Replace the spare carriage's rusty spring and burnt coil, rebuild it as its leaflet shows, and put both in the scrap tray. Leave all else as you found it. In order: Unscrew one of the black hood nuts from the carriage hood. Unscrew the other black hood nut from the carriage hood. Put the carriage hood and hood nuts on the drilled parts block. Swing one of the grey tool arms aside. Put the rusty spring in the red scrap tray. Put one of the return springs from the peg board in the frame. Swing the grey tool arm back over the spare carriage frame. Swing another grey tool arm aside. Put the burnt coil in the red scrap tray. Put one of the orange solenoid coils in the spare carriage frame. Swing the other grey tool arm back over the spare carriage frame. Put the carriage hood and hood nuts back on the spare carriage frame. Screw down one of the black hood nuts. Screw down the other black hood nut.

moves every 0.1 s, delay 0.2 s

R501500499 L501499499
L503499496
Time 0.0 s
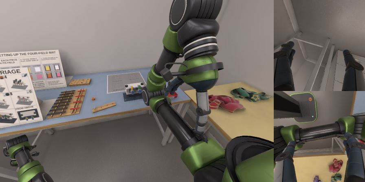C539 R534554298500600500478500597126t500425646i512574647m488574647e522579341 L304702307460589524517533407126t500575645i512426647m488426647e395642260 E486538

L507499490
L515499480
L523500470
L534502461
L543504457
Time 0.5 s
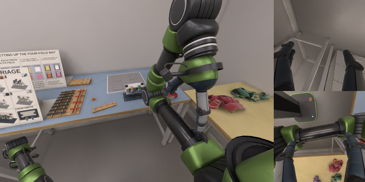C539 R534554298500600500478500597126t500425646i512574647m488574647e522579341 L307702303460589524517533407126t500575645i512426647m488426647e397644258 E486538

L546505460
L544504469
L539504477500499499500
L537504482
L543505483499499498500
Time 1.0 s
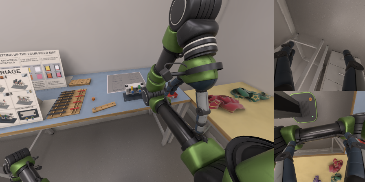C539 R534554298500600500478500597126t500425646i512574647m488574647e522579341 L323703288460588524517533407126t500575645i512426647m488426647e414657245 E486538

L553506484499499498500
L559507486499499498500
L558508488500499498500
L548507491
L535506493
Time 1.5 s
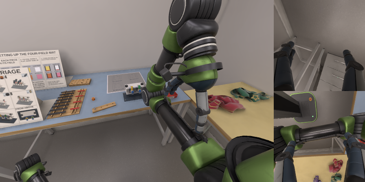C539 R534555298500600500478500597126t500425646i512574647m488574647e521579341 L343706282462590523519532407126t500575645i512426647m488426647e429662236 E486538

L522504496500500499500
hold
hold
hold
hold
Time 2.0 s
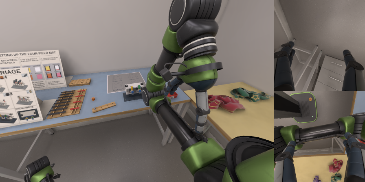C539 R534555299500600500478500597126t500425646i512574647m488574647e521579341 L355708280463590523520531407126t500575645i512426647m488426647e439663229 E486538

hold
hold
L500499499
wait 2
R501499499 L501498499
R501498499 L501497499
R501495499e501496500 L501494499e500495500
R501491499e501492500 L500490500e499490501
R501486499e501487500 L500486500e499485501
R501482499e501483500 L500482500e499482501
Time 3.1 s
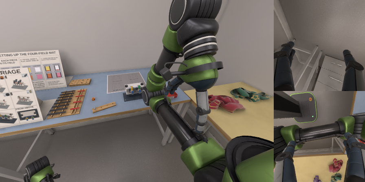C539 R534554299500600500478500597126t500425646i512574647m488574647e522579341 L355708280463590523520531407126t500575645i512426647m488426647e439664229 E486538

R501478499e501479500 L501478499e499478501
R501474499e500475500 L501474499e499475501
R501470499e500472500 L501470499e499473501
R501467499e500468501 L500466500e499473501
R501468499e500469500 L500467500e498473501
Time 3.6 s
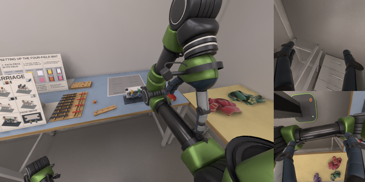C539 R534554299500600500478500597126t500425646i512574647m488574647e522580341 L355708280463590523520531407126t500575645i512426647m488426647e439665229 E486538

R501471499e500472500 L500470500e499473501
R501473499e500475500 L501473499e499473501
R501474499e500475500 L501473499e499473501
R501473499e500475500 L501473499e499473501
R501473499e500474500 L500472499e499473501
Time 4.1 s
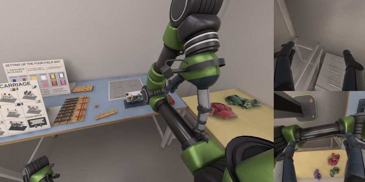C539 R534553299500600500477500597126t500425646i512574647m488574647e522578341 L355706280463590523520531407126t500575645i512426647m488426647e439664230 E486538

R501473499e500475500 L500473499e499473501
R501473499e500474500 L500472500e499473501
R501473499e500475500 L500473500e499473501
R501472499e500473500 L501471500e499473501
R501473499e500474500 L501472499e499473501
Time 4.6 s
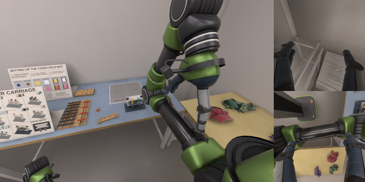C539 R534553299500600500477500597126t500425646i512574647m488574647e522578341 L355706280463590523520531407126t500575645i512426647m488426647e439664229 E486538

R501473499e500474500 L501472499e499473501
R501474499e500475500 L500474499e499473501
R501474499e500475500 L500474499e499473501
R501474499e500475500 L500474499e499473501
R501472499e500473500 L501471500e499473501
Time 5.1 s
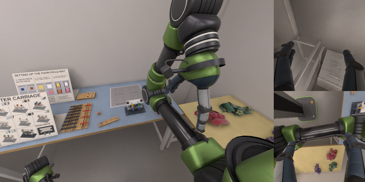C539 R534553299500600500477500597126t500425646i512574647m488574647e522578341 L355706280463590523520531407126t500575645i512426647m488426647e439664229 E486538

R501472498e500473500 L501471500e499473501
R501472498e500473500 L501471500e499473501
R501473498e500474500 L500473499e499473501
R501474499e500475500 L500473499e499473501
R501474499e500476500 L500474499e499473501
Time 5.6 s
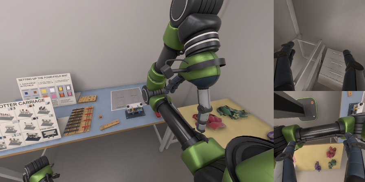C539 R534553298500600500478500597126t500425646i512574647m488574647e522578341 L355706280463590523520531407126t500575645i512426647m488426647e439664229 E486538

R501473499e500474500 L501472499e499473501
R501473499e500474500 L501473499e499473501
R501472499e500473500 L501472499e499473501
R501473499e500475500 L501473499e499473501
R501473499e500474500 L501472499e499473501
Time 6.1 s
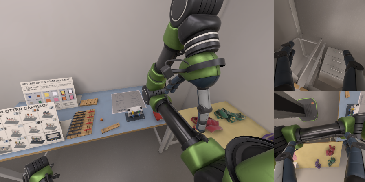C539 R534553298500600500478500597126t500425646i512574647m488574647e522578341 L355706279463590523520531407126t500575645i512426647m488426647e439664229 E486538

R501473499e500474500 L501472500e499473501
R501473499e500474500 L500472500e499473501
R501473499e500475500 L500473500e499473501
R501473499e500474500 L500473499e499473501
R501473498e500474500 L501473499e499473501
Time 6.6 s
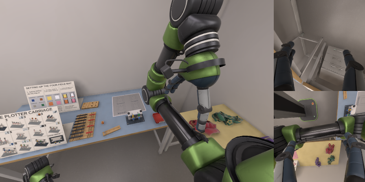C539 R534553299500600500477500597126t500425646i512574647m488574647e522578341 L355706280463590523520531407126t500575645i512426647m488426647e439664229 E486538

R501473498e500474500 L501473499e499473501
R501473498e500474500 L501473499e499473501
R501473499e500474500 L501472499e499473501
R501474499e501475500 L501473499e499473501
R501475499e501476500 L501474499e499473501
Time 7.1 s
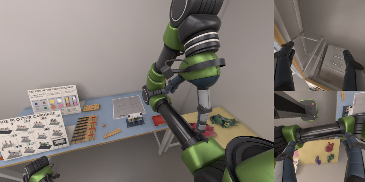C539 R534553298500600500478500597126t500425646i512574647m488574647e522578341 L355707280463590523520531407126t500575645i512426647m488426647e439664229 E486538

R501477499e501478500 L500476499e499473501
R501480499e501481499 L500479499e499474501
R501484499e500485500 L501483499e499479501
R501488498 L501488499e499486501
L501493500e499493501
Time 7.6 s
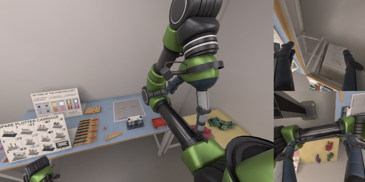C539 R534554298500600500478500597126t500425646i512574647m488574647e522579341 L355708279463590523520531407126t500575645i512426647m488426647e439664229 E486538

hold
R501498499
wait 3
L501498499
R501495499e501496500 L501494499e499495501
R501487499e501489500 L501487499e499488501
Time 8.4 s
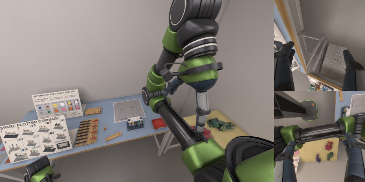C539 R534555298500600500478500597126t500425646i512574647m488574647e522579341 L355708280463590523520531407126t500575645i512426647m488426647e440663229 E486538

R501478499e501479500 L500478499e499480501
R501471498e500472501 L500470499e498475501
R502468498e500469501 L500467499e498473501
R501469498e500470500 L501468499e499473501
R501472499e501473500 L501471499e499473501
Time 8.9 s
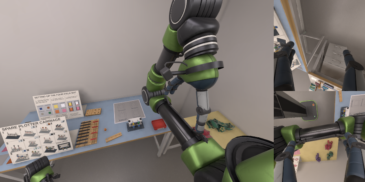C539 R534554298500600500478500597126t500425646i512574647m488574647e522578341 L355708279463590523520531407126t500575645i512426647m488426647e439663229 E486538

R501472499e500474500 L501472499e499473501
R501472499e501474500 L501472499e499473501
R501473499e501474500 L501473499e499473501
R501473498e501475500 L501473499e499473501
R501475498e501476500 L501475499e499473501
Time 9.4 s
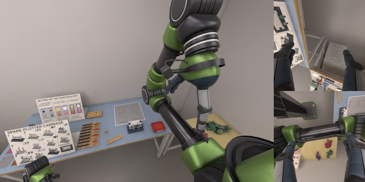C539 R534553298500600500478500597126t500425646i512574647m488574647e522577341 L355706280463590523520531407126t500575645i512426647m488426647e439663229 E486538

R502480498e501481499 L501479499e500473500
R502488499 L501487499
hold
R501498499
hold
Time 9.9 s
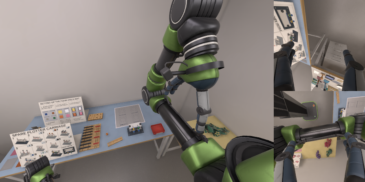C539 R534554298500600500478500597126t500425646i512574647m488574647e522579341 L355708280463590523520531407126t500575645i512426647m488426647e440663229 E486538

hold
hold
E501501
E512516
E530542
E548567
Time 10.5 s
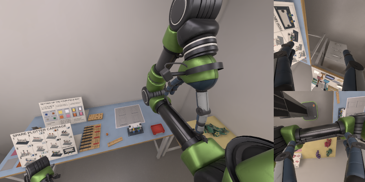C539 R534554298500600500478500597126t500425646i512574647m488574647e522579341 L355708280463590523520531407126t500575645i512426647m488426647e440663229 E486538

E554574
E542558
hold
hold
hold
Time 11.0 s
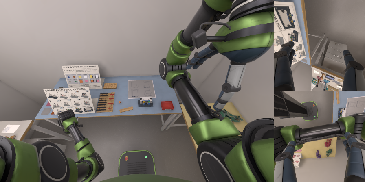C555 R548548293500600500498500600126t500425646i512574647m488574647e545573337 L369702312469590530500531405126t500575645i512426647m488426647e441657245 E498554

hold
hold
hold
R500508502494500500500 L500499499
R500516504487500499500
R500522502476500498500
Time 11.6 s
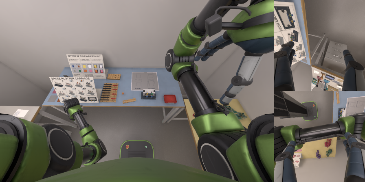C558 R550548292500600500502500600126t500425646i512574647m488574647e548572336 L372701317470590531497531405126t500575645i512426647m488426647e442657248 E500557

R501523497468500498500 L501499499499501500500
R501518491460500498500 L504498499498505501500
R502511486456500498500 L508496498495510503500
R501501485452500499500 L513494498493516504500
R500494487451499500500 L517492498491521505500
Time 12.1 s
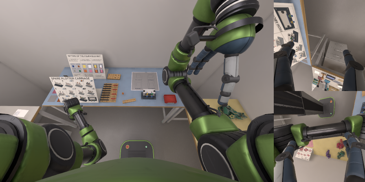C558 R550555290503592461502539592126t500425646i512574647m488574647e549593332 L372701317470590531494530405126t500575645i512426647m488426647e442656247 E500557

R496486493451500503500 L519491498490524505500
R493481500452501506500 L519491500489525505500
R490478508452503509500 L518491502489525505500
R488477515452505511500 L518491504490525505500
R487478524453508512500 L519490505490526505500
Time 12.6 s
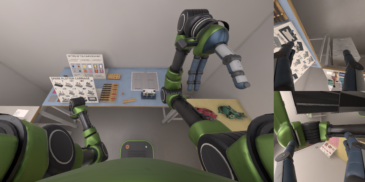C558 R549550286500546411499589546126t500425646i512574647m488574647e550619318 L379698317473592527463516408126t500575645i512426647m488426647e444657244 E500557

R486479532454511512500 L520489506491526504500
R484482541454514511500 L521489507491526504500
R483486549454517510500 L521490508491526504500
R480492556455519508500 L522490509491526504500
R478499561456520506500 L523490509491525504500
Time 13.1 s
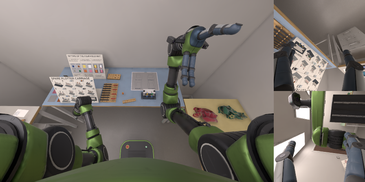C558 R542539298485480403484597483126t500425646i512574647m488574647e551636301 L387694320476594523432501427126t500575645i512426647m488426647e446657241 E500557

R476509565457522504500 L523491510492525503500
R474518568457524502500 L524491511492525503500
R474529572457525498500 L525492512492526503500
R474537573458525495500 L528491513492527503500
R474547571460524491500 L529492513492527502500
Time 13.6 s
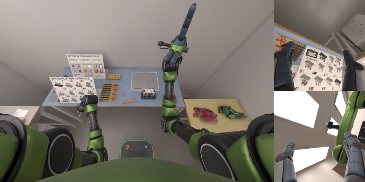C558 R532540326464428441464569437126t500425646i512574647m488574647e552647284 L396690324479596519410489457126t500575645i512426647m488426647e446657238 E500557

R473554567461523488500 L530492513492527502500
R473563562463522485500 L531493514493526502500
R473569557465521483500 L532494514493526502500
R474575550467519480500 L534495514494527501500
R474579544468517478500 L536496514493528501500
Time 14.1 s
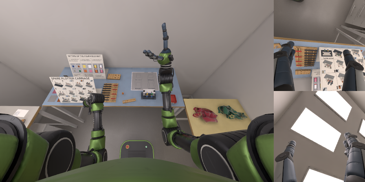C558 R520560357443418503447535423126t500425646i512574647m488574647e552653268 L409687331482597515402482495126t500575645i512426647m488426647e445656238 E500557

R476583537469515475500 L537496514494528501500
R478584530470514474500 L537496514494527501500
R482577521474511476500 L534497512495523500500
R485567514479508478500 L529498510496520500500
R486561509482505480500 L526498508496518500500
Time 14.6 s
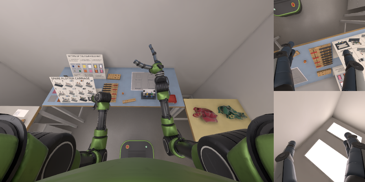C558 R510595376427451548437519424126t500425646i512574647m488574647e553656256 L424686337485598512408482534126t500575645i512426647m488426647e445657239 E500557

R486566505480503477500 L530499509496520500500
R486578501478503472500 L536499510495523500500
R488587495476502466500 L542500510495526500500
R490591490475500463500 L544500510495527500500
R493589482475497460500 L545501508495527499500
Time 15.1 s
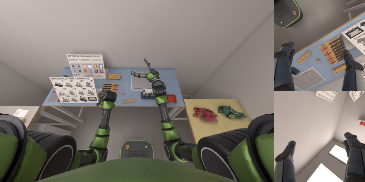C558 R504625380422494562438518424126t500425646i512574647m488574647e554656251 L437686341488599509422484561126t500575645i512426647m488426647e444657241 E500557

R496586476476495458500 L545502507496527499500
R502580470477492457500 L546504506496527498500
R508576465477490456500 L548505505496528498500
R516568460478488457500 L549505503496528498500
R522560457478486457500 L549505503496528498500
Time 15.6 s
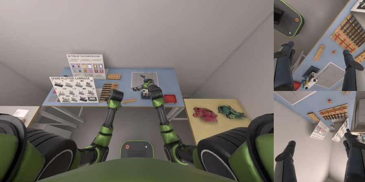C558 R502664372434557550454522414126t500425646i512574647m488574647e554657248 L456687345491599507451490587126t500575645i512426647m488426647e445657245 E500557

R527548457479485460500 L548505502496527498500
R529539458480485463500 L547505501496527498500
R529529462482486467500 L547506500497527498500
R528522466484487471500 L547506500497526497500
R524514473487489477500 L542506498498523497500
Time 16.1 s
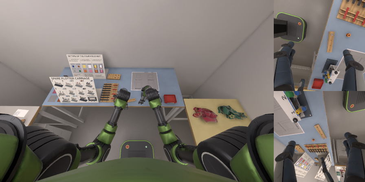C558 R513687354473595517483513402126t500425646i512574647m488574647e553657248 L476689346495600503489496599126t500575645i512426647m488426647e447656249 E500557

R519509479490492483500 L535505497498519497500
R512505487494495490500 L523504497499513498500
R506502493 L513502498
R502500497499499498500
hold
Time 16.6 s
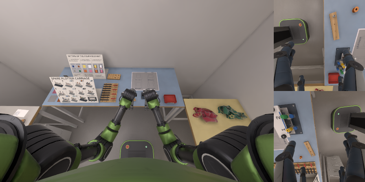C558 R522693344499600500497500400126t500425646i512574647m488574647e553657248 L491692345498600501517499599126t500575645i512426647m488426647e449656252 E500557

R500499499
hold
hold
hold
R500499498 L499499498
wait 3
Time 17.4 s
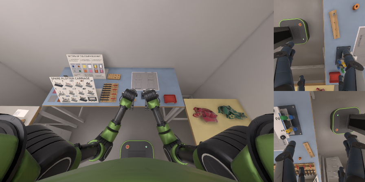C558 R523693343500600500498500400126t500425646i512574647m488574647e553657248 L491692345499600501518499598126t500575645i512426647m488426647e449656253 E500557

hold
B505496500
B516489499
B529480497
B539472496
L505503506 B545467496
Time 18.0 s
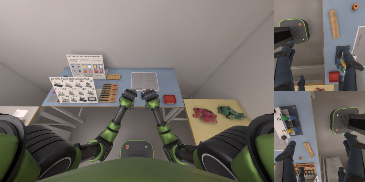C557 R523692344500600500498500400126t500425646i512574647m488574647e555657250 L492691346499600502518499598126t500575645i512426647m488426647e451656255 E500557

B547467496
B543469496
B536474497
B525482498
B512492499
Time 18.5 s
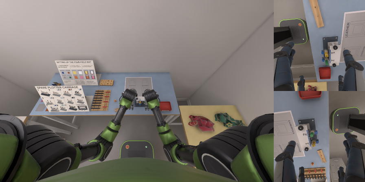C558 R522693343499600499498499400126t500425646i512574647m488574647e552656246 L491692344498600501518500598126t500575645i512426647m488426647e448656250 E500557

hold
hold
hold
hold
hold
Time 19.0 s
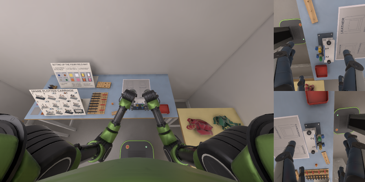C558 R522693343500600500498500400126t500425646i512574647m488574647e553657247 L491692344499600501518499598126t500575645i512426647m488426647e449656252 E500557

hold
hold
hold
hold
hold
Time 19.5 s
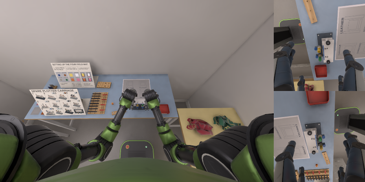C558 R522693343500600500498500400126t500425646i512574647m488574647e553656247 L491692345499600501518499598126t500575645i512426647m488426647e449656252 E500557

hold
hold
R500504495 L500504495
R500508488 L500508488
R499514479 L498515478
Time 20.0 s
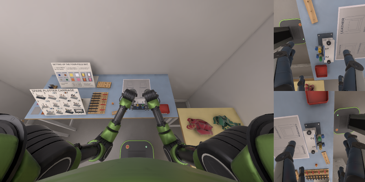C558 R523693343500600500498500400126t500425646i512574647m488574647e553657248 L491692345499600501518499598126t500575645i512426647m488426647e449656253 E500557

R499519474 L497519472
R499525471 L496525468
R499529471 L497529470
R500531478 L498532477
R500529486 L499531486
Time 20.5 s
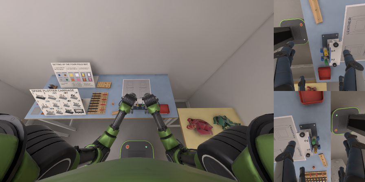C558 R522699336500600500498500400126t500425646i512574647m488574647e556657241 L490698337499600501518499598126t500575645i512426647m488426647e445657245 E500557

R500525493 L500526493
R500520497 L500521498
R500512498 L500513499
hold
hold
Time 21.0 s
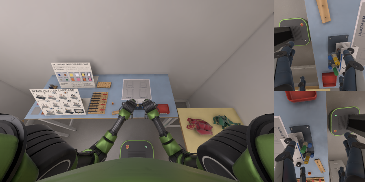C558 R522710331500600500498500400126t500425646i512574647m488574647e559656235 L490710332499600501518499598126t500575645i512426647m488426647e442657240 E500557

R500500499
hold
hold
R500500502 L501499502
R501500505 L502499504
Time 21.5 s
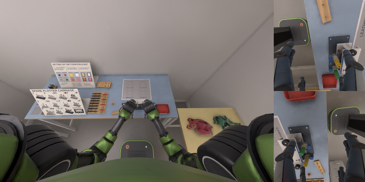C558 R522712330500600500498500400126t500425646i512574647m488574647e559656235 L490712332499600501518499598126t500575645i512426647m488426647e442657240 E500557

R506499507 L507499505
R510499508 L512500505
R511500511 L514500509
R508501515t500496498 L512500514
R501501519t500494498 L506500518t500506498
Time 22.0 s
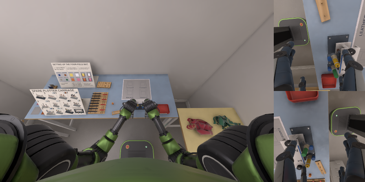C558 R524712333500600500498500400126t500428647i512574647m488574647e558656236 L492712333499600501518499598126t500572647i512426647m488426647e443657242 E500557

R495500520t500491497 L499500520t500509496
R487500517t500489496 L490500518t500512495
R481499511t500489495 L483500514t500512495
R478499502 L478500506t500510495
R480499492 L479499496t500504498
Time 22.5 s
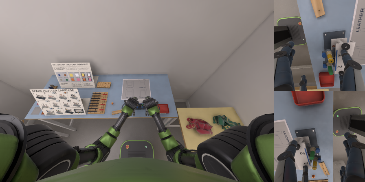C558 R524712339500600500497500400126t500426647i512574647m488574647e554657242 L493712339499600501519499598126t500571647i512426647m488426647e445657248 E500557

R487498485t500503501 L485498487t500498501
R494498481t500505502 L492498483t500495503
R503499481 L500500481
R509500483 L507500483
R514500489 L513501487t500498501
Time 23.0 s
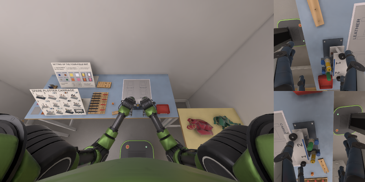C558 R519712336500600500498500400126t500422644i512574647m488574647e557657241 L488712337499600501518499598126t500578644i512426647m488426647e445657243 E500557

R519501495t500502501 L518501493
R522501502 L521500500t500497501
R523502509t500501501 L523500506t500498500
R515501515t500497499 L517500514
R505500519 L508500518t500504498
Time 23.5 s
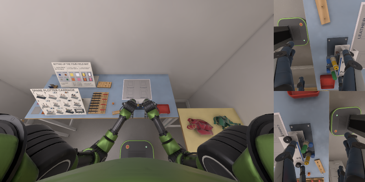C558 R524712333500600500500500400126t500428647i512574647m488574647e560656236 L492712333499600502516499599126t500572647i512426647m488426647e445657242 E500557

R494500518t500493498 L498500520t500508497
R486499515t500494498 L489500517t500510496
R481499508t500494497 L482500512t500511496
R479498501 L478500504t500510496
R482499492 L481500495
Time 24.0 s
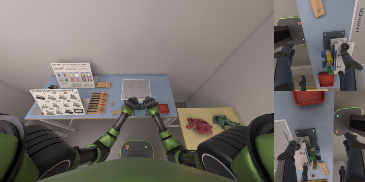C558 R524713338500600500497500400126t500425646i512574647m488574647e555657241 L493712339499600501519499598126t500571647i512426647m488426647e445657247 E500557

R488498485t500501500 L486498488t500499501
R496498482t500502501 L493498484t500496502
R503498482t500503501 L499499482
R510499485t500503502 L507500485t500496501
R515500490t500503502 L512500488t500497501
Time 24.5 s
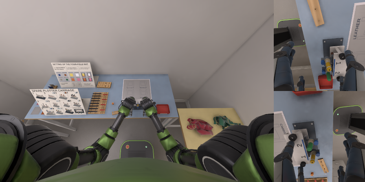C558 R519712336500600500498500400126t500422644i512574647m488574647e557657240 L488712337499600501518499598126t500579644i512426647m488426647e445657243 E500557

R518500496 L518500493
R519501503t500502501 L522500498t500495502
R516502509t500502500 L523500506t500496502
R512503515 L518500514
R503504518t500499499 L508500519t500504499
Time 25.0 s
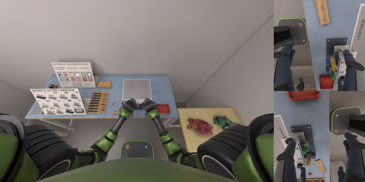C558 R524711333500600501499501400126t500426646i512574647m488574647e560656236 L491712334499600502515499599126t500572646i512426647m488426647e445657242 E500557

R494504518t500498499 L499499521t500508497
R486502514 L489500518t500513496
R481501508t500497499 L482500513t500514495
R479501500 L477501505t500514494
R481501492 L478501496t500506496
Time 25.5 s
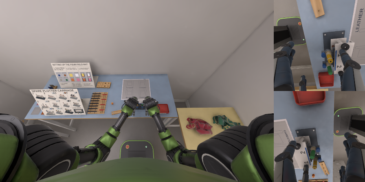C558 R524712339500600501498501400126t500426645i512574647m488574647e555657241 L493712339499600501519499598123t500567649i512426647m488426647e445657247 E500557

R487499484t500503502 L486500488t500501499
R495498480 L493498483t500497501
R503498481t500503502 L502499481t500495502
R510499485 L509498483t500496502
R515500492 L515500489t500497502
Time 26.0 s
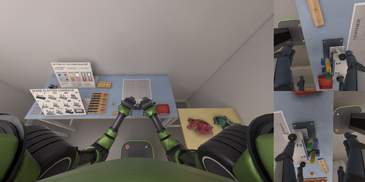C558 R519712335500600500498500400126t500423645i512574647m488574647e557657240 L488712337499600501518499598126t500580643i512426647m488426647e445657243 E500557

R519500497t500502500 L519500493
R517501499 L519500496t500496502
Lt500497501
R507500500t500498499
Rt500498499 Lt500503499
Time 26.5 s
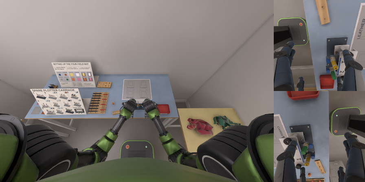C558 R524712333500600500499500400126t500428647i512574647m488574647e560656236 L492712333499600502515499599126t500573647i512426647m488426647e445657242 E500557

Rt500498499
Rt500497499 Lt500504498
Lt500505498
R500499501t500496499 L499500501t500506498
R503500506 L503500505t500506498
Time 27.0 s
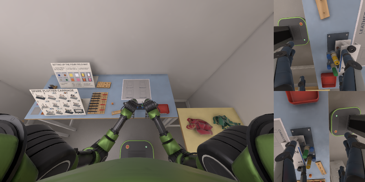C558 R524712332500600500498500400126t500427646i512574647m488574647e558656236 L493712333499600501518499598126t500572647i512426647m488426647e443657242 E500557

R505500512t500496498 L506500511t500506497
R504501517t500494497 L505500516t500507496
R499501519 L502500520t500509496
R492500519t500490496 L495501519t500511495
R485500515t500490496 L487500517t500511495
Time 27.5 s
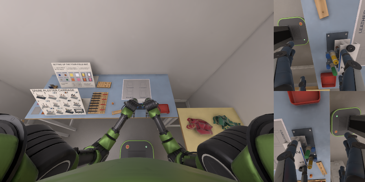C558 R525712335500600500498500400126t500430648i512574647m488574647e557657239 L494712336499600501519499598126t500570648i512426647m488426647e445657246 E500557

R479499507t500492496 L482500509
R479499497 L481500501t500501500
R484498489t500503501 L484499491t500496502
R491497484t500505503 L488498486t500494503
R498498482 L495497483
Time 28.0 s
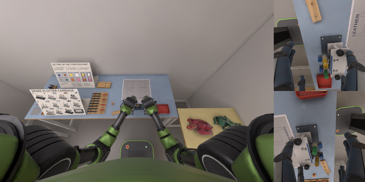C558 R521713339500600500498500400126t500420643i512574647m488574647e555657242 L491712340499600501518500598126t500581642i512426647m488426647e446657245 E500557

R504498482 L500498482t500496502
R511499485t500502501 L508499484
R516500490t500503501 L514500487t500496502
R520500497t500504501 L520500494t500496502
R523501504 L524500501t500495502
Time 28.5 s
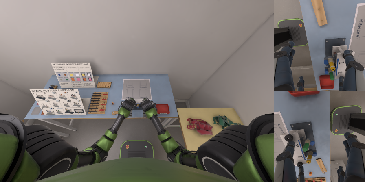C558 R519712333499600500499500400126t500423645i512574647m488574647e558656238 L488712335498600501517499599126t500577645i512426647m488426647e443657241 E500557

R521502511 L523500509
R512502518 L515500516
R500502519t500495498 L504500519t500505498
R490501517t500495498 L494500518t500508497
R484500511t500495498 L486500514t500509496
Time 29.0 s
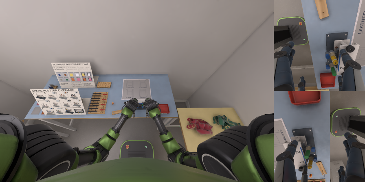C558 R525712336499600500499500400126t500429647i512574647m488574647e557657238 L494712336498600501517499599124t500567648i512426647m488426647e444657246 E500557

R480499505t500495498 L481500508t500509496
R480499496 L479500499t500505497
R484499488 L482500492
R490499483t500501501 L488499486t500500501
R497499481t500503502 L494499483t500498501
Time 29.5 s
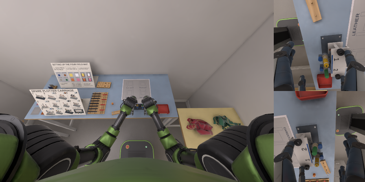C558 R521712339500600500498500400126t500422644i512574647m488574647e555657242 L490712340499600501519499598126t500578644i512426647m488426647e446657245 E500557

R505499482 L501499482t500497502
R512499485t500504502 L509499485t500495502
R517499492t500504502 L515500489t500496502
R521500498 L520500495t500495502
R522501506t500504501 L523501502t500495502
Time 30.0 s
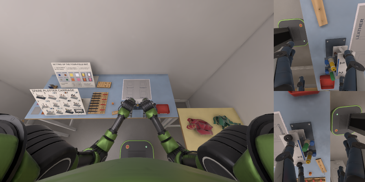C558 R519712333499600500499500400126t500422645i512574647m488574647e558656238 L488712335498600501517499598126t500578644i512426647m488426647e443657241 E500557

R519502513t500500499 L522501511t500498501
R509501518t500498499 L512501516t500501500
R498500519t500495498 L503500519t500506498
R489499515t500495498 L493500518t500509497
R483499510t500494497 L486500515t500510496
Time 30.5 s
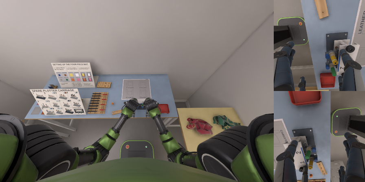C558 R525712336499600500498500400126t500429647i512574647m488574647e556657239 L494712336498600501517499598124t500567649i512426647m488426647e444657245 E500557

R480499504t500494497 L481500509t500511495
R479500497t500497499 L478500500t500507497
R483500488 L481500491
R490499482t500501501 L487498485
R499498480t500502501 L495497482t500497501
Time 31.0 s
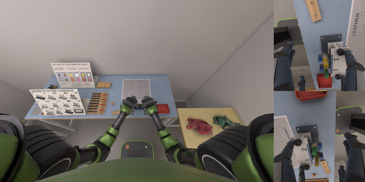C558 R521712339500600500497500400126t500422644i512574647m488574647e555657242 L490712340499600501519499598126t500579644i512426647m488426647e445657246 E500557

R506499482t500503501 L502498481t500496502
R513499487t500504502 L510498485t500495502
R517500493t500504502 L516500489t500496502
R521500499 L521500497t500495502
R523502505t500504502 L524500503t500495502
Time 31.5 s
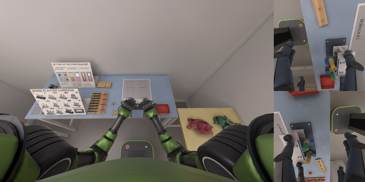C558 R520712333499600500499500400126t500422644i512574647m488574647e558656238 L488711335498600501517499599126t500579644i512426647m488426647e443657241 E500557

R520503512 L521500511
R510501518t500498499 L513501516t500502499
R502500515t500495498 L505500514t500506498
Lt500508497
Rt500496498 Lt500508497
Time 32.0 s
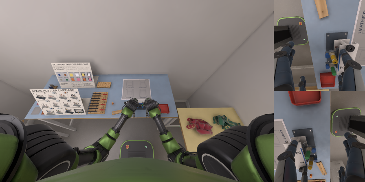C558 R525712336499600500499500400126t500429647i512574647m488574647e556657238 L494712336498600501517499598125t500568648i512426647m488426647e444657246 E500557

Rt500497498 Lt500507497
Lt500504498
Rt500498499 L499500499
hold
Lt500499500
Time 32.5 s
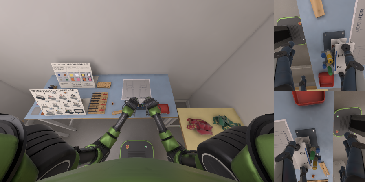C558 R526712337500600500497500400126t500425645i512574647m488574647e557657239 L495712337499600501519499598126t500578644i512426647m488426647e446657246 E500557

R494499502 L496499504t500497501
R490499506 L492499507
R485499506t500501501 L487499508t500497502
R481499502 L483500505t500496502
R481500495 L483500499
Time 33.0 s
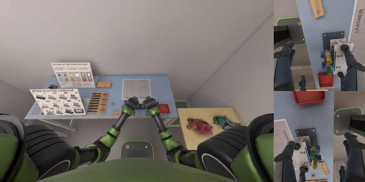C558 R525712338500600500497500400126t500423644i512574647m488574647e556657240 L494712339499600501519499598126t500578644i512426647m488426647e446657247 E500557

R484500489t500504502 L484500492t500495502
R490500484t500505502 L489499485
R496499481t500505502 L494499481t500495502
R505498482 L502499480t500496502
R512499485t500503501 L509498484
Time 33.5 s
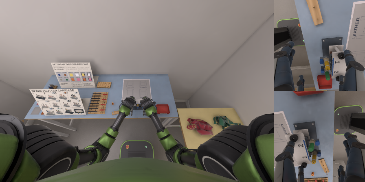C558 R519712336500600500498500400126t500423645i512574647m488574647e556657241 L489712338499600501518499598126t500576645i512426647m488426647e445657243 E500557

R516500492t500500499 L515499490
R518501499t500498499 L518499497t500501499
R515500508 L517499504t500503499
R511500513 L513500510
R505499517t500495499 L506500515t500505498
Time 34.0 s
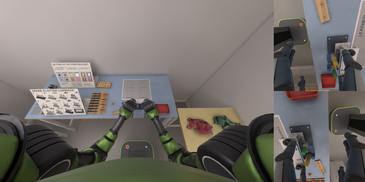C558 R522712332500600500498500400126t500427646i512574647m488574647e558656237 L491712334499600501518499598126t500572647i512426647m488426647e443657242 E500557

R499499519t500492497 L500501519t500507497
R491499518t500489496 L492501518t500508496
R484500514t500489495 L486501515
R479499506t500489495 L481501507t500504498
R477498497t500494497 L480500499t500501500
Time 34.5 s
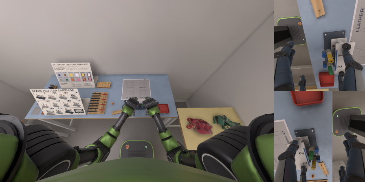C558 R525712338500600499497499400126t500430648i512574647m488574647e555657241 L494712339499600501519499598126t500575645i512426647m488426647e445657248 E500557

R484498488t500499499 L483499490t500498501
R491497484t500504502 L488498485t500497502
R499498482t500505502 L496498483t500497501
R506499483 L503498483t500498501
R512500487t500504502 L510498486
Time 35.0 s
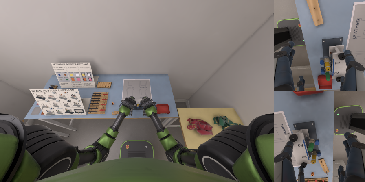C558 R519712337500600500498500400126t500420643i512574647m488574647e557657241 L488712338499600501518499598126t500577645i512426647m488426647e445657244 E500557

R517501492 L515499490t500499500
R520501498t500505502 L520499497
R523502505t500505502 L522500504
R521503512 L518500511t500503499
R511502518 L512501516t500505498
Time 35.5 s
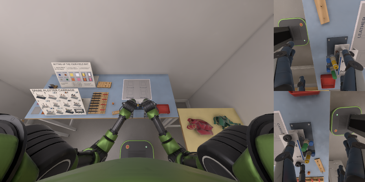C558 R522711333499600501502501400126t500425646i512574647m488574647e560656236 L492712333499600501517499598126t500572646i512426647m488426647e445657242 E500557

R499500519t500495498 L501501519t500508497
R489499518t500492497 L491502517t500507498
R482499511t500491497 L484501512
R478498504t500492497 L481500504
R481499494t500497499 L482499496t500498500
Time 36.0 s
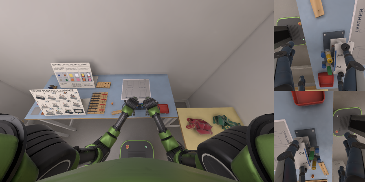C558 R524713338500600500498500400126t500430647i512574647m488574647e555657240 L493712339498600501518499598126t500577645i512426647m488426647e445657247 E500557

R487499488 L485499489t500497501
R494499484t500501500 L491499485t500496501
R499499482t500503501 L496499482
R506499483t500504501 L504499483t500497501
R512500486t500504502 L511499485
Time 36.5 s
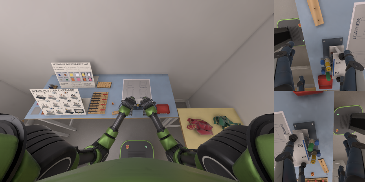C558 R519712337500600500498500400126t500421644i512574647m488574647e557657241 L488712338499600501518499598126t500577645i512426647m488426647e445657244 E500557

R509499490t500503502 L514498487
R502498492t500502501 L516497489
R496497495t500501500 L512496493t500501500
Rt500499500 Lt500501500
Rt500498499 Lt500501500
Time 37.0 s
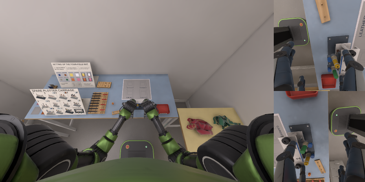C558 R521712332500600500498500400126t500426646i512574647m488574647e559656237 L491712333499600501518499598126t500574646i512426647m488426647e443657241 E500557

hold
hold
hold
hold
R500494499 L500500499
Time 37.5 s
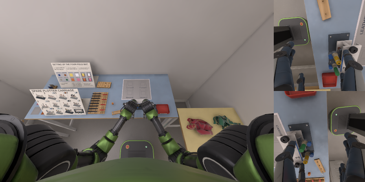C558 R519711331500600500498500400126t500425645i512574647m488574647e559656236 L493711331499600501518499598126t500575646i512426647m488426647e443657241 E500557

R500489499
R499481499
R499476499 L500498499
R500476499 L500492499
R501480499 L501484500
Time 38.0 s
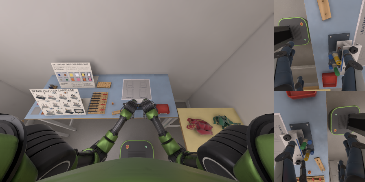C558 R519708331500600500498500400126t500425645i512574647m488574647e559656236 L492711331499600501518499598126t500575646i512426647m488426647e443657241 E500557

R506487495 L502477502500499500500
R511493490500501500500 L504474505500496500500
R519497483500503500500 L506478509500485500500
R526498476500504500500 L508484512500473500500
R534497469500504500500 L511491516500463500500
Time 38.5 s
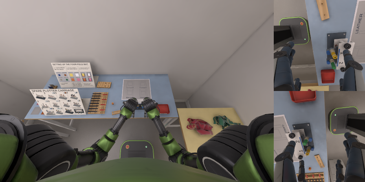C558 R522701329500600500497500400126t500425645i512574647m488574647e559656235 L493704333499600501515499599126t500575646i512426647m488426647e443657242 E500557

R540496464500505500500 L513495519500459500500
R539496464500505500500 L514497522500458500500
R535496468500504499500 L514498522500458501500
R527496475500503499500 L514498523500458501500
R519497481 L514498522500458501500
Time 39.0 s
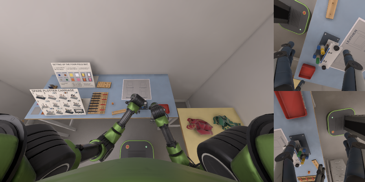C558 R535700317499600500491500400126t500425645i512574647m488574647e564653220 L497701340499600500464500593126t500575646i512426647m488426647e451656253 E500557

R510498489 L514497522500458500500
R504499494 L513497522500458500500
R501499498500501500500 L513498523500458500500
L513499524500458501500
L512498521500462501500
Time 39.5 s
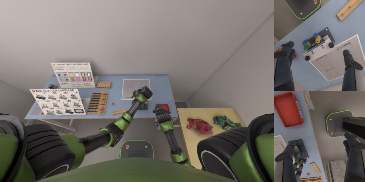C558 R542699311500600500489500401126t500425645i512574647m488574647e565650211 L503701350499600499417500556126t500575646i512426647m488426647e464651269 E500557

L510498517500468500500
L506498510500479500500
R499499498 L502498505
L500498501500496500500
L499499499
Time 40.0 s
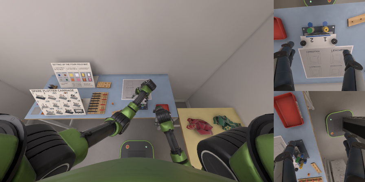C558 R542699310500600500488500401126t500425645i512574647m488574647e564650210 L507700357499600498401499514126t500575646i512426647m488426647e474642284 E500557

hold
hold
Lt500502499i500498499m500498499
Lt500509495i500491496m500491496
Lt500519488i500481489m500481489
Lt500524484i500476485m500476485
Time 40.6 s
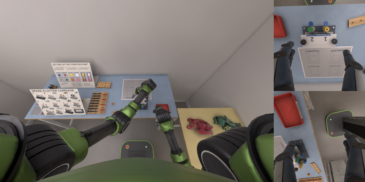C558 R542699310500600500488500401126t500425645i512574647m488574647e564650210 L507700357499600498401499512126t500576645i512425646m488425646e475641285 E500557

Lt500520485i500480485m500480485
hold
Li500494495m500494495
hold
hold
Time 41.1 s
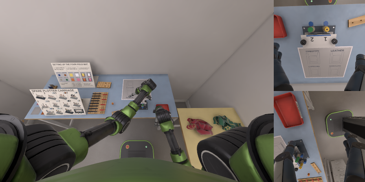C558 R542699311500600500488500401126t500425645i512574647m488574647e564650211 L508700357499600498401499512126t500602627i512401631m488401631e475641285 E500557

L499506499t500491506i500511507m500511507
L499514499t500487509i500513508m500513508
L500524499t500487509i500513508m500513508
L500530499t500489508i500511507m500511507
L500530498t500496502i500503501m500503501
L500527498t500488506i500509505m500509505
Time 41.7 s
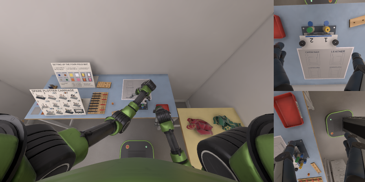C558 R542699311500600500488500401126t500425645i512574647m488574647e564650211 L508704357499600498401499512126t500591635i512409636m488409636e475641285 E500557

L500522498t500498501i500502501m500502501
L500518498t500489505i500508504m500508504
L499511498t500503499i500499500m500499500
Lt500497501i500502501m500502501
L499501499t500504499i500499501m500499501
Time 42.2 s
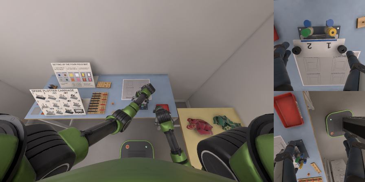C558 R542699310500600500488500401126t500425645i512574647m488574647e564650210 L508715357499600498401499512126t500581641i512418641m488418641e476640287 E500557

Lt500503499i500499500m500499500
Li500499500m500499500
hold
Lt500496503i500504503m500504503
hold
Lt500495503i500505503m500505503
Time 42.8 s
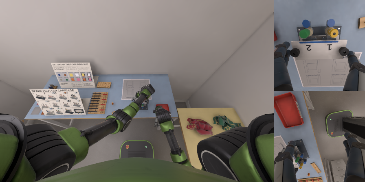C558 R542699310500600500488500401126t500425645i512574647m488574647e564650210 L508717357499600498401499512126t500583640i512418642m488418642e476640287 E500557

Lt500493503i500507503m500507503
Lt500493502i500507502m500507502
Li500505502m500505502
Lt500498501m500505501
Lm500506501
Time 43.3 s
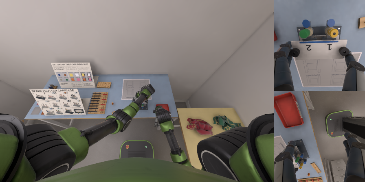C558 R542699310500600500488500401126t500425645i512574647m488574647e564650210 L508717357499600498401499512126t500575645i512425646m488425646e476640287 E500557

hold
Lt500494502i500504502m500501501
Lt500489503i500507502m500503501
Lt500485504i500511503m500507502
Lm500509503
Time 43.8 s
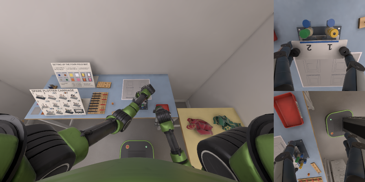C558 R542699310500600500488500401126t500425645i512574647m488574647e564650210 L508717357499600498401499512126t500575645i512426646m488430646e476640287 E500557

Li500511504m500509503
hold
hold
L499499499
L499497499
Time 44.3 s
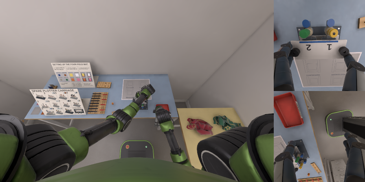C558 R542699310500600500488500401126t500425645i512574647m488574647e565650210 L508716357499600498401499512126t500572646i512427646m488430647e476640287 E500557

L499496500
L499494500
L499493499
L499493499
L499494499
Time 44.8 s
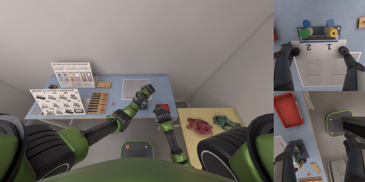C558 R542699310500600500488500401126t500425645i512574647m488574647e564650210 L508716357499600498401499512126t500572646i512426646m488430647e476640287 E500557

L499496499
hold
hold
hold
L500492499
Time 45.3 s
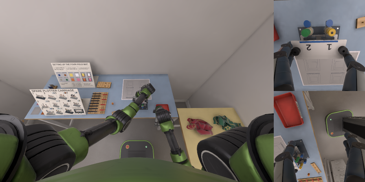C558 R542699310500600500488500401126t500425645i512574647m488574647e564650210 L508714357499600498401499512126t500572646i512426646m488430647e476640286 E500557

L500485500
L500475499
L499470499
L499470498
L498476498
L498485498
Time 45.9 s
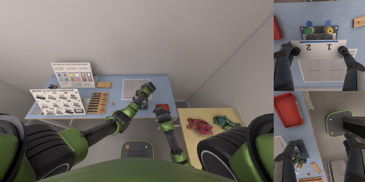C558 R542699310500600500488500401126t500425645i512574647m488574647e564650210 L508707357499600498401499512126t500572646i512426646m488430647e475641285 E500557

hold
hold
hold
hold
B503505500
B508513500
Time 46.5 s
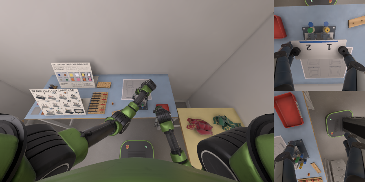C558 R542699310500600500488500401126t500425645i512574647m488574647e564650210 L508701357499600498401499512126t500572646i512426646m488430647e474642285 E500557

B514523500
B519532500
B523541500
B527547500
B531552499
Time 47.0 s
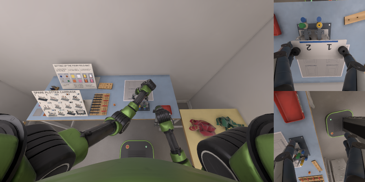C558 R540699311499600500488500401126t500425645i512574647m488574647e562650212 L506701358499600499401499512126t500572646i512426646m488430647e472642286 E500557

B533556499
B534559500
B535559500
B534558500
L499499499 B532555500
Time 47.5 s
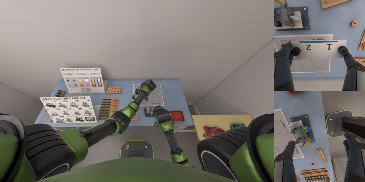C558 R542699311500600500488500401126t500425645i512574647m488574647e564650211 L507701357499600498401499512126t500572646i512426646m488430647e474642285 E500557

B530551500
B527545499
B523538499
B518530500
B512521500
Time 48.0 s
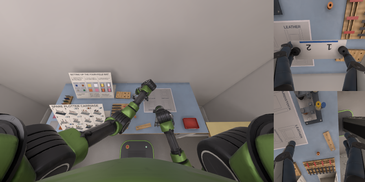C558 R543699310500600500488500401126t500425645i512574647m488574647e566650210 L508701356499600498401500512126t500572646i512426646m488430647e476642284 E500557

B506511500
hold
hold
hold
hold
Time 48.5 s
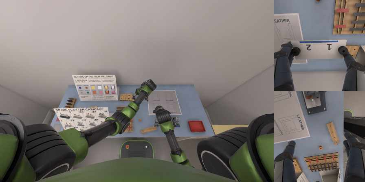C558 R543699310500600500488500401126t500425645i512574647m488574647e566650209 L508701356500600498401500512126t500572646i512426646m488430647e476642284 E500557

hold
hold
hold
hold
hold
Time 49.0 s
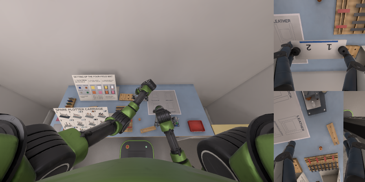C558 R542699311500600500488500401126t500425645i512574647m488574647e564650211 L508701357499600498401499512126t500572646i512426646m488430647e475642285 E500557

hold
hold
hold
hold
L496502502500507500500
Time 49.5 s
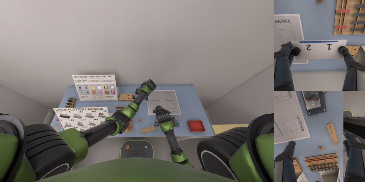C558 R542699311500600500488500401126t500425645i512574647m488574647e564650211 L508701357499600498401499512126t500572646i512426646m488430647e474642285 E500557

L495505505500514500500t500489503m500510503
L493507508500520500500
L493508510501523500500
L492508511501523500500
L492508511501524500500
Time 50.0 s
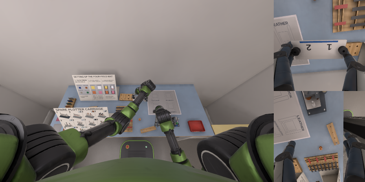C558 R542699310500600500488500401126t500425645i512574647m488574647e564650210 L507703358499600498403499524126t500572645i512427646m488430647e474642284 E500557

L491509510500524500500
L491509510501524500500
L492509510501523500500
L492509510501523500500
L492508511501524499500
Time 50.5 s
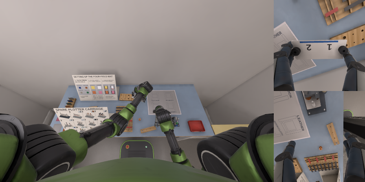C558 R542699310500600500488500401126t500425645i512574647m488574647e564650210 L504707363498600499416499555126t500572645i512427647m488430647e470644282 E500557

L492507512501524499500
L492508511501524499500
L493509510501523500500
L492509510501523500500
L492509511501523500500
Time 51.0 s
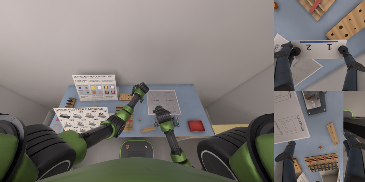C558 R542699311500600500488500401126t500425645i512574647m488574647e565650210 L501710368499600500440499580126t500572645i512427647m488430647e467646280 E500557

L492509511501524500500
L492510512501524500500
L492510511500524500500
L492509511500523499500
L492509511501523499500
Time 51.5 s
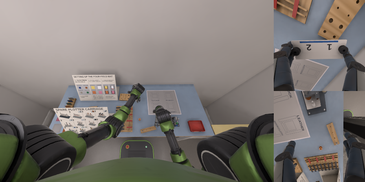C558 R542699311500600500488500401126t500425645i512574647m488574647e565650210 L498715373498600501470499595126t500572645i512427647m488430647e464647280 E500557

L493509511501523499500
L493508510501523500500
L493507509501521500500
L495504507501514500500
hold
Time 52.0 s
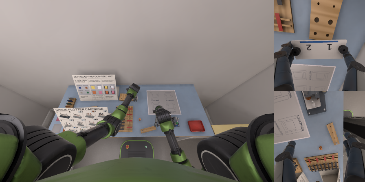C558 R542699310500600500488500401126t500425645i512574647m488574647e565650210 L496719378499600501503499600126t500572645i512427647m488430647e461647282 E500557

hold
hold
hold
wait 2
L497506499
L493513498499501500500
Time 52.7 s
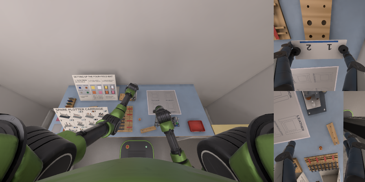C558 R542699310500600500488500401126t500425645i512574647m488574647e565650210 L495720380499600502515498599126t500572645i512427647m488430647e460647283 E500557

L490519498
L488522498
L490520499
L493517499
L496513499
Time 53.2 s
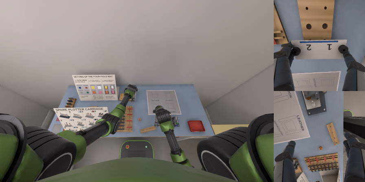C558 R542699310500600500488500401126t500425645i512574647m488574647e565650210 L492726380499600501516499599126t500572645i512427647m488430647e460646284 E500557

L498511499
L499511499
L499510499
hold
Lt500488504i500509503
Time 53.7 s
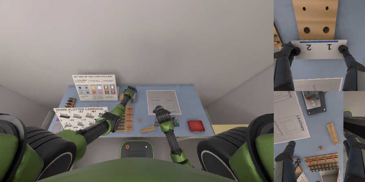C558 R542699310500600500488500401126t500425645i512574647m488574647e565650210 L490732380499600501516499599126t500572645i512427647m488430647e460645286 E500557

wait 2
Lt500494502i500505501m500505501
Lt500499500i500500501m500499500
Lt500501500i500498500m500498500
Lt500502500i500497499m500497500
Lt500504499i500497498m500497499
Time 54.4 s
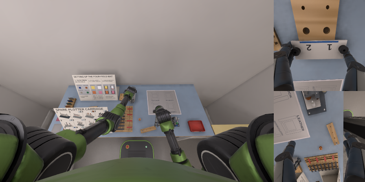C558 R542699310500600500488500401126t500425645i512574647m488574647e565650210 L490734380499600501516499599126t500573645i512425646m488429647e460645287 E500557

Lt500508497i500493496m500493497
Lt500509495i500493495m500491495
Lt500506496i500496497
Lt500503498
hold
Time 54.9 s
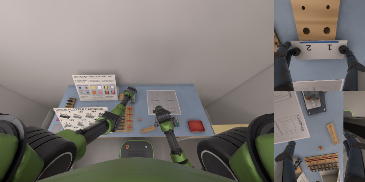C558 R542699310500600500488500401126t500425645i512574647m488574647e565650210 L490734380499600501516499599126t500582641i512418642m488421643e460645287 E500557

L500495499
L500488499
L499477499
L499466498
L498462498
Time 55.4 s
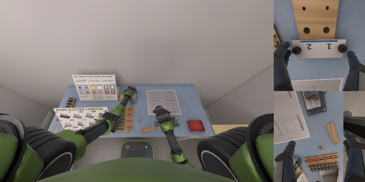C558 R542699310500600500488500401126t500425645i512574647m488574647e565650210 L490732380499600501516499599126t500584640i512418642m488418642e460645286 E500557

L499467498
L500476499
hold
L500494499
hold
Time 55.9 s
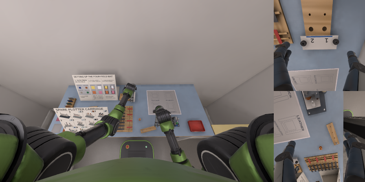C558 R542699311500600500488500401126t500425645i512574647m488574647e565650211 L490719380499600501516499599126t500584640i512418642m488418642e458648282 E500557

hold
hold
L500493499
L500486500
L500474500
L500466500
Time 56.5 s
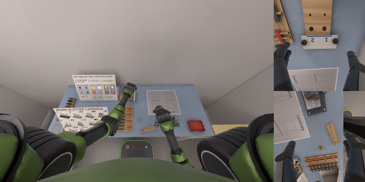C558 R542699310500600500488500401126t500425645i512574647m488574647e565650210 L490718379499600501516499599126t500584640i512418642m488418642e458648281 E500557

L500459500500495500500
L500459499499491500500
L500465499499489500500
L500474500500490500500
L500485500500493500500
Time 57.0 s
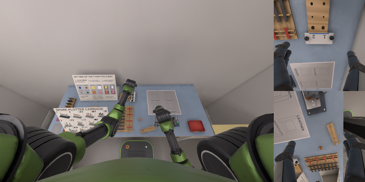C558 R542699310500600500488500401126t500425645i512574647m488574647e565650210 L490705380499600501512499599126t500584640i512418642m488418642e458648281 E500557

hold
hold
hold
hold
B499497500
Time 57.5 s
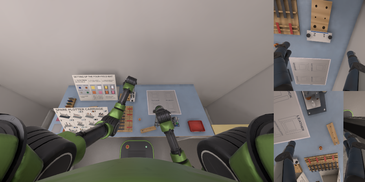C558 R542699310500600500488500401126t500425645i512574647m488574647e565650210 L490699380499600501502499600126t500584640i512418642m488418642e459648281 E500557

B496489500
B491477500
B487464499
B484454499
B481447499
B479442499
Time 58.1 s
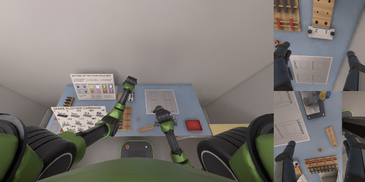C558 R544699310500600500488500401126t500425645i512574647m488574647e568650209 L492699379500600500502500600126t500584640i512418642m488418642e462648280 E500557

B479441499
B480443500
B481448500
B483455499
B487465499
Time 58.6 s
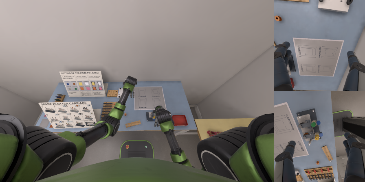C558 R541699311499600500488500401126t500425645i512574647m488574647e563650211 L490698380499600501502499600126t500584640i512418642m488418642e458648282 E500557

L497499499 B492476500
B496488500
hold
hold
hold
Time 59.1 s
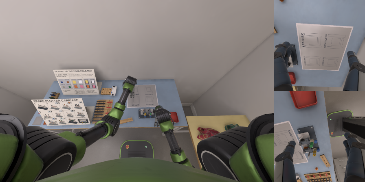C558 R540699311499600500488500401126t500425645i512574647m488574647e562650212 L489698381498600501502499600126t500584640i512418642m488418642e456648282 E500557

hold
hold
hold
hold
hold
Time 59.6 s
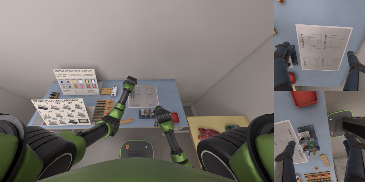C558 R542699310500600500488500401126t500425645i512574647m488574647e565650210 L491698380499600501502499600126t500584640i512418642m488418642e459648281 E500557

hold
hold
hold
hold
R507499499500503500500 L503500493500501500500t500497502i500501501m500501501
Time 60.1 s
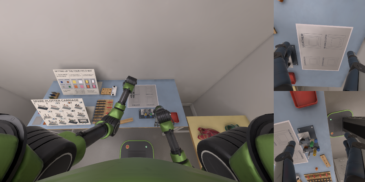C558 R542699310500600500488500401126t500425645i512574647m488574647e565650210 L491699380499600501502500600126t500584640i512418642m488418642e459648281 E500557

R516499499500507500500 L507501486500502500500t500488505i500509505m500510505
R528499499500512500500 L512502476500504500500t500487505i500511505m500511505
R538499498500516500500 L516503467500506500500t500489503i500511504m500511504
R544498499500519500500 L522505457500507500500t500489501i500509501m500509501
R545498499500519499500 L528506449500509500500t500487500i500513500m500513500
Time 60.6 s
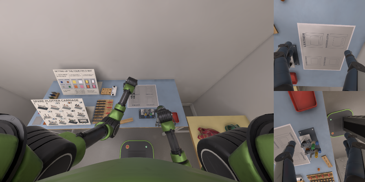C558 R546699310499600500482500402126t500425645i512574647m488574647e563650209 L492699377499600501504499600126t500575644i512424645m488424645e459649279 E500557

R538499499500516499500 L533506443500510500500t500488500i500512500m500512500
R528500499500512499500 L535506440500511500500t500488500i500512500m500512500
R516501499500507499500 L534506438500511500500t500488500i500513500m500512500
L533507438500510500500t500488500i500513500m500512500
R502500499 L532507439499510500500t500489500i500513500m500512500
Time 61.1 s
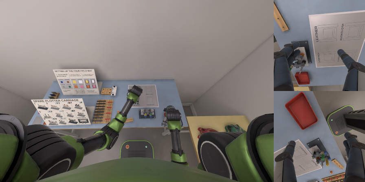C558 R563699311499600500459499409126t500425645i512574647m488574647e554650209 L504701357499600501517499599099t500558645i512442646m488442646e457654265 E500557

L530507442499510500500t500497500i500502500m500503500
L526506448499509500500t500493500i500505500m500506500
L521505456499508499500t500499500i500501500m500501500
L516504466499506499500t500495500i500505500m500504500
L511503476t500501500i500502500m500502500
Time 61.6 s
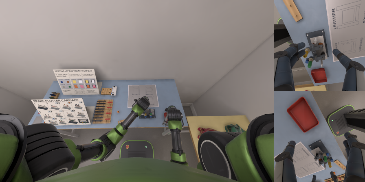C558 R565699311500600500456500410126t500425645i512574647m488574647e553650209 L517704333498600501531499595073t500545645i512454646m488454646e453656253 E500557

L506502486500502500500
Lt500501500
hold
hold
hold
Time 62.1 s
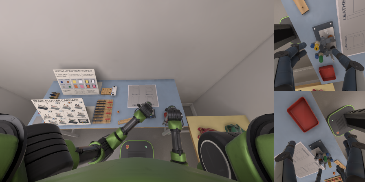C558 R564699311500600500456500410126t500425645i512574647m488574647e553650209 L521706323498600501536499593068t500543645i512458646m488457646e450656249 E500557

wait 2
L500505499
L500511499
L500519499
L499524499
L499525499500501500500
L499523499
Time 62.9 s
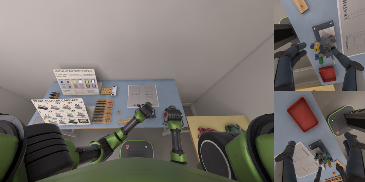C558 R564699311500600500457500410126t500425645i512574647m488574647e553650209 L522709323498600501536500593068t500543645i512458646m488458646e450656249 E500557

L499519499
L499515499
L499510499
hold
hold
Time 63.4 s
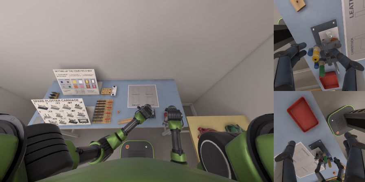C558 R564699311500600500457500410126t500425645i512574647m488574647e553650209 L521718323498600501537500593068t500543645i512458646m488458646e450656249 E500557

hold
hold
Lt500495500i500505500m500505500
hold
Lt500495500i500505500m500505500
Lt500495500i500505500m500505500
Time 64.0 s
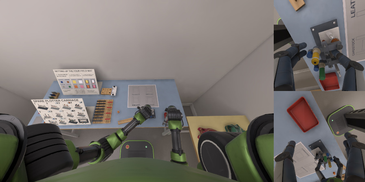C558 R564699311500600500457500410126t500425645i512574647m488574647e553650209 L521719323498600501537500593064t500541646i512460646m488460646e450656249 E500557

Lt500495500i500505500m500505500
Lt500495500i500505500m500505500
Lt500495500i500505500m500505500
Lt500500499i500505500m500499500
Li500505500
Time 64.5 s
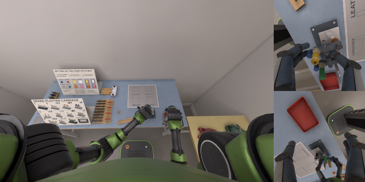C558 R564699311500600500457500410126t500425645i512574647m488574647e553650209 L521719323498600501537500593052t500535646i512467646m488465647e450656249 E500557

Li500505500
Li500505500
Lt500500501i500505500
Li500505500
Li500505500
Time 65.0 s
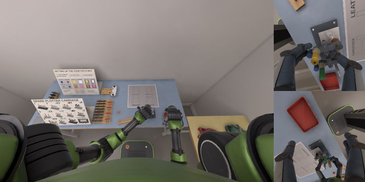C558 R564699311500600500457500410126t500425645i512574647m488574647e553650209 L521719323498600501537500593050t500536645i512474646m488464647e450656249 E500557

Li500505500
Li500505500
Li500505500
Li500502500
Lt500495499i500502499m500503500
Lt500491498i500505498m500507499
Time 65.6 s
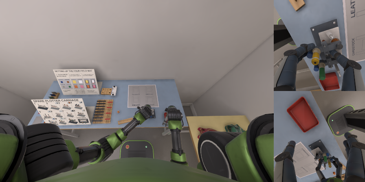C558 R564699311500600500457500410126t500425645i512574647m488574647e553650209 L521719323498600501537500593047t500536646i512480647m488464647e450656249 E500557

Lt500488497i500508497m500509498
Lm500508499
Lt500489498i500509497m500509499
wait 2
L499494499
L499488499
L499484499
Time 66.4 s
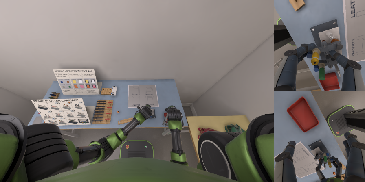C558 R564699311500600500457500410126t500425645i512574647m488574647e553650209 L521719323498600501537500593043t500534645i512482646m488466646e450656249 E500557

L499482499
L499478499
L499474499
L500467499
L500462499
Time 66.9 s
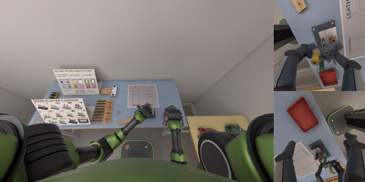C558 R564699311500600500457500410126t500425645i512574647m488574647e553650209 L521712323499600501537500593043t500534645i512482646m488466647e450656249 E500557

L500464499
L500472499
L500483499
hold
hold
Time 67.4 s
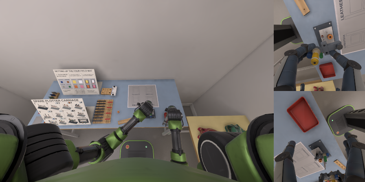C558 R564699311500600500457500410126t500425645i512574647m488574647e553650209 L521699323499600501537500593043t500534645i512482646m488466647e451656250 E500557

hold
L499499499
hold
R496500500t500509500i500492500m500492500 L496499499500499500500
R491501502500498500500t500512500i500488500m500488500 L490499499500498500500
R482502505500496500500t500512500i500489500m500489500 L479499499500496500500
R472503509500494500500t500511499i500490499m500490499 L468499499500493499500
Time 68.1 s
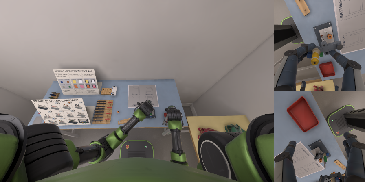C558 R564699311500600500457500410123t500429646i512569647m488569647e553650209 L521698323498600501537500593043t500534645i512482646m488466647e451656250 E500557

R461505513500492500500t500512500i500489500m500489500 L456499499500491500500
R451506516500490500500t500512500i500489500m500489500 L446499499500489500500
R443508517500489500500t500513500i500488500m500488500 L439500499500487500500
R438509519500488501500t500512500i500489500m500489500 L436501498500487500500
R437509519500487501500t500512500i500489500m500489500 L435501497501486500500
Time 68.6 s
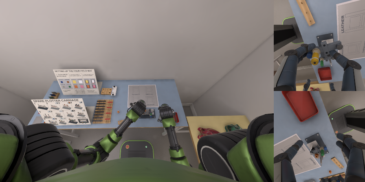C558 R550701316500600499466499406087t500448646i512552647m488552647e559652214 L505698323499600500526500597043t500534645i512482646m488466647e444657244 E500557

R438508518500487501500t500512500i500488500m500488500 L436500498501487501500
R444506516500488501500t500512500i500488500m500488500 L439500498500487501500
R451505514501490501500t500512500i500488500m500488500 L447499499500489501500
R462504511500492501500t500512500i500488500m500488500 L457499499500491501500
R472503509500494501500t500512500i500488500m500488500 L469499499500493501500
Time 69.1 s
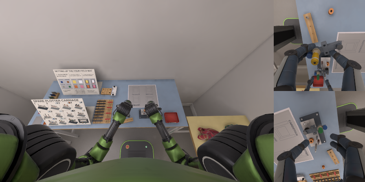C558 R526705324500600499483499401052t500466646i512535647m488535647e562655229 L480698323499600500507500600043t500534645i512482646m488466647e437656231 E500557

R482502506t500512500i500487500m500487500 L479499499
Rt500503499i500497499m500497499
R496500500501499500500t500512496i500490497m500490497
Rt500501500i500497500m500497500
Rt500512497i500490498m500490498
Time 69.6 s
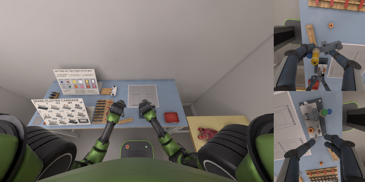C558 R516706327500600499489499401023t500480645i512521646m488521646e559656236 L469698323499600500500500600043t500534645i512482646m488466647e438655226 E500557

R500499499500500500500t500498502i500500501m500500501
Rt500505499i500496499m500496499
Rt500495502i500502501m500502501
Ri500501501m500501501
hold
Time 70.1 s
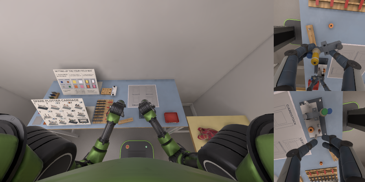C558 R516706327500600500490500401010t500487644i512514645m488514645e559656236 L469698323498600500500500600043t500534645i512482646m488466647e438655226 E500557

hold
R501507499
R501514499
R501522499
R500526499
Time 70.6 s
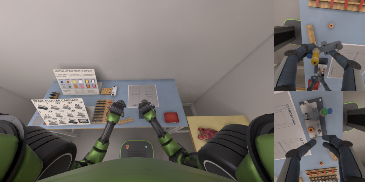C558 R516707327500600500490500401015t500483645i512515646m488515646e559656236 L469698323498600500500500600043t500534645i512482646m488466647e438655226 E500557

R500527500
R501527500
R501524499
R501520498
R500513498
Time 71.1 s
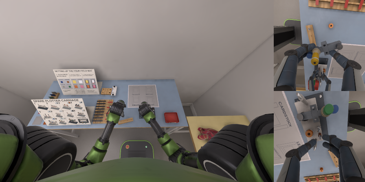C558 R516718327500600499490499401015t500483645i512516646m488516646e559656236 L469698323498600500500500600043t500534645i512482646m488466647e438655226 E500557

hold
hold
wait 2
Rt500505500i500495500m500495500
hold
Rt500505500i500495500m500495500
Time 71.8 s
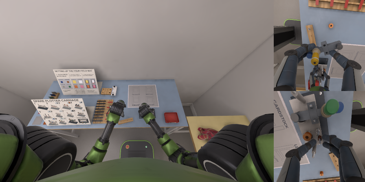C558 R516722327500600500490500401015t500483645i512516646m488516646e559656237 L469698323498600500500500600043t500534645i512482646m488466647e438655226 E500557

Rt500505500i500495500m500495500
Rt500505500i500495500m500495500
Rt500505500i500500499m500495500
Rt500501500i500498499m500499500
Rt500504498i500495498m500498499
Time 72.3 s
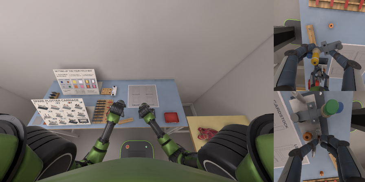C558 R516722327500600500490500401003t500490646i512510647m488509647e559656237 L469698323498600500500500600043t500534645i512482646m488466647e438655226 E500557

Rt500503498i500493498
Rt500504498i500493498m500498499
hold
Lt500490499i500508498m500510498
hold
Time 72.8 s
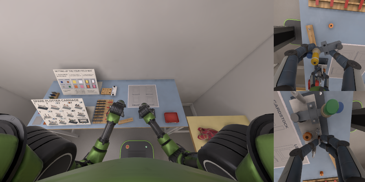C558 R516722327500600500490500401000t500491645i512511647m488505646e559656237 L469698323498600500500500600043t500534645i512482646m488466647e438655226 E500557

hold
hold
R501493499
R501486499
R500478498
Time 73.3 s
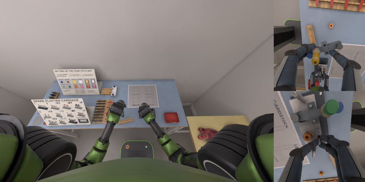C558 R516722327500600500490500401000t500491645i512510647m488505646e559656237 L469698323498600500500500600043t500534645i512482646m488466646e438655226 E500557

R500475498
R500472497
R500470498
R500466499
R500462500
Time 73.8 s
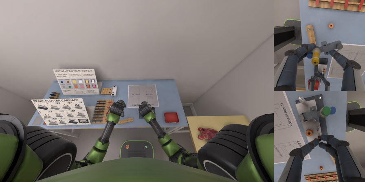C558 R517713327500600500490500401000t500491645i512510647m488505646e560656236 L469698323498600500500500600043t500534645i512482646m488466646e438655226 E500557

R501465499
R500472499
R500483498
hold
hold
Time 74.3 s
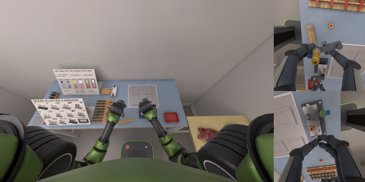C558 R517700327500600500490500401000t500491645i512510647m488505646e559656236 L469698323498600500500500600043t500534645i512482646m488466646e438655226 E500557

hold
R500499499
hold
R504500499500502500500
R511502498500506500500
R523504496500513500500
R536506495500521500500
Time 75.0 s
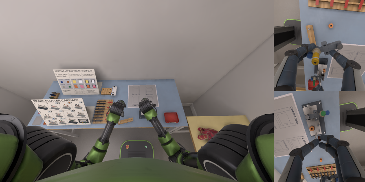C558 R517699327500600500489500401000t500491645i512510647m488505646e559656237 L469698323498600500500500600043t500534645i512482646m488466646e438655226 E500557

R550506494500529500500
R561506493501535500500
R569505491500540499500
R572503489500542499500
R572503489500543499500
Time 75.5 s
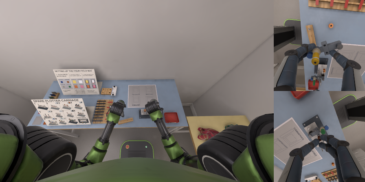C558 R534701325499600500455499411000t500491645i512510647m488505646e561656231 L469698323498600500500500600043t500534645i512482646m488466646e438655226 E500557

R570507490500543499500
R566514492500543499500
R562523493500543499500
R555529493500540498500
R547533493500536498500
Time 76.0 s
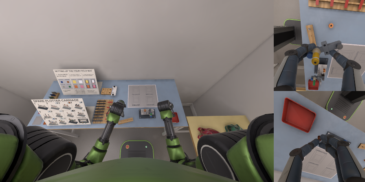C558 R563705321498600500412498452000t500492645i512510647m488505646e557655227 L469698323498600500500500600043t500534645i512482646m488466646e438655226 E500557

R536531494500530498500
R525525495500522499500
R516516497500514499500
R508508498
hold
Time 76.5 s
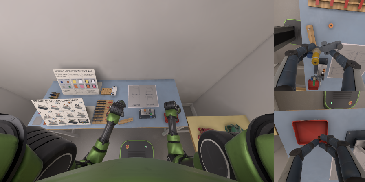C558 R579717319499600500400499495000t500492645i512510647m488505646e554656232 L469698323498600500500500600043t500534645i512482646m488466646e437655226 E500557

R501501499500501500500
R500500499
hold
R500500499
R501504499
R502510499
R503518499
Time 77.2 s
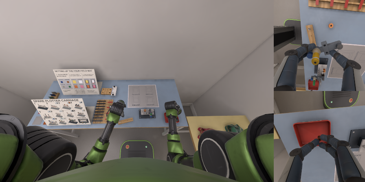C558 R581718319500600500400500499000t500492645i512510647m488505646e554656233 L469698323498600500500500600043t500534645i512482646m488466646e437655226 E500557

R504524500
R503527500
R502526499
R500522499
R500517498
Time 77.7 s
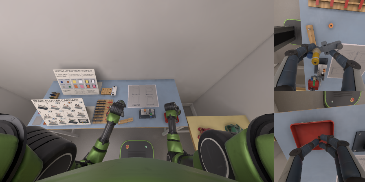C558 R582726319500600500400500500000t500492645i512510647m488505646e554656235 L469698323498600500500500600043t500534645i512482646m488466646e437655226 E500557

R499510499
hold
R500501499
hold
hold
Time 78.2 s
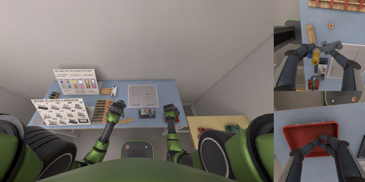C558 R582733319500600500400500499000t500492645i512510647m488505646e554656236 L469698323498600500500500600043t500534645i512482646m488466646e437655226 E500557

hold
Rt500502500i500496499 L492499498501497500500
R499498499t500499500i500499500 L483499498501494500500
R499493499t500498500i500502500m500502500 L470498496500490500500
R499485499t500497500i500503500m500503500 L458498494500487500500
R500476499t500496499i500504499m500505500 L446499493500483500500
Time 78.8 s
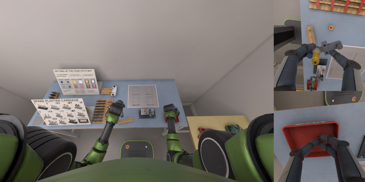C558 R582732319500600500400500499000t500490646i512511648m488505646e554656235 L465698323498600500496500600043t500534645i512482646m488466646e437654225 E500557

R501470498t500493500i500507500m500510501 L436500491500481500500
R500471499t500491500i500507500m500511501 L431500492500479501500
R499475499i500505500m500509501 L432500492501478501500
R495479500m500506500 L447501494500477501500
R491480499500499500500m500503500 L465501496500477501500
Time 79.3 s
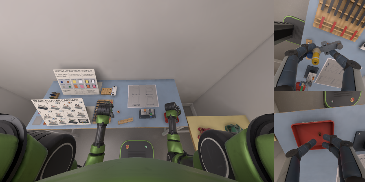C558 R582723319500600500400500499018t500482645i512518647m488515646e554656234 L442698321499600500471500596043t500534645i512482646m488466646e443653218 E500557

R482475499500498500500 L479500497500477501500
R474469498500497500500 L484499498500477501500
R461464496500496500500 L486499497500477501500
R452464494500495500500 L486499498500476501500
R450471493500495500500 L486499497500476501500
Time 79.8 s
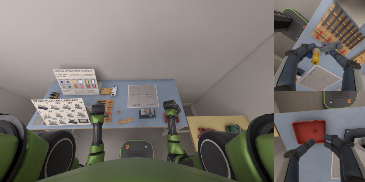C558 R576712319500600500400500497023t500479645i512520647m488519646e554656232 L429698319499600499442500581043t500534645i512482646m488466646e447653219 E500557

R454480493 L486499498500477501500
R458488495499497501500 L487499498500477500500
R460492497499497501500 L484499498500479500500
R460495498500497501500 L469498497500491500500
R461498497500497501500 L453498495500504501500
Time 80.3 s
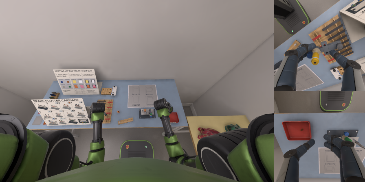C558 R557703317501600500400501491023t500479645i512520647m488519646e558656231 L423698319499600499418500558043t500534645i512482646m488466646e447654223 E500557

R461498497500497501500 L448499494500513501500
R461498496500497501500 L453500494500515501500
R461498497500495501500 L460500495500515501500
R461499496500492501500 L462500496500513501500
R462500496499490501500 L454499496501503501500
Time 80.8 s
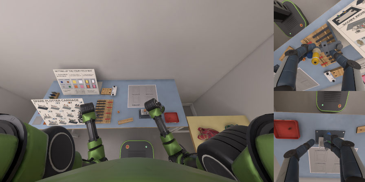C558 R541702316500600501401500487023t500479645i512520647m488519646e559656235 L406698317499600499422500563043t500534645i512482646m488466646e451655227 E500557

R462500496499490500500 L443499495501492501500
R462500496500490500500 L435499494500483500500
R461500495500489500500 L432499492500480500500
R461500496500488501500 L436499492500480500500
R461500496500488501500 L444499492500482501500
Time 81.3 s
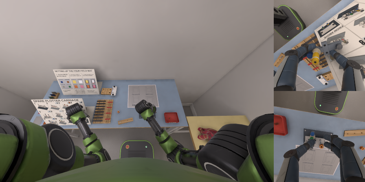C558 R525702315501600500403501474023t500479645i512520647m488519646e557657240 L384698316499600499420500560043t500534645i512482646m488466646e451656236 E500557

R462500496500489501500 L457498494500486501500
R462500496500490501500 L470498495500490501500
R462500495500491501500 L484499496
R462499496500491501500
R463499496500492501500
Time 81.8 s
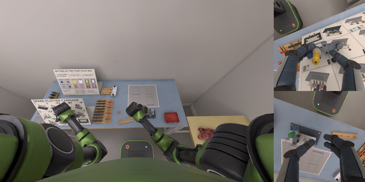C558 R509702314500600500409500459023t500479645i512520647m488519646e554657245 L364698314500600499409500542043t500534645i512482646m488466646e442657246 E500557

R462499497500492501500
R462500496500493500500
R462500496500493500500
R462501496
R463503497
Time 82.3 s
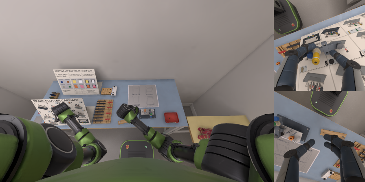C558 R493702313500600500414500449023t500479645i512520647m488519646e546656250 L363698313499600499409500541043t500534645i512482646m488466646e442657247 E500557

R463505497
R462507497
R457514496500505501500
R451523495500510501500
R453529494500516501500
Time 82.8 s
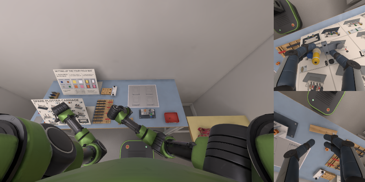C558 R477704312500600500416500446023t500479645i512520647m488519646e536654256 L363698313499600499409500541043t500534645i512482646m488466646e442657247 E500557

R460531495500519501500
R471527496500515500500
R481522497
R490513498500502501500
R496506498500500501500
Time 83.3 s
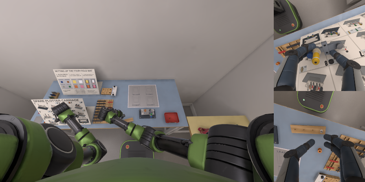C558 R460716310500600500406500465023t500479645i512520647m488519646e520647263 L364699313499600499409500541043t500534645i512482646m488466646e442657247 E500557

hold
hold
hold
R501499500
hold
hold
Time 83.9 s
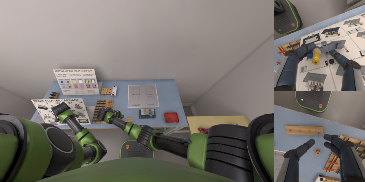C558 R457718310500600500406500465023t500479645i512520647m488519646e516645264 L363698313499600499409500541043t500534645i512482646m488466646e442657247 E500557

R502499500 L502498499
hold
R502499500
hold
hold
hold
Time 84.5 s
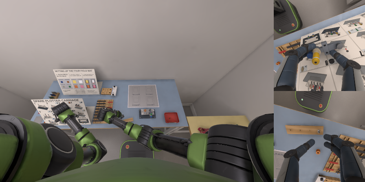C558 R458718311500600500406500465023t500479645i512520647m488519646e517646264 L364698313499600499409500541043t500534645i512482646m488466646e442657247 E500557

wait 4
R502505498
R502511498
R502518497
R502522496
R502524496
R501524497
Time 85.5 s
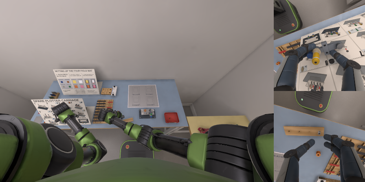C558 R458722310500600500406500465023t500479645i512520647m488519646e516645264 L364698313499600499409500541043t500534645i512482646m488466646e442657247 E500557

R501521498
R501516498
R501510499
hold
R501501499
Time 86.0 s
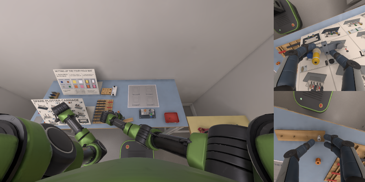C558 R458731310500600500406500466023t500479645i512520647m488519646e514644265 L364698313499600499409500541043t500534645i512482646m488466646e442657247 E500557

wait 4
R501500498
hold
hold
Rt500505500i500494499m500495500
R501499499
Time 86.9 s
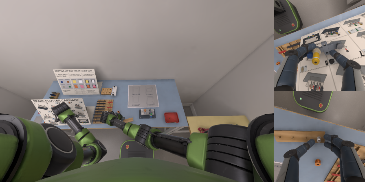C558 R458732309500600500406500465023t500479645i512520647m488519646e513643266 L364698313499600499409500541043t500534645i512482646m488466646e442657247 E500557

Rt500505500i500494500
Rt500505500i500495500m500495500
Rt500505500i500495500m500495500
Rt500505500i500495500m500495500
Rt500505500i500495500m500495500
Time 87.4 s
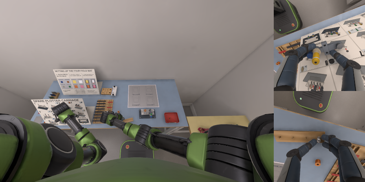C558 R458732309500600500406500465010t500486646i512513647m488513647e513643266 L364698313499600499409500541043t500534645i512482646m488466646e442657247 E500557

Rt500505500i500495500m500495500
Rt500500499i500500499m500495500
Rt500502499i500497499m500499500
Rt500505498i500495498m500498499
hold
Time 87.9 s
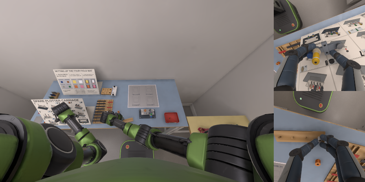C558 R458732309500600500406500465002t500489646i512510647m488506647e513643266 L364698313499600499409500541043t500534645i512482646m488466646e442657247 E500557

Rm500499499
Ri500494498
R501498499
R500494499
R500489499
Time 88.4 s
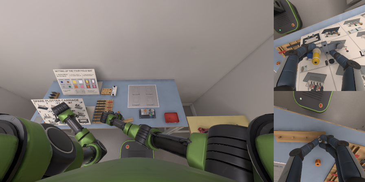C558 R458732309500600500406500465000t500491645i512510647m488505646e513643266 L364698313499600499409500541043t500534645i512482646m488466646e442657247 E500557

R500482500
R501476500
R502471499t500503499i500495498m500501500
R502469499
R502473499
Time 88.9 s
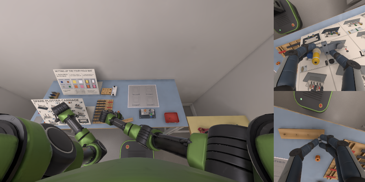C558 R458726310500600500406500465000t500491645i512510647m488505646e515645265 L364698313499600499409500541043t500534645i512482646m488466646e442657247 E500557

R501479499
R501488499
hold
hold
hold
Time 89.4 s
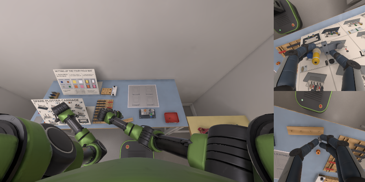C558 R458717309500600500406500465000t500491646i512510647m488506646e518646263 L364698313499600499409500541043t500534645i512482646m488466646e442657247 E500557

R501499499
hold
R503496500500498500500
R506490501500496500500
R512480502500491500500
R517470503500486500500
R525461506500480500500
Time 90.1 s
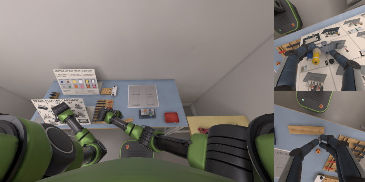C558 R459715310500600500407500463000t500491646i512510647m488506646e518647263 L364698313499600499409500541043t500534645i512482646m488466646e442657247 E500557

R535455508500475500500
R547457511500470500500
R557465515500467500500
R560476517501469499500i500494498
R554486516501474499500m500499500
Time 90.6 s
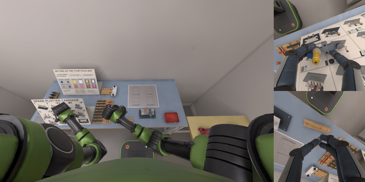C558 R471699313499600499424499435000t500491646i512510647m488506646e530652258 L364698313499600499409500541043t500534645i512482646m488466646e442657247 E500557

R546493513501479499500
R540497511501483500500
R544500512501481500500t500503499m500501500
R554504515501477500500m500501500
R562511516500473500500
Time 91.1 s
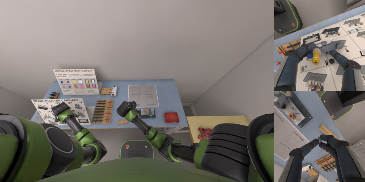C558 R491695319500600499450499414000t500491646i512510647m488505646e546656251 L363698313499600499409500541043t500534645i512482646m488466646e442657247 E500557

R562518516500473500500 L502498499
R552524513501477500500
R537528509502483500500
R522529505501489500500
R510526502501494500500m500499500
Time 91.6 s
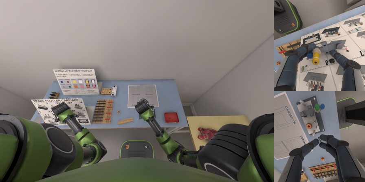C558 R514701326500600499483499402000t500491646i512510647m488506646e558657239 L363698313499600499409500541043t500534645i512482646m488466646e441657247 E500557

R504519500
hold
R501504499
Rm500501500
hold
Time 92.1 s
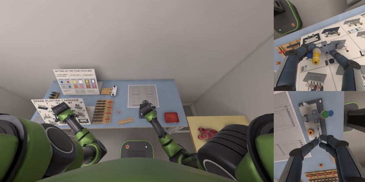C558 R518710327500600499490499401000t500491646i512509647m488505646e560656235 L363698313499600499409500541043t500534645i512482646m488466646e442657247 E500557

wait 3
R499503499
R499506499
R499508499
R500508499
R500508498
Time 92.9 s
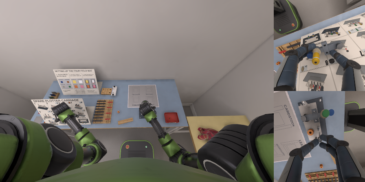C558 R517711327500600500490500401000t500491646i512509647m488506646e560656235 L363698313499600499409500541043t500534645i512482646m488466646e442657247 E500557

R500509498
R500511498
R500513499
R500515500
R500516499
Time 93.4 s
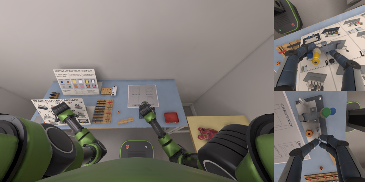C558 R517715327500600500490500401000t500491646i512509647m488506646e560656235 L363698313499600499409500541043t500534645i512482646m488466646e442657247 E500557

R500516499
R500514498
R501510498
hold
hold
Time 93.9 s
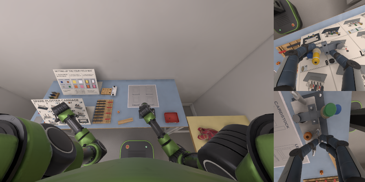C558 R517721327500600500490500401000t500490646i512509647m488506646e560656236 L363698313499600499409500541043t500534645i512482646m488466646e441657247 E500557

hold
hold
Rt500503499i500497499
R500499499t500501500i500499500
Rt500499500i500501500m500501500
Rt500498500i500502500m500503500
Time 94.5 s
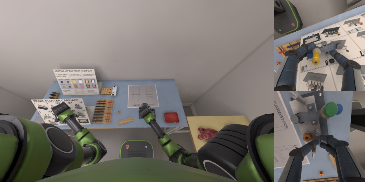C558 R517722327500600500490500401001t500490646i512509647m488506646e560656236 L363698313499600499409500541043t500534645i512482646m488466646e442657247 E500557

Rt500497499i500504499m500504500
Rt500496499i500505499m500505500
Rt500495500i500505500m500506501
Rm500505501
Rt500498500i500502500m500504501
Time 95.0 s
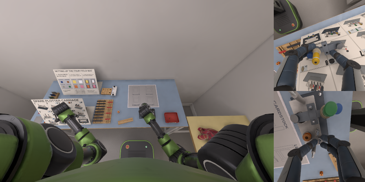C558 R517722327500600500490500401007t500486646i512512647m488510646e560656236 L363698313499600499409500541043t500534645i512482646m488466646e442657247 E500557

hold
R501499499
R501494499
R501488499
R501479499
R501473499
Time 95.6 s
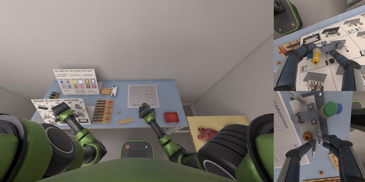C558 R517722327500600500490500401015t500483646i512516647m488515647e560656236 L363698313499600499409500541043t500534645i512482646m488466646e442657247 E500557

R501468499
R501467499
R500472499
R500478499
R500487499
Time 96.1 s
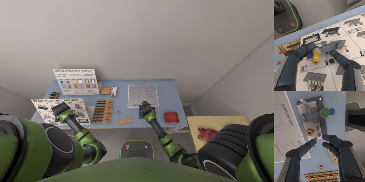C558 R517711327500600500490500401015t500483646i512516647m488515647e560656235 L363698313499600499409500541043t500534645i512482646m488466646e442657247 E500557

hold
hold
hold
hold
hold
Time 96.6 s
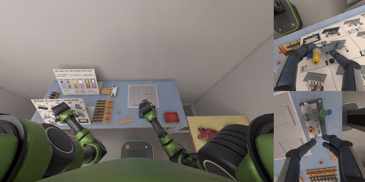C558 R517706327500600500490500401015t500483646i512516647m488515647e560656236 L363698313499600499409500541043t500534645i512482646m488466646e442657247 E500557

hold
R502494499 L508497500500502500500
R504488500 L517494501500504500500
R510483501500501500500 L530491501500508500500
R517482502500503500500 L541489501500511500500
R528485504500506500500 L554489502500515500500
R539491506500508500500 L563491502500518500500
R550496510500510500500 L560494502500517500500
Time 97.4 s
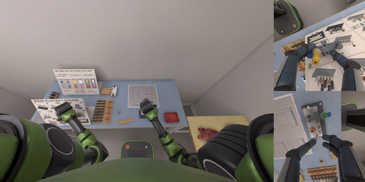C558 R519701327500600500489500401015t500483646i512516647m488515647e560656235 L371696314499600499412499547043t500534645i512482646m488466646e445657244 E500557

R558499512500511500500 L552496501501514500500
R562500513500512500500 L543498501501512500500
R564500512500513499500 L539499500501509499500
R563500512501513499500 L534499500500502499500
R561499511501512499500 L530498500500493500500
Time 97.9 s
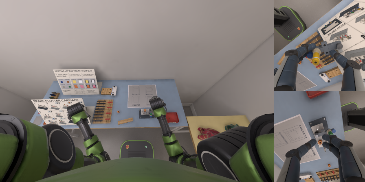C558 R539699332499600499475499403015t500483646i512516647m488515647e558656233 L393694315498600500424499565043t500534645i512482646m488466646e452656232 E500557

R555499509500511499500 L527499501500486500500
R547499506500509499500 L525499501501483500500
R536500504500507499500 L525500501500483500500
R526500502500505499500 L525499501500485500500
R515500501 L525499501500495500500
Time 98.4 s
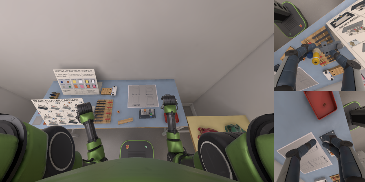C558 R563699336499600499460499409015t500483646i512516647m488515647e555656235 L406693316498600500419498559043t500534645i512482646m488466646e452655226 E500557

L526499501500506500500
R502499499 L526499500500515499500
L526499501500519499500
L526498501500520500500
L526498501500520500500
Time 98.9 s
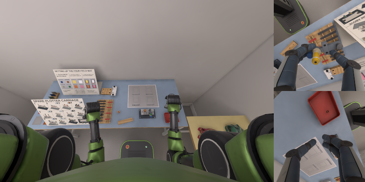C558 R569699337500600499456499410015t500483646i512516647m488515647e554656236 L417693316498600499417498555043t500534645i512482646m488466646e449654223 E500557

L526499501500520500500
L525499501500519499500
L525500501501518499500
L525500501501518500500
L525500500501518500500
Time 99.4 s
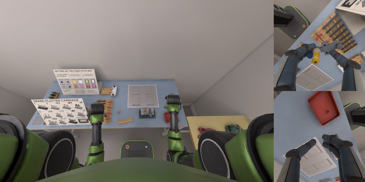C558 R569699337500600499456499410015t500483646i512516647m488515647e554656236 L427693317497600500436499576043t500534645i512482646m488466646e447653219 E500557

L526499500500518500500
L529499500500516500500
L534499501500513500500
L537499502500511499500
L538499502500511499500
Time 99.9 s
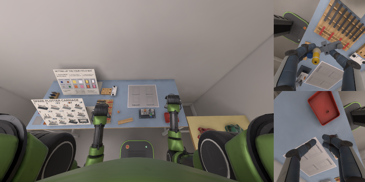C558 R569699337500600499456499410015t500483646i512516647m488515647e554656237 L438693318497600501457498590043t500534645i512482646m488466646e444653216 E500557

L537499502500511499500
L537500501500511500500
L538500501500510500500
L538500501500510500500
L538500502501510499500
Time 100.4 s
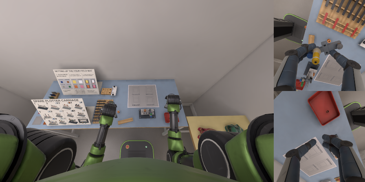C558 R569699337500600499456499410015t500483646i512516647m488515647e554656236 L453693319497600501472498596043t500534645i512482646m488466646e438653219 E500557

L538499502501510499500
L537499501500511499500
L537499501500511500500
L538499501500511500500
L538499501500510500500
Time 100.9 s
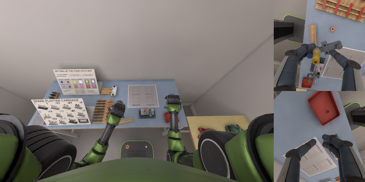C558 R569699337500600499456499410015t500483646i512516647m488515647e554656236 L469693320497600502486498599043t500534645i512482646m488466646e435654225 E500557

L538499501500510499500
L538500501500510499500
L538500501500511499500
L539499501500511500500
L539499501500511500500
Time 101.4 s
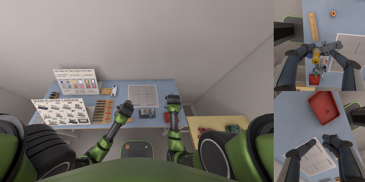C558 R569699337500600499456499410015t500483646i512516647m488515647e554656236 L485693321497600502501498600043t500534645i512482646m488466646e437656233 E500557

L536498501500510500500
L525499500
L513499500
L504499499
hold
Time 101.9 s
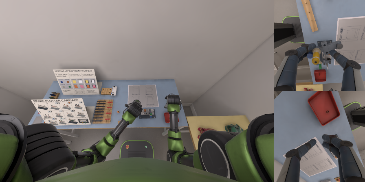C558 R569699337500600499456499410015t500483646i512516647m488515647e554656236 L500693322497600503516498599043t500534645i512482646m488466646e441657240 E500557

hold
hold
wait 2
R499499500 L499500499
R498499500 L498500499
hold
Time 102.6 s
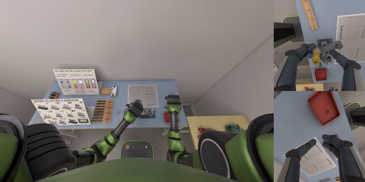C558 R569699337500600499456499410015t500483646i512516647m488515647e554656236 L501693322498600502516498599043t500534645i512482646m488466646e442657241 E500557

hold
hold
hold
L523505501500507500500
L545511502500514500500
L556520503501518500500
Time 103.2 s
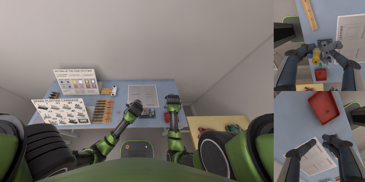C558 R569699337500600499456499410015t500483646i512516647m488515647e554656237 L501693322498600502516498599043t500534645i512482646m488466646e441657240 E500557

L551527502501518500500
L536534500
L521538499500507500500
R499499498 L509535499
L502528499500501499500
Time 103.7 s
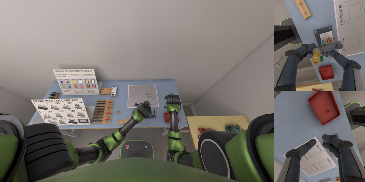C558 R569699337500600499456499410015t500483646i512516647m488515647e554656236 L518702323497600503536498593043t500534645i512482646m488466646e448656247 E500557

L500516500
hold
hold
hold
hold
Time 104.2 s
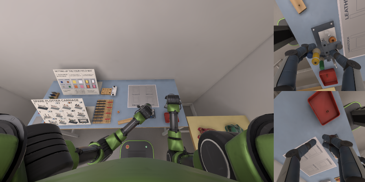C558 R569699337500600499456499410015t500483646i512516647m488515647e554656236 L521712323498600503538498593043t500534645i512482646m488466646e450656248 E500557

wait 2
L499501498
L500503498
L500506498500500501500
L500507499
L500507499
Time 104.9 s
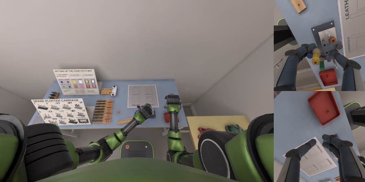C558 R569699337500600499456499410015t500483646i512516647m488515647e554656236 L521713323498600503538498593043t500534645i512482646m488466646e449656248 E500557

L500507499
L500507499
L500507499
L499507499
L499506499
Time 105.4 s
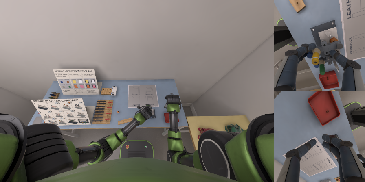C558 R569699337500600499456499410015t500483646i512516647m488515647e554656236 L521716323497600503538498593043t500534645i512482646m488466646e450656249 E500557

L499506499
L499505499
hold
hold
hold
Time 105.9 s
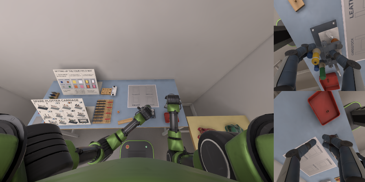C558 R569699337500600499456499410015t500483646i512516647m488515647e554656236 L521719323497600503538498593043t500534645i512482646m488466646e450656249 E500557

hold
L499500499t500495499i500503499m500504499
Lt500499500i500501500m500501500
Lt500502500i500498500m500499500
Lt500503500i500497500m500497500
Lt500504500i500496500m500496500
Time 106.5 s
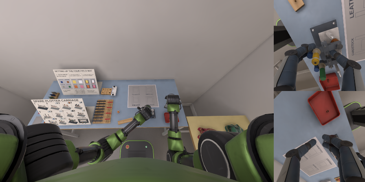C558 R569699337500600499456499410015t500483646i512516647m488515647e554656236 L521719323497600503538498593044t500535646i512482647m488465646e450656249 E500557

Lt500508500i500487500m500492500
Lt500511500i500480500m500492500
Lt500508500i500482500m500496500
Lt500501500m500501500
Lt500496500m500502500
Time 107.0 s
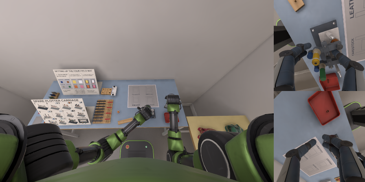C558 R569699337500600499456499410015t500483646i512516647m488515647e554656236 L521719323497600503538498593065t500545646i512467647m488458646e450656249 E500557

L500496499
L500492499
L500485499
L499478499
L500473499
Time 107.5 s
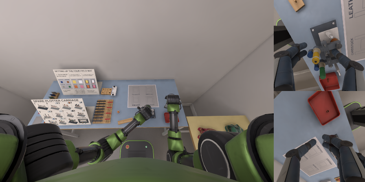C558 R569699337500600499456499410015t500483646i512516647m488515647e554656236 L521718323497600503538498593066t500542646i512459647m488459646e450656249 E500557

L499471499
L500473499
L499477500
L499484500
L499491499
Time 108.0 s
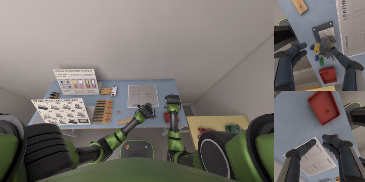C558 R569699337500600499456499410015t500483646i512516647m488515647e554656236 L521708323497600503538498593066t500542646i512459647m488459646e450656248 E500557

hold
hold
hold
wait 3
R505499497501502500500 L504495500500491499500t500501500i500499500m500499500
R512499495501504500500 L509490500500481499500
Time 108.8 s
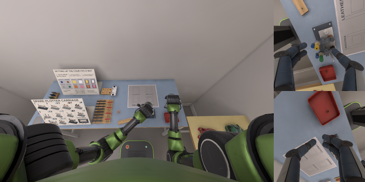C558 R569699337500600499456499410015t500483646i512516647m488515647e554656236 L521705323497600503538498593066t500542646i512459647m488459646e450656249 E500557

R523499493500507500500 L516489500500470499500
R532500490500510500500 L521491499500464499500i500499500
R543500487500513500500 L522498500499460499500
R551500484500516500500 L521504500499460499500
R555499482500517500500 L517509500499464499500
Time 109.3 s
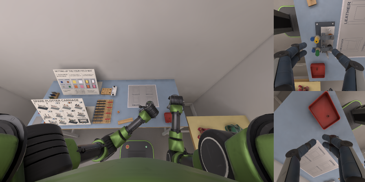C558 R577699335499600500448500414015t500483646i512516647m488515647e554656236 L526702323498600502505498600067t500543646i512459647m488458646e455656252 E500557

R554499483500517499500 L513510499500469500500
R549499485500515499500 L507507499500480500500
R543498487500513499500
R533498490500510499500 L500501499500496500500
R523499493499508499500 L499500499
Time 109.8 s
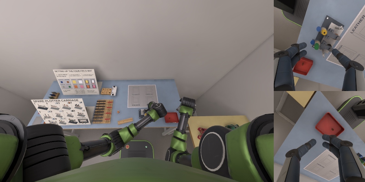C558 R598699329499600500430499428015t500483646i512516647m488515647e552656237 L532705323498600500462499593068t500543646i512458647m488458646e466653258 E500557

R512500495
hold
hold
R500498499
hold
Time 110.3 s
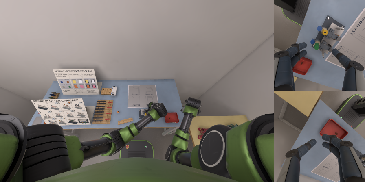C558 R606700326499600499424499435015t500483646i512516647m488515647e553657240 L532705323498600500460499592068t500543646i512458647m488458646e467653259 E500557

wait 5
R498499499
hold
hold
hold
L499506498
L499513498
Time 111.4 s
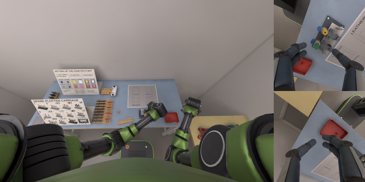C558 R606699326500600499424499435015t500483646i512516647m488515647e553657240 L532705323498600500460499592068t500543646i512458647m488458646e467653259 E500557

L499521498
L499525498
L499525498
L499522498
L499518499
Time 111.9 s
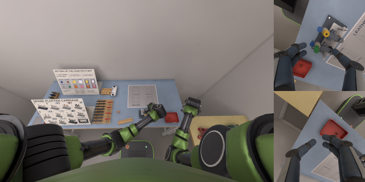C558 R606699326500600499424499435015t500483646i512516647m488515647e553657240 L532711323498600500460499592068t500543646i512458647m488458646e467653259 E500557

L499515499
L499510499
hold
hold
hold
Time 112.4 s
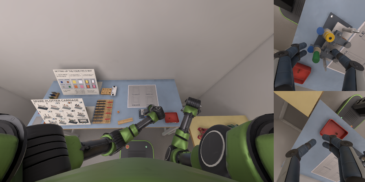C558 R606699326500600499424499435015t500483646i512516647m488515647e553657240 L532719323498600500460499592068t500543646i512458647m488458646e468652259 E500557

Lt500496500i500504500m500504500
Lt500495500i500505500m500505500
Lt500495500i500505500
Lt500495500i500505500m500505500
Lt500495500i500505500m500505500
Lt500495500i500505500m500505500
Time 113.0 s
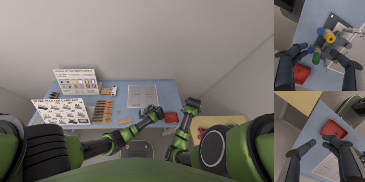C558 R606699326500600499424499435015t500483646i512516647m488515647e553657240 L532719323498600500460499592060t500539646i512462647m488462646e468652259 E500557

Lt500499500i500505500m500505500
Lt500501500i500501500m500505500
Lm500505500
Lm500505500
Lm500505500
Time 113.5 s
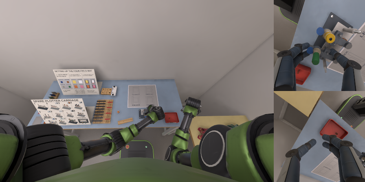C558 R606699326500600499424499435015t500483646i512516647m488515647e553657240 L532719323498600500460499592052t500536646i512466647m488469646e468652259 E500557

Lm500505500
Lm500505500
Lm500505500
Lm500505500
Lm500504500
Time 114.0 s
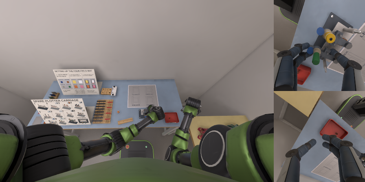C558 R606699326500600499424499435015t500483646i512516647m488515647e553657240 L532719323498600500460499592049t500537646i512466647m488476646e468652259 E500557

Lm500505500
Lt500498500i500502500m500501500
Lt500493499i500505499m500503499
Lt500489498i500508499m500506498
Lt500488497i500509498m500507497
Lt500488497i500510498m500509497
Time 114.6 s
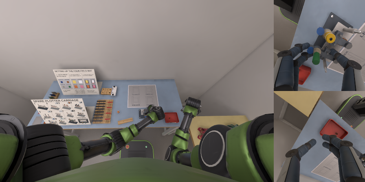C558 R606699326500600499424499435015t500483646i512516647m488515647e553657240 L532719323498600500460499592045t500536646i512467647m488480647e468652259 E500557

Lt500489498
hold
R499499499
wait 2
L499494499
L499489499
L499484499
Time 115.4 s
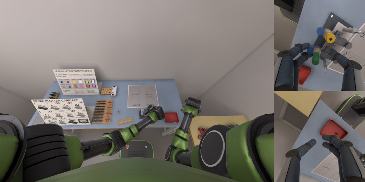C558 R606699326500600499424499435015t500483646i512516647m488515647e553657240 L532719323498600500460499592043t500535645i512467646m488481646e468652259 E500557

L499482499
L499479499
L499474499
L499466499
L499461499
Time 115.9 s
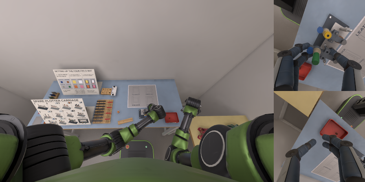C558 R606699326500600499424499435015t500483646i512516647m488515647e553657240 L532713323498600500460499592043t500535645i512467646m488481646e467653259 E500557

L499463499
L499471499
L499482499
hold
hold
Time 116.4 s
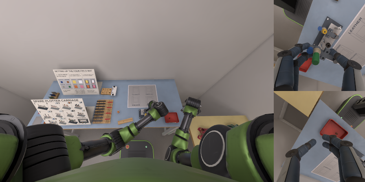C558 R606699326500600499424499435015t500483646i512516647m488515647e553657240 L532699323498600500460499592043t500535645i512467646m488481646e467653259 E500557

hold
hold
B500504500
B501516500
B502531500
B502545500
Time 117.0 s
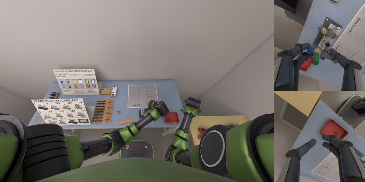C558 R605700326499600499424499435015t500483646i512516647m488515647e552657240 L532698323498600500460499592043t500535645i512467646m488481646e467652259 E500557

B502553500
B503554500
B503547500
B502535500
B501519500
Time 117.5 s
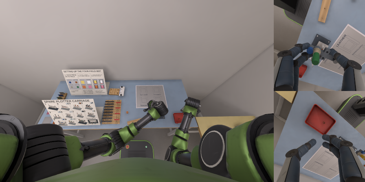C558 R606698326500600499424500435015t500483646i512516647m488515647e557657239 L533698323499600500460500592043t500535645i512467646m488481646e472653259 E500557

hold
hold
B499500500
B500503500
B500505500
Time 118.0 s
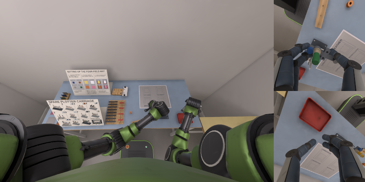C558 R606700326499600499424499435015t500483646i512516647m488515647e552657240 L532698323498600500460499592043t500535645i512467646m488481646e467652259 E500557

B500506501
B500507501
B501508500
B501508499
B500508500
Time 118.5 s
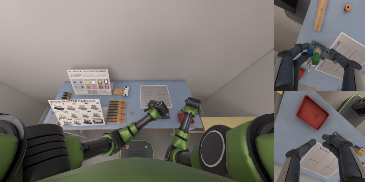C558 R606699326500600499424499435015t500483646i512516647m488515647e554657240 L533698323499600500460499592043t500535645i512467646m488481646e469653259 E500557

B500509500
B501510500
B501510500
B500510500
L499499499 B500511500
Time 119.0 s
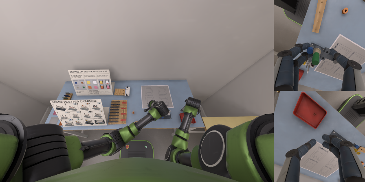C558 R606699327500600500424499435015t500483646i512516647m488515647e553657240 L532698323498600500460499592043t500535645i512467646m488481646e468652259 E500557

B501511500
B501511500
B500511500
B500511500
B501510500
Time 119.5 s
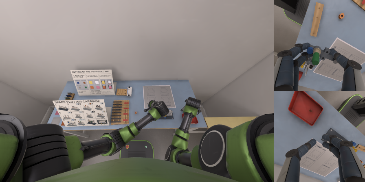C558 R606699326499600499424499435015t500483646i512516647m488515647e553657240 L532698323498600500460499592043t500535645i512467646m488481646e468652259 E500557

B501510500
B500510500
B500509500
B501508500
B501508500
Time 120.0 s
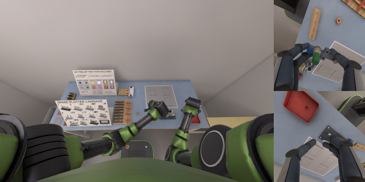C558 R606699326500600499424499435015t500483646i512516647m488515647e553657240 L532698323498600500460499592043t500535645i512467646m488481646e468652259 E500557

B500507500
B500506500
B500505500
B500504500
B500503500
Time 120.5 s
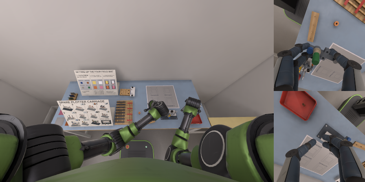C558 R606699326500600499424499435015t500483646i512516647m488515647e553657240 L532698323498600500460499592043t500535645i512467646m488481646e468652259 E500557

hold
hold
B500501500
hold
hold
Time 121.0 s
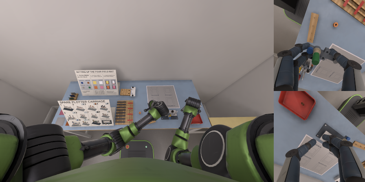C558 R606699326500600499424499435015t500483646i512516647m488515647e553657240 L532698323498600500460499592043t500535645i512467646m488481646e468652259 E500557

B500501500
hold
B500502500
B500503500
B501503500
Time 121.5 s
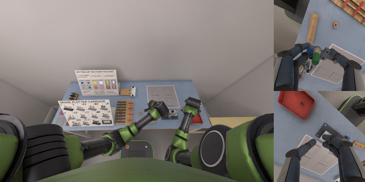C558 R606699326500600499424499435015t500483646i512516647m488515647e553657240 L532698323498600500460499592043t500535645i512467646m488481646e467652259 E500557

B501503500
B500503500
B500504500
B500504500
B500504500
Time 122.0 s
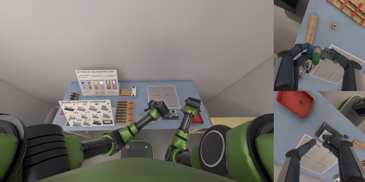C558 R606699326500600499424499435015t500483646i512516647m488515647e553657240 L532698323498600500460499592043t500535645i512467646m488481646e468652259 E500557

B500504500
B500505500
B500505500
B500505500
B501505500
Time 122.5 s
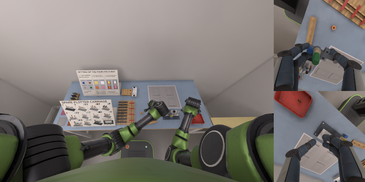C558 R606699326500600499424499435015t500483646i512516647m488515647e553657240 L532698323498600500460499592043t500535645i512467646m488481646e468652259 E500557

B501505500
B500505500
B500506500
B500506500
B500506500
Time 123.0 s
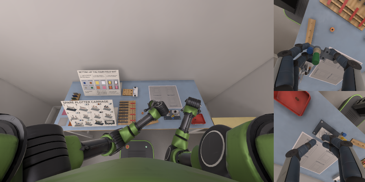C558 R606699326500600499424499435015t500483646i512516647m488515647e553657240 L532698323498600500460499592043t500535645i512467646m488481646e468652259 E500557

B500505500
B501505500
B501505500
B500506500
B500506500
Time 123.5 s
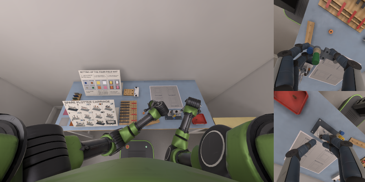C558 R606699327500600499424499435015t500483646i512516647m488515647e553657240 L532698323498600500460499592043t500535645i512467646m488481646e468652259 E500557

B500505500
B500505500
B500505501
B501505500
B501504500
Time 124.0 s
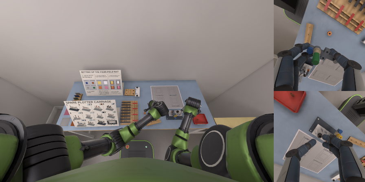C558 R606699326500600499424499435015t500483646i512516647m488515647e553657240 L532698323498600500460499592043t500535645i512467646m488481646e468653259 E500557

B500504500
B500504500
B500504500
B500504500
B500504500
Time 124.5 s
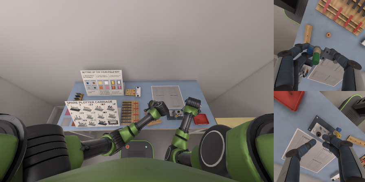C558 R606699326500600499424499435015t500483646i512516647m488515647e553657240 L532698323498600500460499592043t500535645i512467646m488481646e468652259 E500557

hold
B500502500
B500502500
B500502500
B500502500
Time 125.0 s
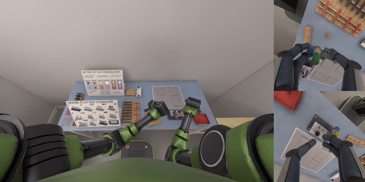C558 R606699326500600499424499435015t500483646i512516647m488515647e553657240 L532698323498600500460499592043t500535645i512467646m488481646e468652259 E500557

hold
hold
hold
B501507500
B501520500
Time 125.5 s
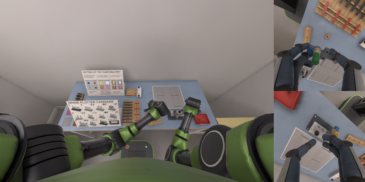C558 R606699326500600499424499435015t500483646i512516647m488515647e553657240 L532698323498600500460499592043t500535645i512467646m488481646e468652259 E500557

B502532500
B501533500
B501522500
hold
hold
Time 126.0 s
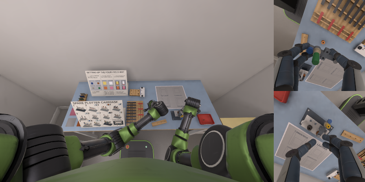C558 R605699326500600499424500435015t500483646i512516647m488515647e555657239 L532698323499600500460500592043t500535645i512467646m488481646e469653258 E500557

hold
hold
hold
hold
hold
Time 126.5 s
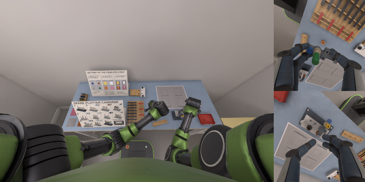C558 R605700326499600499424499435015t500483646i512516647m488515647e550657240 L531698323498600500460499592043t500535645i512467646m488481646e464652259 E500557

hold
hold
hold
hold
hold
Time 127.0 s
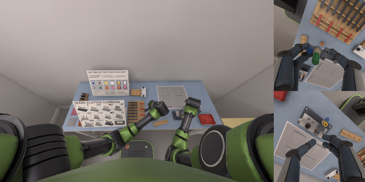C558 R606699326500600499424499435015t500483646i512516647m488515647e554657240 L533698323498600500460499592043t500535645i512467646m488481646e468652259 E500557

hold
hold
R501501499500510500500t500496500i500504500m500505500
R506503500500521500500
R510505502500532500500
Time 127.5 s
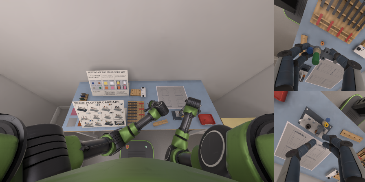C558 R606699326500600499424499435016t500483646i512516647m488515647e553657240 L532698323498600500460499592043t500535645i512467646m488481646e468653259 E500557

R511506502500538500500
R511506503500541499500
R512506502500543499500
R511506503500543499500
R511507502500543499500
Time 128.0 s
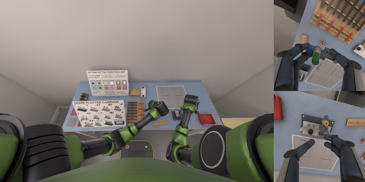C558 R610702327499600500403499477024t500479646i512520647m488520647e555657245 L532698323498600500460499592043t500535645i512467646m488481646e467652259 E500557

R511506503500543499500
R512506503500543500500
R512506503500543500500
R512506502500542500500
R510505502499538500500
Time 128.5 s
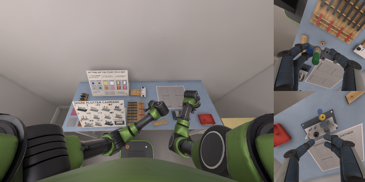C558 R615705329499600501407499537024t500479646i512520647m488520647e561656256 L532698323498600500460499592043t500535645i512467646m488481646e467652259 E500557

R509504501499532500500 Lt500490499i500511498m500509497
R505502500499521500500
R502501499500511500500
hold
hold
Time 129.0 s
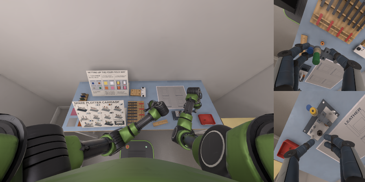C558 R619707330500600500434500575024t500479646i512520647m488520647e567653266 L532698322498600500460499592043t500535645i512468646m488482646e467653259 E500557

hold
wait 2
R500506499
R500514499
R500521498
R499525498
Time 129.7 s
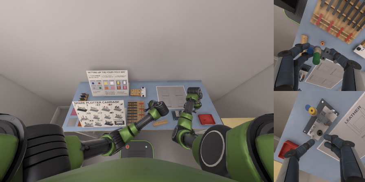C558 R619708330500600500435499576024t500479646i512520647m488520647e567653267 L532698323498600500460499592043t500535645i512468646m488482646e467652259 E500557

R499526498
R499526499
R499523499
R499520499
R499513499
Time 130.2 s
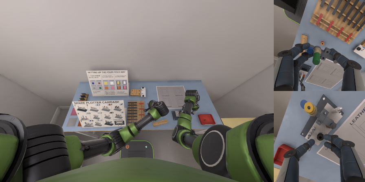C558 R620718330500600500435499576024t500479646i512520647m488520647e567653267 L532698323498600500460499592043t500535645i512468646m488482646e467653259 E500557

hold
hold
hold
Rt500505500i500496500m500496500
Ri500495500m500495500
Rt500506500i500495500m500495500
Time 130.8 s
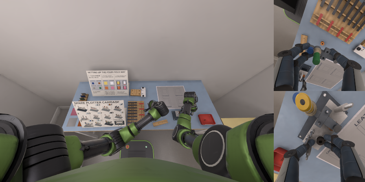C558 R620724330500600500435499576024t500479646i512520647m488520647e568652268 L532698323498600500460499592043t500535645i512468646m488482646e467653259 E500557

Rt500506500i500495500m500495500
Rt500501500i500498500m500495500
Rt500503498i500497499m500497499
Rt500506497i500495498m500495498
Rt500505498i500497498m500497498
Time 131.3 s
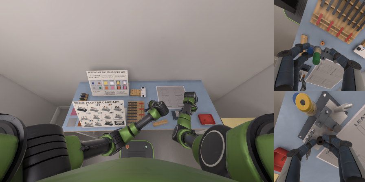C558 R620723330500600501435499576015t500484646i512516647m488516647e568652268 L532698323498600500460499592043t500535645i512468646m488482646e467652259 E500557

hold
hold
Rt500503499
R499497499
R499492499
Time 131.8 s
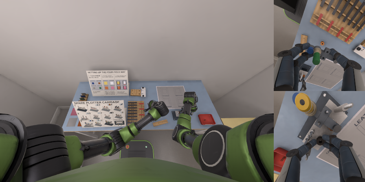C558 R620724330500600501435499576014t500485645i512516646m488516647e568652267 L532698323498600500460499592043t500535645i512468646m488482646e467652259 E500557

R499483499
R499470499
R498460499
R498453499
R498452499t500504499i500496499m500496499
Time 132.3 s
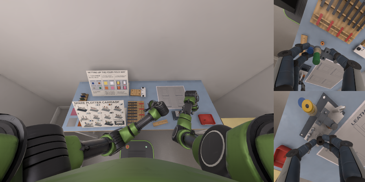C558 R620717330500600501435499576013t500485645i512516646m488515646e567653267 L532698322498600500460499592043t500535645i512468646m488482646e467653259 E500557

R499458500
R499468500i500495499
R499481499
R499490499t500503499i500497499m500498499
hold
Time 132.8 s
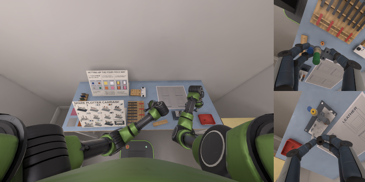C558 R619701330500600501435499576013t500485645i512515646m488515646e567653267 L532698323498600500460499592043t500535645i512468646m488482646e467652259 E500557

hold
hold
R505501497500498500500
R512504496500495500500
R523507493500491500500
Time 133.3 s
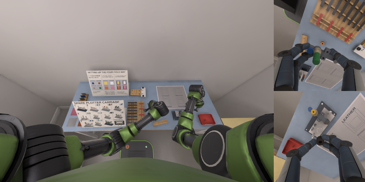C558 R619700330500600500435499576013t500485645i512515646m488515646e567653267 L532698323498600500460499592043t500535645i512468646m488482646e467652259 E500557

R532509491500486499500
R542511489500482499500
R550513487500478499500
R557516485500475499500t500504498m500497499
R561518483501473499500i500496499m500496499
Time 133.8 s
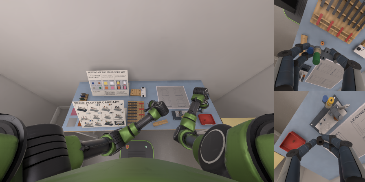C558 R631703327499600500423500564013t500485645i512515646m488515646e569653266 L532698322498600500460499592043t500535645i512468646m488482646e467653259 E500557

R563519482501473499500
R563519481501473499500t500504499
R562518482501473499500
R560517483501474499500
R554515484501478499500
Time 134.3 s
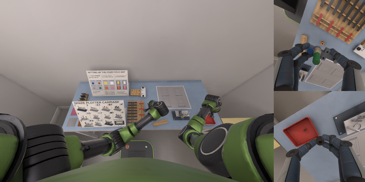C558 R656711320499600500405499531013t500485645i512515646m488515646e577651266 L532698323498600500460499592043t500535645i512468646m488482646e467653259 E500557

R546512487501481499500
R534508490501486498500
R524505493500490498500 Lt500489498i500510498m500507498
R513502495500494499500
Rt500503499i500498499m500498499
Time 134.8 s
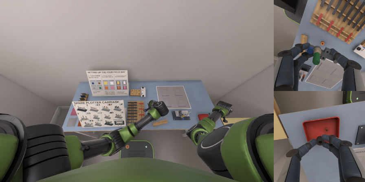C558 R676717315499600500400499503013t500485645i512515646m488515646e588647267 L532698323498600500460499592043t500535645i512468646m488482646e467653259 E500557

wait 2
Ri500497499
hold
R498502500
R497507499
R497515499
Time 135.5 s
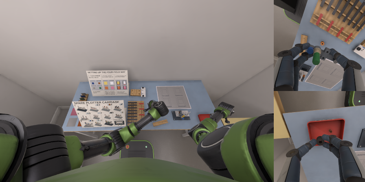C558 R679718314499600500400499500013t500485645i512515646m488515646e590646267 L532698323498600500460499592043t500535645i512468646m488482646e467653259 E500557

R497523499
R497528499
R497530499
R497527499
R498522499
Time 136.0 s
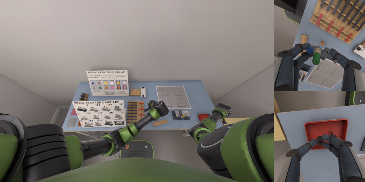C558 R678725314499600500400499500013t500485645i512515646m488515646e591645268 L532698323498600500460499592043t500535645i512468646m488482646e467653259 E500557

R498515499
hold
hold
hold
hold
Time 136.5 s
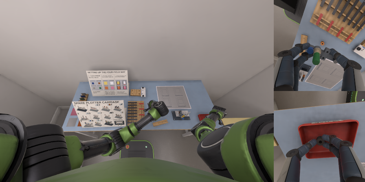C558 R678734314499600500400499500013t500485645i512515646m488515646e594644270 L532698323498600500460499592043t500535645i512468646m488482646e467653259 E500557

Rt500501500i500498500m500499500 L494499496
R499498499t500500501i500499500m500499500 L487499493
R499492499t500498500i500502500m500502500 L477500489
R499484498t500497500i500503500m500503500 L468500485
R499474499t500496499i500505500m500505500 L457500480
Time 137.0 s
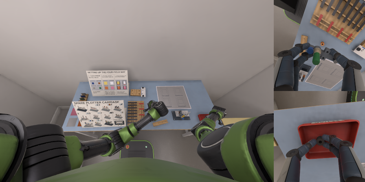C558 R678734314499600500400499500014t500484646i512515647m488515646e594644270 L530698322498600500460499592043t500535645i512468646m488482646e465653258 E500557

R499468498t500493500i500507500m500508500 L449499477
R499469499t500494500i500506500m500506500 L444499474
R499474499t500495500 L443499474
R496478500 L444499473
R491479501 L446499474
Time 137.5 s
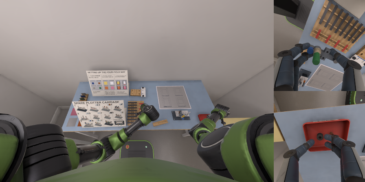C558 R678725314500600500400500500027t500477646i512522647m488522646e591646267 L514698315499600500460499592043t500535645i512468646m488482646e451656248 E500557

R483474502 L451499477
R476467503 L457500481
R464463504 L466500485
R454462505 L475500489
R442466506 L486499494
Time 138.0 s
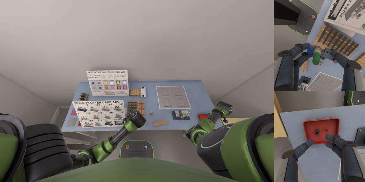C558 R674715315500600500400500500032t500475645i512524647m488524646e586648266 L493698305499600500460499592043t500535645i512468646m488482646e433656235 E500557

R434471506 L493499497
R429482506
R427490506
R425497506
R424499506
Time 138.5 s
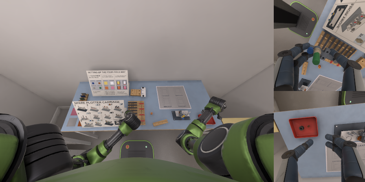C558 R652702318500600500400500500032t500475645i512524647m488524646e571654259 L487698303498600500460499592043t500535645i512468646m488482646e429654231 E500557

R423500506
R424501507
R426501506
R427501506
R427501505
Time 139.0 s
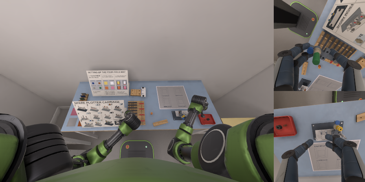C558 R621701321500600500400500500032t500475645i512524647m488524646e558656248 L487698303498600500460499592043t500535645i512468646m488482646e429654231 E500557

R426500505
R425500506
R423500508
R424501508
R425502508
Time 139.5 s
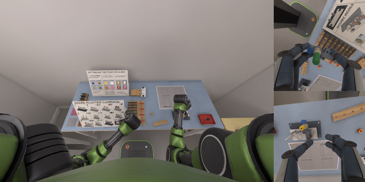C558 R591701324500600500400500500032t500475645i512524647m488524646e554657241 L487698303498600500460499592043t500535645i512468646m488482646e429654231 E500557

R426508507
R427516506
R432526506
R439532507
R451536506
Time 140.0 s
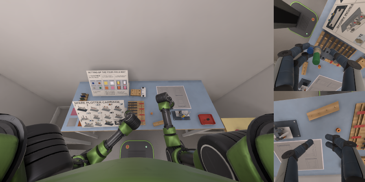C558 R560704328501600500400501500032t500475645i512524647m488524646e555657243 L487698303498600500460499592043t500535645i512468646m488482646e429654231 E500557

R462535504
R475530502
R484523502
R492514501
R496507500
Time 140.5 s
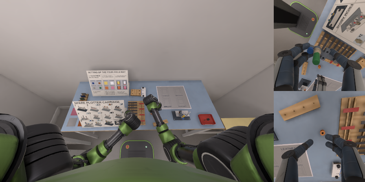C558 R541717330500600500400500500032t500475645i512524647m488524646e553656249 L487698303498600500460499592043t500535645i512468646m488482646e429654231 E500557

hold
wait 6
R501499499
hold
R501500499
hold
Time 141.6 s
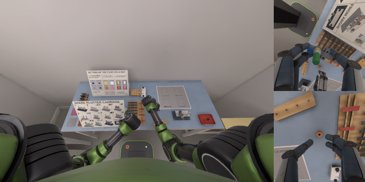C558 R538721331500600500400500500032t500475645i512524647m488524646e552656250 L487698303498600500460499592043t500535645i512468646m488482646e429654231 E500557

hold
R501504499
R501510500
R502518500
R502523500
R502525500
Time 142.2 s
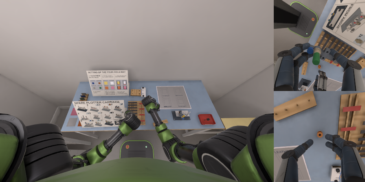C558 R539722331500600500400500500032t500475645i512524647m488524646e552656250 L487698303498600500460499592043t500535645i512468646m488482646e429654231 E500557

R501525500
R500521500
R500516499
R500510499
hold
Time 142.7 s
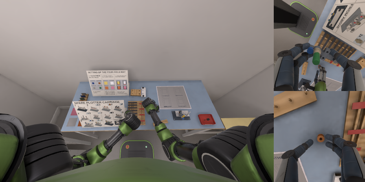C558 R539732331500600500400500500032t500475645i512524647m488524646e552656252 L487698303498600500460499592043t500535645i512468646m488482646e429654231 E500557

hold
hold
hold
Rt500505500i500495500m500495500
hold
Rt500505500i500495500
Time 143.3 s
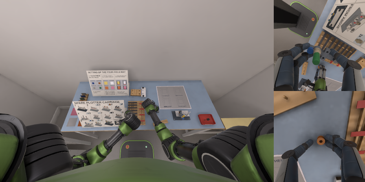C558 R539735331500600500400500500031t500475645i512524647m488524646e551656253 L487698303498600500460499592043t500535645i512468646m488482646e429654231 E500557

Rt500505500i500495500m500495500
Rt500505500i500495500m500495500
Rt500505500i500495500m500495500
Rt500505500i500495500m500495500
Rt500500499i500499500m500495500
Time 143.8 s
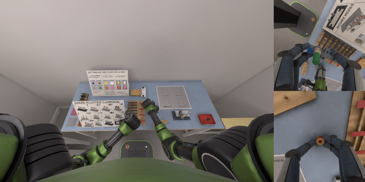C558 R539735331500600500400500500016t500483645i512516647m488516647e551656253 L487698303498600500460499592043t500535645i512468646m488482646e429654231 E500557

Rt500503499i500497499m500498499
Rt500506498i500495498m500497499
Rt500506498i500496498m500499498
Rt500504499i500497499m500499499
Rm500498499
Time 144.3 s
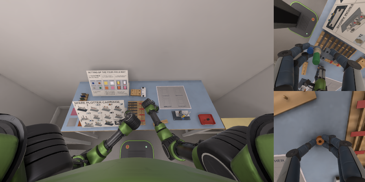C558 R539735331500600500400500500012t500485645i512514647m488514647e551656253 L487698303498600500460499592043t500535645i512468646m488482646e429654231 E500557

hold
R500498499
R500494499
R500489499i500496498
R500482499
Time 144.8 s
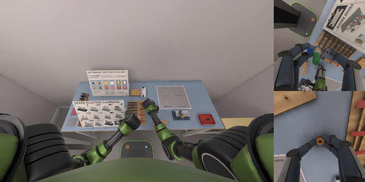C558 R539735331500600500400500500013t500485645i512515647m488514646e551656253 L487698303498600500460499592043t500535645i512468646m488482646e429654231 E500557

R500476499
R500471499i500496499
R501469499t500504498
R500473499m500497499
R500479499
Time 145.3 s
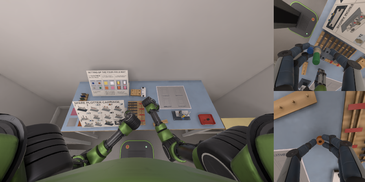C558 R539726331500600500400500500013t500485645i512515646m488514646e552656251 L487698303498600500460499592043t500535645i512468646m488482646e429654231 E500557

R500488499
Ri500495498
Rt500504499
hold
R500499499
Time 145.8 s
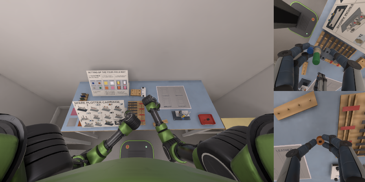C558 R539720331500600500400500500012t500485645i512515647m488514646e552656250 L487698303498600500460499592043t500535645i512468646m488482646e429654231 E500557

hold
R501495499500501500500
R504489499500502500500
R508478499500505500500
R512466499501507500500
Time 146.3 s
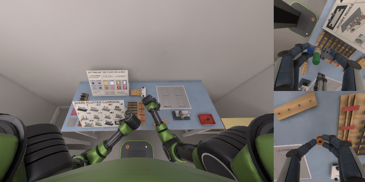C558 R540719331500600500400500500012t500485645i512514646m488514646e552656250 L487698303498600500460499592043t500535645i512468646m488482646e429654231 E500557

R517454498
R521443498500499500500
R525443498499494500500
R526452498499493499500
R527463498500495499500
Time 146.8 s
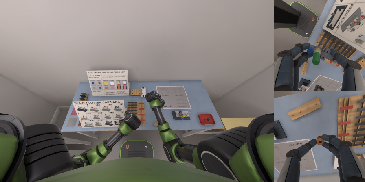C558 R546702331499600501400499505012t500485645i512514646m488514646e553656249 L487698303498600500460499592043t500535645i512468646m488482646e429654231 E500557

R528470499500497499500
R529476499500499500500
R532481499500502500500
R534486498500505500500
R536488498500507499500
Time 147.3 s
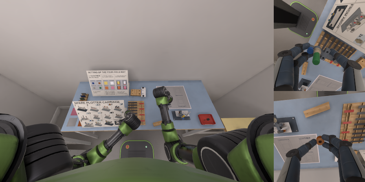C558 R557688331499600500400499499012t500485645i512514646m488514646e554657249 L487698303498600500460499592043t500535645i512468646m488482646e429654231 E500557

R536491498500509499500
R537494499500510499500
R538497499500512500500
R538498499500512500500
R538498498500513499500
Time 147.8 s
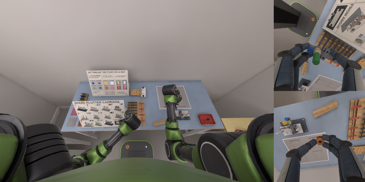C558 R572684331499600500401499510012t500485645i512514646m488514646e555656250 L487698303498600500460499592043t500535645i512468646m488482646e429654231 E500557

R538499498500513499500
R538500498500513499500
R539500499500513499500
R538502499500513499500
R536506498500514500500
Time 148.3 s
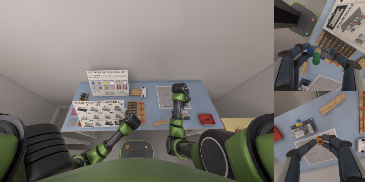C558 R588684330499600500404499528012t500485645i512514646m488514646e557656254 L487698303498600500460499592043t500535645i512468646m488482646e429654231 E500557

R535510498500516500500
R534513498500517500500
R537520498500520499500
R541530499500525499500
R541538499500527499500
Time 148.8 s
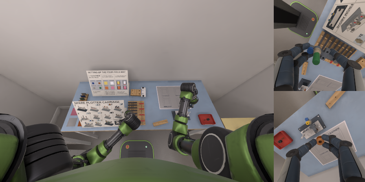C558 R603688330499600500412499548012t500485645i512514646m488514646e560655259 L487698303498600500460499592043t500535645i512468646m488482646e429654231 E500557

R536541500500524499500
R527537499500518499500
R519529498501512499500
R511518498501507499500
R505509498
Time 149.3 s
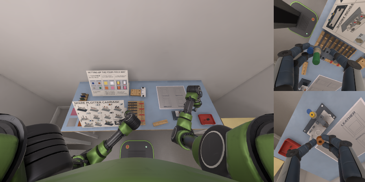C558 R617703330500600500432500573012t500485645i512514646m488514646e566653266 L487698303498600500460499592043t500535645i512468646m488482646e429654230 E500557

hold
hold
hold
hold
hold
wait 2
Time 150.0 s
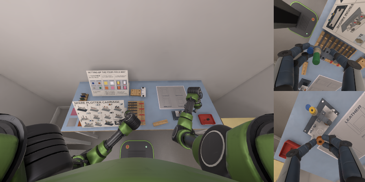C558 R620707330500600500435500576012t500485645i512514646m488514646e567653267 L487698303498600500460499592043t500535645i512468646m488482646e429654230 E500557

hold
R499498499
hold
hold
R499499499
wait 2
R498505499496500497500
R498512499493500494500
R497520500490500491500
R497524500490500491500
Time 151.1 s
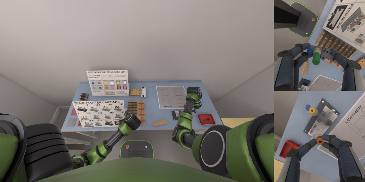C558 R620708330502600498435502576012t500485645i512514646m488514646e567653267 L487698303498600500460499592043t500535645i512468646m488482646e429654231 E500557

R497526500491500492500
R498526499492500493500
R499523499494500494500
R499519499496500496500
R499514499
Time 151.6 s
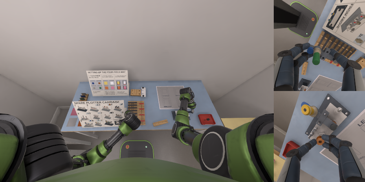C558 R619718330513598485437520575012t500485645i512514646m488514646e567651272 L487698303498600500460499592043t500535645i512468646m488482646e429654230 E500557

R499509500499500499500
R498505501
R497502502i500497500m500496499
R496501502501500501500
R495501501502500502500
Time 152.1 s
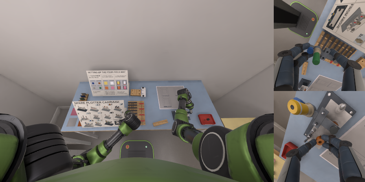C558 R619723330516597482438524574012t500485645i512513646m488514646e568650276 L487698303498600500460499592043t500535645i512468646m488482646e429654231 E500557

R497501501504500503500
R500501500505500505500
R500501498507500506500
R500501497508500508500
R500501496509500508500
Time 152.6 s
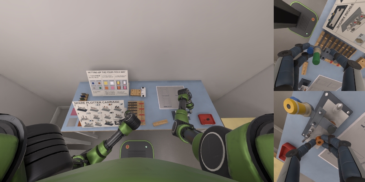C558 R619723331512598486437519575012t500484645i512512646m488513646e568650275 L487698303498600500460499592043t500535645i512468646m488482646e429654231 E500557

R500501496509500508500
R500500497507500506500
R499500498
hold
hold
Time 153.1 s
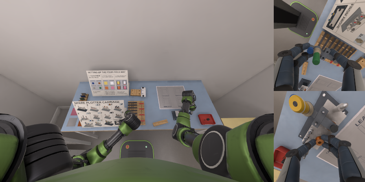C558 R619723331503600497436504576012t500484645i512513647m488513646e568652270 L487698303498600500460499592043t500535645i512468646m488482646e429654231 E500557

hold
R499499499500500500500
hold
hold
hold
hold
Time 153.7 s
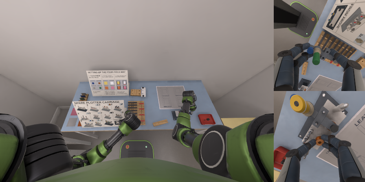C558 R619723331502600498436503577012t500484645i512513647m488513646e568652270 L487698303498600500460499592043t500535645i512468646m488482646e429654231 E500557

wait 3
Rt500504499i500499500m500498499
Rt500501500i500499500m500499500
Rt500499500i500501500m500501500
Rt500498500i500502500m500502500
Rt500496500i500504500m500504500
Rt500495500i500506500m500505500
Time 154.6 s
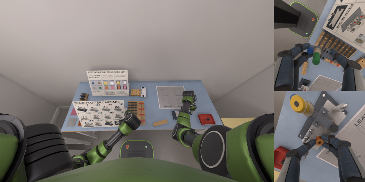C558 R619723331502600498436503577014t500482646i512513647m488514647e568652269 L487698303498600500460499592043t500535645i512468646m488482646e429654231 E500557

R500499499t500495500i500506500m500506500
Rt500495500i500505500m500504500
hold
hold
R499498499
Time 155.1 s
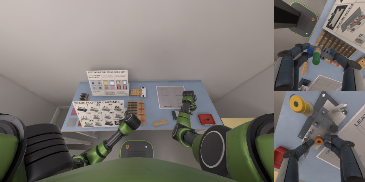C558 R619723331502600498436503576027t500476646i512520647m488520646e568652269 L487698303498600500460499592043t500535645i512468646m488482646e429654230 E500557

R499494498
R499488498
R499479498t500501500
R499472499501500501500
R499467500502500501500t500503500
R500467500502500502500
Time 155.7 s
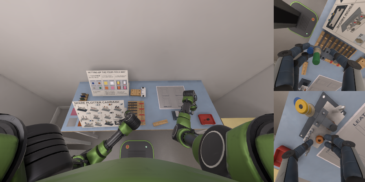C558 R619720330502600498436503577029t500475646i512521647m488521647e568652269 L487698303498600500460499592043t500535645i512468646m488482646e429654230 E500557

R500472499
R499479499501500501500
R499488499
hold
hold
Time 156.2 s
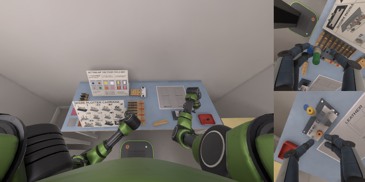C558 R619708331500600500436500577026t500478646i512521647m488521646e567653267 L487698303498600500460499592043t500535645i512468646m488482646e429654231 E500557

hold
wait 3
R499493499 L506500502
R499486498500499500500 L514500505
R499481498500494500500 L526499508
R499480498500487501500 L536498510
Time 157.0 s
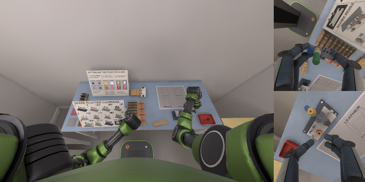C558 R619706331500600500436500577026t500478646i512521647m488521646e567653267 L488698303498600500460499592043t500535645i512468646m488482646e429655231 E500557

R499482499500477500500 L547498514
R500486499500469500500 L555499517
R499490499500467500500 L562500520
R499493499500471500500 L566500521
R499495499500481500500 L565500521
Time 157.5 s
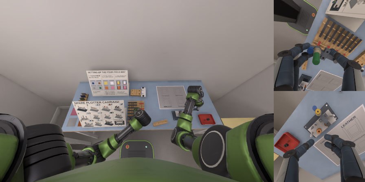C558 R619699330500600500418500557026t500478646i512521647m488521646e566654264 L505698309498600500460499592043t500535645i512468646m488482646e441657241 E500557

L562499520
L554499517
L545498514
L533498511
L523498507
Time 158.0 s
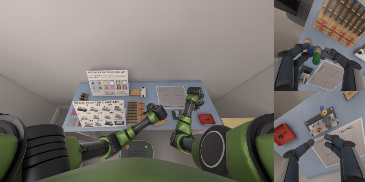C558 R618698330500600500407500538026t500478646i512521647m488521647e563655261 L530698317498600500460499592043t500535645i512468646m488482646e463654255 E500557

L513499504
hold
L501499500
hold
hold
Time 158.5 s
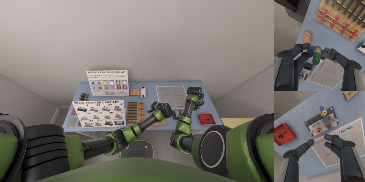C558 R618698330500600500407500538026t500478646i512521647m488521646e563655261 L538698320498600500460499592043t500535645i512468646m488482646e471651260 E500557

L498499499
hold
L497499499 B500498500
L496499499 B500497500
L496499499 B500497500
R500499499 L495500499 B500496500
L493500499 B500495500
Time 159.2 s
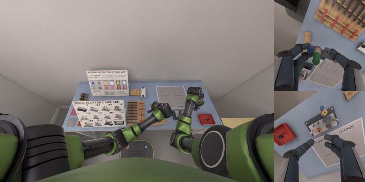C558 R619698330500600500407500538026t500478646i512521647m488521646e564655261 L538698320498600500460499592043t500535645i512468646m488482646e471651259 E500557

L491500499 B500494500
L491499499 B500494500
L490499499 B500493500
L490499499 B500492500
L488499499 B500491499
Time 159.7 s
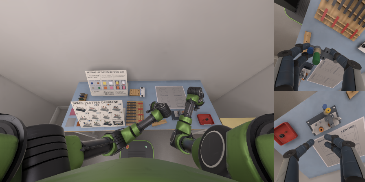C558 R619698330500600500407500538026t500478646i512521647m488521647e563655261 L536698320498600500460499592043t500535645i512468646m488482646e469652259 E500557

L488499499 B500491499
L486499499 B500490500
L485500499 B500489500
L484499499 B500488500
L484499499 B500488500
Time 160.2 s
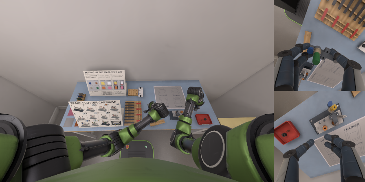C558 R619698330500600500407500538026t500478646i512521647m488521647e563655261 L531698320498600500460499592043t500535645i512468646m488482646e466653257 E500557

L484499499 B500488500
L483499499 B500487499
L481500499 B500486499
L481500499 B500486500
L481500499 B499485500
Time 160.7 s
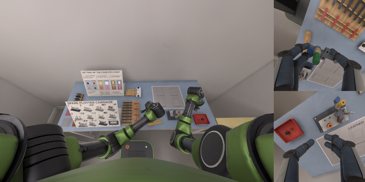C558 R619698330500600500407500538026t500478646i512521647m488521646e564655261 L525698320498600500460499592043t500535645i512468646m488482646e461654255 E500557

L480499499 B499485500
L479499499 B500484500
L479499499 B500484500
L478500499 B500484499
L478499499 B500484499
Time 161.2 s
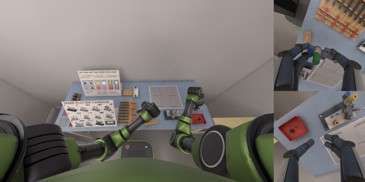C558 R619698330500600500407500538026t500478646i512521647m488521646e564655261 L517698320498600500460499592043t500535645i512468646m488482646e456656253 E500557

L477499498 B500483500
L477499499 B500482500
L476500499 B500482499
L477499499 B500482499
L476500499 B500482500
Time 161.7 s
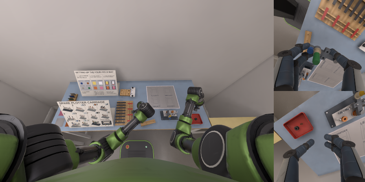C558 R619698330500600500407500538026t500478646i512521647m488521647e564655261 L509698320498600500460500592043t500535645i512468646m488482646e450656249 E500557

L476499499 B500482500
L476500499 B500483500
L476499500 B500483499
L476500499 B500482499
L476499499 B500482500
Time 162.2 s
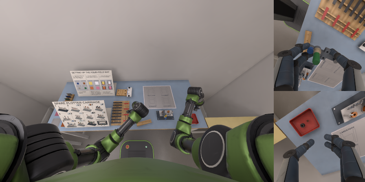C558 R619698330500600500407500538026t500478646i512521647m488521647e563655261 L499698320498600500460500592043t500535645i512468646m488482646e445657244 E500557

L477499499 B500482500
L477499499 B499482500
L477500499 B499482499
L477500498 B500483499
L477499499 B500483500
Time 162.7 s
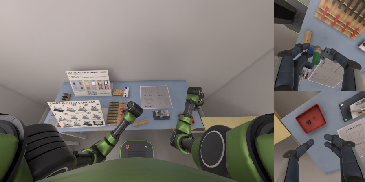C558 R619698330500600500407500538026t500478646i512521647m488521647e564655261 L490698320498600500460500592043t500535645i512468646m488482646e441656239 E500557

L477500499 B500483500
L477499500 B500483500
L479499499 B500484499
L479499499 B500484500
L479499499 B500485500
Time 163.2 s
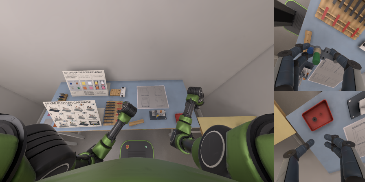C558 R619698330500600500407500538026t500478646i512521647m488521646e564655261 L481698321499600500460500592043t500535645i512468646m488482646e438656235 E500557

L480499499 B500485500
L480500499 B500486499
L481500499 B500486499
L482500499 B500486500
L483499499 B500487500
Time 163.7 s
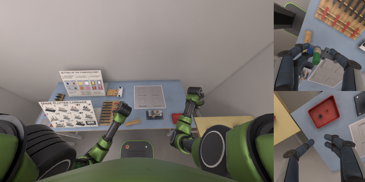C558 R619698330500600500407500538026t500478646i512521647m488521646e564655261 L472698321498600500460500592043t500535645i512468646m488482646e436655230 E500557

L484499499 B500488500
L484499499 B500488500
L484500499 B500489500
L486500499 B500490499
L487500499 B500491499
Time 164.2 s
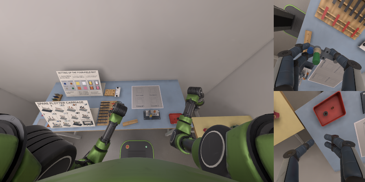C558 R619698330500600500407500538026t500478646i512521647m488521646e564655261 L466698321498600500460500592043t500535645i512468646m488482646e436655227 E500557

L487499499 B500491500
L488499499 B500491500
L489499499 B500492500
L491499499 B500493500
L492500499 B499494500
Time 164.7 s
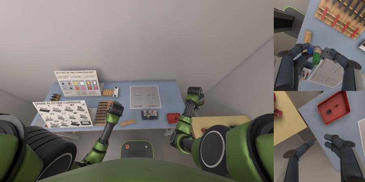C558 R619698330500600500407500538026t500478646i512521647m488521647e564655261 L460698321498600500460500592043t500535645i512468646m488482646e437654224 E500557

L492500499 B499495500
L493500499 B500496500
L494499499 B501497500
L495499499 B500497500
hold
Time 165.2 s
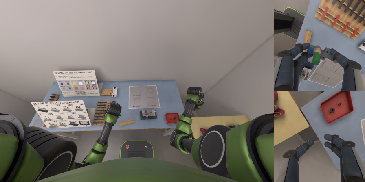C558 R619698331500600500407500538026t500478646i512521647m488521646e564655261 L457698321498600500460499592043t500535645i512468646m488482646e437654223 E500557

hold
L498500498
L498500499
hold
hold
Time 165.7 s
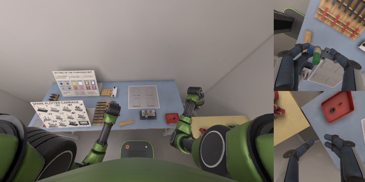C558 R619698330500600500407500538026t500478646i512521647m488521646e564655261 L456698321498600500460499592043t500535645i512468646m488482646e438654222 E500557

hold
hold
L507500499
L515500499
L528501499
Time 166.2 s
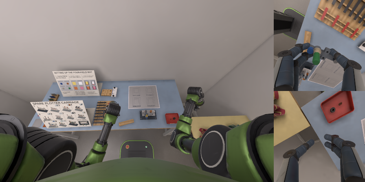C558 R619698330500600500407500538026t500478646i512521647m488521646e564655261 L456698321498600500460499592043t500535645i512468646m488482646e438654222 E500557

L540502499
L552502500500500499500
L562502499
L569502498
L573502496
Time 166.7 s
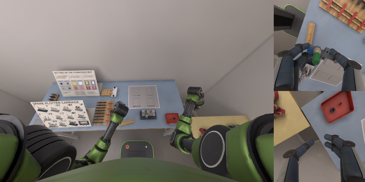C558 R619698330500600500407500538026t500478646i512521647m488521647e564655261 L470699321498600500460499592043t500535645i512468646m488482646e436655228 E500557

L574502497500500499500
L574502498500500498500
L573502499
L573502499
L571502499500499499500
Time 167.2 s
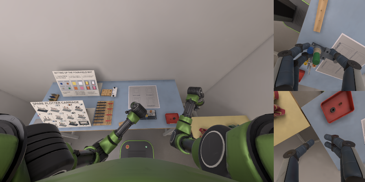C558 R619698330500600500407500538026t500478646i512521647m488521646e564655261 L500700320499600500460499592043t500535645i512468646m488482646e443657243 E500557

L567503499
L556506499
L545511499500500498500
L529519498
L517525498
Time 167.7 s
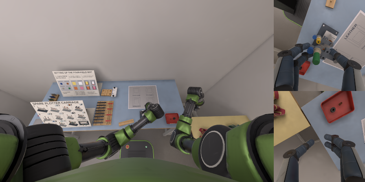C558 R618698330500600500407500538026t500478646i512521647m488521647e563655261 L528702320499600500459499591043t500535645i512468646m488482646e461654255 E500557

L507526498
L503522499
L500514500
hold
hold
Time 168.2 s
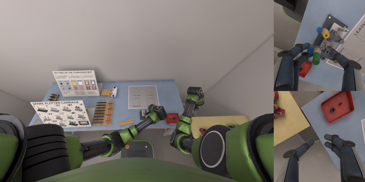C558 R618698330500600500407500538026t500478646i512521647m488521646e563655261 L534711320501600500459500591043t500535645i512468646m488482646e467653257 E500557

hold
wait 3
L499500498501500500500
L500502498
L501504497501501501500
L501506498
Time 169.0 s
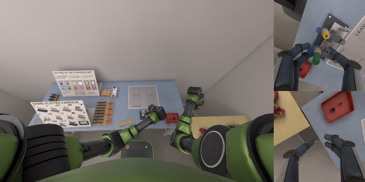C558 R618698330500600500407500538026t500478646i512521647m488521646e563655261 L534713320501600501459500591043t500535645i512468646m488482646e466653257 E500557

L500506499
L499507499501500500500
L499507499
L499507499
L499507500
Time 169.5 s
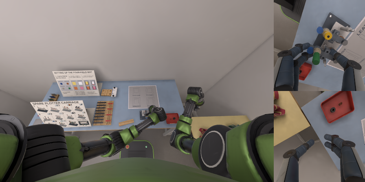C558 R618698330500600500407500538026t500478646i512521647m488521646e563655261 L535715320500600501460499592043t500535645i512468646m488482646e467653258 E500557

L499506500
L499506500
L499505500
hold
hold
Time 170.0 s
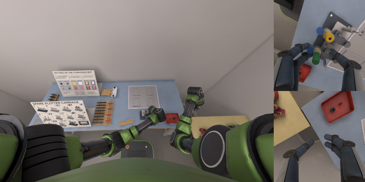C558 R618698330500600500407500538026t500478646i512521647m488521646e563655261 L535718320500600502460498592043t500535645i512468646m488482646e467653258 E500557

hold
Lt500491499i500510498m500506499
Lt500496499i500505499m500503499
Lt500501500i500499500m500500499
Lt500502500i500498500m500499500
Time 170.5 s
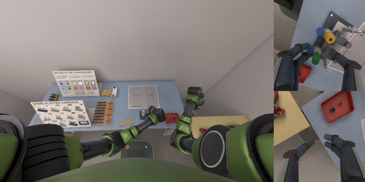C558 R618698330500600500407500538026t500478646i512521647m488521646e563655261 L535719320500600502460498592043t500535645i512467646m488481646e467653258 E500557

Lt500503500i500497500m500497500
Lt500504500i500497500m500496500
Lt500510500i500491500m500484500
Lm500481500
Lt500504500i500496500
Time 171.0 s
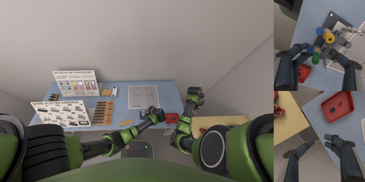C558 R618698330500600500407500538026t500478646i512521647m488521647e563655261 L535719320500600502460498592049t500538645i512464646m488478646e467653258 E500557

Lt500498500i500501500
Li500502500
L499496499
L499491498
L499483498
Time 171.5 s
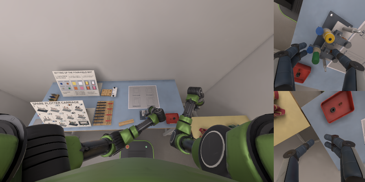C558 R618698330500600500407500538026t500478646i512521647m488521647e563655261 L535719320500600502460498592067t500543645i512459647m488460646e467653258 E500557

L499477498
L499472499
L499470499
L499473500
L499478500
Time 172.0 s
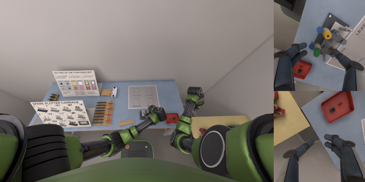C558 R618698330500600500407500538026t500478646i512521647m488521647e563655261 L535712320500600502460498592066t500542645i512459647m488459646e467653257 E500557

L499486499
hold
L499497499
hold
hold
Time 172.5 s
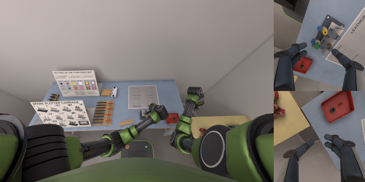C558 R618698330500600500407500538026t500478646i512521647m488521647e563655261 L535704320500600502460498592066t500542645i512459647m488459646e467653257 E500557

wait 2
L499493499
L498487499
L498483499499500501500
L498484499498500502500
L499488499
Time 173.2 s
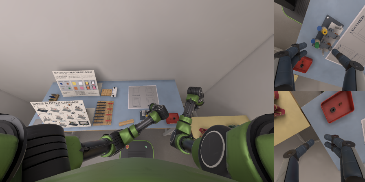C558 R618698330500600500407500538026t500478646i512521647m488521647e563655261 L535703320500600502460498592066t500542645i512459647m488459646e467653257 E500557

hold
hold
hold
hold
B502503500
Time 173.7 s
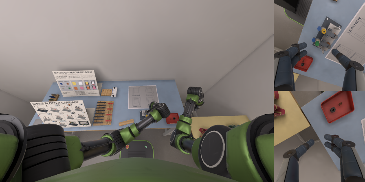C558 R618698330500600500407500538026t500478646i512521647m488521646e563655261 L534698320498600500460499592066t500542645i512459647m488459646e468652258 E500557

B506510500
B512522500
B519533500
B525543500
B529550500
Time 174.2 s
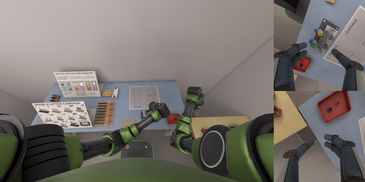C558 R617698331499600500407499538026t500478646i512521647m488521646e562655261 L533698321498600501460499592066t500542645i512459647m488459646e467652259 E500557

B531555500
B532556500
B532554500
B530551500
B526545500
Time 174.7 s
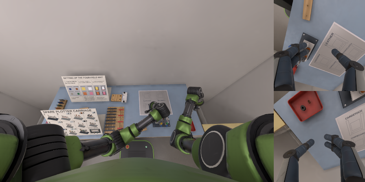C558 R619698330500600500407500538026t500478646i512521647m488521646e567655258 L535699320499600500460499592066t500542645i512459647m488459646e472652256 E500557

B521537500
B515526500
B508515500
hold
hold
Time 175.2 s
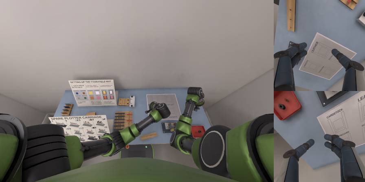C558 R620697329500600500407500538026t500478646i512521647m488521646e566655259 L535698319499600500460500592066t500542645i512459647m488459646e471652256 E500557

hold
hold
hold
hold
hold
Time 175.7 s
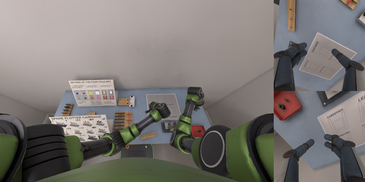C558 R618698331499600500407499538026t500478646i512521647m488521647e562655261 L534698320498600500460499592066t500542645i512459647m488459646e467652259 E500557

hold
hold
hold
hold
hold
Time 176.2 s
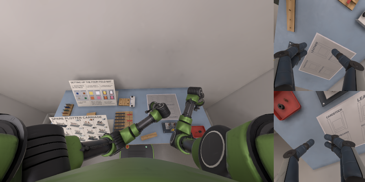C558 R619698330500600500407500538026t500478646i512521647m488521646e564655261 L534698320498600500460499592066t500542645i512459647m488459646e468652258 E500557

hold
L494501504t500492500i500508500m500508500
L490503509t500488500i500512500m500512500
L483506517500501500500t500488500i500512500m500512500
L476508525500502500500t500499500i500501500m500501500
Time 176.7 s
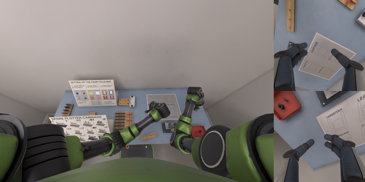C558 R618698330500600500407500538026t500478646i512521647m488521646e564655261 L534699321498600500460499592059t500539645i512462647m488462646e468652258 E500557

L468511535500503500500t500495499i500504499m500504499
L462513542t500499500i500501500m500501500
L459515548501503500500t500494499i500505499m500505499
L458516551501503500500t500492498i500507499m500506499
L457517552501503500500t500500501i500500501m500500501
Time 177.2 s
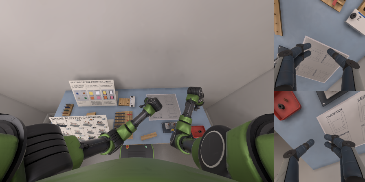C558 R618698330500600500407500538026t500478646i512521647m488521646e563655261 L523703334498600500463500593042t500530645i512470646m488471646e464653260 E500557

L456516553501503500500t500497500i500502500m500502500
L454516553501503500500t500502501i500500501m500500501
L453515554501503500500t500497500i500503500m500502500
L455515552501503499500t500501500i500500501m500500501
L459515549501503500500
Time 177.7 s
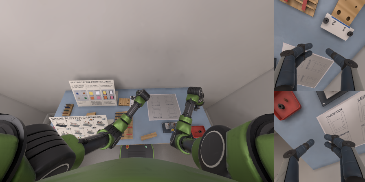C558 R619698330500600500407500538026t500478646i512521647m488521646e563655261 L505710356498600500467500594035t500526645i512474646m488474646e462652267 E500557

L465514543501503500500i500499500
L470511536
L477508527
L483505519501501500500
L490502511
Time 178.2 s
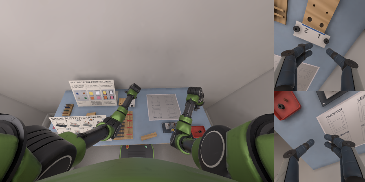C558 R619698330500600500407500538026t500478646i512521647m488521646e564655260 L490716375498600500470500596036t500527645i512474647m488474647e461648278 E500557

hold
hold
hold
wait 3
L498507500
L498515500
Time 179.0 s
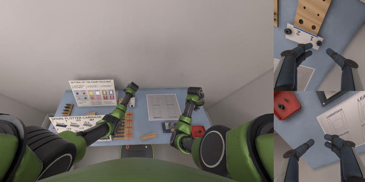C558 R619698330500600500407500538026t500478646i512521647m488521647e564655260 L487717379498600500471499596036t500527645i512474647m488474647e460647282 E500557

L498522500
L498525501
L499523500
L499520499
L499512499
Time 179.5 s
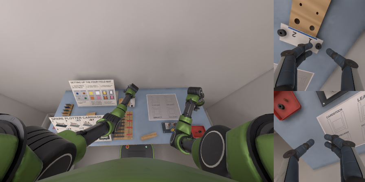C558 R619698330500600500407500538026t500478646i512521647m488521646e564655260 L487725379498600500471499596036t500527645i512474647m488474647e461646284 E500557

hold
hold
hold
hold
Lt500497501i500504500m500505500
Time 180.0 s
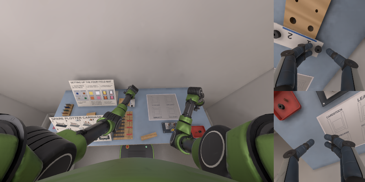C558 R619698330500600500407500538026t500478646i512521647m488521647e564655260 L487729379498600500471499596036t500527645i512474647m488474647e461645286 E500557

Lt500496501i500505500m500506500
Li500505500
Lt500495500i500505500m500506500
Lt500494500i500505500m500505500
Lt500494500i500505500m500505500
Lt500494500i500505500m500505500
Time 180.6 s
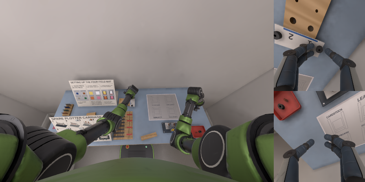C558 R619698330500600500407500538026t500478646i512521647m488521647e564655260 L487729379498600500471499596026t500523646i512479647m488479647e461645286 E500557

Lt500494500i500505500m500505500
Lt500494500i500505500m500505500
Lt500499500i500501500m500505500
Lt500497498i500502499m500502499
Lt500495498i500503499m500502499
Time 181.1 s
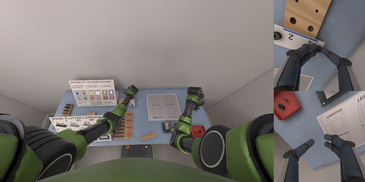C558 R619698330500600500407500538026t500478646i512521647m488521646e564655260 L487729379498600500471499596012t500515646i512485647m488486647e461645286 E500557

hold
Lm500502499
Lm500503499
hold
hold
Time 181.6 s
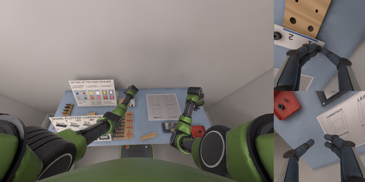C558 R619698330500600500407500538026t500478646i512521647m488521646e564655260 L487729379498600500471499596011t500514646i512485647m488486647e461645286 E500557

L501500499
L502500499
hold
L501500499
hold
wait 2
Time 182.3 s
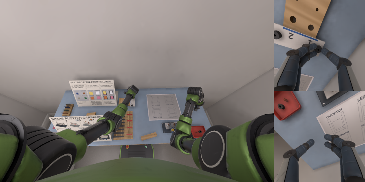C558 R619698330500600500407500538026t500478646i512521647m488521647e564655260 L488729379498600500471499596011t500514646i512485647m488486647e462645286 E500557

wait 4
L499500500
L499499501
hold
hold
hold
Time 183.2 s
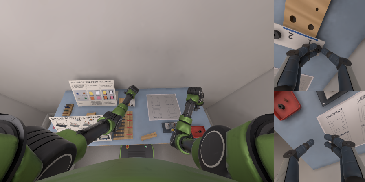C558 R619698330500600500407500538026t500478646i512521647m488521647e564655260 L488729380498600500471499596011t500514646i512485647m488486647e462644286 E500557

hold
hold
Li500504499
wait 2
Lt500498499i500502499m500501499
Lt500499500i500499500m500501500
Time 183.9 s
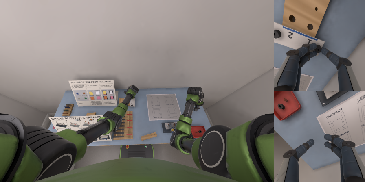C558 R619698330500600500407500538026t500478646i512521647m488521646e564655260 L488729380498600500471499596011t500514646i512485647m488486647e462644287 E500557

Lt500502500i500498500m500498500
Lt500503500i500497500m500497500
L499500499t500504500i500496500m500496500
Lt500509500i500492500m500492500
Lt500509500i500489500m500491500
Li500489500m500491500
Lm500493500
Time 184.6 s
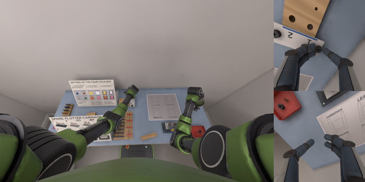C558 R619698330500600500407500538026t500478646i512521647m488521647e564655260 L488729380498600500471499596020t500519646i512481647m488483647e462644287 E500557

Li500495500m500495500
L499496499
L499491499
L499483500t500499499i500502500m500501500
L498477499i500505500m500503500
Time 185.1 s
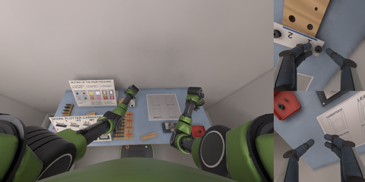C558 R619698330500600500407500538026t500478646i512521647m488521646e564655260 L488729380498600500471499596037t500526646i512471646m488473646e462644287 E500557

L499474499i500506500
L499476499
L500482499
hold
L499496499
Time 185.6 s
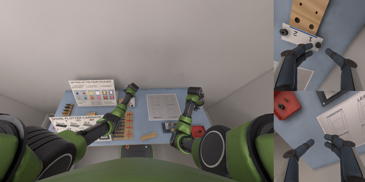C558 R619698330500600500407500538026t500478646i512521647m488521646e564655260 L488720380498600500471499596032t500525645i512475646m488475646e461646284 E500557

hold
hold
hold
L500499492500506500500t500505500i500495500m500495500
L501498483500513500500t500514500i500487500m500487500
L503498471500523500500t500521500i500479500m500479500
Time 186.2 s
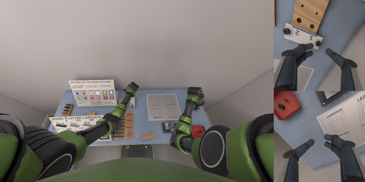C558 R619698330500600500407500538026t500478646i512521647m488521647e564655260 L488718380498600500471499596031t500525645i512476646m488476646e461646284 E500557

L504496464500529500500t500526500i500474500m500474500
L503496464500528499500t500527500i500472500m500472500
L502496471500523499500t500525500i500476500m500477500
L501498482500514499500t500527497i500476498m500476498
L500499491t500523495i500477495m500477495
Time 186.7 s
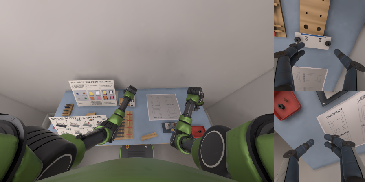C558 R619698330500600500407500538026t500478646i512521647m488521647e564655260 L489717370498600501500499600087t500553646i512449647m488448647e456651272 E500557

Lm500483495
Li500491496
hold
hold
hold
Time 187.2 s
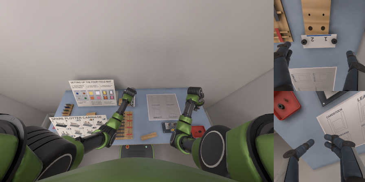C558 R619698330500600500407500538026t500478646i512521647m488521646e564655260 L490717365499600501512499599126t500583641i512419643m488419643e454653267 E500557

hold
hold
L500506499
L499514499
L499524498
L499530498
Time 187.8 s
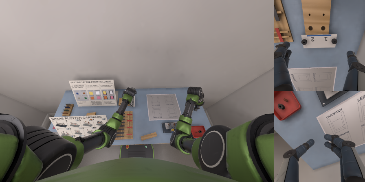C558 R619698330500600500407500538026t500478646i512521647m488521646e564655260 L490717365499600501512499599126t500583641i512418642m488418642e454653268 E500557

L499531498
L499528499
L499523499
L500518499
L500511499
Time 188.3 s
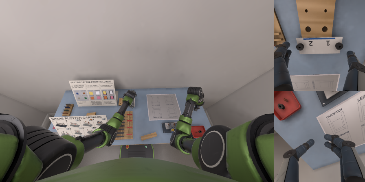C558 R619698330500600500407500538026t500478646i512521647m488521647e564655260 L490729365499600500512500599126t500583641i512418642m488418642e455652269 E500557

hold
hold
hold
Lt500494503i500503502m500506503
Lt500493504i500504503m500507504
Li500504503
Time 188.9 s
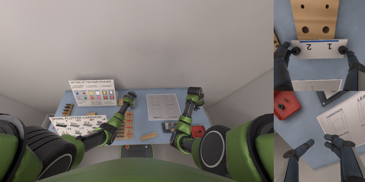C558 R619698330500600500407500538026t500478646i512521647m488521647e564655260 L490733365499600501512499599126t500583641i512418642m488418642e455652271 E500557

Lt500495503i500505503m500505503
Lt500495501i500507502m500506501
Lt500494501i500507502m500506501
Lt500495500m500505500
Lt500498501m500501500
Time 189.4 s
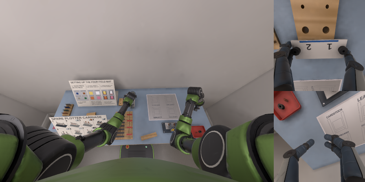C558 R619698330500600500407500538026t500478646i512521647m488521646e564655260 L490733365499600501512499599126t500575645i512424645m488426647e455652271 E500557

Lt500495503i500506503m500503502
Lt500491504i500509503m500506503
Lt500489504m500507503
Lt500490503
hold
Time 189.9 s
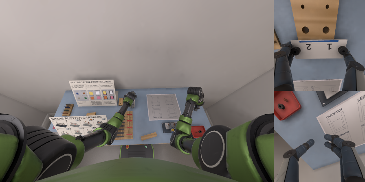C558 R619698330500600500407500538026t500478646i512521647m488521646e564655260 L490733365499600501512499599126t500573646i512427646m488429647e455652271 E500557

hold
R492499498500495500500 L499493499
R483499496500489500500 L500486499
R469498494500479500500 L500477499
R458498492500472500500 L501473498500499500500
R448497491500465500500 L502475498500493500500
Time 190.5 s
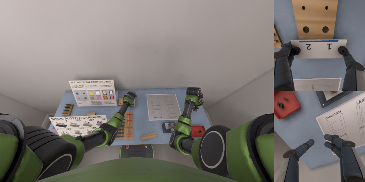C558 R616698330500600500405500531026t500478646i512521647m488521647e562655259 L490731365499600501512499599126t500572646i512427646m488429647e455652270 E500557

R442496490501461500500 L503480498500486500500
R439496491501458500500 L504484498500480500500
R438497492501457501500 L505486499500477500500
R438497492500457501500 L505487498500476500500
R438497491500457501500 L506487499500476500500
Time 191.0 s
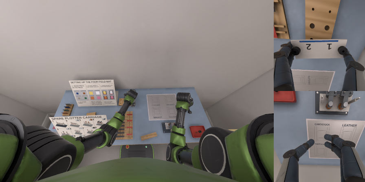C558 R594697327500600500402500480026t500478646i512521647m488521647e555657243 L491722365499600501497499600126t500572646i512427646m488429647e456653269 E500557

R438497491500457501500 L506486498500477500500
R437498491501457501500 L506486498500477501500
R437498491501457501500 L506487498500477501500
R438498491500458501500 L507487499500476501500
R441498492500460501500 L507487499500476500500
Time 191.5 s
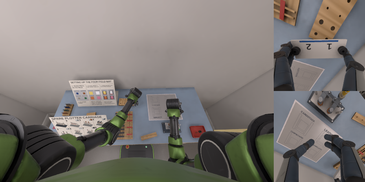C558 R569696324501600499432500427026t500478646i512521647m488521646e554655227 L493717364499600500464499593126t500572646i512427646m488429647e459651271 E500557

R446499494500464501500 L507487498500477500500
R456500494500471502500 L507487498500477500500
R468499495500479502500 L506487498500477500500
R481499496500488502500 L506487498500477500500
R491499498500494501500 L506487498499476500500
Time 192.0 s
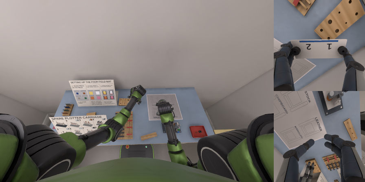C558 R547695321501600499476500403026t500478646i512521647m488521647e559654221 L496712364499600500435499576126t500572646i512427646m488429647e463649275 E500557

L506487499499476500500
L506487499500476500500
R499500499 L506487499500477501500
L506487498500477501500
L507486498500477500500
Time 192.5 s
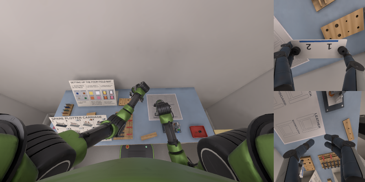C558 R544695321500600499484499401026t500478646i512521647m488521646e560654221 L499707364499600499413500549126t500572646i512427646m488429647e468646281 E500557

L506487497500477500500
L506487498499478500500
L505489497499480500500
L503491498499486500500
L501495498500492500500
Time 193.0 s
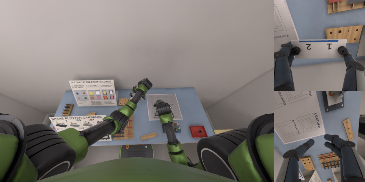C558 R544695321500600499484499401026t500478646i512521647m488521646e560654221 L501702363499600499402499519126t500572646i512427646m488429647e472642286 E500557

hold
hold
hold
hold
B497496500
B492489500
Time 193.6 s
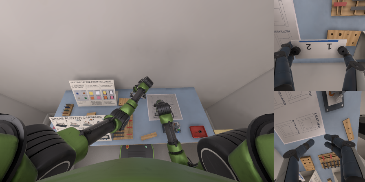C558 R544695321500600499484499401026t500478646i512521647m488521646e560654221 L502701363499600499400499509126t500572646i512427646m488429647e473640288 E500557

B485481500
B479473500
B473466499
B469460499
B465455499
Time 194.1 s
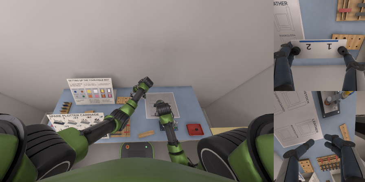C558 R544695319500600499484499401026t500478646i512521647m488521646e560654220 L503701362500600499400500509126t500572646i512427646m488429647e473640288 E500557

B462451500
B459447500
B458445499
B457445499
B457445499
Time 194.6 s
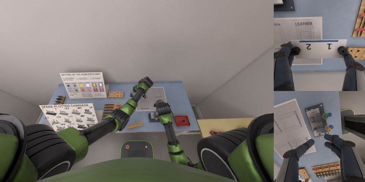C558 R544695320500600499484499401026t500478646i512521647m488521646e558654222 L502701363499600499400499509126t500572646i512427646m488429647e471640290 E500557

B458446499
B461449499
B464453500
B467458500
B471463500
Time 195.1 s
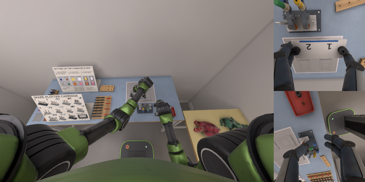C558 R543695321499600500484499401026t500478646i512521647m488521646e556654223 L502701363499600499400499509126t500572646i512427646m488429647e470640291 E500557

B477470499
B483477500
B489485500
B494493500
hold
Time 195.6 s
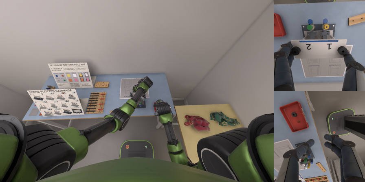C558 R543695321499600500484499401026t500478646i512521647m488521646e558654223 L501701364499600499400499509126t500572646i512427646m488429647e471640290 E500557

hold
hold
Li500509503
hold
hold
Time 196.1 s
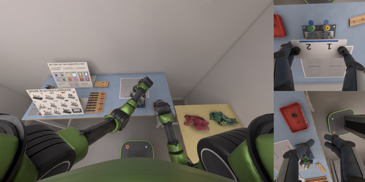C558 R544695320500600499484499401026t500478646i512521647m488521646e561654220 L502701363499600499400499509126t500572646i512427646m488429647e474640288 E500557

hold
hold
hold
L494503499501499500500
L491507498502498500500
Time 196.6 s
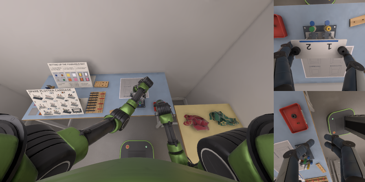C558 R543695321500600499484499401026t500478646i512521647m488521646e560654221 L502701363499600499400499509126t500572646i512427646m488429647e473640288 E500557

L491514497503497500500
L493520498502498500500
L495522498
L497519499
L498511499
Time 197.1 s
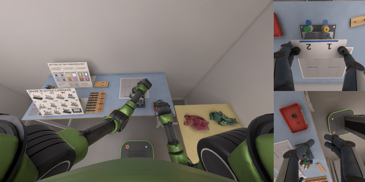C558 R544695321500600499484499401026t500478646i512521647m488521646e560654221 L500706363499600501400499507126t500572646i512427646m488429647e472641287 E500557

L499505499
hold
hold
hold
hold
hold
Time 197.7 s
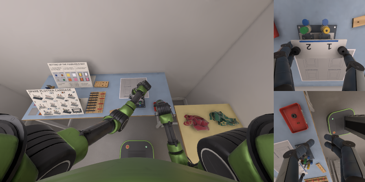C558 R544695321500600499484499401026t500478646i512521647m488521646e560654220 L499710363499600501400499507126t500572646i512427646m488429647e472641287 E500557

L504501498
L508503497500500501500
hold
L504501498
hold
hold
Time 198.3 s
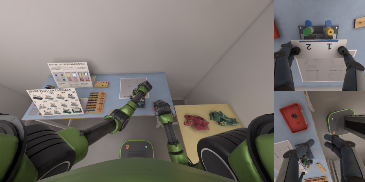C558 R544695321500600499484499401026t500478646i512521647m488521646e560654220 L501711362498600501400498507126t500572646i512427646m488429647e473641288 E500557

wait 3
L500500499
L500501500500500499500
L500503500
L499505500
L499506499
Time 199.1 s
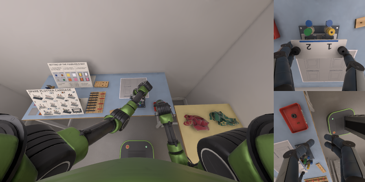C558 R544695321500600499484499401026t500478646i512521647m488521647e560654220 L502711362498600501400498507126t500572646i512427646m488429647e473640288 E500557

L499507499
L499507499
hold
hold
hold
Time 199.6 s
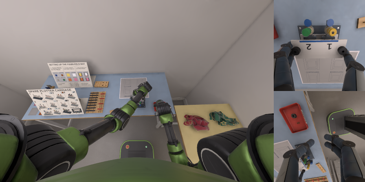C558 R544695321500600499484499401026t500478646i512521647m488521646e560654221 L501714362499600501400499507126t500572646i512427646m488429647e474640289 E500557

hold
hold
L499502499
L499505499
hold
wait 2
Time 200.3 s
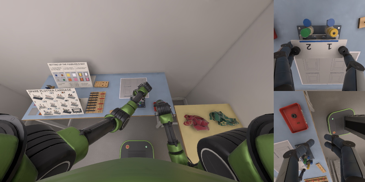C558 R544695321500600499484499401026t500478646i512521647m488521646e560654220 L501716362499600501400499507126t500572646i512427646m488429647e474640289 E500557

hold
Lt500495502i500505502m500503501
Lt500501500i500500501m500500501
Lt500502500i500499500m500498500
Lt500502499i500498499m500497499
L499500499t500503499i500497499m500497499
Lt500507496i500492496m500492496
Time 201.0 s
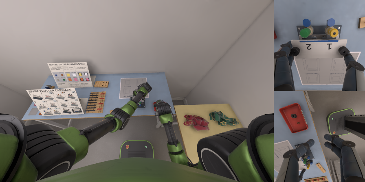C558 R544695321500600499484499401026t500478646i512521647m488521646e560654221 L501716362499600501400499507126t500575645i512425646m488427647e474639289 E500557

Lt500508496i500492496m500492496
Li500495497m500494496
Lt500503498m500497497
hold
hold
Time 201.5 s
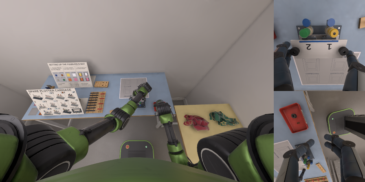C558 R544695321500600499484499401026t500478646i512521647m488521646e560654220 L501716362499600501400499507126t500582642i512417642m488419643e474639289 E500557

Lm500499500
L500496500i500501500m500499500
L499491500
L499483500
L499477499
L499471498499501500500
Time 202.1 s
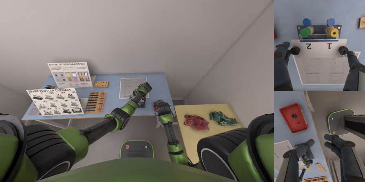C558 R544695321500600499484499401026t500478646i512521647m488521646e560654220 L501715363499600501400499507126t500583641i512418642m488418642e474639289 E500557

L499467498
L499468499498500500500
L499474499498500499500
L500483500
L500491499
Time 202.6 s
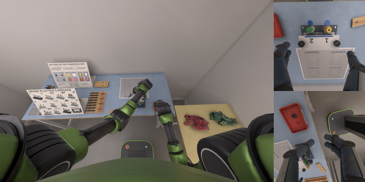C558 R544695321500600499484499401026t500478646i512521647m488521646e560654221 L501704363499600500400499507126t500583640i512418642m488417642e473641288 E500557

hold
hold
hold
hold
hold
hold
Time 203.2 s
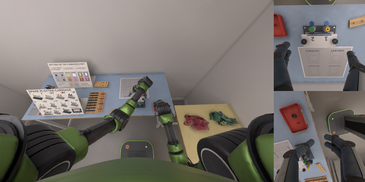C558 R544695321500600499484499401026t500478646i512521647m488521646e560654221 L501700363500600499400500507126t500583640i512418642m488417642e473641288 E500557

R493499503500499500500t500492500i500508500m500508500 Lt500496503i500504503m500505503
R486498509500498500500t500483500i500516500m500517500
R476497519500496500500t500476500i500524500m500524500 Lt500495503i500504503m500505503
R467496527500494500500t500473500i500527500m500527500 Lt500494503i500506503m500505503
R458496536500492500500t500473500i500528500m500528500 Li500503501m500501501
R451496540501491500500t500473499i500528499m500524500 Lt500493503i500505502m500504501
R455496536501491500500t500481500i500523499m500519500 Lt500498501i500502501m500502501
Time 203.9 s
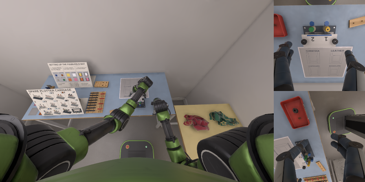C558 R537695326500600499488499401070t500455646i512543647m488543647e559655228 L501700363500600499400500507126t500578644i512422645m488423645e473641288 E500557

R470497523t500488500i500514499m500513500
Rt500494499m500509499 Lt500502499
hold
R499498499
Rt500499500
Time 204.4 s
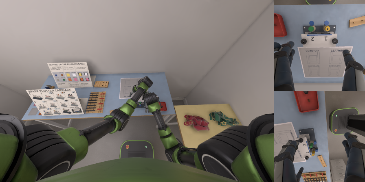C558 R523694338500600500498500400126t500427646i512574647m488572647e555657242 L502700362500600499400500507126t500574646i512426647m488425646e473641287 E500557

Rt500499500
Li500499500
Rt500499500
L498499499
R501499496 L492498498
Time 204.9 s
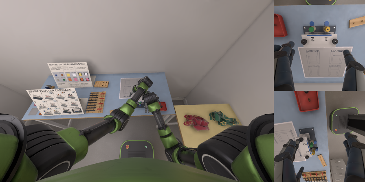C558 R523694339500600500498500400126t500425645i512574647m488574646e555657243 L501700362500600499400500507126t500575645i512426647m488426646e473641288 E500557

R503499493 L484497498
R505499490 L473494498
R505499490 L465492497500501500500
R504499493 L465492495500504500500
L471493493500510501500
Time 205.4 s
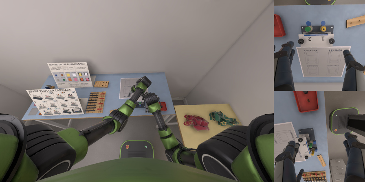C558 R524693337500600500498500400126t500424645i512574647m488574646e555657241 L497699362500600499400500507126t500575645i512426647m488426646e470642286 E500557

L480494490500520501500
L488494487500530501500
L494494485500537500500
L497495483501540500500
L498495482501541500500
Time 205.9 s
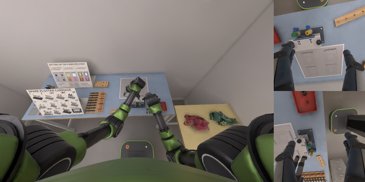C558 R525693336500600500498500400126t500424645i512574647m488574646e556657240 L487697360499600498403500526126t500575645i512426647m488426646e464648279 E500557

L498496482501541500500
L498495483500541500500
R499500500 L498496483500540500500
R495500503 L499496484500540500500
R491499507500499500500 L499496484501540500500
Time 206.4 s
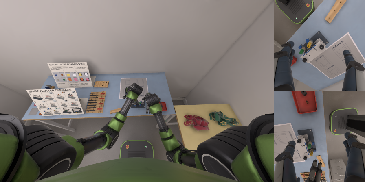C558 R525693336500600500498500400126t500424645i512574647m488574646e556657240 L486695353499600499434500575126t500575645i512426647m488426646e457653265 E500557

R488499510500498500500 L499495484501541500500
R487499511 L498495484500540500500
R486499512500498500500 L498495485500536500500
R486498512500498500500 L498496488500530499500
R487498512500498500500 L500497492501520499500
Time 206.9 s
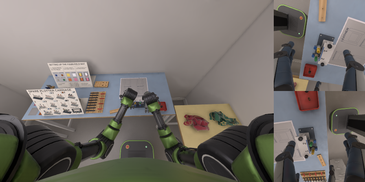C558 R522693339500600500499500400126t500424645i512574647m488574646e555657244 L486693347498600500486500599126t500575645i512426647m488426646e450656254 E500557

R488498511500498500500
R491499507 L500499498500504500500
R495499503
hold
hold
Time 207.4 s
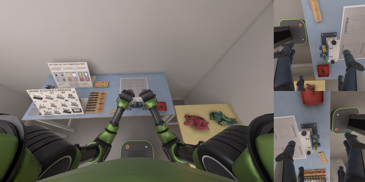C558 R517693344500600499502499400126t500424645i512574647m488574646e552656250 L486692344499600501514499599126t500575645i512426647m488426646e448656250 E500557

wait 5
R501500499
hold
R501500499
hold
hold
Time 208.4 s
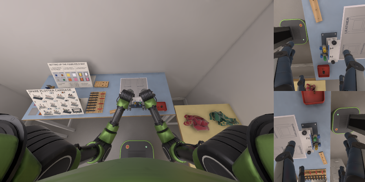C558 R516693344500600499502499400126t500424645i512574647m488574646e552656250 L486692344499600501514500599126t500575645i512426647m488426646e448656250 E500557

R499505495 L501506494
R498512490 L502513489
R497523483 L503524481
R496532479 L503531478
R497537480 L503535479
R497537486 L502535484
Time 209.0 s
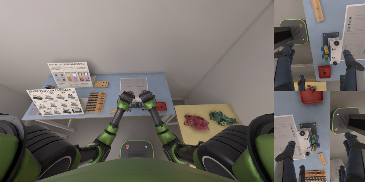C558 R516696342500600499502499400126t500424645i512574647m488574646e553657248 L486696341498600500514500599126t500575645i512426647m488426646e446657247 E500557

R499532493 L501531491
R499526497 L501525497
R500517499 L500516500
hold
hold
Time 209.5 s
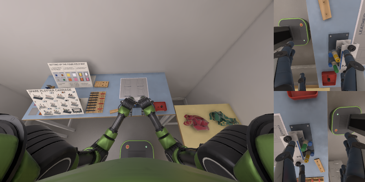C558 R515711337500600499502499400126t500424645i512574647m488574646e555657244 L487709336498600500514500599126t500575645i512426647m488426646e444657243 E500557

hold
hold
hold
hold
R498499502 L497499501
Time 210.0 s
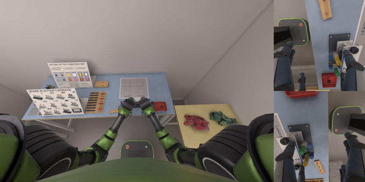C558 R515713337500600500502500400126t500425645i512574647m488574646e555657243 L487711336499600501514500599126t500575645i512426647m488426646e444657242 E500557

R497499505 L494500502
R495499509 L490500504
R495499512 L488500505
R497500515 L487500509
R501500517t500495498 L489500513
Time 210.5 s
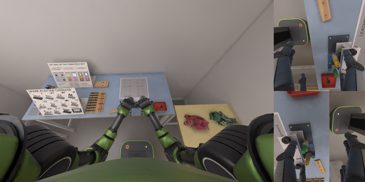C558 R514713339500600499502499400126t500428647i512574647m488574646e554657245 L485712337499600501514500599126t500575645i512426647m488426646e444657243 E500557

R507500516 L494500517
R513500513t500494497 L502500518
R519500507t500494497 L509499515
R521500499t500496498 L514499510
R517500491 L518498502t500501500
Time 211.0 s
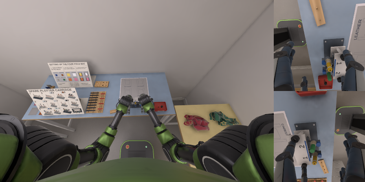C558 R515713345500600500503500400126t500424645i512574647m488574646e553656249 L483712343499600500514500599126t500575645i512426647m488426646e446657245 E500557

R512499486t500501500 L518499495
R505499483t500503501 L515498488
R499499482t500504502 L510498484t500496502
R491499484t500506503 L503499481
R484499488t500507504 L496499480t500493503
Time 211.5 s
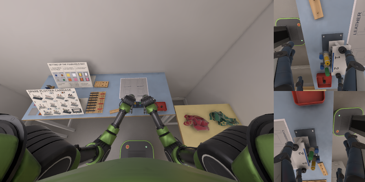C558 R520713341500600500502500400126t500419642i512574647m488574646e554657245 L488711343498600501514499599126t500580644i512426647m488426646e447657248 E500557

R479498495t500508504 L488500483
R476498503t500506503 L481500489t500492504
R477499511t500505502 L477501498t500493503
R484500517 L474502506
R495500519t500496498 L482503514t500499500
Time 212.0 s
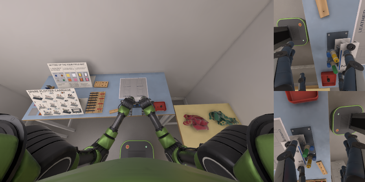C558 R514712339500600500500500400126t500430648i512574647m488574646e553657245 L486710339499600501516499599126t500575646i512426647m488426646e442657244 E500557

R505500518t500491497 L495502516t500503499
R514500513t500490496 L505500516t500504498
R519500506t500489496 L512499512
R521500497t500492497 L516499506t500502499
R518500489 L518499500
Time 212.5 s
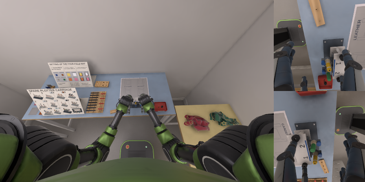C558 R516712345500600500503500400126t500426646i512574647m488574646e553656249 L483712343499600500514500599126t500574646i512426647m488426646e447657245 E500557

R511499484 L517499493
R505499481t500503501 L514499487
R497499481t500504501 L508500482
R489499484t500506502 L501500479t500494503
R483500490t500507503 L492501481t500493503
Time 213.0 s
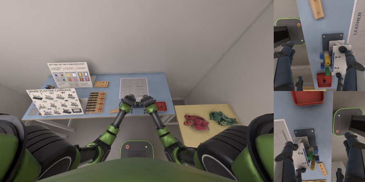C558 R520712341500600500502500400126t500418643i512574647m488574646e554657244 L488711343498600501513499599126t500580643i512426647m488426646e447657248 E500557

R478500498t500507503 L485501485t500492504
R477500506t500507503 L479502494t500492503
R478501514t500505502 L477502501t500492503
R489500518 L480503509
R500499520t500496498 L488504514
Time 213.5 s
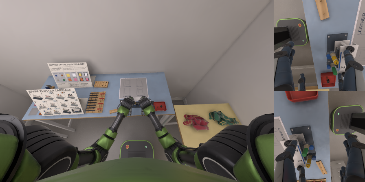C558 R514713340500600500500500400126t500430647i512574647m488574646e553657245 L484710339499600502515498599126t500575646i512426647m488426646e443657244 E500557

R510499517t500492497 L498504516
R516499512t500490497 L505503516t500499500
R520499504t500488496 L513500512t500503499
R523500496t500490496 L517499506t500504499
R517500488t500497498 L519499498t500504499
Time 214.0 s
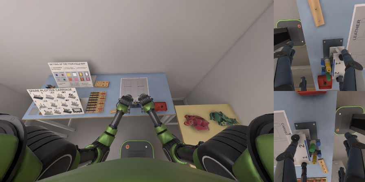C558 R516712345500600500504500400126t500426646i512574647m488574646e554656249 L483712344499600501514499599126t500571647i512426647m488426646e447657246 E500557

R511500483 L518499491
R501499482t500502501 L513499484
R494500483t500504502 L506499481
R486500488t500505503 L498500480t500496502
R482500493t500507504 L490500481t500494502
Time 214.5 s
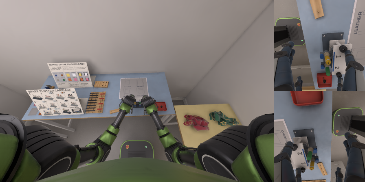C558 R520712340500600500502500400126t500418642i512574647m488574646e554657244 L488711343498600501514499599126t500579644i512426647m488426646e446657248 E500557

R480500501t500508504 L483501487t500493503
R482502508t500509504 L479501493t500492503
R487502508 L483502498
R493503506t500508503 Lt500495502
L495503500
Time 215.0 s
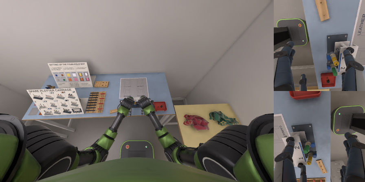C558 R514712341500600502502502400126t500423645i512574647m488574646e554657246 L485711339499600502515498599126t500575646i512426647m488426646e444657244 E500557

Rt500504502 Lt500497501
Rt500500501
Rt500498500
R502500503t500497499 L497503500
R503500509t500496498 L494502506t500498501
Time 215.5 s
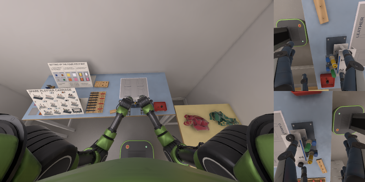C558 R513712341500600500503500400126t500430648i512574647m488574646e553657247 L483711339499600502514498599126t500574646i512426647m488426646e444657242 E500557

R506500513t500495497 L494503512
R510501515t500492496 L498503516
R516501512t500489495 L504504516t500499501
R521501507t500488495 L510503514
R522501498t500492496 L516501508t500501500
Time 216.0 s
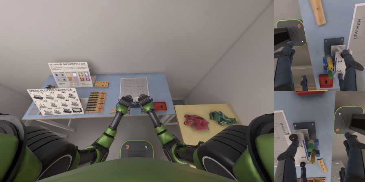C558 R514712345499600500504500400125t500432648i512574647m488574646e553657250 L483711343499600502514498599126t500573646i512426647m488426646e446657245 E500557

R517500489t500497499 L519499500
R509498484t500501501 L518499490t500501499
R502498480t500503502 L512499484t500499500
R494498482t500505502 L505499481t500497501
R487500485t500506503 L499499480t500495502
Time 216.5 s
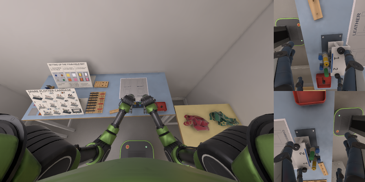C558 R520713342500600500502500400126t500420643i512574647m488574646e554657245 L487712344498600501513499599126t500578644i512426647m488426646e447656248 E500557

R482500492t500507503 L492500481t500493503
R477500499t500508503 L485501486
R476499505t500510504 L480501493t500493503
R478500511t500511505 L477501501t500493503
R482500514t500510505 L480502508t500494503
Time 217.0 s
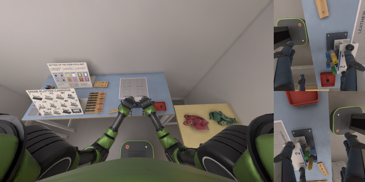C558 R517712339501600500497500400126t500420643i512574647m488574646e553657243 L485711338498600502514499599126t500577644i512426647m488426646e442657244 E500557

R488501516t500510505 L486503515
R503504513t500508503 L496504517
R513505510t500506502 L506504517t500498501
R519505503 L515500512t500503499
R520504494t500502501 L519498505t500504498
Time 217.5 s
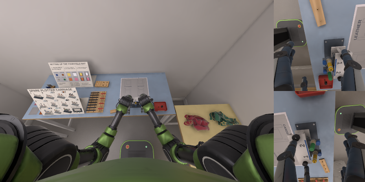C558 R516711345500600502501502400126t500429647i512574647m488574646e554657249 L483712343499600501514499599126t500571647i512426647m488426646e447657245 E500557

R517503485t500503501 L519498496t500504498
R510501480 L516498489t500502499
R501501479t500505502 L510499484t500499500
R492500481t500506502 L504499480
R485500487 L496499481t500496501
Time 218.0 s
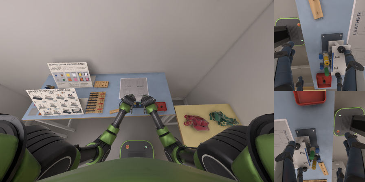C558 R520712341500600501502501400126t500425646i512574647m488574646e554657244 L488711343498600501514500599126t500578644i512426647m488426646e446656248 E500557

R481499495t500501500 L488501485
R481500503t500498499 L483501492t500495502
R485500510t500496499 L480501498t500496502
R491500515t500495498 L482501505
R499500518t500493498 L487502512
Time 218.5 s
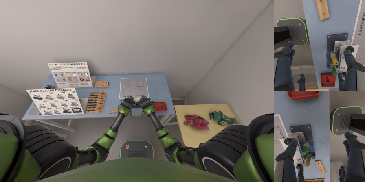C558 R515712339500600500502500400126t500430647i512574647m488574646e555657244 L486711339499600502515499599126t500576645i512426647m488426646e444657244 E500557

R506500518t500491496 L494503517t500499501
R514500514t500490496 L501502518
R519500508t500490496 L508502515
R521499499 L514500510
R518499491t500499500 L518499502t500501500
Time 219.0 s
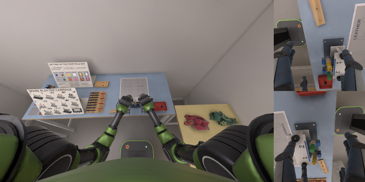C558 R516712345500600499503499400126t500423645i512574647m488574646e553656249 L483712343499600501514499599126t500573646i512426647m488426646e446657245 E500557

R513498485t500504501 L518499494t500501499
R505498482t500505502 L515499487
R497499481 L509499483
R489500484t500504502 L502500481t500496502
R483500489 L494500481t500495503
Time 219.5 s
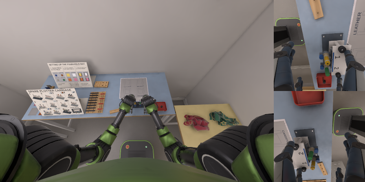C558 R520712341500600500502500400126t500422644i512574647m488574646e554657244 L488711343498600501513499599126t500578644i512426647m488426646e447657248 E500557

R479500496t500506502 L487501484t500494503
R477500504t500508503 L481500490t500492503
R477500510t500509504 L478501498t500493503
R480500515t500508504 L478502506t500494502
R485500517t500508503 L483503513
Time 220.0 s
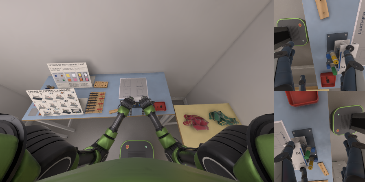C558 R516712339501600500496501400126t500422644i512574647m488574646e552657244 L484711338498600502515499599126t500575646i512426647m488426646e442657243 E500557

R499503515t500507503 L491504517
R508504511 L499504515t500499501
L504500511t500502500
Rt500502501 Lt500503499
Rt500502501 Lt500503499
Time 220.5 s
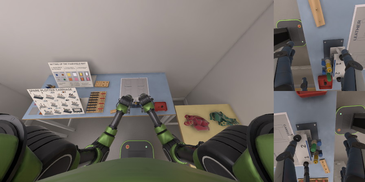C558 R516712345500600501501501400126t500428647i512574647m488574646e554656249 L483712343499600501514499599126t500572647i512426647m488426646e447657245 E500557

Lt500502499
Rt500502501
Rt500503501 Lt500501499
R502500498 L501500499
R507500497 L506500502
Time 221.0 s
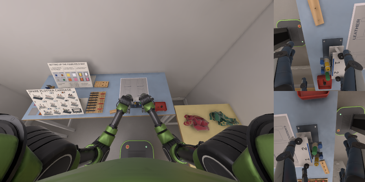C558 R516712345500600500503500400126t500425646i512574647m488574646e553656249 L482712344499600500514500599126t500575646i512426647m488426646e446657246 E500557

R513501495t500504501 L512499503
R515501490 L516498501
R513501485 L517498496
R506501481 L515499489t500498501
R499501480 L510500484
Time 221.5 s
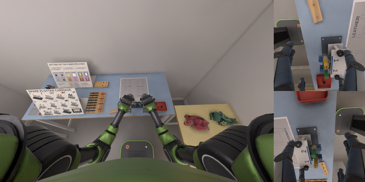C558 R519712344500600500503500400126t500423645i512574647m488574646e554657247 L486711345498600501514499599126t500578644i512426647m488426646e447657248 E500557

R490501483t500506503 L503500481t500496502
R484500488 L496500481t500495503
R479500496 L488500485t500494503
R477500504 L482501492t500494502
R484500512t500499499 L480501500
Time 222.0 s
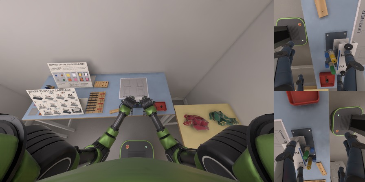C558 R517712338500600500501500400126t500428647i512574647m488574646e554657243 L488711339498600501514499599126t500577645i512426647m488426646e444657245 E500557

R492500516t500496498 L482502508
R501500518t500494497 L488502513
R509500516t500493497 L495503516t500498501
R515500513t500489496 L503503516t500499501
R520500509t500484495 L508503516t500502500
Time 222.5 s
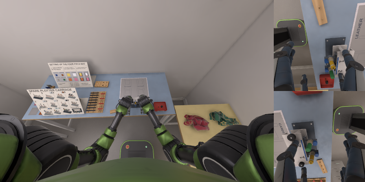C558 R514712343500600499503499400122t500435649i512574647m488574646e553657249 L483711341499600502515498599126t500572646i512426647m488426646e445657244 E500557

R523501505t500480493 L513504512t500505499
R525501500t500478491 L518504508t500505498
R524502494t500476489 L521501499t500506498
R522501489t500475488 L520501490t500504498
R516500488t500475488 L516500484
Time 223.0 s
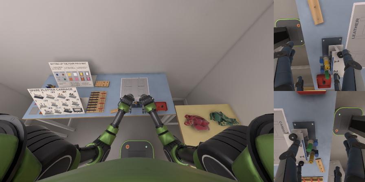C558 R518712343498600499509499400122t500435649i512574647m488574646e557657248 L487711345499600502513499599126t500575646i512426647m488426646e450657249 E500557

R509499490t500478489 L508500480t500497501
R501497496t500481490 L498500483t500494502
R496496502 L490500487t500494503
R494496509t500488493 L484501494t500493503
R495498515t500489494 L482501501t500494503
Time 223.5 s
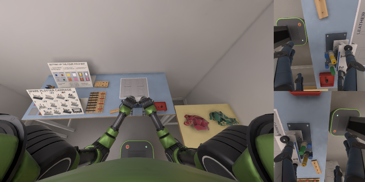C558 R516713338499600497510498401126t500420643i512574647m488574646e556657244 L488711339499600502514499599126t500579644i512426647m488426646e446657245 E500557

R499498520t500490494 L485502509t500494502
R505499522t500489494 L491502515
R512501517t500495497 L499502518t500498501
R515501510t500509505 L505502517
R517500501t500512506 L511502512
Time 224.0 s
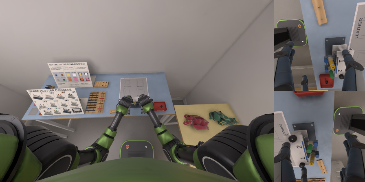C558 R514713344500600499504499400126t500412639i512574647m488574646e553657249 L482711342499600502514498599126t500573646i512426647m488426646e445657244 E500557

R516499494t500511505 L516501506t500503499
R513498488 L519500498t500505498
R510498484t500504502 L518500491t500502499
R503499481t500505503 L513500484
R495499481t500506503 L507499481
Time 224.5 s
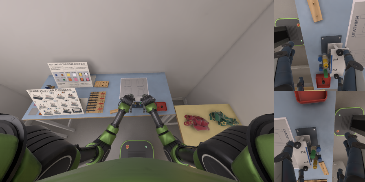C558 R520712343500600500502500400126t500421643i512574647m488574646e554657246 L487711345499600501513499599126t500577645i512426647m488426646e447657248 E500557

R485499486t500507503 L498499480
R480499492 L491499482t500495502
R481499497 L490500488t500495502
R485499499 L493500494t500496502
R493498497t500499499 L497499496
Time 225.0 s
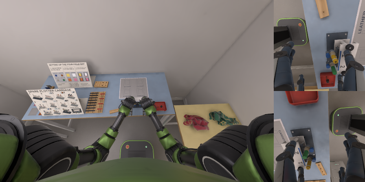C558 R516712338500600500500500400126t500427647i512574647m488574646e554657243 L487711338498600501514499599126t500576645i512426647m488426646e444657245 E500557

R497497494t500498499 L501498494
R499497493t500497499 L503498494
L503498495
Lt500501499
Lt500502499
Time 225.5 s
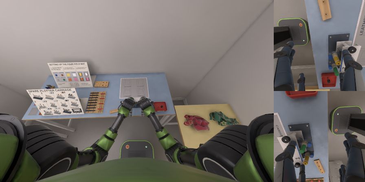C558 R515712336500600500502500400126t500426646i512574647m488574646e555657243 L487711336499600501514499599126t500573647i512426647m488426646e444657242 E500557

hold
hold
hold
hold
hold
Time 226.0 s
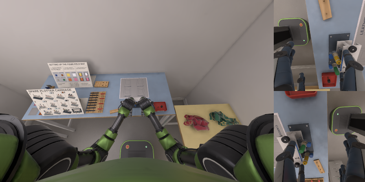C558 R515712336500600499502499400126t500425646i512574647m488574646e556657243 L487710336499600501514500599126t500575646i512426647m488426646e444657242 E500557

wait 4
L498501500
L495503502
L491503504
L489502505
L488500508
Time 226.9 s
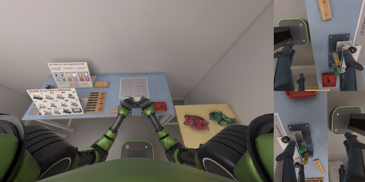C558 R515712336500600500502500400126t500425646i512574647m488574646e555657243 L486711336499600501514500599126t500575646i512426647m488426646e444657242 E500557

L489500511
L493500514t500502499
L499500516
L505500515t500503499
L510500513t500504498
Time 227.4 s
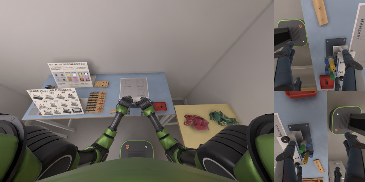C558 R515712337500600500502500400126t500425646i512574647m488574646e556657243 L482712341499600500514500599126t500572647i512426647m488426646e445657244 E500557

L515500507
L519500502t500506497
L518500495t500503499
L514499489
L509499485t500498501
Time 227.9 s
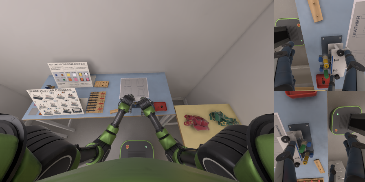C558 R515712336500600499502499400126t500425646i512574647m488574646e556657242 L486712345499600501513499599126t500579644i512426647m488426646e447657248 E500557

L503499482t500496502
L496500482t500495502
L490500483t500494503
Lt500493503
L494501493t500494503
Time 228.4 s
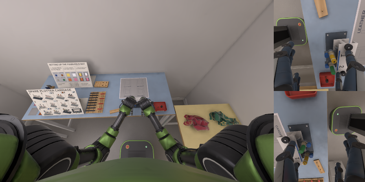C558 R514712336500600500502500400126t500425646i512574647m488574646e555657243 L488711339499600501514499599126t500580643i512426647m488426646e445657245 E500557

L498500495t500494502
L500499494t500495502
L501499494t500495502
L501498496t500499500
Lt500502499
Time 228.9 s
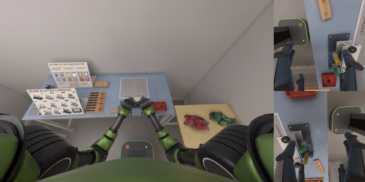C558 R515712336500600499502499400126t500425646i512574647m488574646e555657243 L487711336499600501514499599126t500573646i512426647m488426646e444657242 E500557

Lt500503499
Lt500503499
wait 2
R500493500 L500493499
R500486500 L499486499
R502476500 L497475499
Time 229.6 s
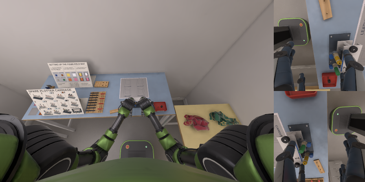C558 R515712336500600499502499400126t500425646i512574647m488574646e555657243 L487711336499600501514500599126t500575645i512426647m488426646e444657242 E500557

R506469499 L494468499
R517465498500501500500 L484464499500497500500
R528465498500503500500 L474464500500494500500
R540466498500504500500 L461466500500492500500
R547468498500505500500 L454468500500491500500
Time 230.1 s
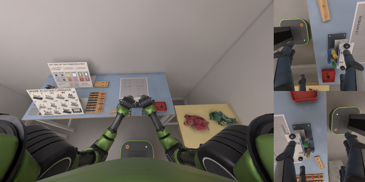C558 R516702337500600500502500400126t500425646i512574647m488574646e555657242 L485701336499600501513499599126t500575645i512426647m488426646e444657242 E500557

R547472497500504500500 L454472499500491500500
R541476498500504500500 L459476499500492501500
R531482498500503499500 L468482499500494501500
R522487499 L477487499500496501500
R512493499 L487493499
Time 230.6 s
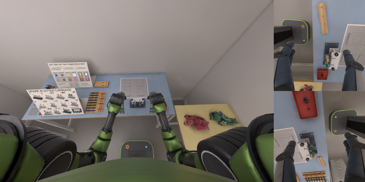C558 R534690336499600500496500400126t500425646i512574647m488574646e556657239 L468689336499600501501499600126t500575645i512426647m488426646e443657239 E500557

R506496499
L498499499500499500500
hold
hold
hold
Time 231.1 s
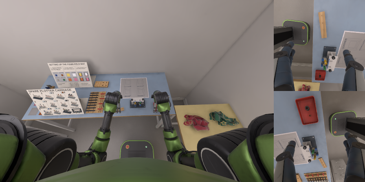C558 R539687336500600500495500400126t500425646i512574647m488574646e556657238 L462686336499600501498499600126t500575645i512426647m488426646e443656238 E500557

hold
hold
hold
hold
hold
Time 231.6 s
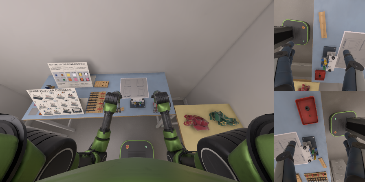C558 R539687336500600500495500400126t500425646i512574647m488574646e556657238 L462686336499600501497499600126t500575645i512426647m488426646e443657238 E500557

hold
hold
hold
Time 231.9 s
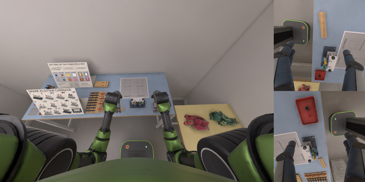C558 R539687336500600500495500400126t500425646i512574647m488574646e556657238 L462686336499600501497499600126t500575645i512426647m488426646e443657238 E500557

hold
hold
hold
hold
hold
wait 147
done
